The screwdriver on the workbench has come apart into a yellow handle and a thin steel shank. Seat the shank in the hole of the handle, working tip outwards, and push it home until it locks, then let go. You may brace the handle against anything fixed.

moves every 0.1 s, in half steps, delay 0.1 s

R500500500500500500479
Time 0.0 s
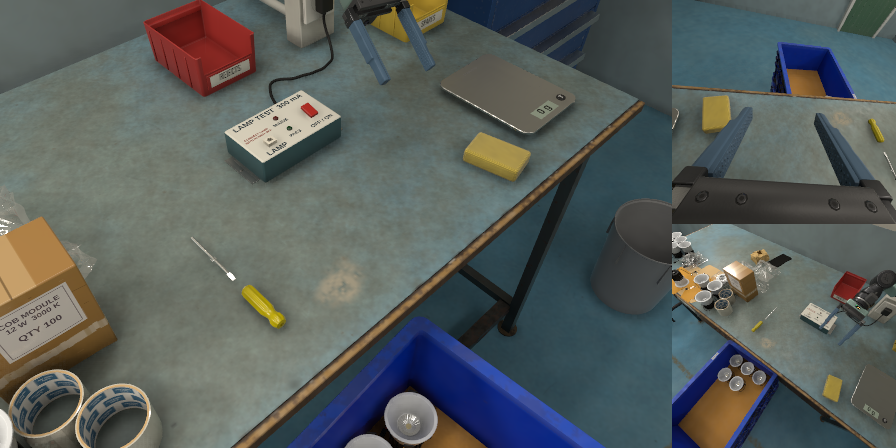C548 R528622436544555429420488441080e549587539

R492496489500502500500
R478488469502506499500
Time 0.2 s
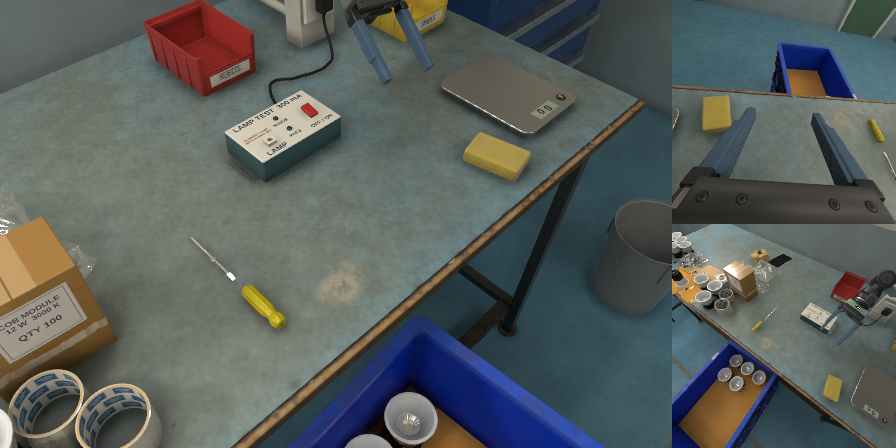C548 R528622436544555429420488441065e549587539

R462480448503510498500
R449474431503514498500
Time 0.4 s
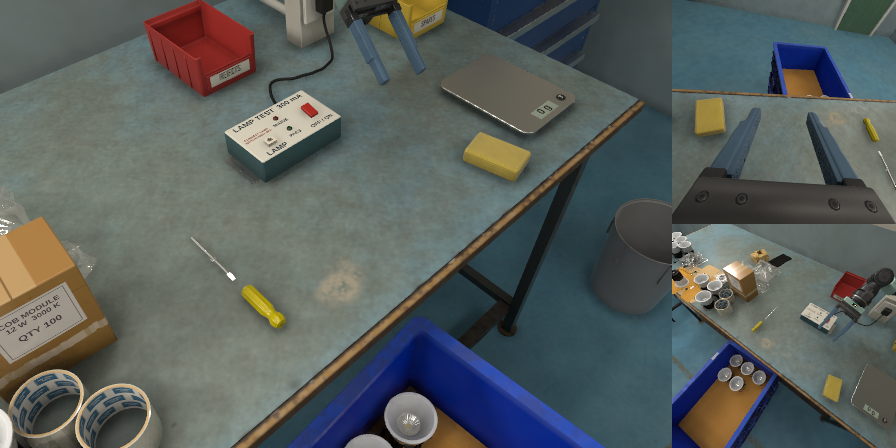C548 R524620432542555428418489443059e547588537

R442470421503516498500
R440468418503516498500
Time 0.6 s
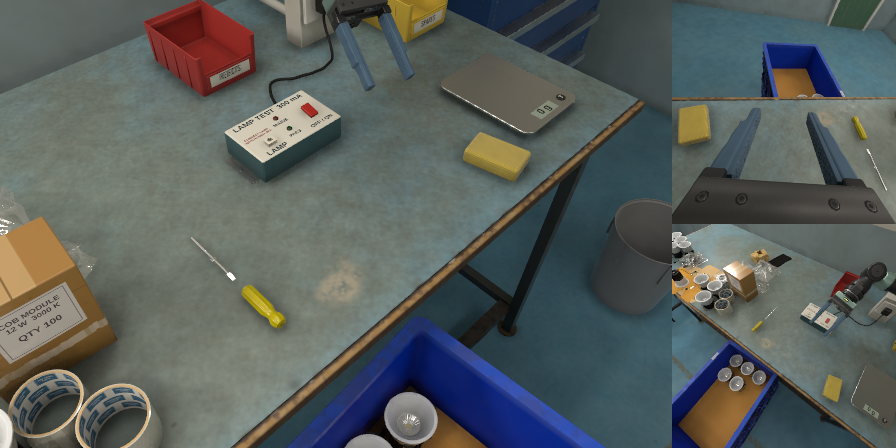C548 R518617423539556427415490448059e541589531

R440468418503516498500
R440468418503516498500
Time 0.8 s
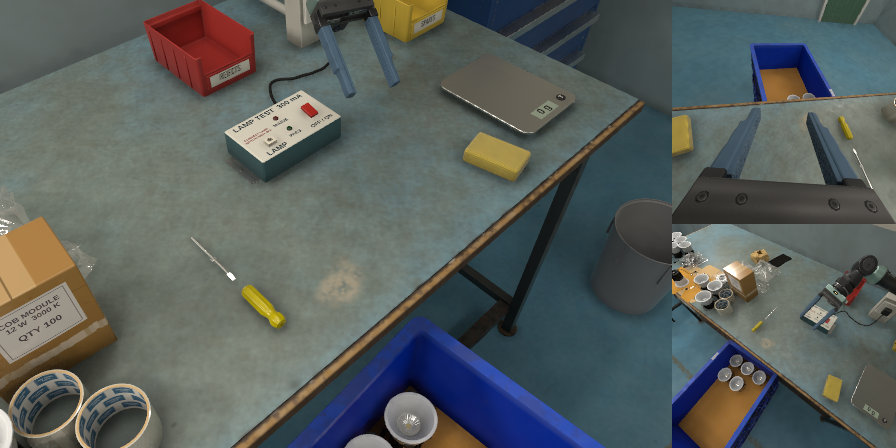C548 R512614414535556425412492453059e534589525

R440468418503516498500
R439468416503518498500
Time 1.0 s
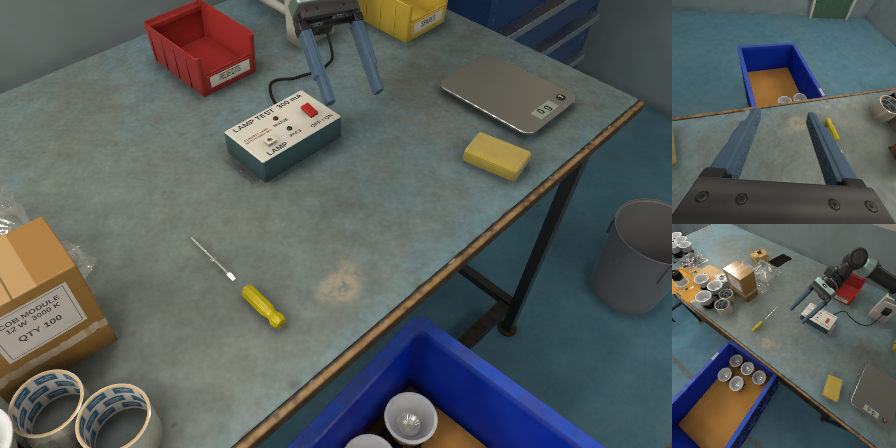C548 R505610405531557424410494458059e526589518

R439468416503518498500
R440468418503516498500
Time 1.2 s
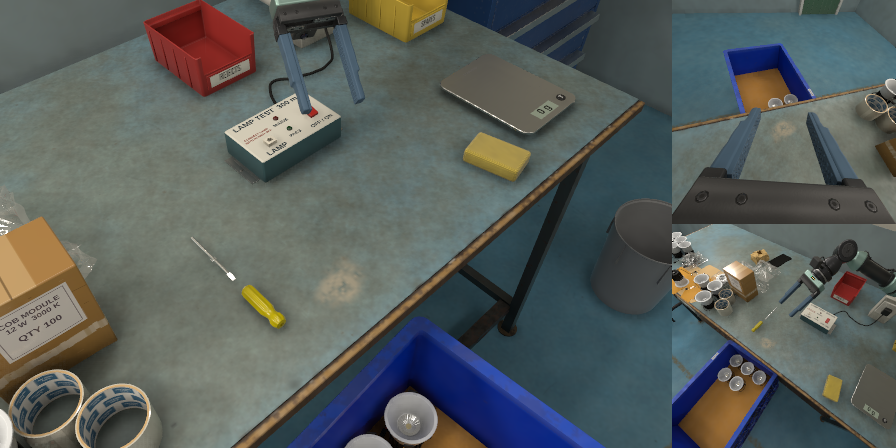C548 R498607395527558423407496464059e519586510

R440468418503516498500
R438468419503518498500
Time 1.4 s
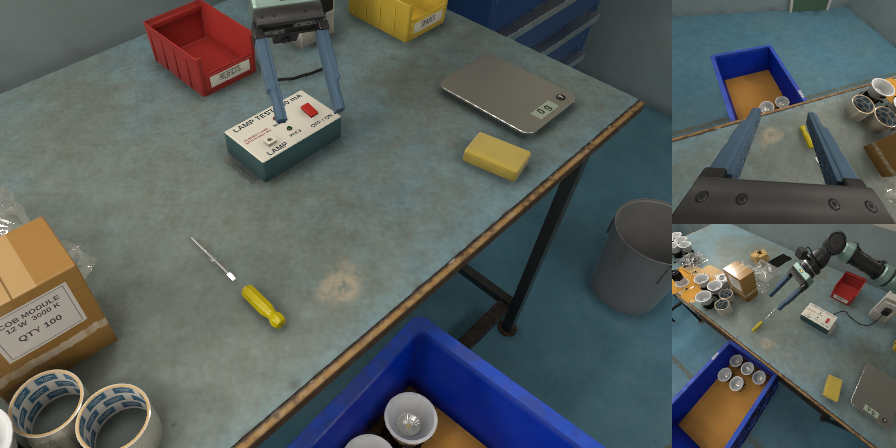C548 R492603386523559423405497469059e513582502

R439468421502516499500
R440470422502516499500
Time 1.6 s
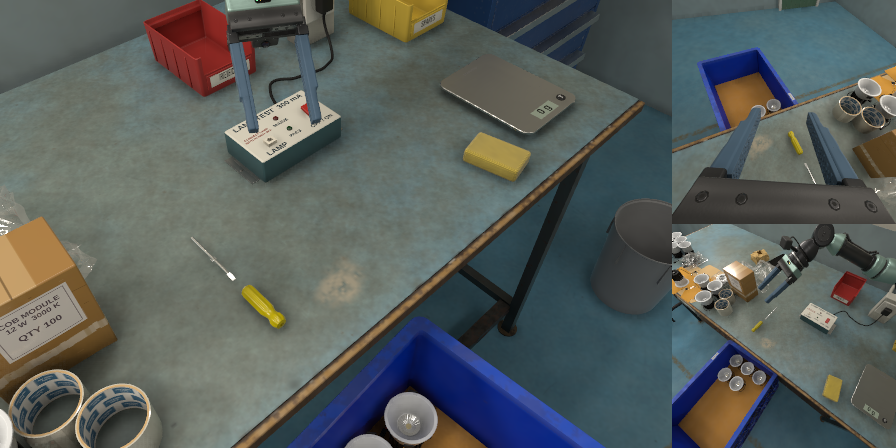C548 R485600377519560422403498475059e508577494

R450474435503514498500
R465482452502510499500
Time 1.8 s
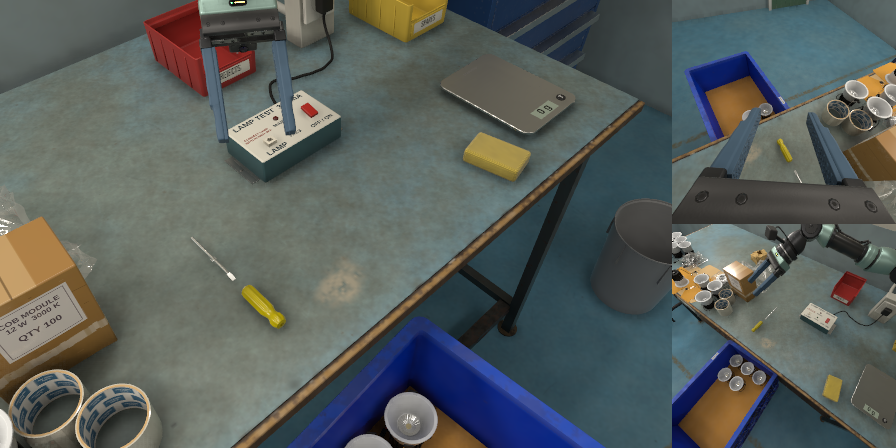C548 R479596369515560422402500481059e504570487

R479490471500508500500
hold
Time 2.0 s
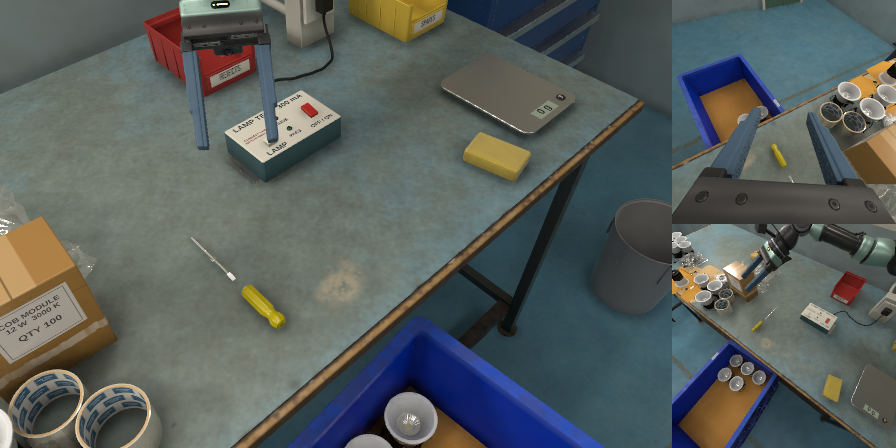C548 R475594364513561422401500484059e501564481

R497500500
hold
hold
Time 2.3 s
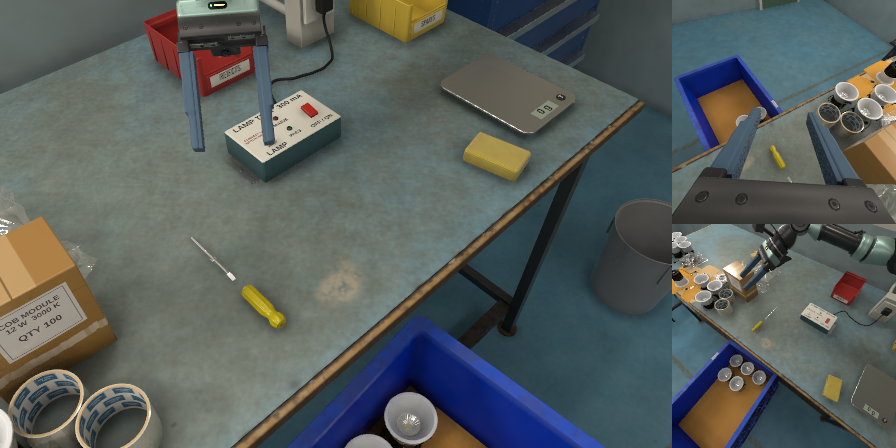C548 R475594363512561421401500485059e501563480

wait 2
R500506500
R500514500e497514502
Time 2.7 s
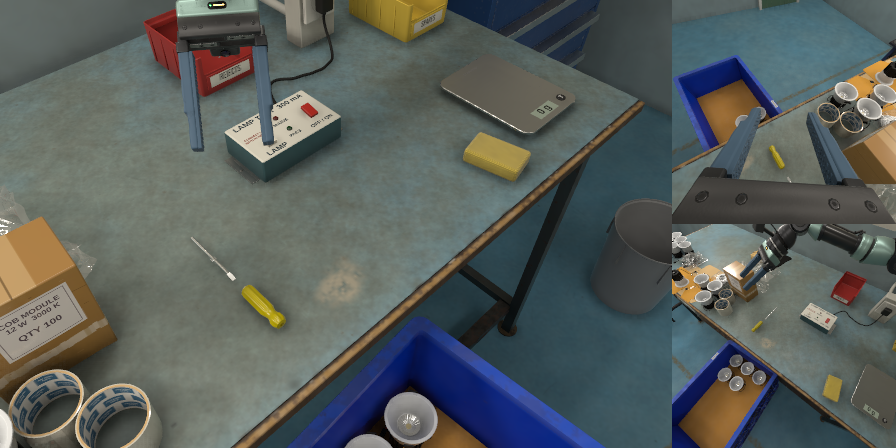C548 R475594363512561421401500485059e501563480

R501524502e497526502
R500530500e498534501
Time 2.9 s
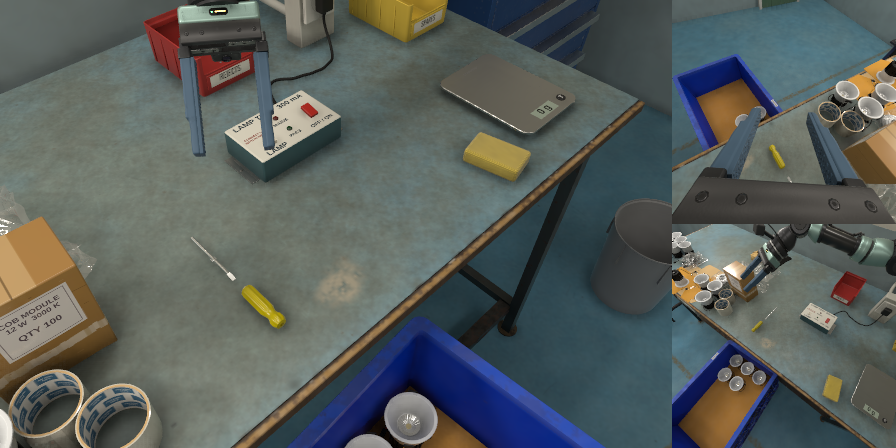C548 R475597363512561421401500485059e501564480

R500538500e499538498
R500548500e500540500
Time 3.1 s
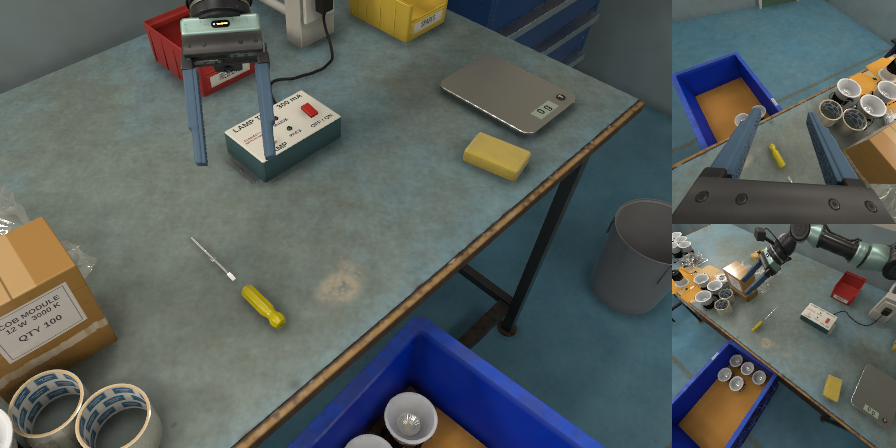C548 R475600363512561421401500485059e501568481

R500548500e502538499
R500542500e502538499
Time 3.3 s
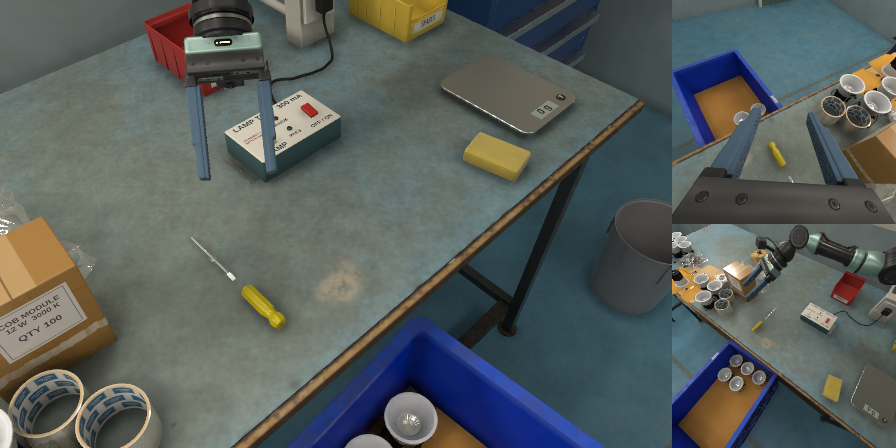C548 R475606363512561422401500485059e501573481

R500538500e500538500
R500536500e500538500
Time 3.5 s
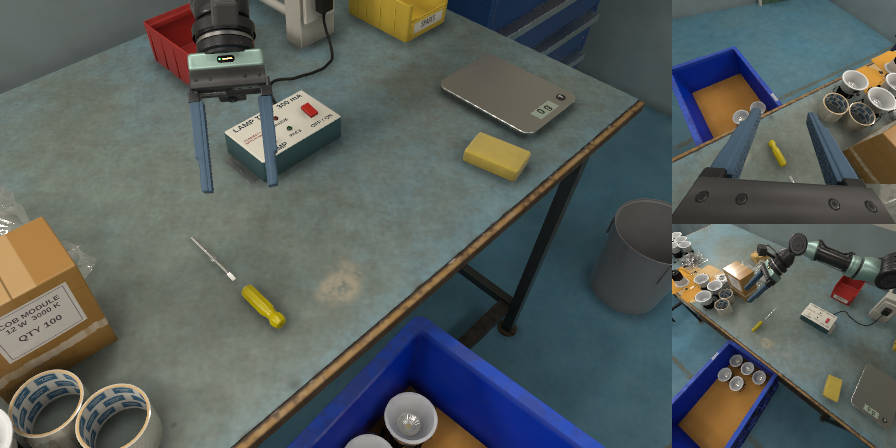C548 R475611363512561421401500485059e501577481

R500538500e500538500
R502538499e499538498
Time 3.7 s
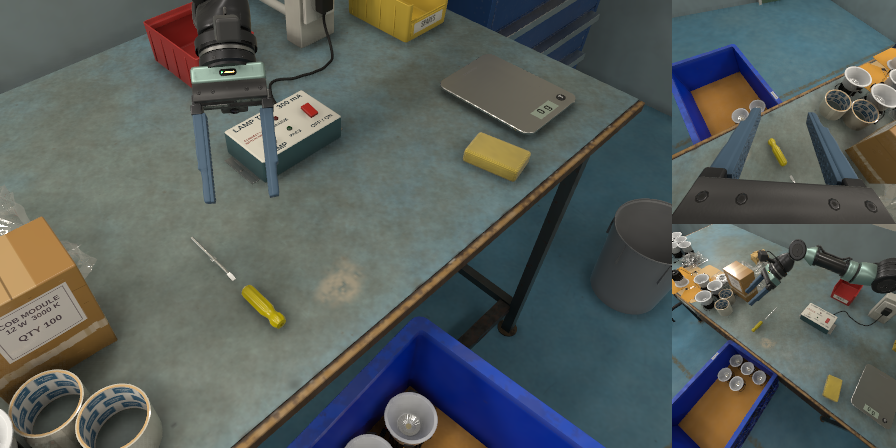C548 R475615363512561421401500485059e501581481

R500540500e499538498
R500538500e500538500
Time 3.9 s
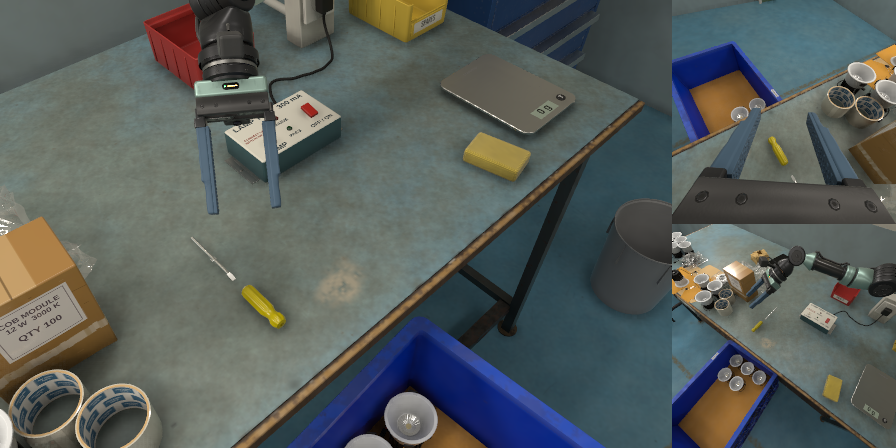C548 R475619363512561421401500485059e501585481

R500536500e500538500
R500536500e500538500
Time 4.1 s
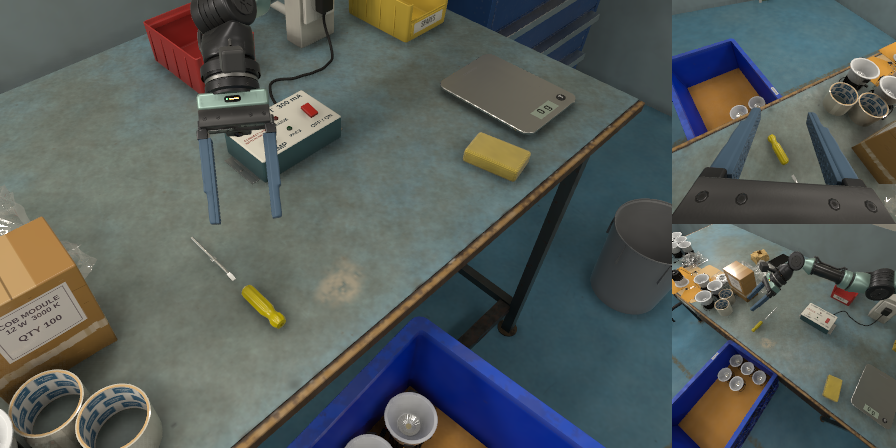C548 R475623363512561421401500485059e501590481

R500536500e500538500
R500536500e500538500
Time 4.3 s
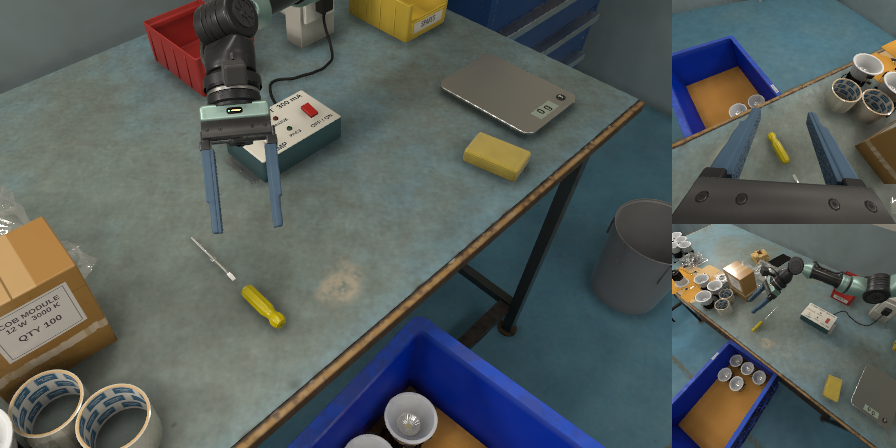C548 R475628363512561421401500485059e501594481

R500540500e500538500
R500538500e500538500
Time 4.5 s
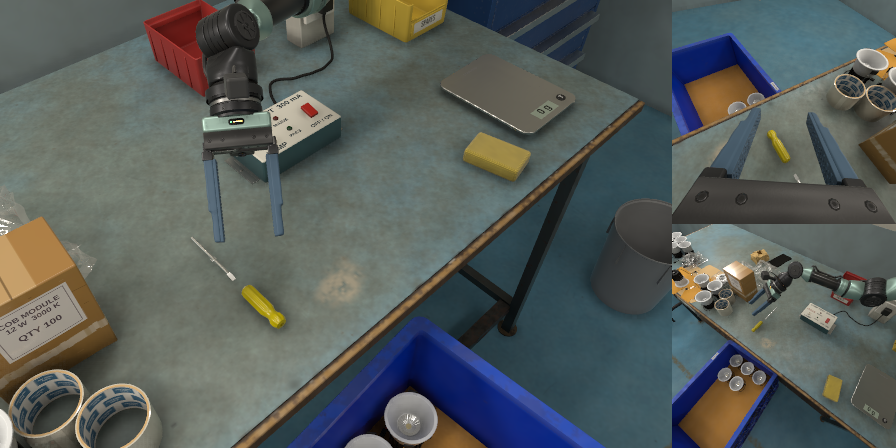C548 R475632363512561421401500485059e501598481

R500536500e500538500
R500538500e500538500
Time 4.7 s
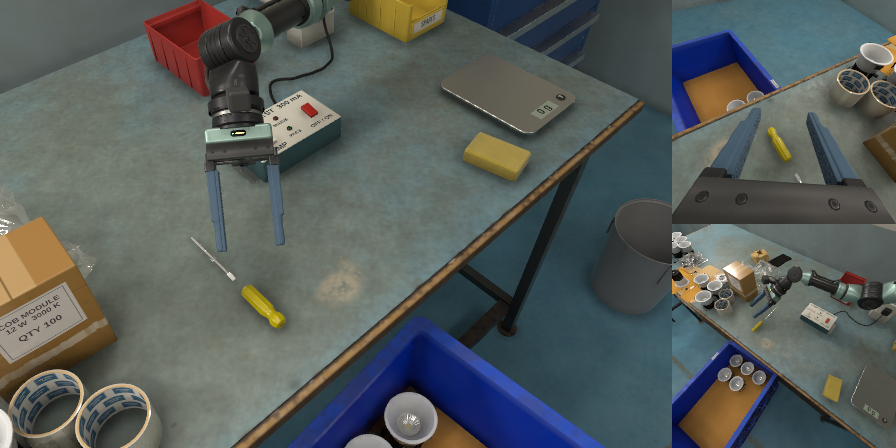C548 R475636363512561421401500485059e501602481

R500538500e500538500
R500538500e500538500
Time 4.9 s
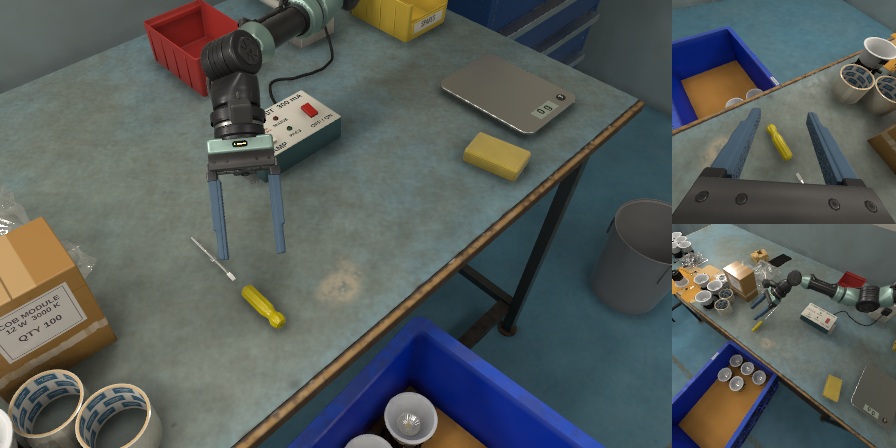C548 R475640363512561421401500485059e501607481

R500538500e500538500
R500538500e500538500
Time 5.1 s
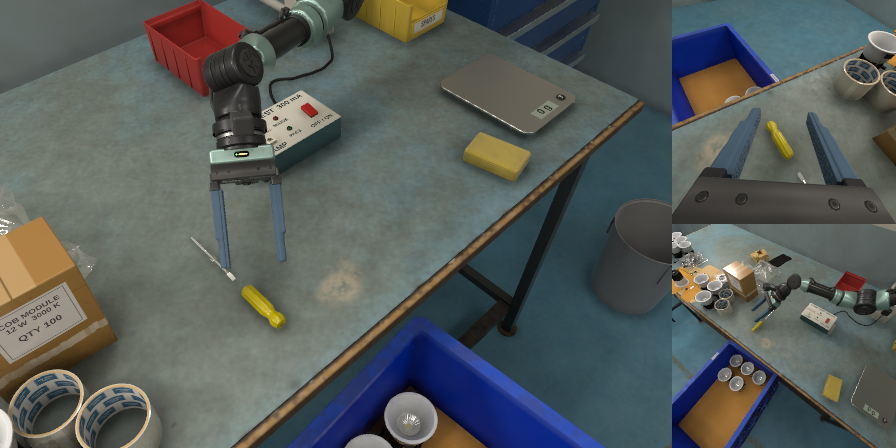C548 R475645363512561421401500485059e501611481

R500536500e499538498
R500538500e499538498
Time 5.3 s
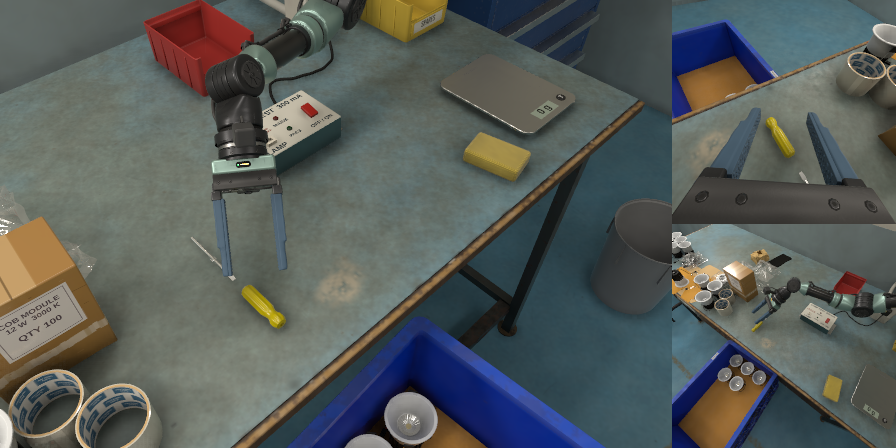C548 R475649363512561421401500485059e501615481

R500538500e500538500
R500534500e500538500
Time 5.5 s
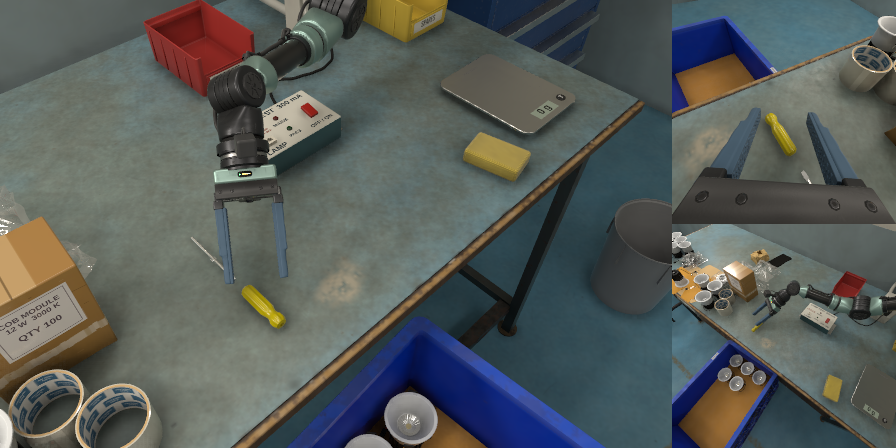C548 R475653363512561421401500485059e501619481

R500526500e497538500
R500516500e497524500
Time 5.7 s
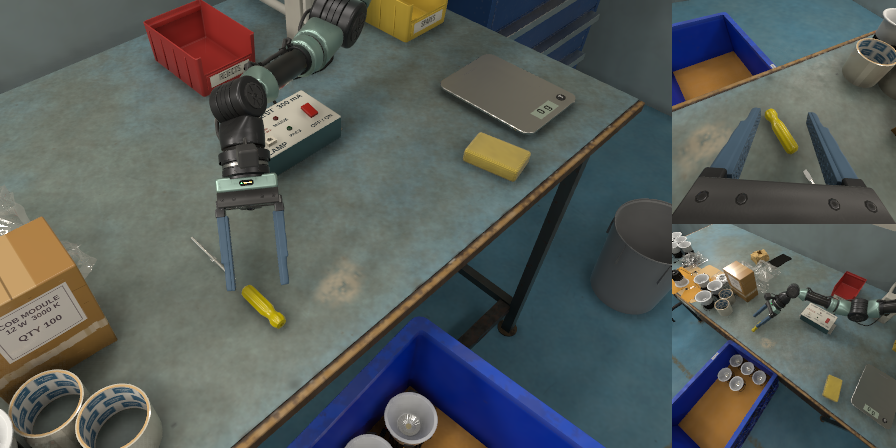C548 R475657363512561421401500485059e501624481

Re499508498
hold
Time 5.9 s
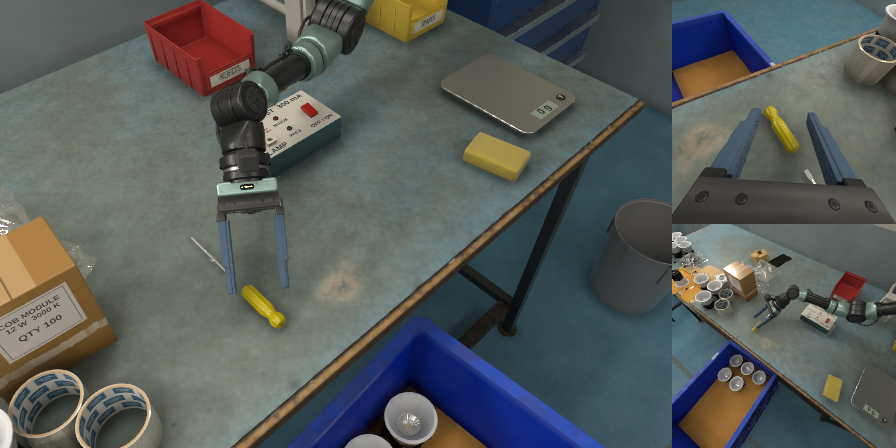C548 R475658363512561421401500485059e501627481

hold
R503516498500492500503
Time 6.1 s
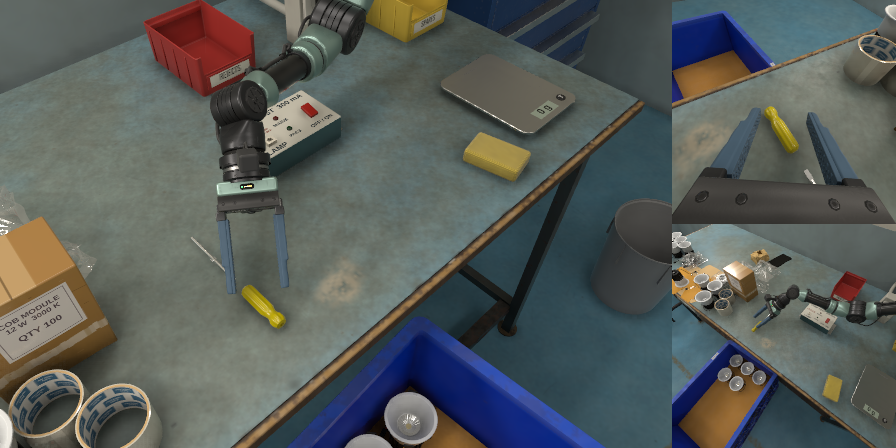C548 R475658363512561421401500485059e501627481

R506532495500486500500
R506538495500488500496
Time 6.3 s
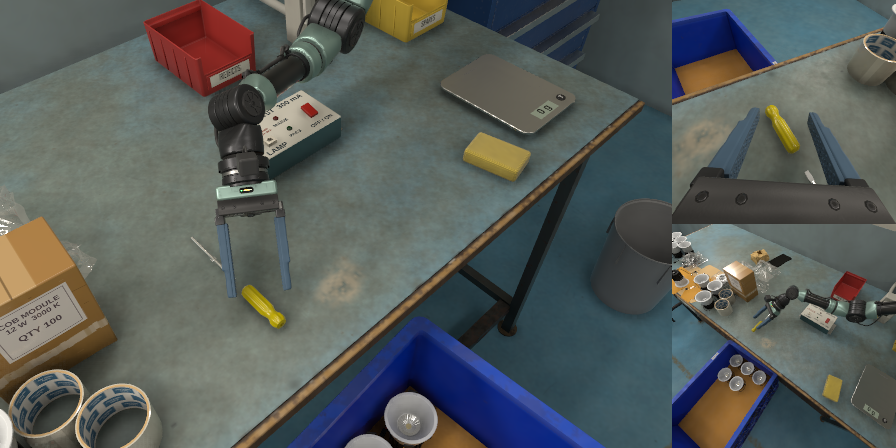C548 R475660363515561422402500481062e500626480

R505540496500492500500
R502534499
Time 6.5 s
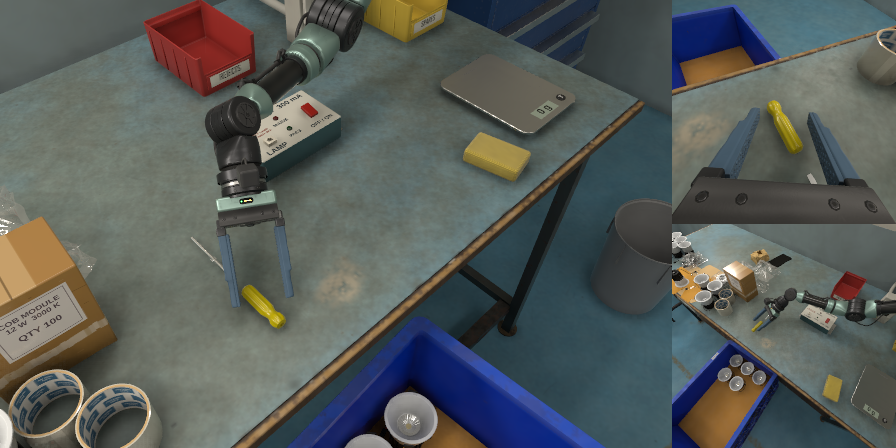C548 R476664362518561423403500477058e500624479

R500524500
R500512500
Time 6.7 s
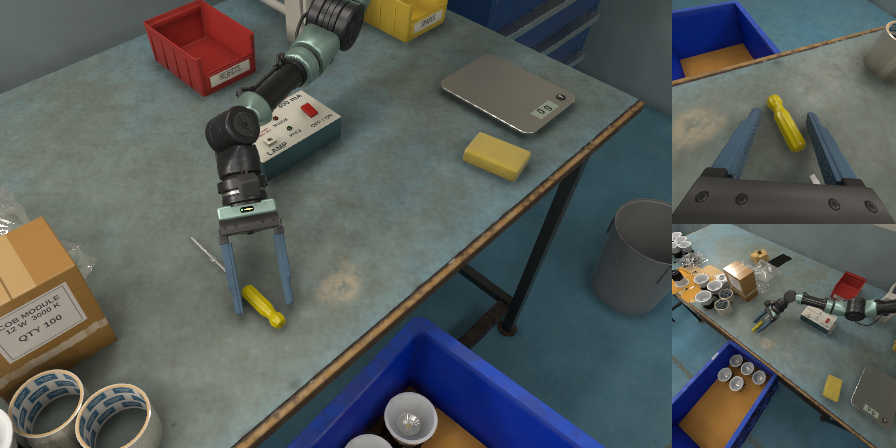C548 R476668362519561423403500476058e500623478

hold
hold
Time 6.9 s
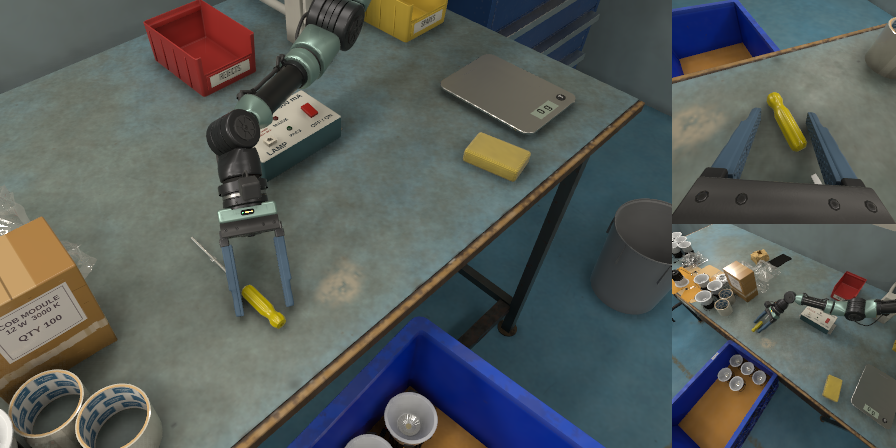C548 R476669362519561423403500476058e500623477

R500502500500500500460
R500502500500500500460
R500502500502500499460
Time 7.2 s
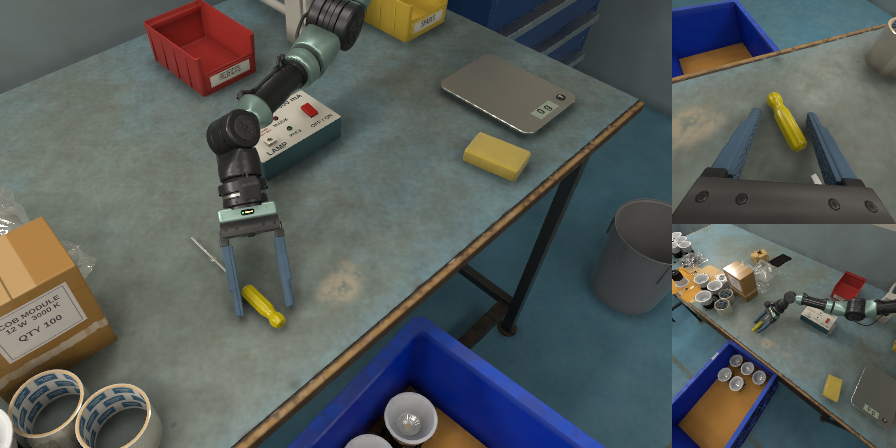C548 R476669362519561423403500476058e500623478

R500502500503500500460
R500502500501500502471
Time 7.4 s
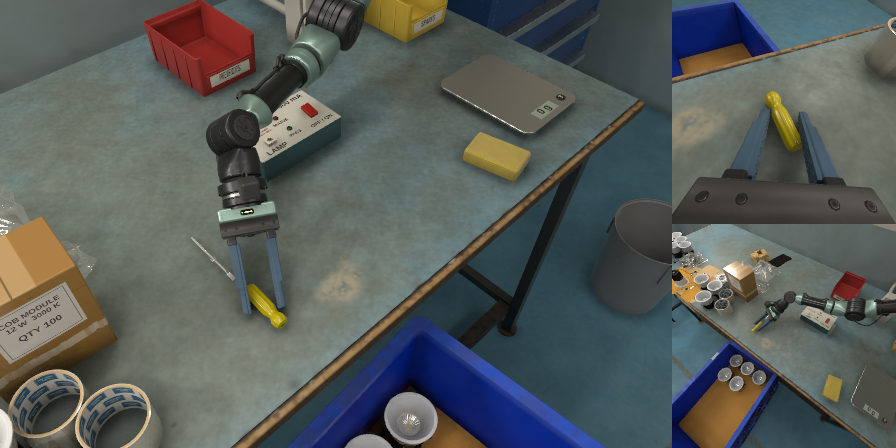C548 R476669362519561423403500476029e500623477

R503502500500500500500
hold
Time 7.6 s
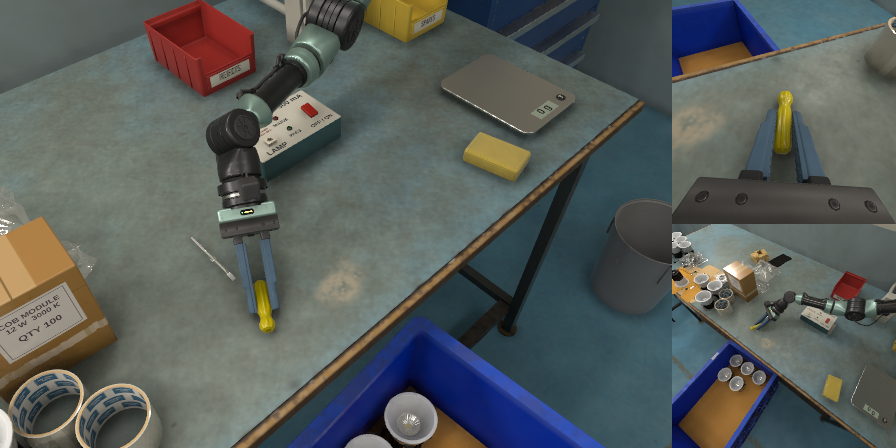C548 R476669362519561423403500476019e500623477

hold
R504478505
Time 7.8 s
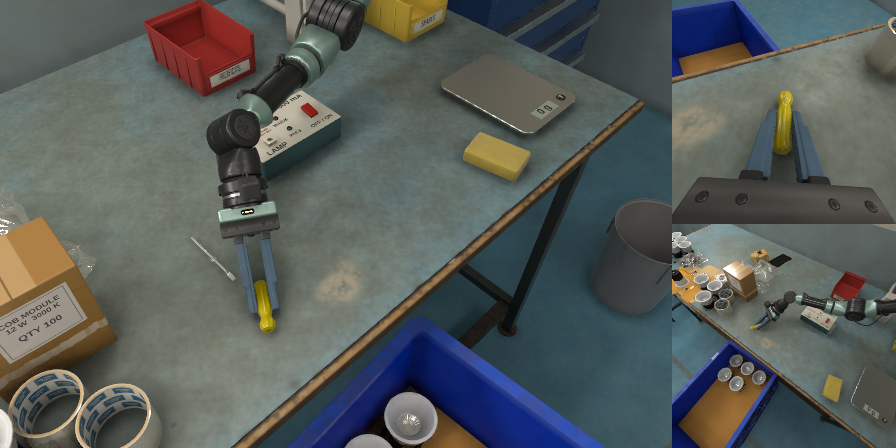C548 R476669362519561423403500476018e500623477

R508456514500498500500
R518458541500486500500
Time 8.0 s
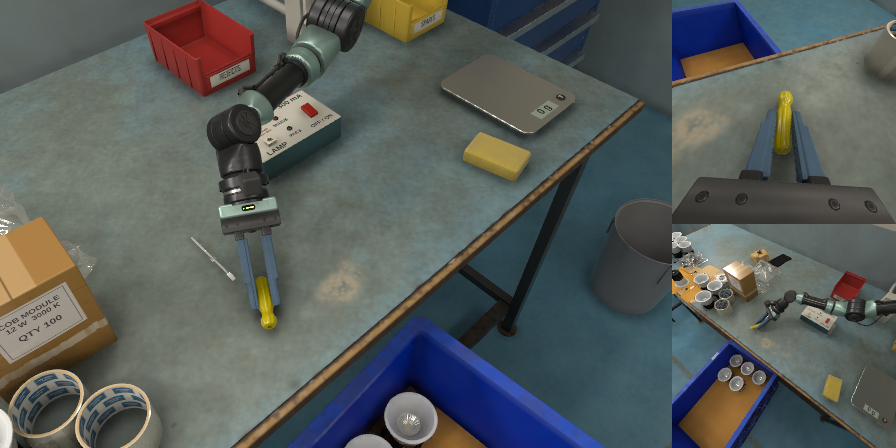C548 R477665363519561423403500476018e500624478

R530474572499476498500
R538488586499470498500
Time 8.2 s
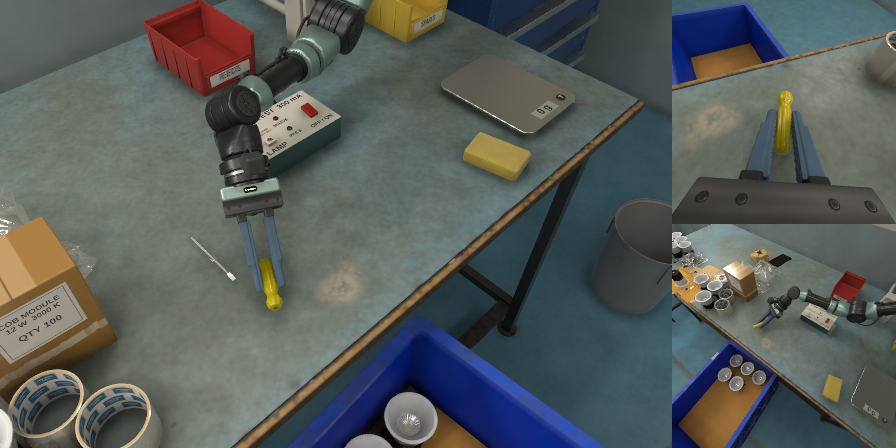C548 R479661369524561425405500470018e500627482

R542498591500466500500
R543502592500464500500
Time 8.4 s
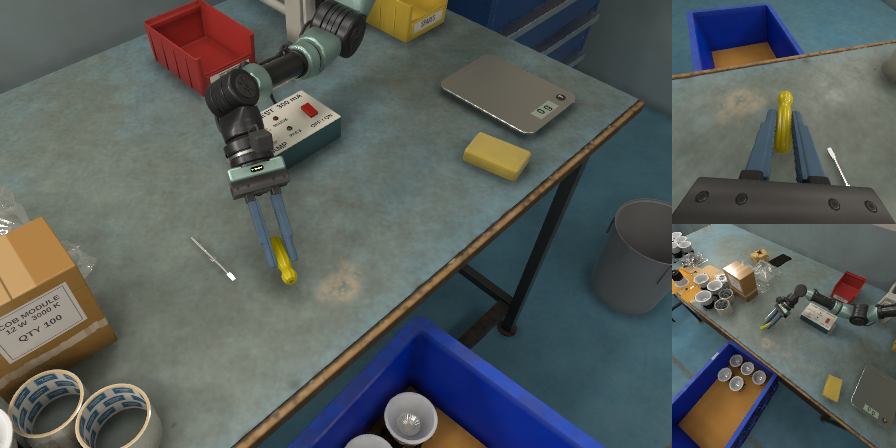C548 R484660379532561427409500459018e501633488

R544502594502464499500
R543502592502464499500
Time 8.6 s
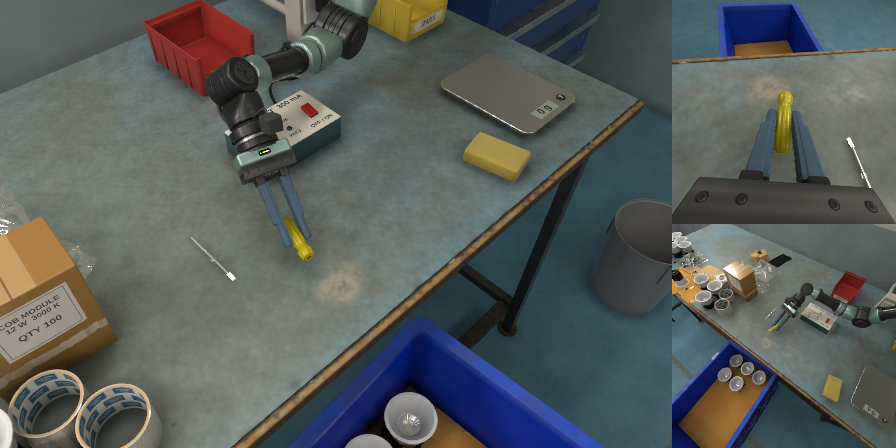C548 R488661389541561432415500448018e502637493

R539508588499466498500
R530524565499476498500
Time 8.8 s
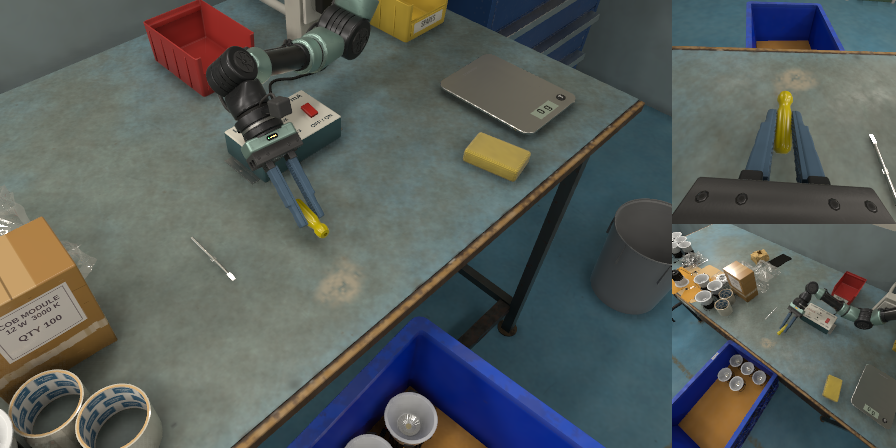C548 R493661400549561438422500437018e504640497

R517536537502488499500
R507534517502494499500
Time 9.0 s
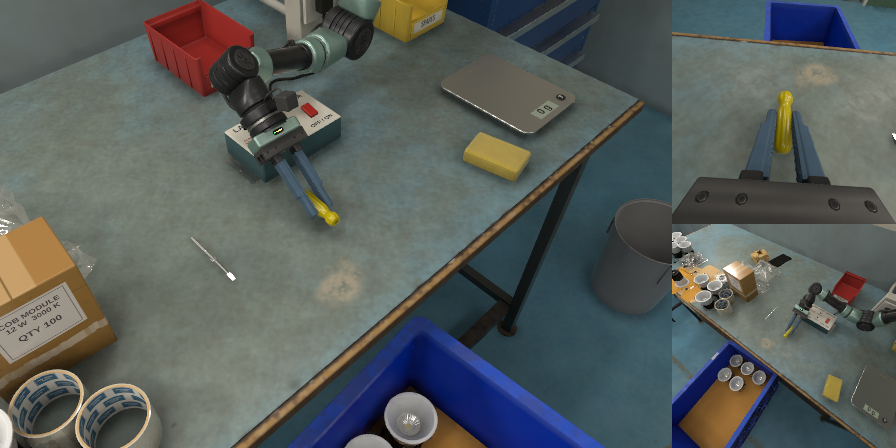C548 R496664406554561442427500432018e505642501

R503524508500498500500
R500510503
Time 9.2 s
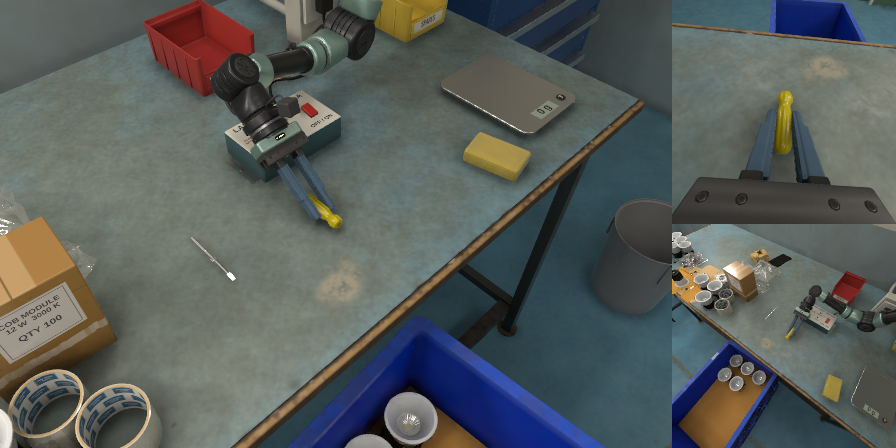C548 R496668407555561443428501431018e506643502

hold
R500502500
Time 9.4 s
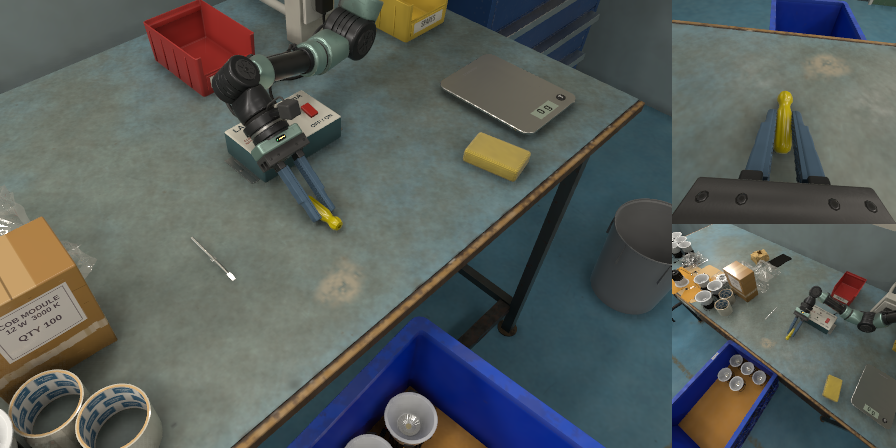C548 R496668407555561443428500431018e507643502

hold
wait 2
R500500500500500500522
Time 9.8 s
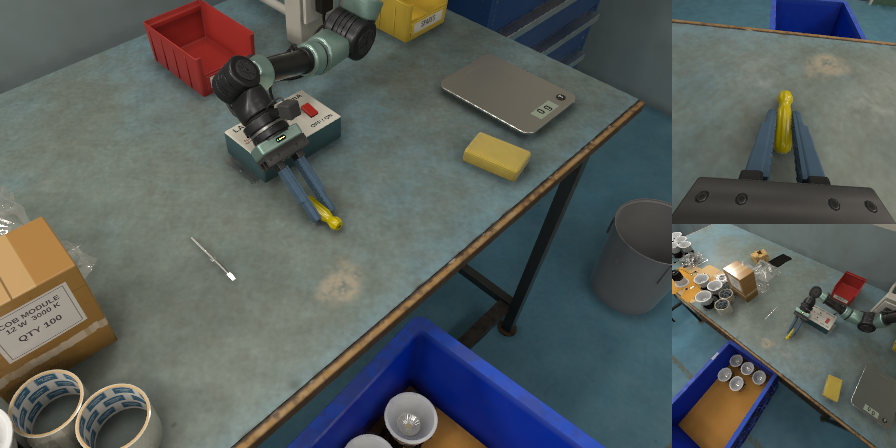C548 R496669407555561443428500431018e507643502

hold
hold
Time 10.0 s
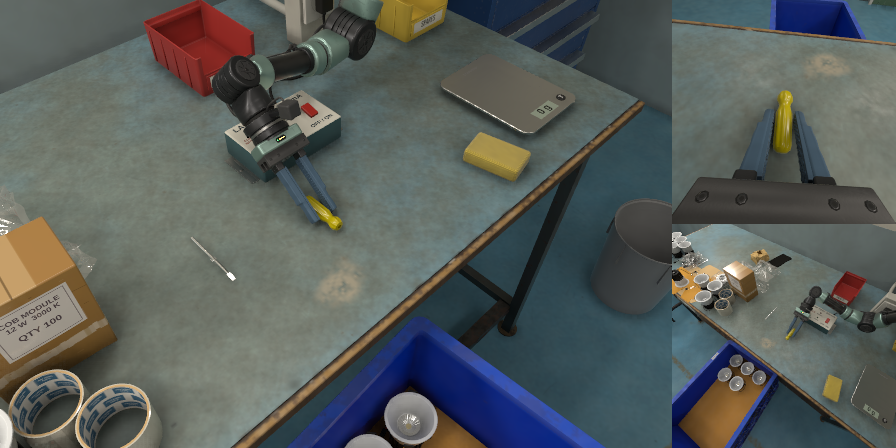C548 R496669407555561443428500431032e507643502

hold
R500488500
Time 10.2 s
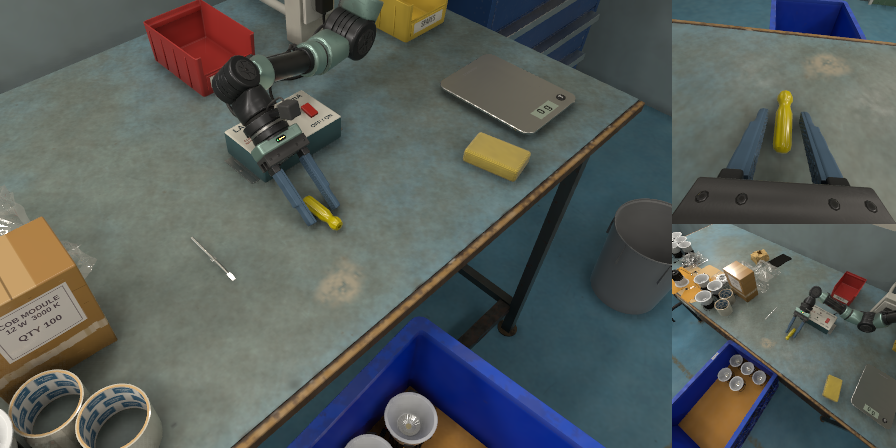C548 R496669407555561443428500431040e507643502

R500468500
R486456491500504500497
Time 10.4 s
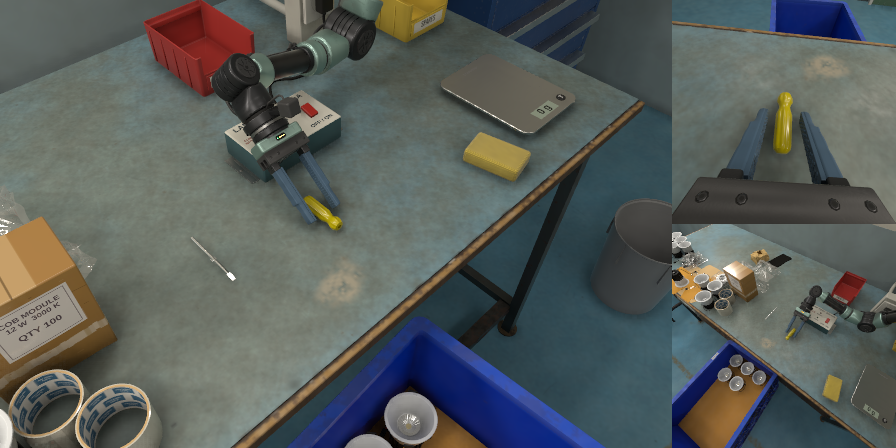C548 R496667407555561443428500431040e507643502

R460456472500512500500
R436470457500520500500
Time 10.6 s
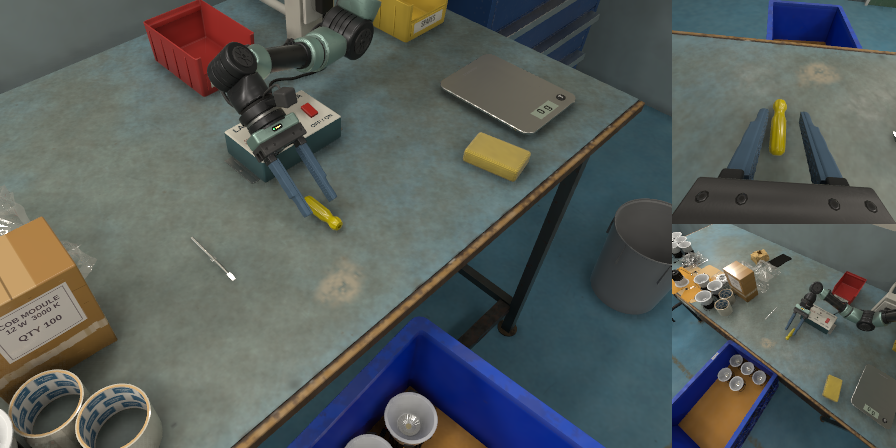C548 R494661406553561441426500433037e505642501

R422488448500526500500e463470477
R417500444500528500500
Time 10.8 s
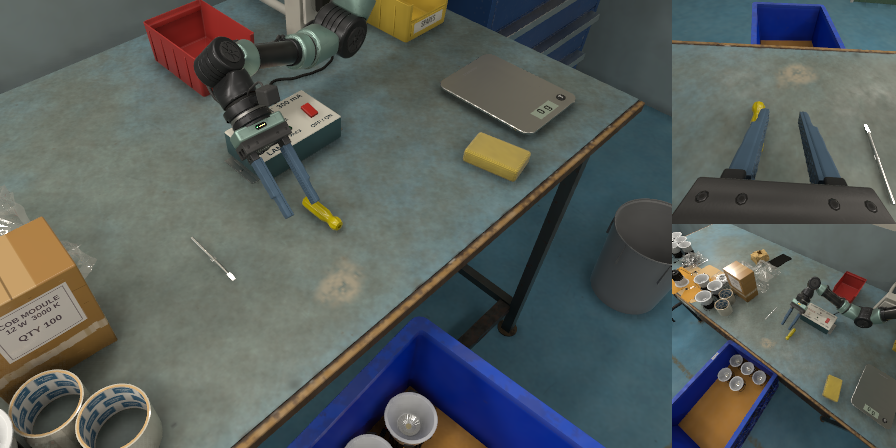C548 R486659400548561437421500439037e502639498

R413504445500528500500
R415504445498528501500
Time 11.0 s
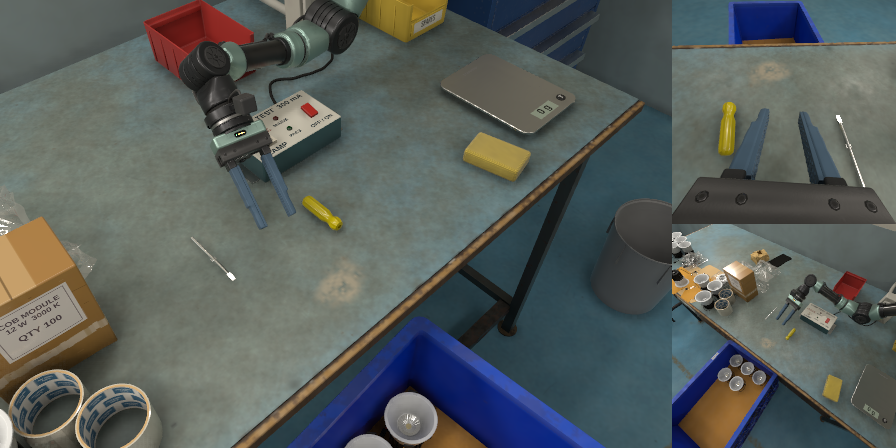C548 R477659394542561433415501448037e498636495

R417502447498528501500
R427502454500524500500
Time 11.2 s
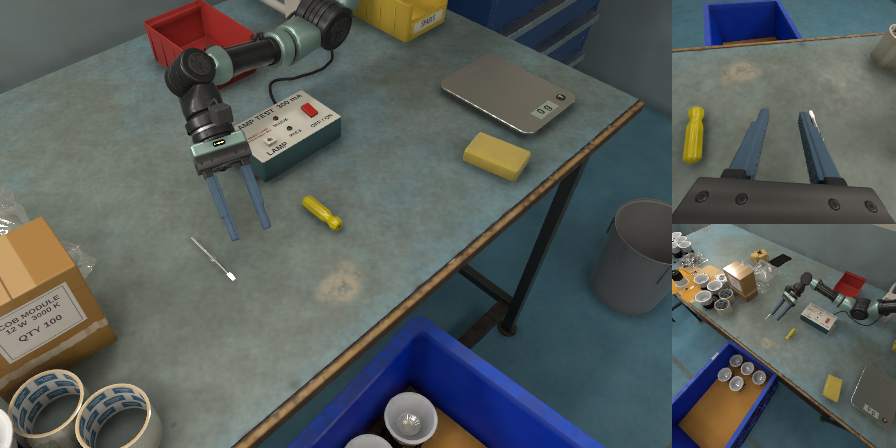C548 R468659388535561429410501457037e494631492

R445502466501518502500
R467502479500512503500
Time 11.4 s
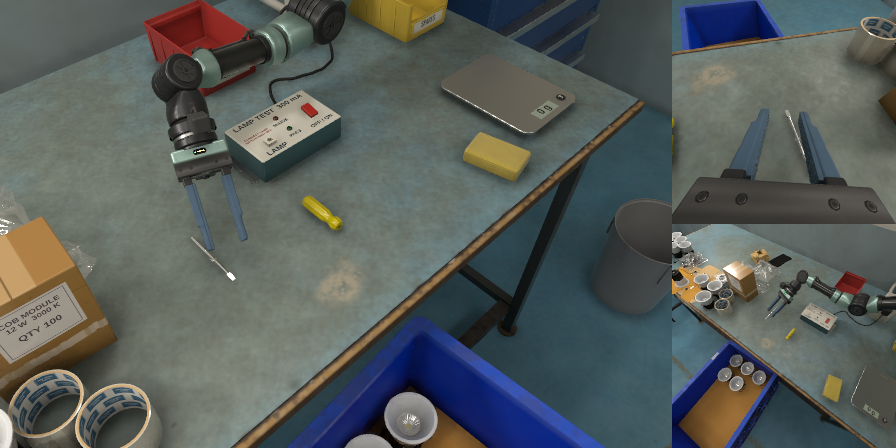C548 R460659383529561426407501464037e492626488

hold
R497502500
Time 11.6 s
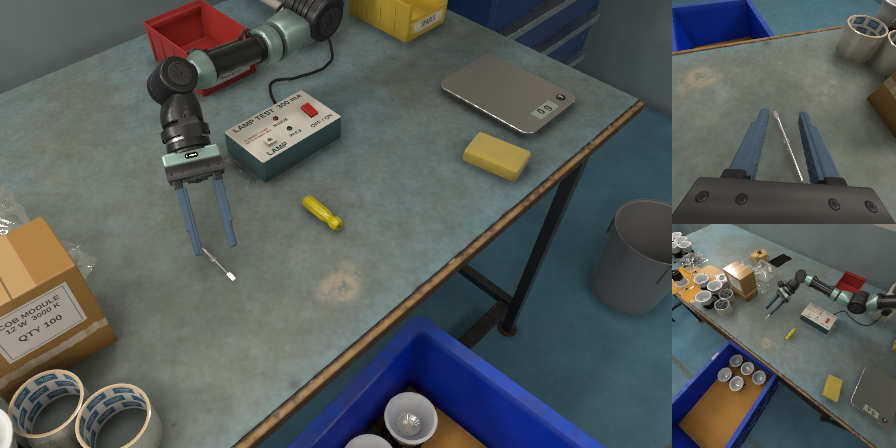C548 R457659382526561425406500467037e490624486

hold
hold
R505518496
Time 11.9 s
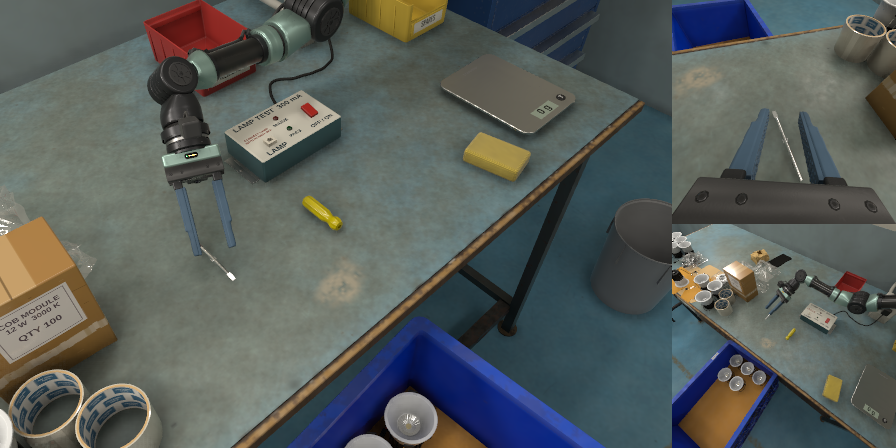C548 R457660382526561425405500467037e491624486

R510532493
R510536493
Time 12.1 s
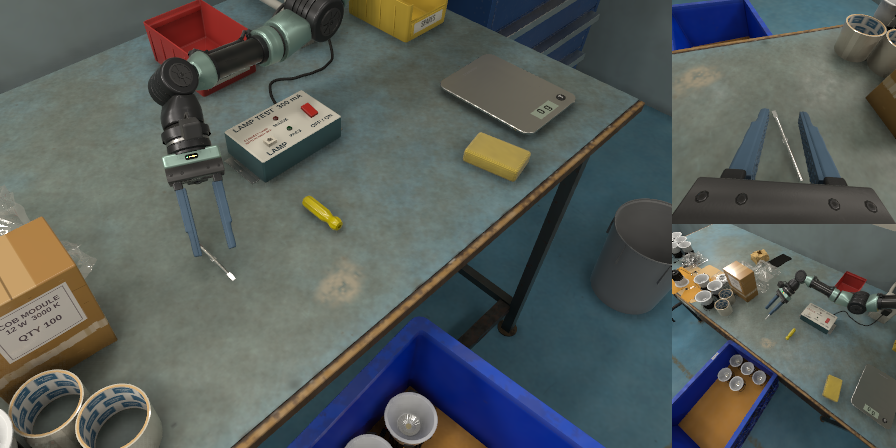C548 R458661381526561425405500468037e491624486

R505532496500502500500
R503524498
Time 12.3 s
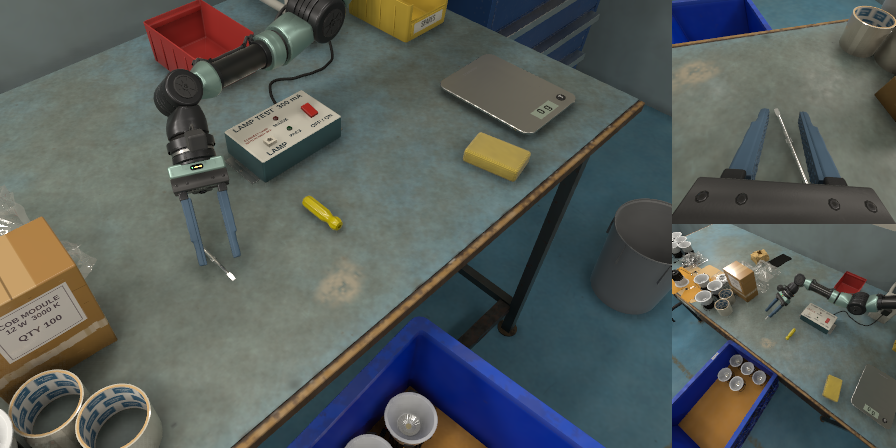C548 R459665381526561425405500467037e492624486

R502518499
R500508500
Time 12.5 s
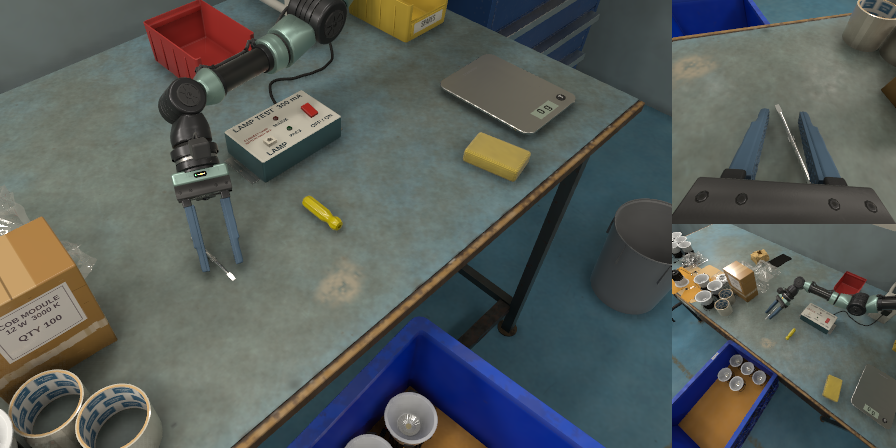C548 R459668380525561425405500468037e492625485

hold
hold
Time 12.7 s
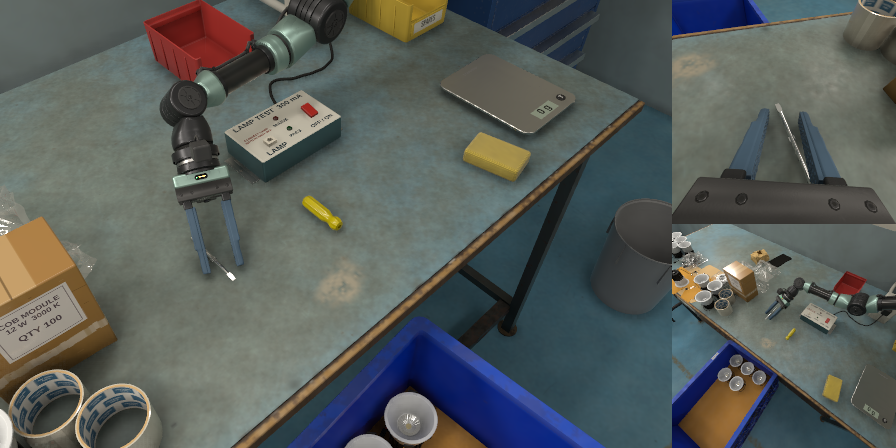C548 R459669380525561425405500468037e492624485

R500504500502500499463
hold
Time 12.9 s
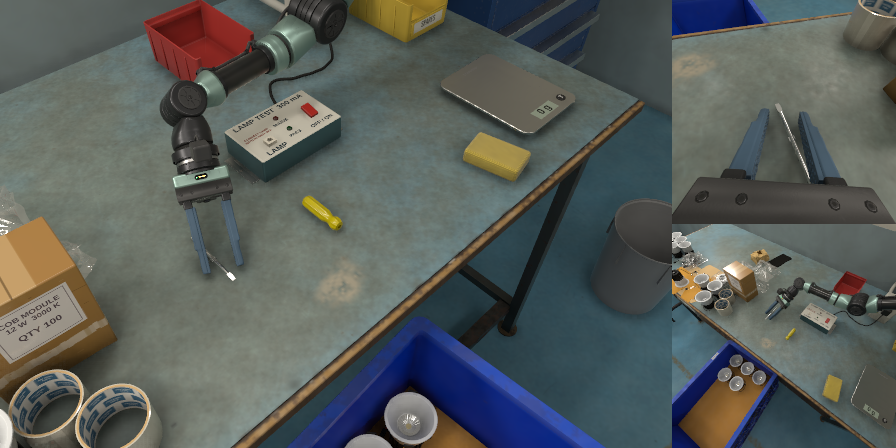C548 R459669380525561425405500468036e492625485

hold
hold
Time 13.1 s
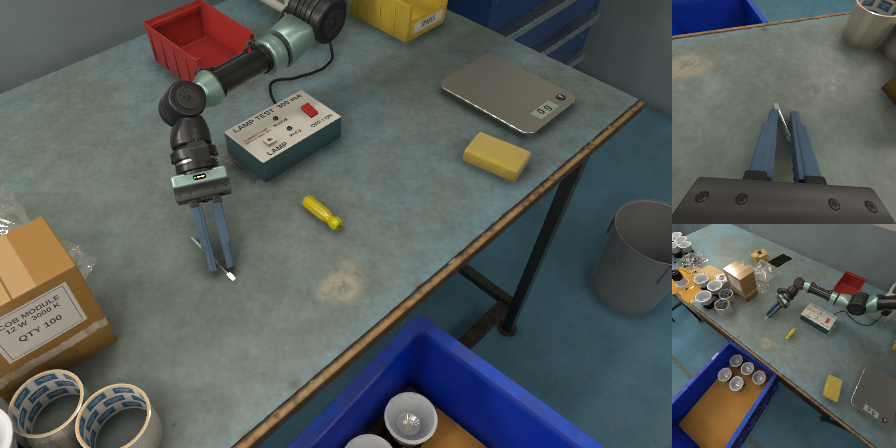C548 R459669380525561425405500469008e492624485

hold
hold
hold
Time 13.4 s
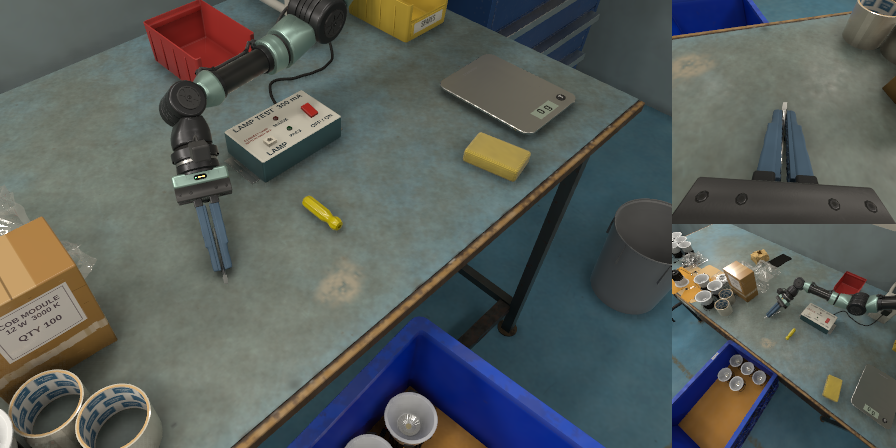C548 R459669380525561425405500468004e492624485

hold
R506484501
R513462501500498500500
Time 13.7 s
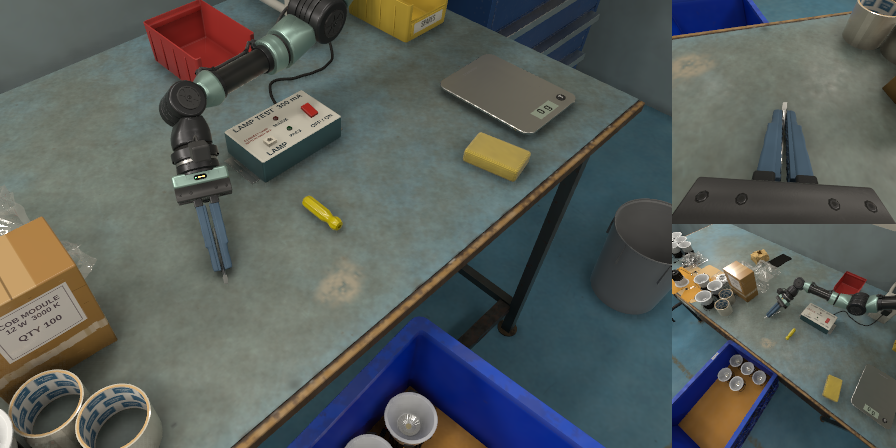C548 R459668380525561425405501468004e492624485

R536454501498492501500
R566464502500486500500
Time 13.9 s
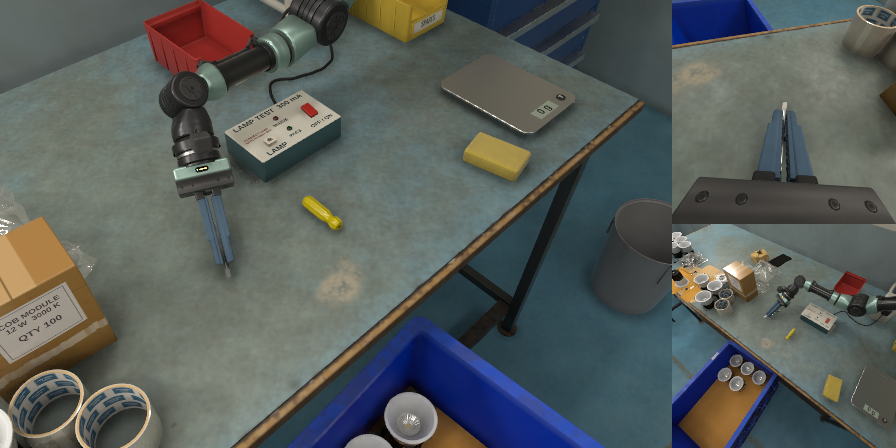C548 R461663380526561425405500467004e493625486

R589480499500482500500
R600494501500480500500
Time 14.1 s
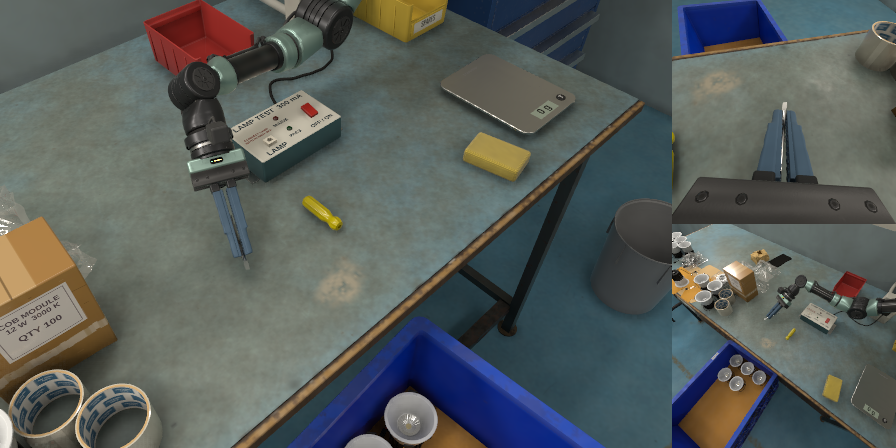C548 R470660381530561427408500462004e495628487

R603500502499478498500
R601502503500478497500
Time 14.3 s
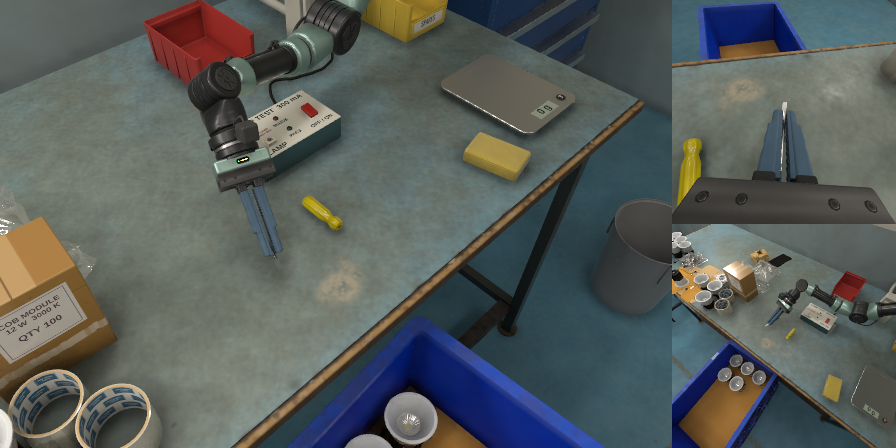C548 R481660381536561429411500455004e499632488

R601502503502478499500e521516505
R600500501500478500500
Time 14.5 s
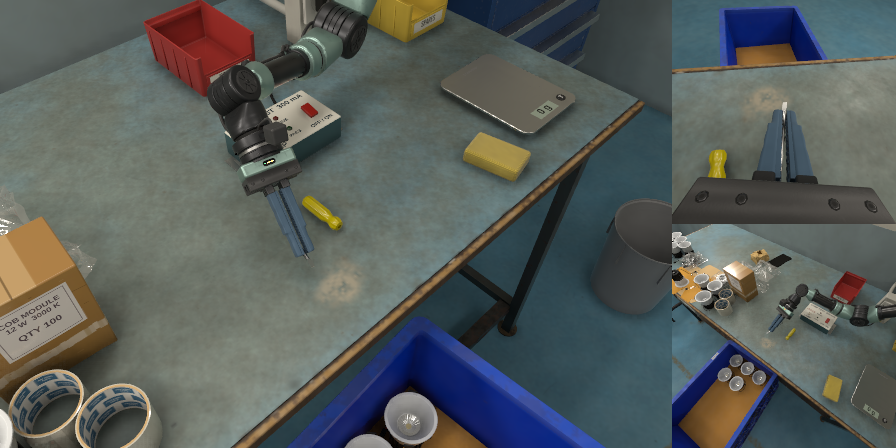C548 R493660381542561433415500447004e502634488

R601502503500478500500
R597502503500478500500
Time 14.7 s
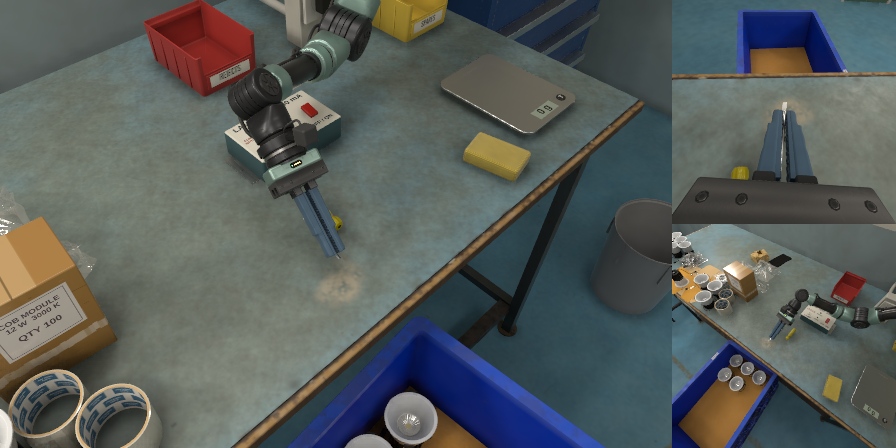C548 R504660381547561437420500440004e504636489

R577508503499482498500
R555514504499488498500
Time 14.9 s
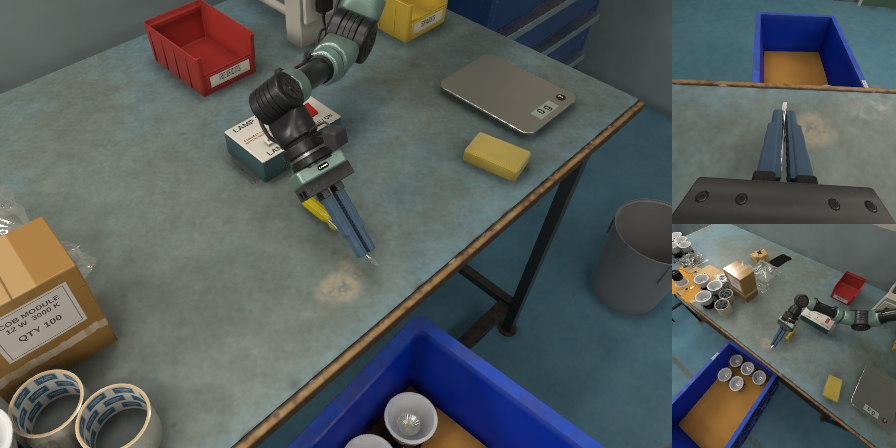C548 R514661382552561440425500434004e507637489

R529520506500494500500
R506522505500496500500
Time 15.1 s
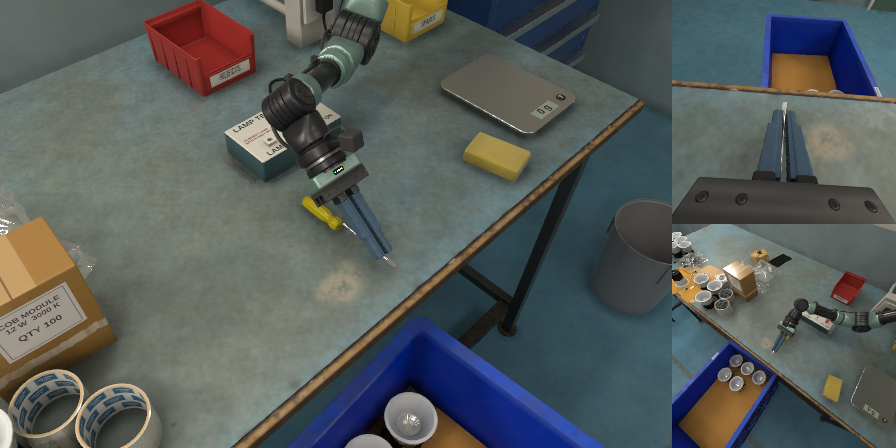C548 R519663382554561442427500431004e509638489

R495522504
R492518503
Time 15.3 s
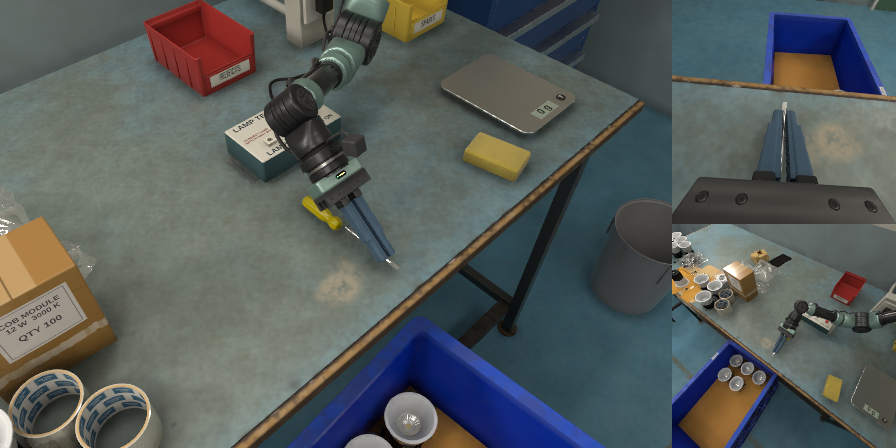C548 R519665383555561443428500431004e509638489

R497512502
hold
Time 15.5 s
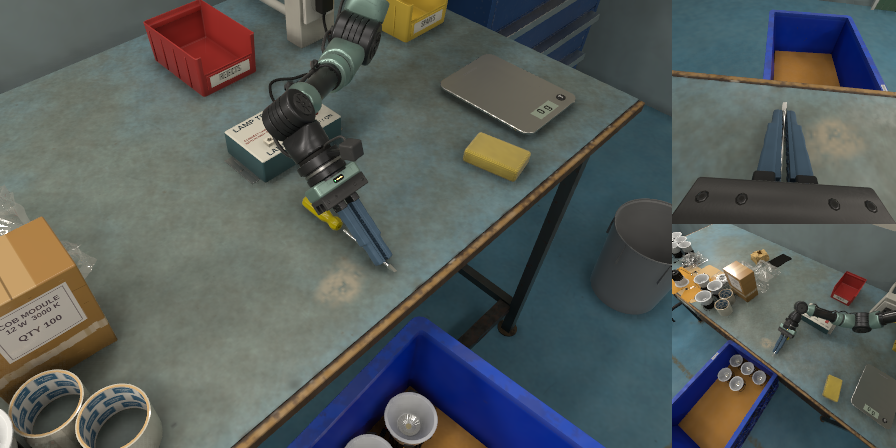C548 R519667383555561443428500431004e509638490

hold
hold
R495500506
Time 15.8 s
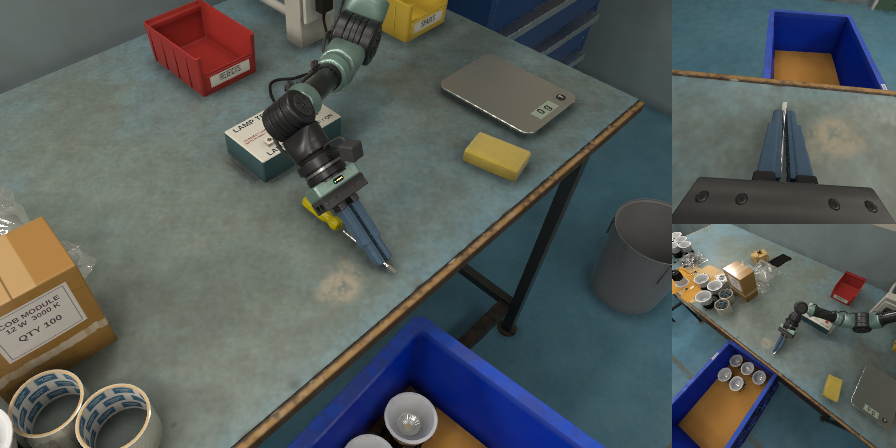C548 R519667383555561443428500431004e509638490

R489500513
R491500512
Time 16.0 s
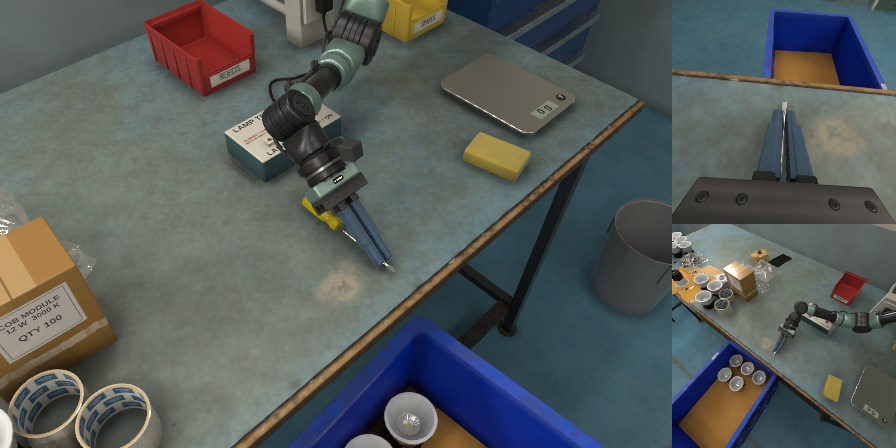C548 R518667384555561443428500431004e509639490

R493502508
R494500505
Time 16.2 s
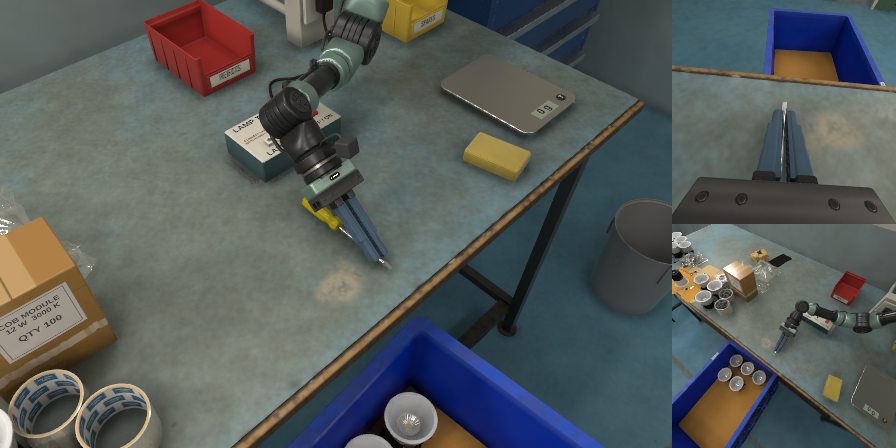C548 R517667385555561443428500431004e509639491

R495500506
R496498505
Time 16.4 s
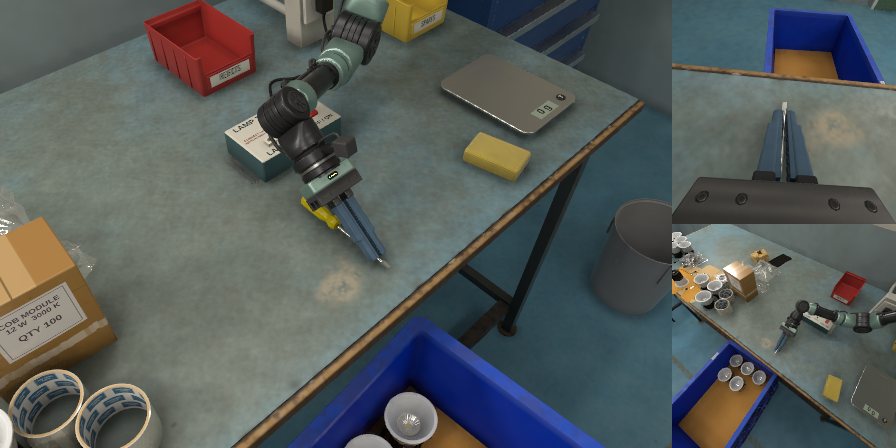C548 R516667386555561443428500431004e509639491

R496498505
R494500505
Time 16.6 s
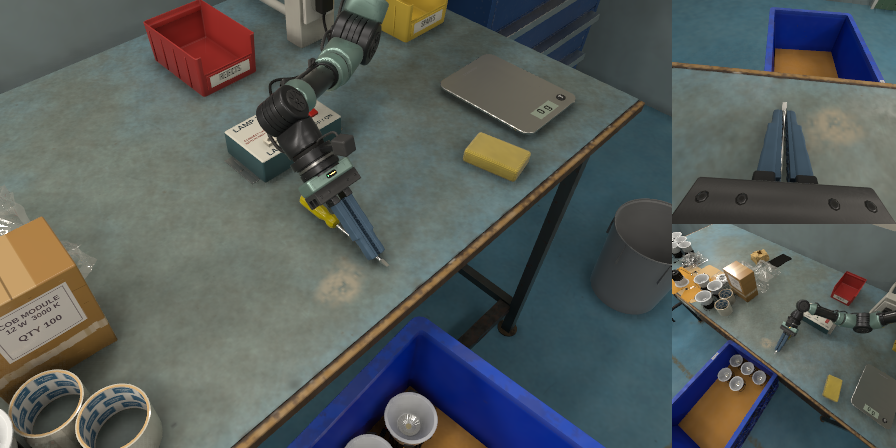C548 R516667386555561443428500431004e509640492

R494500505
R495500506
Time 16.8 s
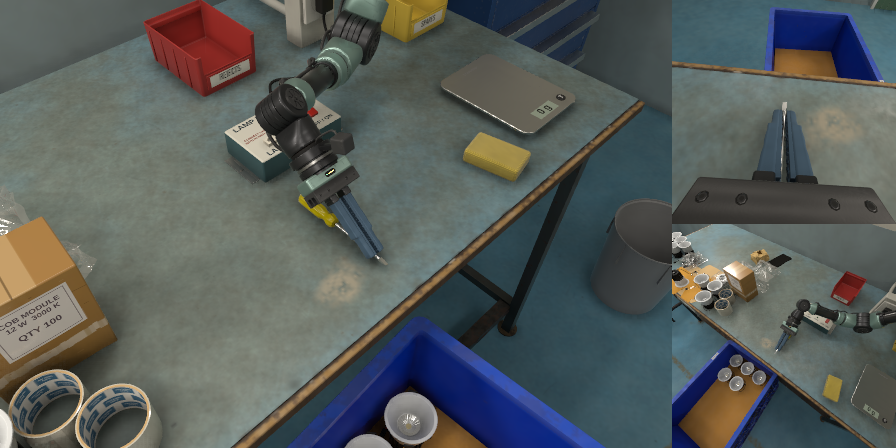C548 R515667387555561443428500431004e509640492

R495500506
R495500506
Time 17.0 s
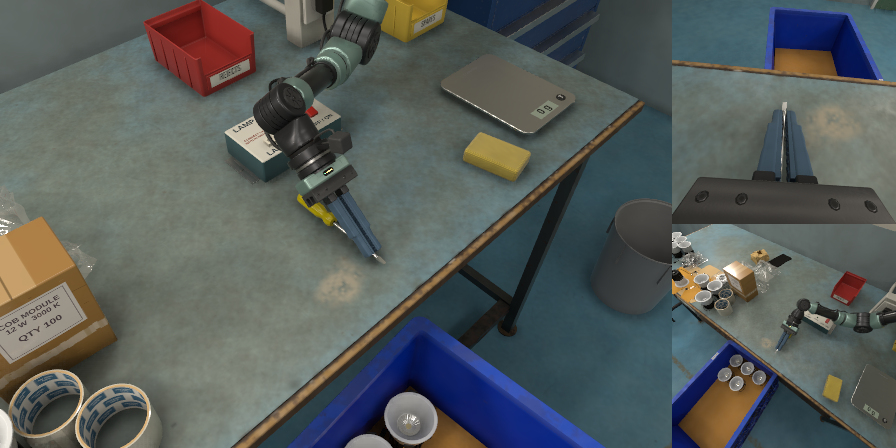C548 R515667388555561443428500431004e509640492

R496498505
R495500504
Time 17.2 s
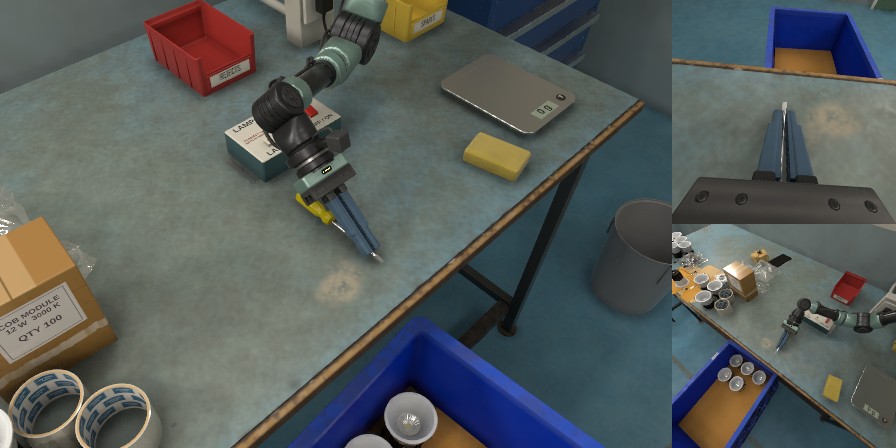C548 R514667388555561443428500431004e509640493

R494500505
R490500510
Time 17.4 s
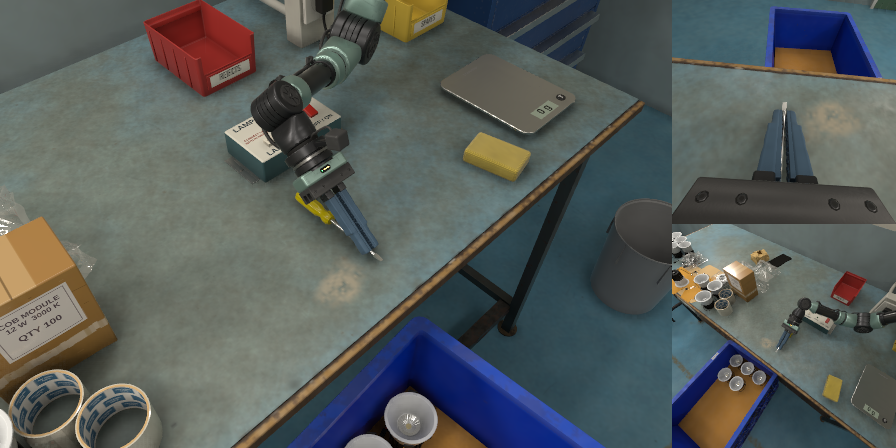C548 R514667389555561443428500431004e509640493

R488502514
R488500514
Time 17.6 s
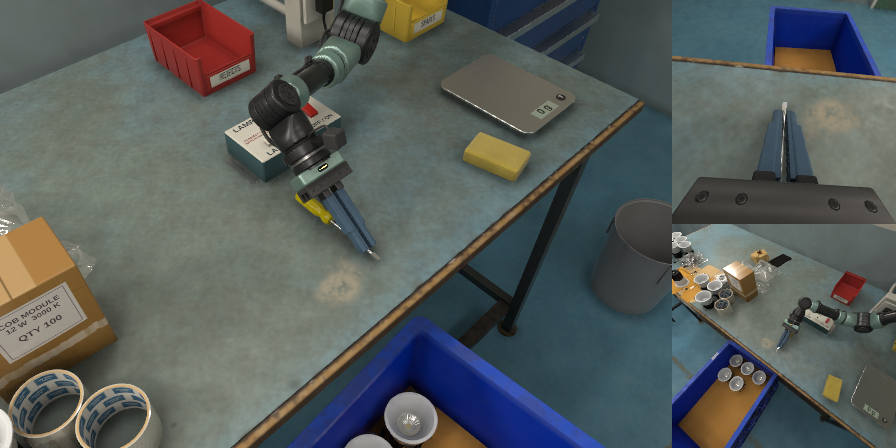C548 R513667390555561443428500431004e508640494

R488500511
R493500508
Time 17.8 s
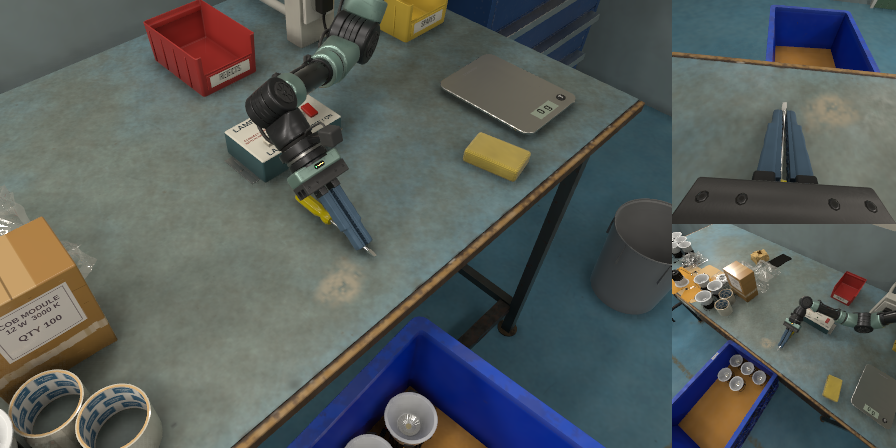C548 R511667391555561443428500431004e508641495

hold
hold
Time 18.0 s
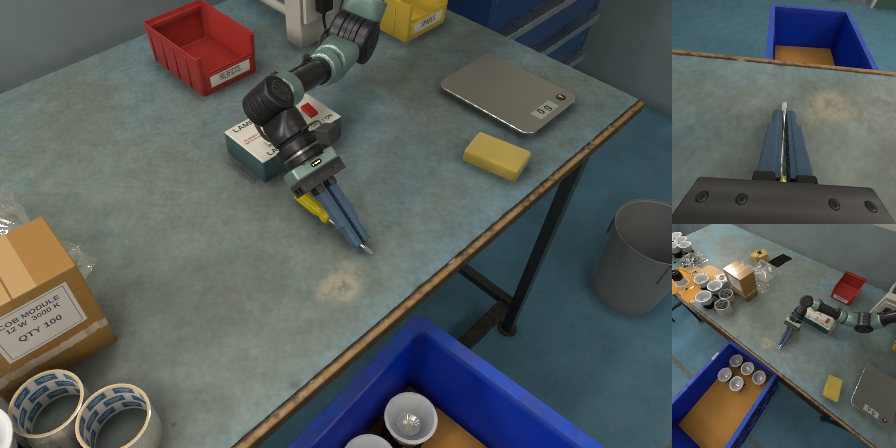C548 R510667392555561443428500431004e508641495

hold
R487500512
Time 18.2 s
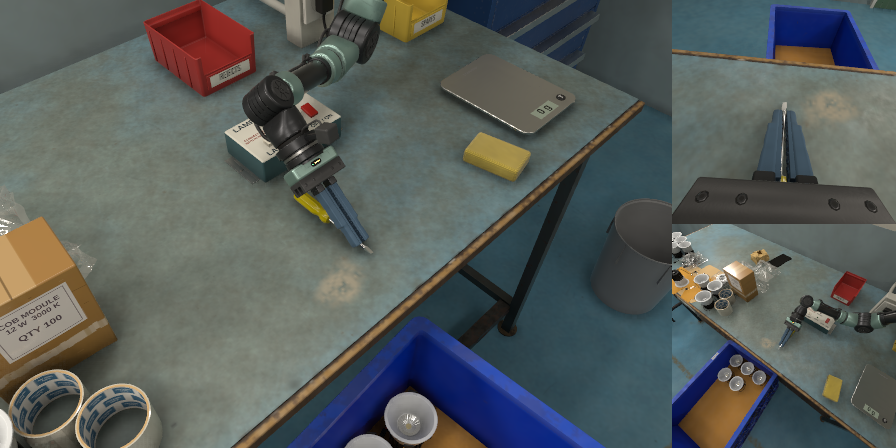C548 R510667392555561443428500431004e508641495

R473500527
R468500534
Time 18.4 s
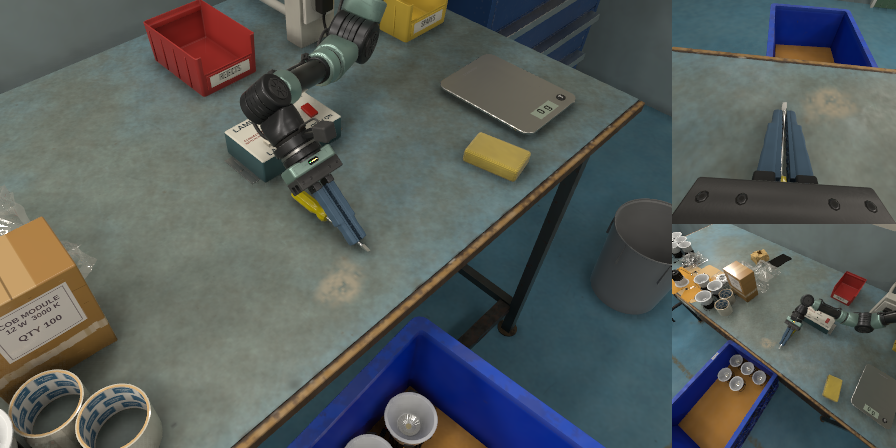C548 R508667394555561443428500431004e508641496

R470500534
R473500527
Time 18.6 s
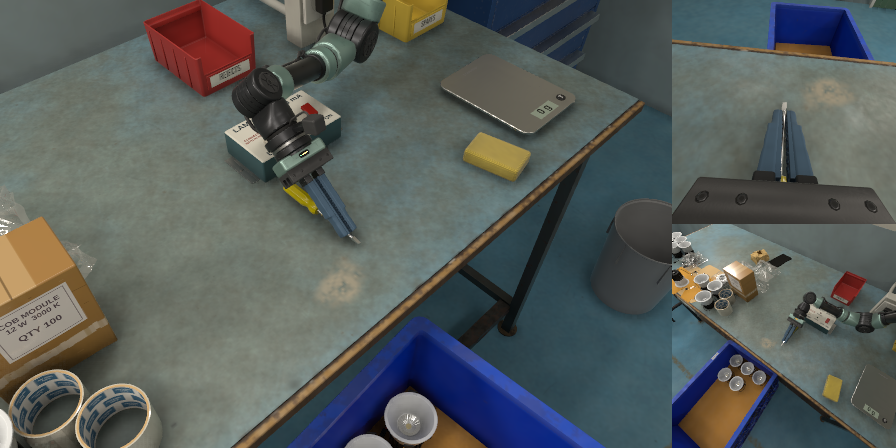C548 R505667398555561443428500431004e508642498

R480500520
R486500515
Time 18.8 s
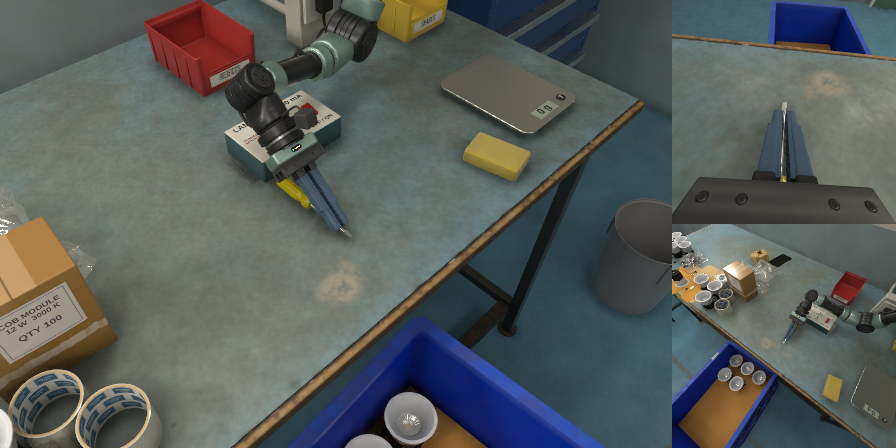C548 R502667401555561443428500431004e507643499

R492500509
R493500508
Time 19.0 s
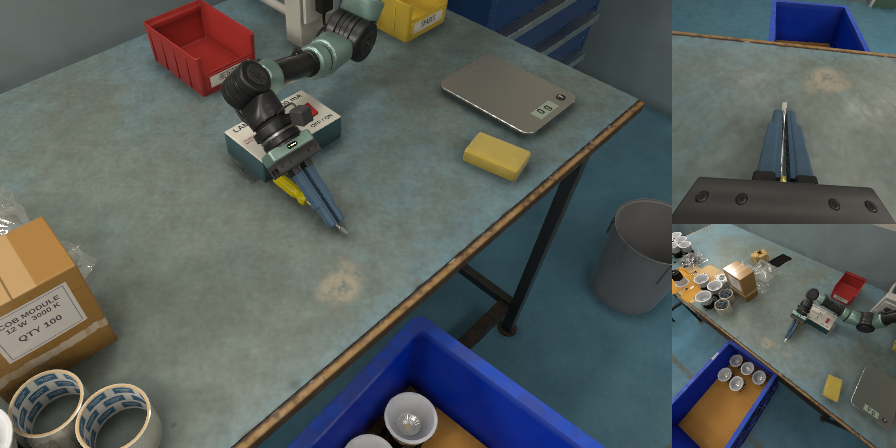C548 R501667402555561443428500431004e507643500

R493500508
R493500508
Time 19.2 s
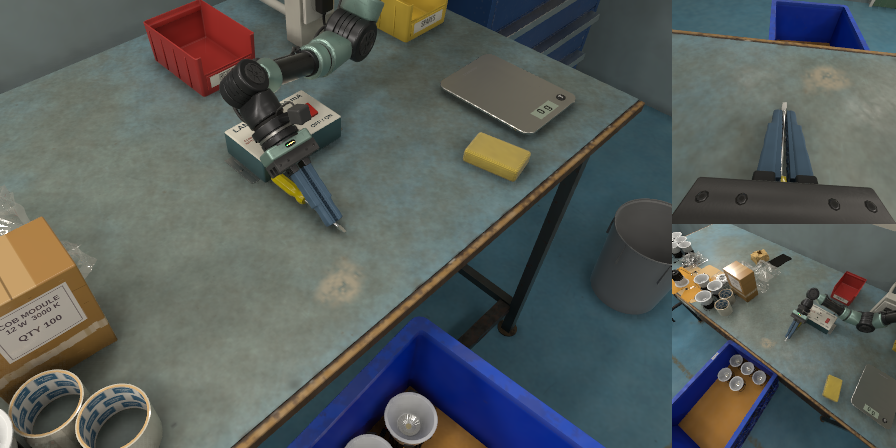C548 R500667403555561443428500431004e507643500

R493500508
R490502510
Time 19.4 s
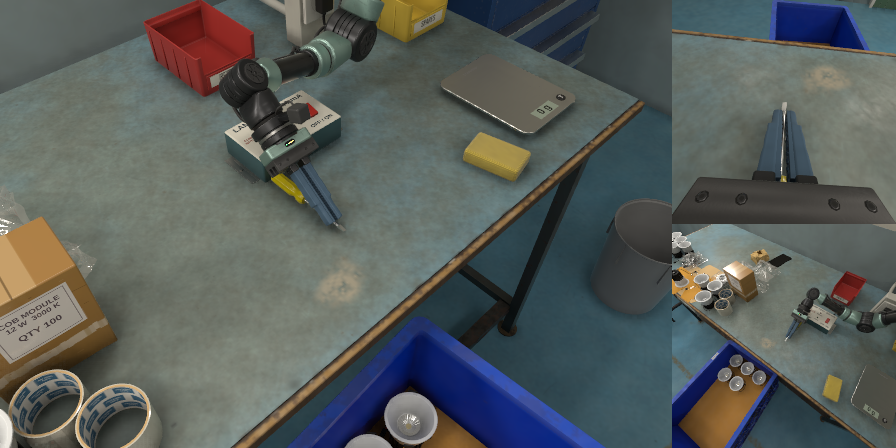C548 R500667403556560443428500430004e507643500

R485500511
R485500511
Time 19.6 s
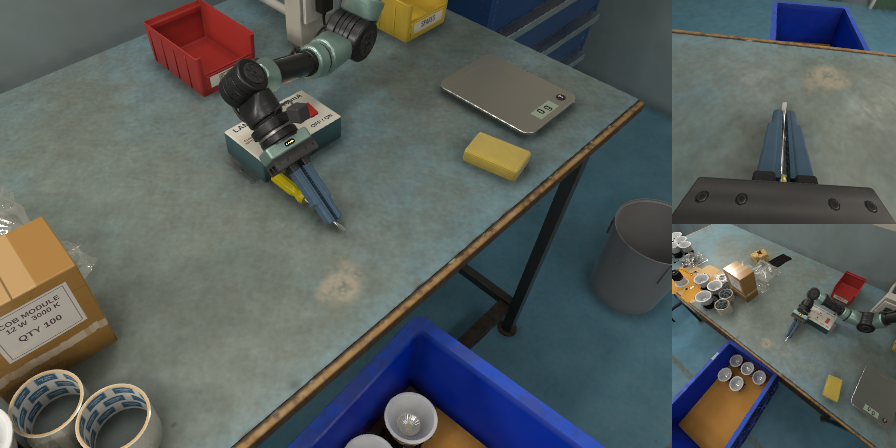C548 R500667403556560443428500430004e507643501

hold
hold
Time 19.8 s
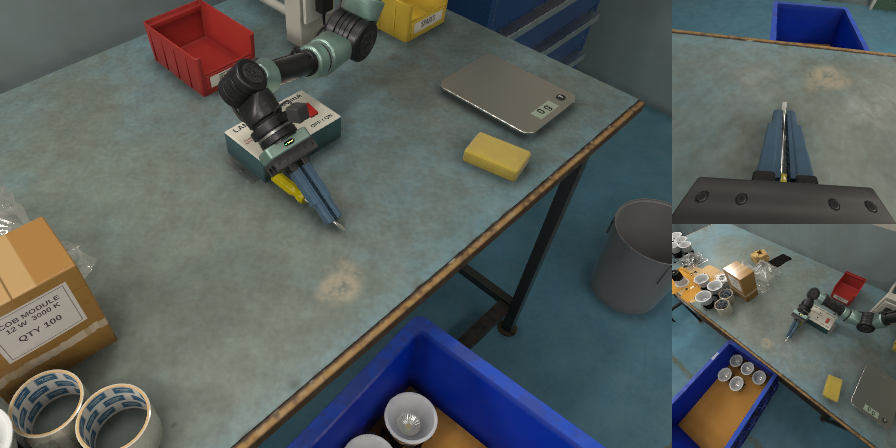C548 R500667404556560443428500430005e507643501

hold
R494500502
R499500496
R507500490
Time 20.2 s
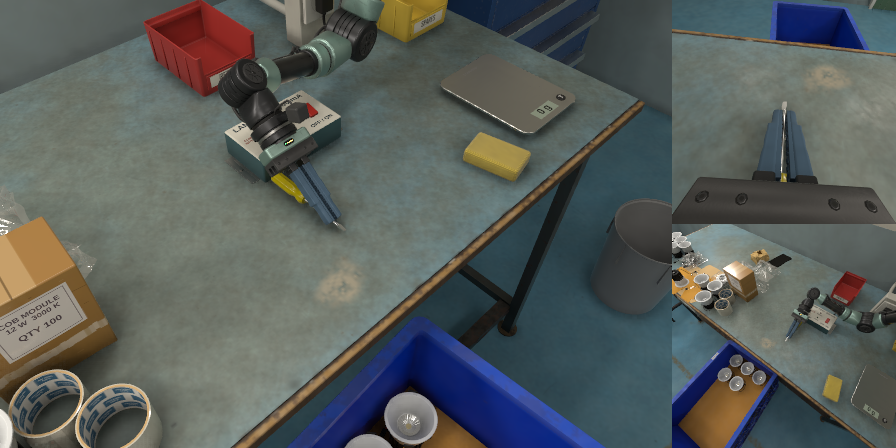C548 R500667404556560443428500430004e507643501

R512500486
R508500491
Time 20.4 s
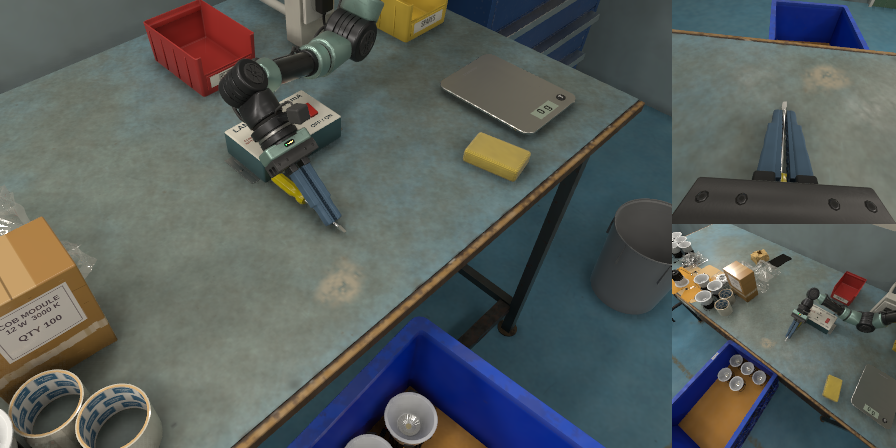C548 R500667403555561443428500431004e507643500

hold
R502500499
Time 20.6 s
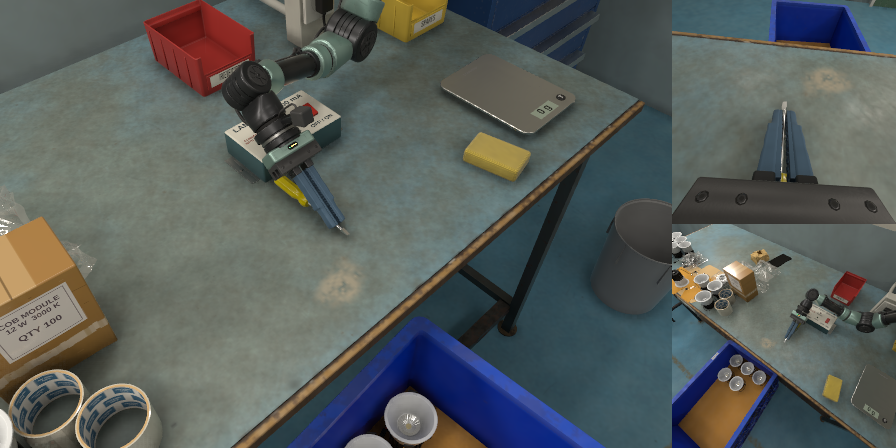C548 R501667402555561443428500431004e507643499

hold
hold
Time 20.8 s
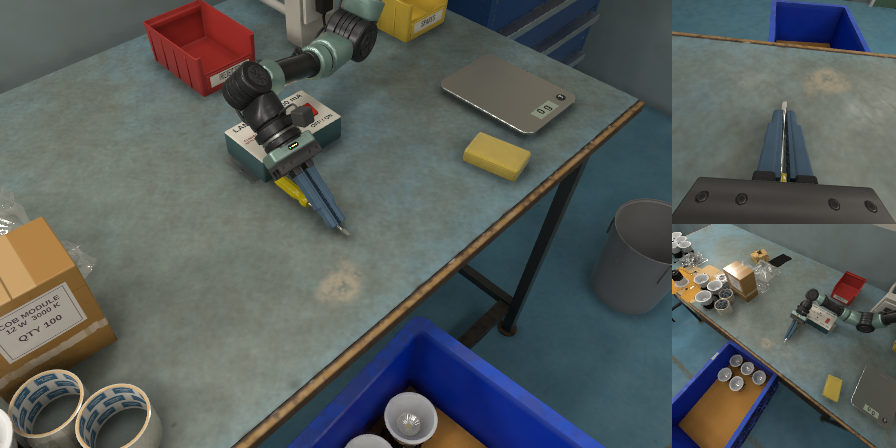C548 R502667401555561443428500431004e507643500

R497482490
R497464475500502503500
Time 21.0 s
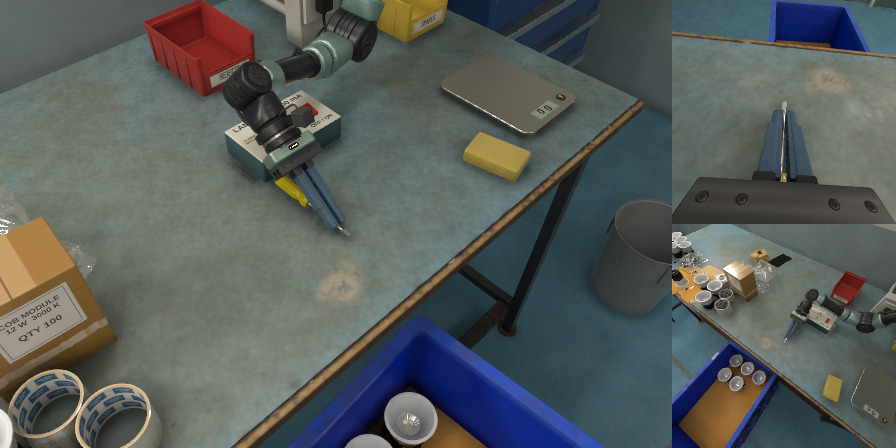C548 R502667401555561443428500431004e507643499

R492460452495504506500
R488462429493504510500
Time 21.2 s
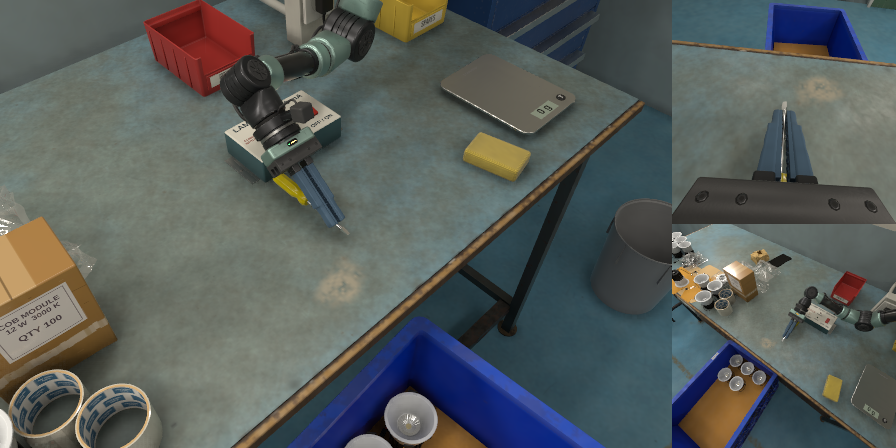C548 R501662397554561442427499431004e506641497

R485466419489506513500
R486470416488508514500
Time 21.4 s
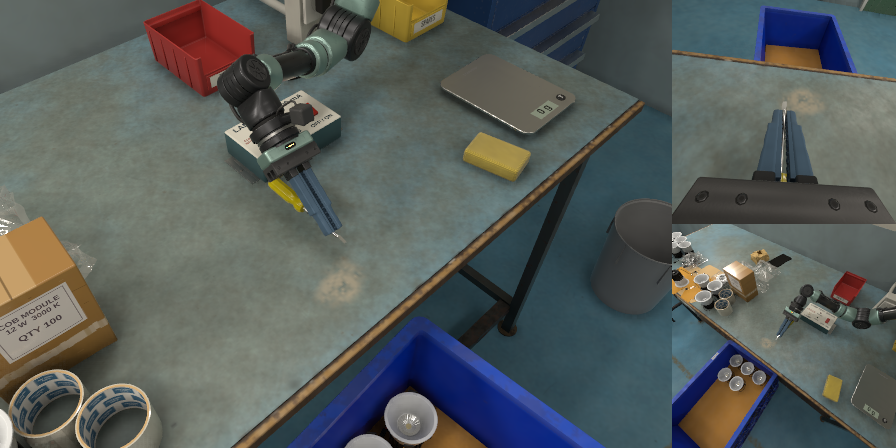C548 R500658389551561439427494432004e504638493

R485472415486508515500
R483472413487508517500e486458458
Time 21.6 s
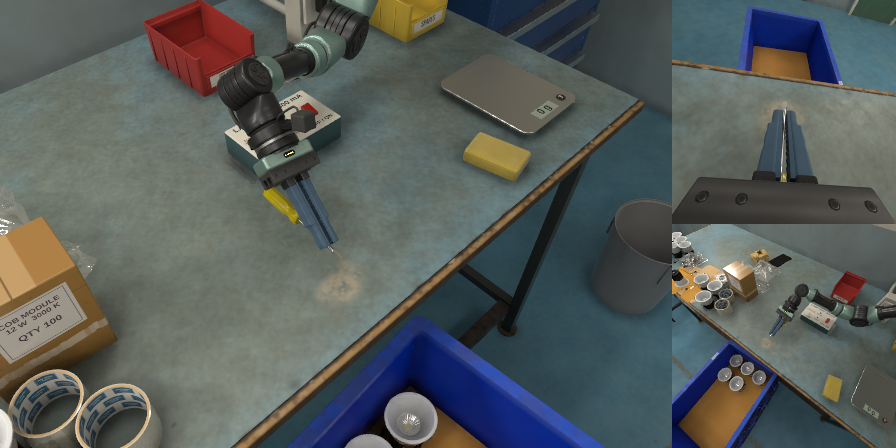C548 R498655379546561435425487435004e502634488

R483472413487508517500
R483472416486508515500
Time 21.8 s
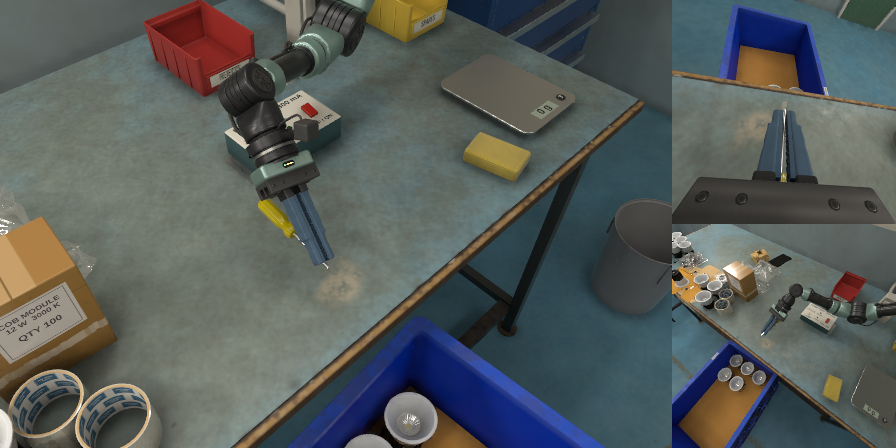C548 R496652370540560431425479438004e501629482

R484472417488508514500
R484474420488508514500
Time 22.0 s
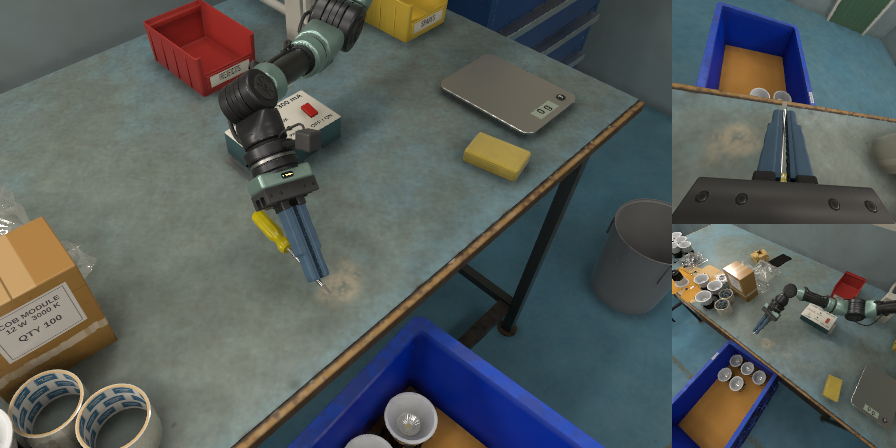C548 R495649360536559427424472441004e501623477

R487478435489506513500
R490486455494504509500
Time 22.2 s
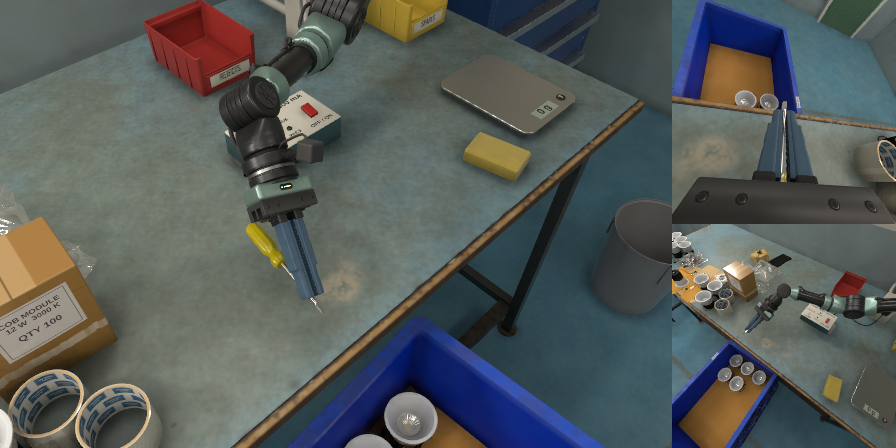C548 R493646352531557424425466444004e501616471

R493492478496504505500
hold
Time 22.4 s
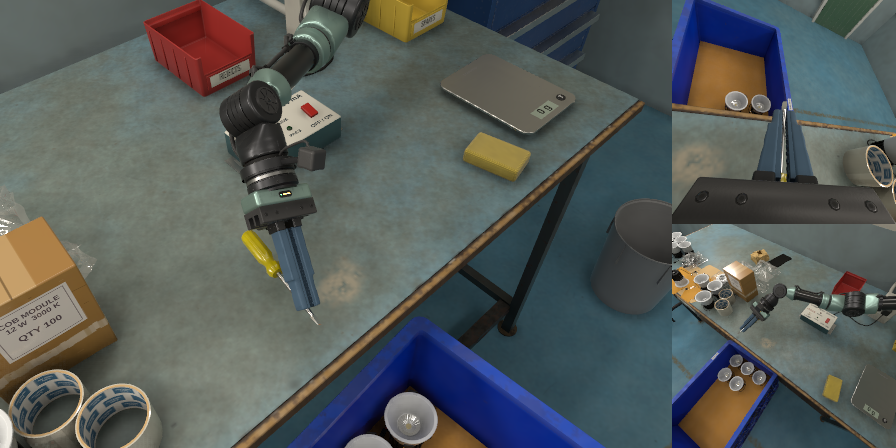C548 R493645348529557423425463445004e502611468

hold
hold
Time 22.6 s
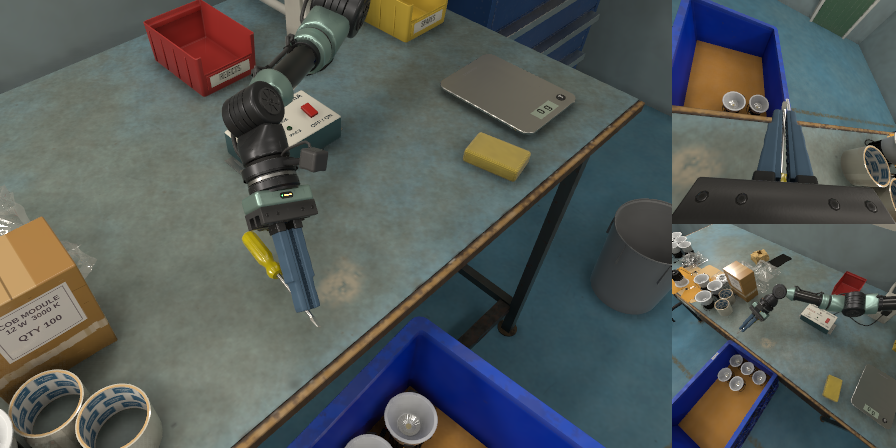C548 R493645348528557422425463446004e502611467

R500500500
R500508500e499506498
R500524500e499520498
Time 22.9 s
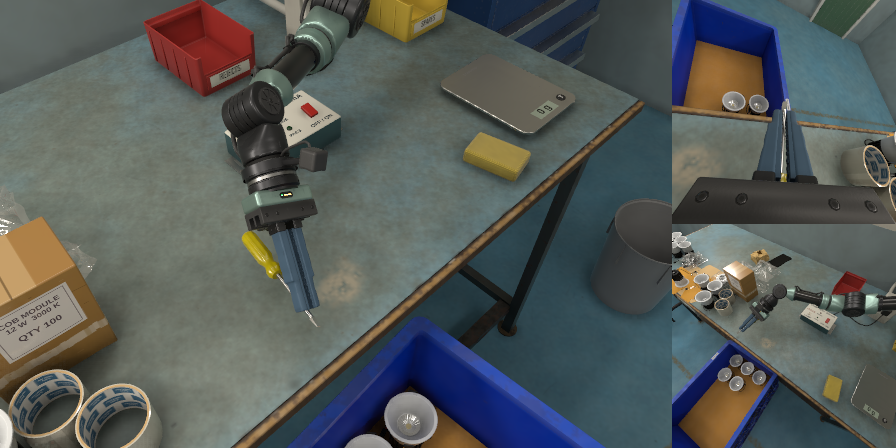C548 R492645348528556422425463446004e502611467

R500540500e499532498
R500546500e502536499
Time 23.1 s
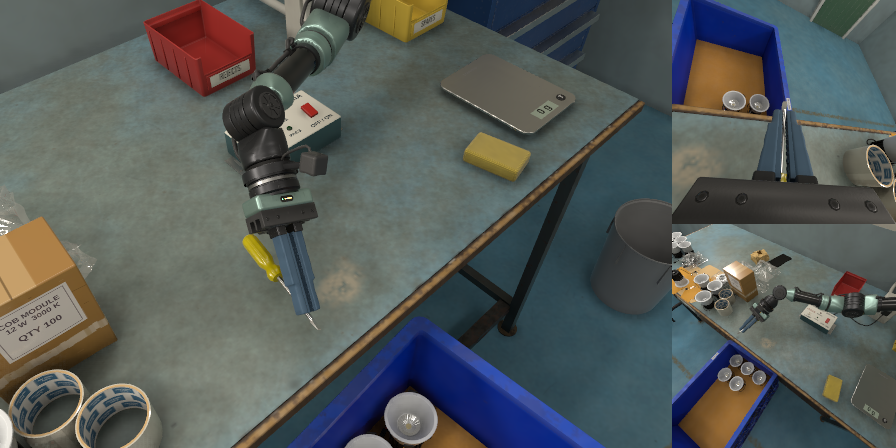C548 R493647348528556422425463446004e502613467

R498542501e502536499
R500536500e499534498
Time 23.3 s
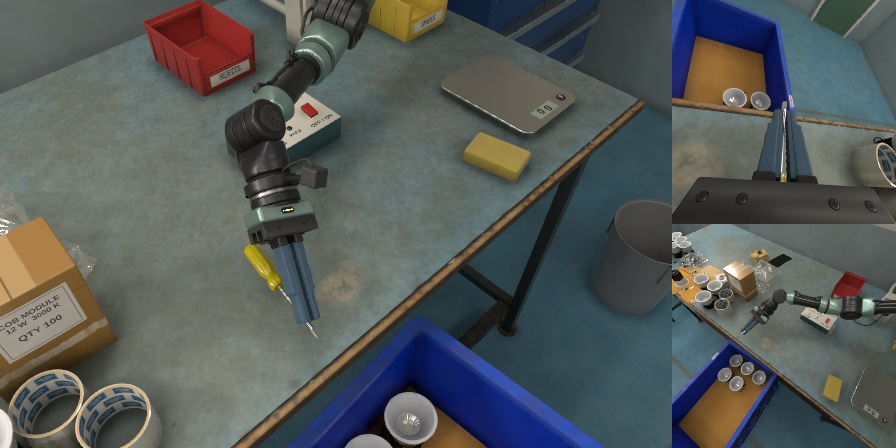C548 R492653348528556422425463446004e502617467

R500534500e499534498
R500532500e499534498
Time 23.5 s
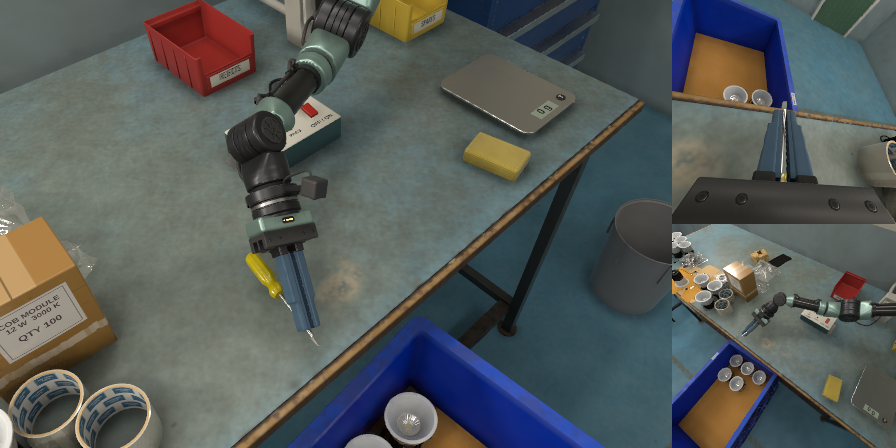C548 R493657348528557422425463446004e502621467

R500532500e500534500
R500530500e499534498
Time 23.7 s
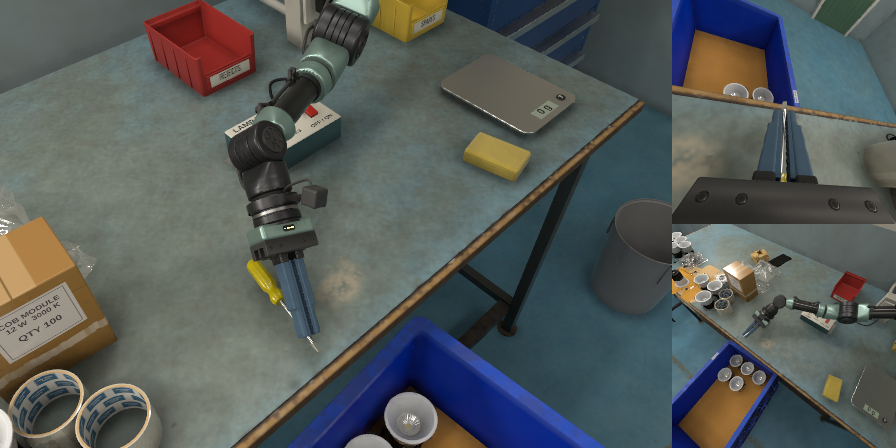C548 R493661348528557422425463446004e502625467

R500520500e497532500
Re497518500
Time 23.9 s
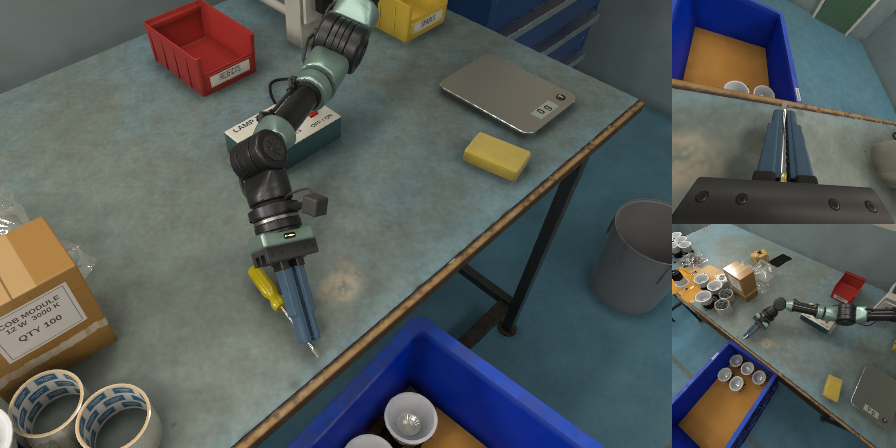C548 R493664348528556422425463446004e502629467

hold
hold
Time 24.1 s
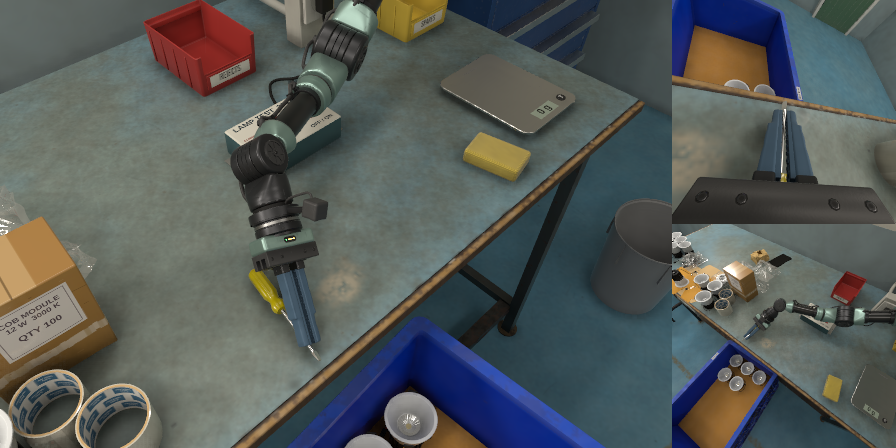C548 R492665348528556422425463446004e502631467

hold
hold
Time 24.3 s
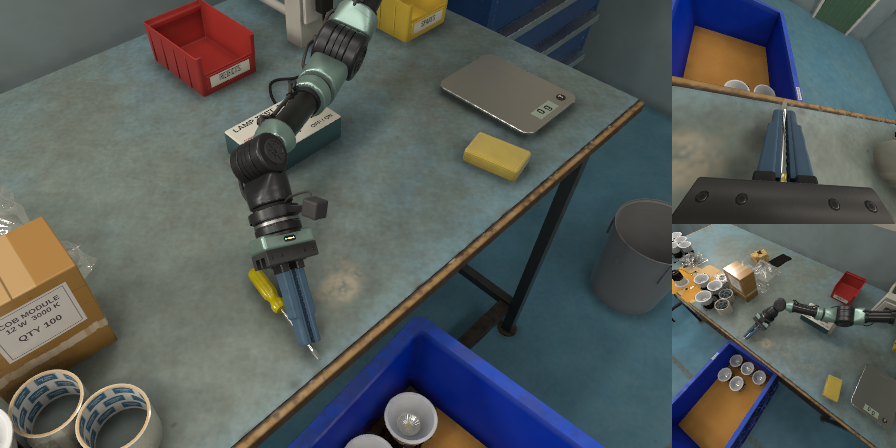C548 R492665348528556422425463446004e502631467

R500508500
R500514500
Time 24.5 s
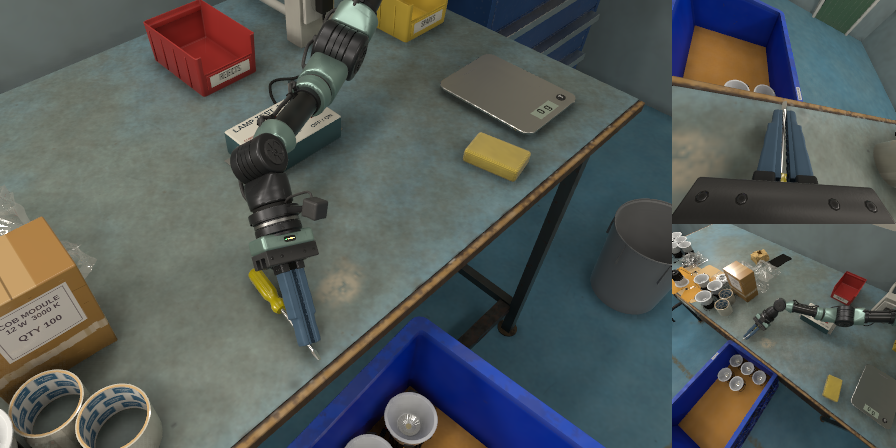C548 R492665348528556422425463446004e502631467

hold
hold
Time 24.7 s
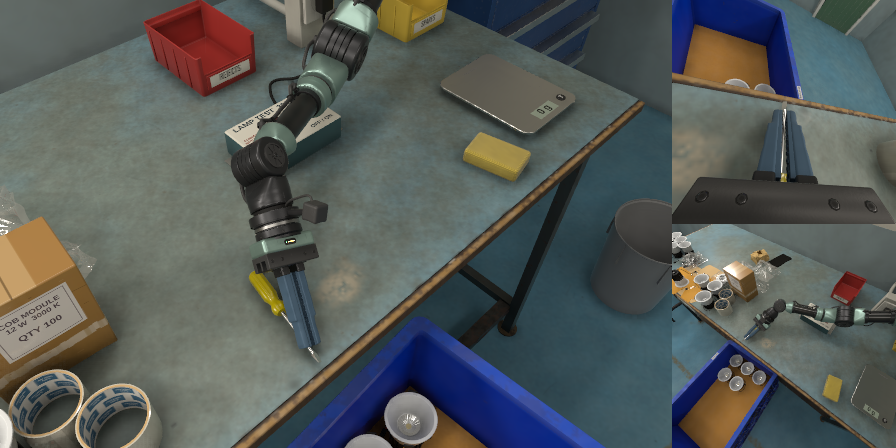C548 R492667348528557422425463446004e502631467

R500500500
hold
R500500500500498500526
hold
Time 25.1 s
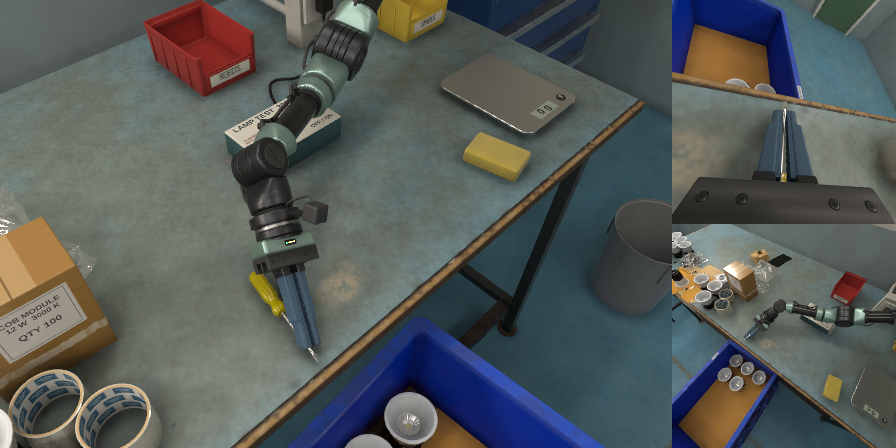C548 R492667348528557422425463446004e502631467

R500500500500500500500
hold
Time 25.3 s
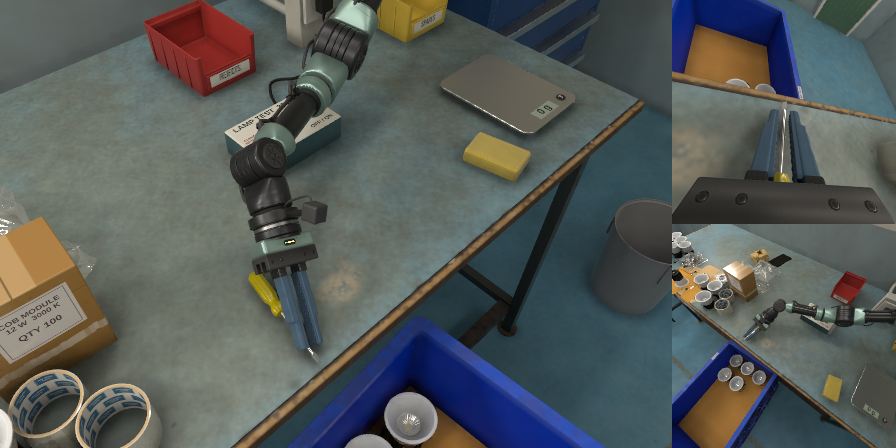C548 R492667347528556422425463445020e502630467

R501500502
R501480502
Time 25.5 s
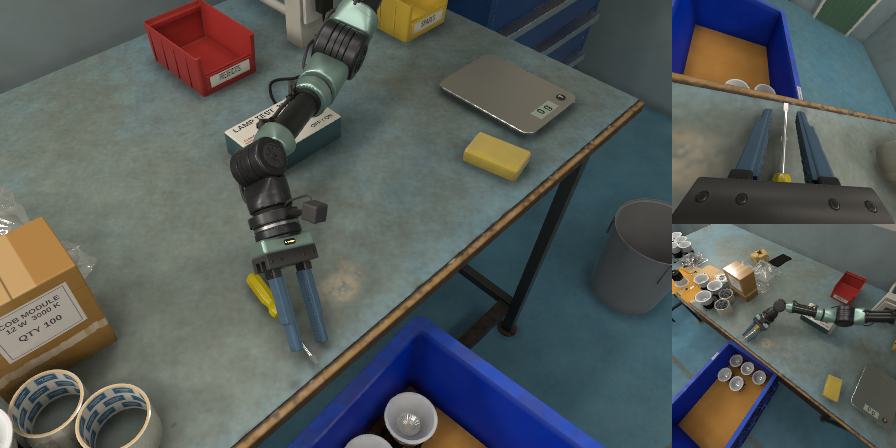C548 R492666347528556422425462446030e502630467

R500454503
R494428512
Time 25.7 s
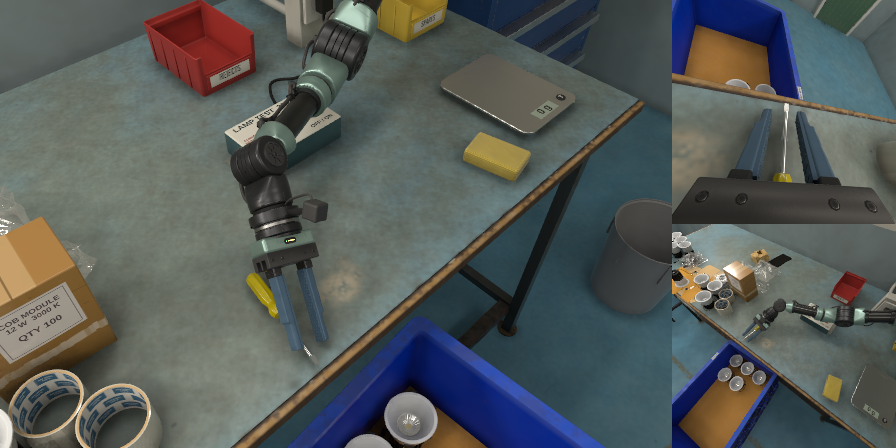C548 R493665348528557422425463446030e502631467

R491418522
R493432520
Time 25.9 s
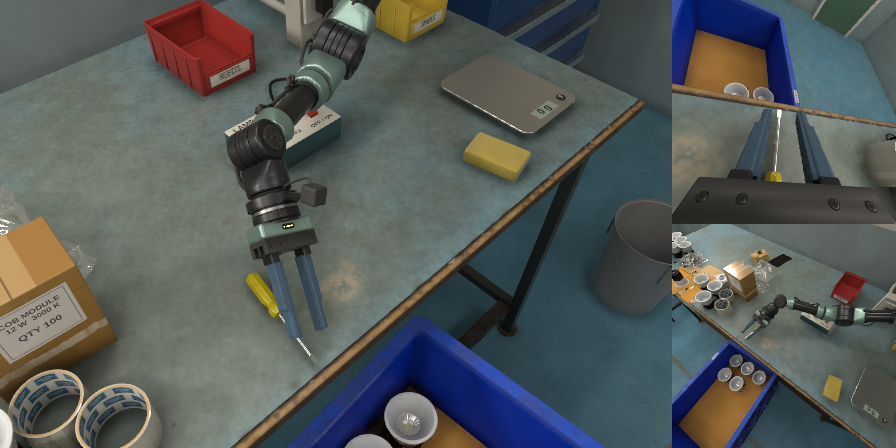C548 R492657349528556422425463446030e501631468

R496452515
R498474507
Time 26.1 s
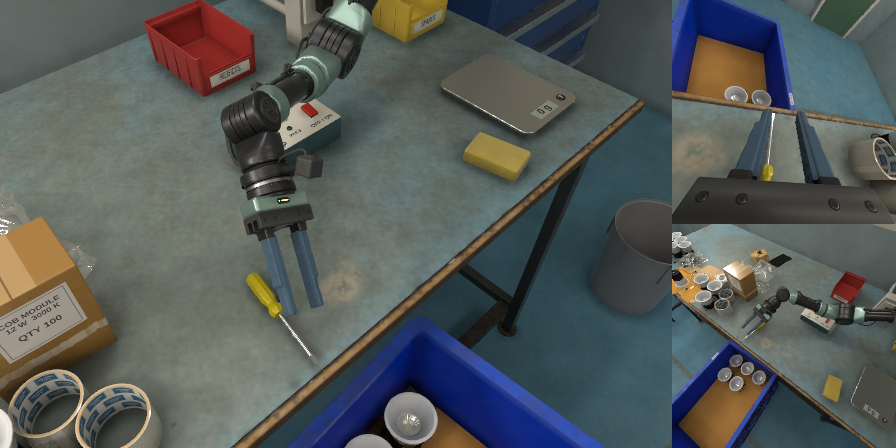C548 R491649351528557422425463446030e499631469

hold
R500500500
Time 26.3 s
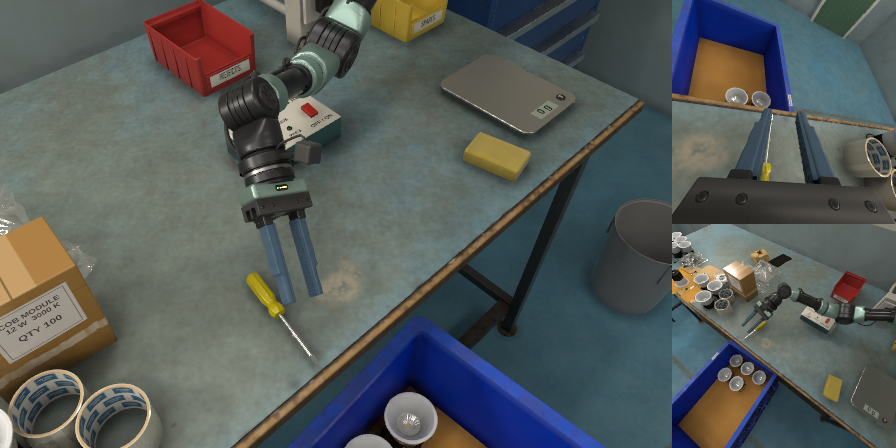C548 R491646352528557422425463446030e498631469

hold
hold
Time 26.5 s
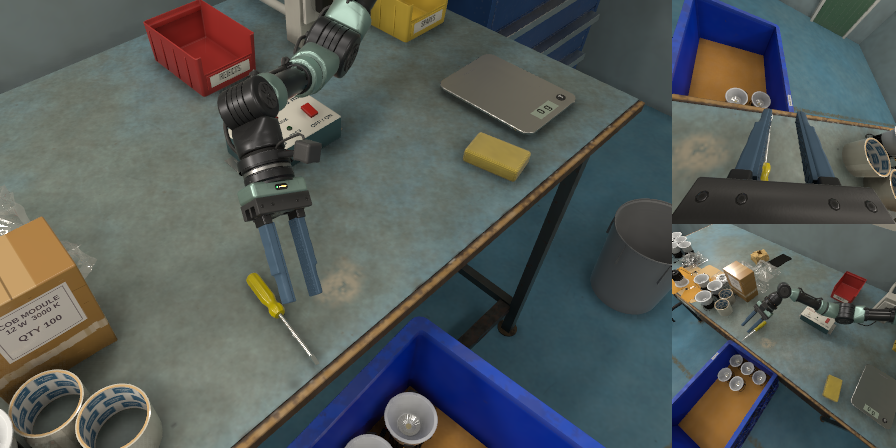C548 R491646352528557422425463446030e498631469

hold
hold
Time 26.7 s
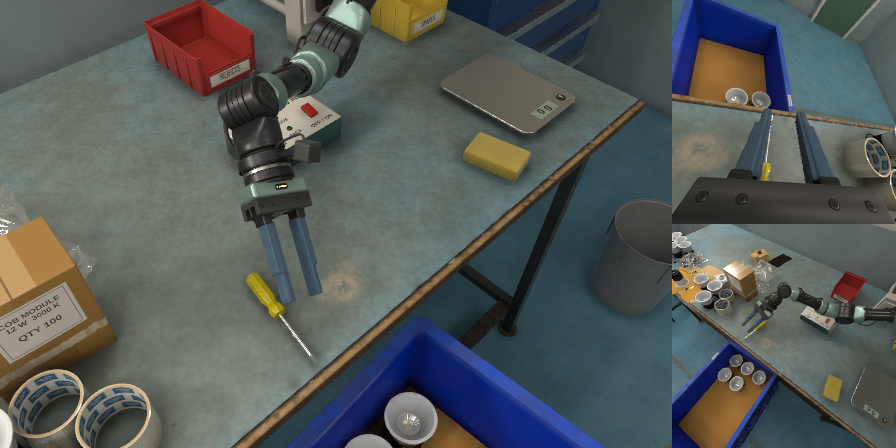C548 R491646352528557422425463446030e498631469

hold
hold
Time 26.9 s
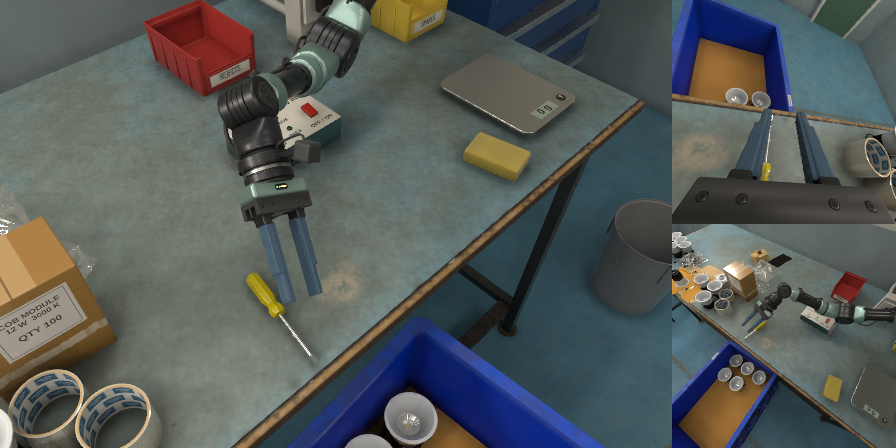C548 R491646352528556422425463446030e498631469

hold
hold
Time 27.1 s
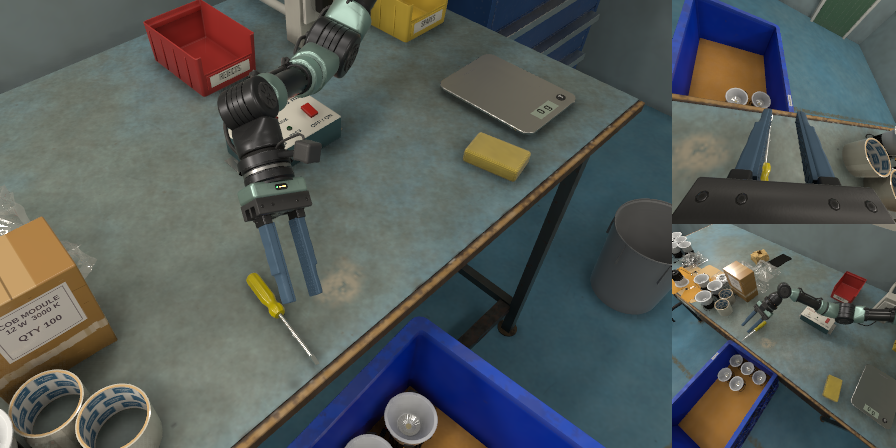C548 R491646352528556422425463446030e498631469

done
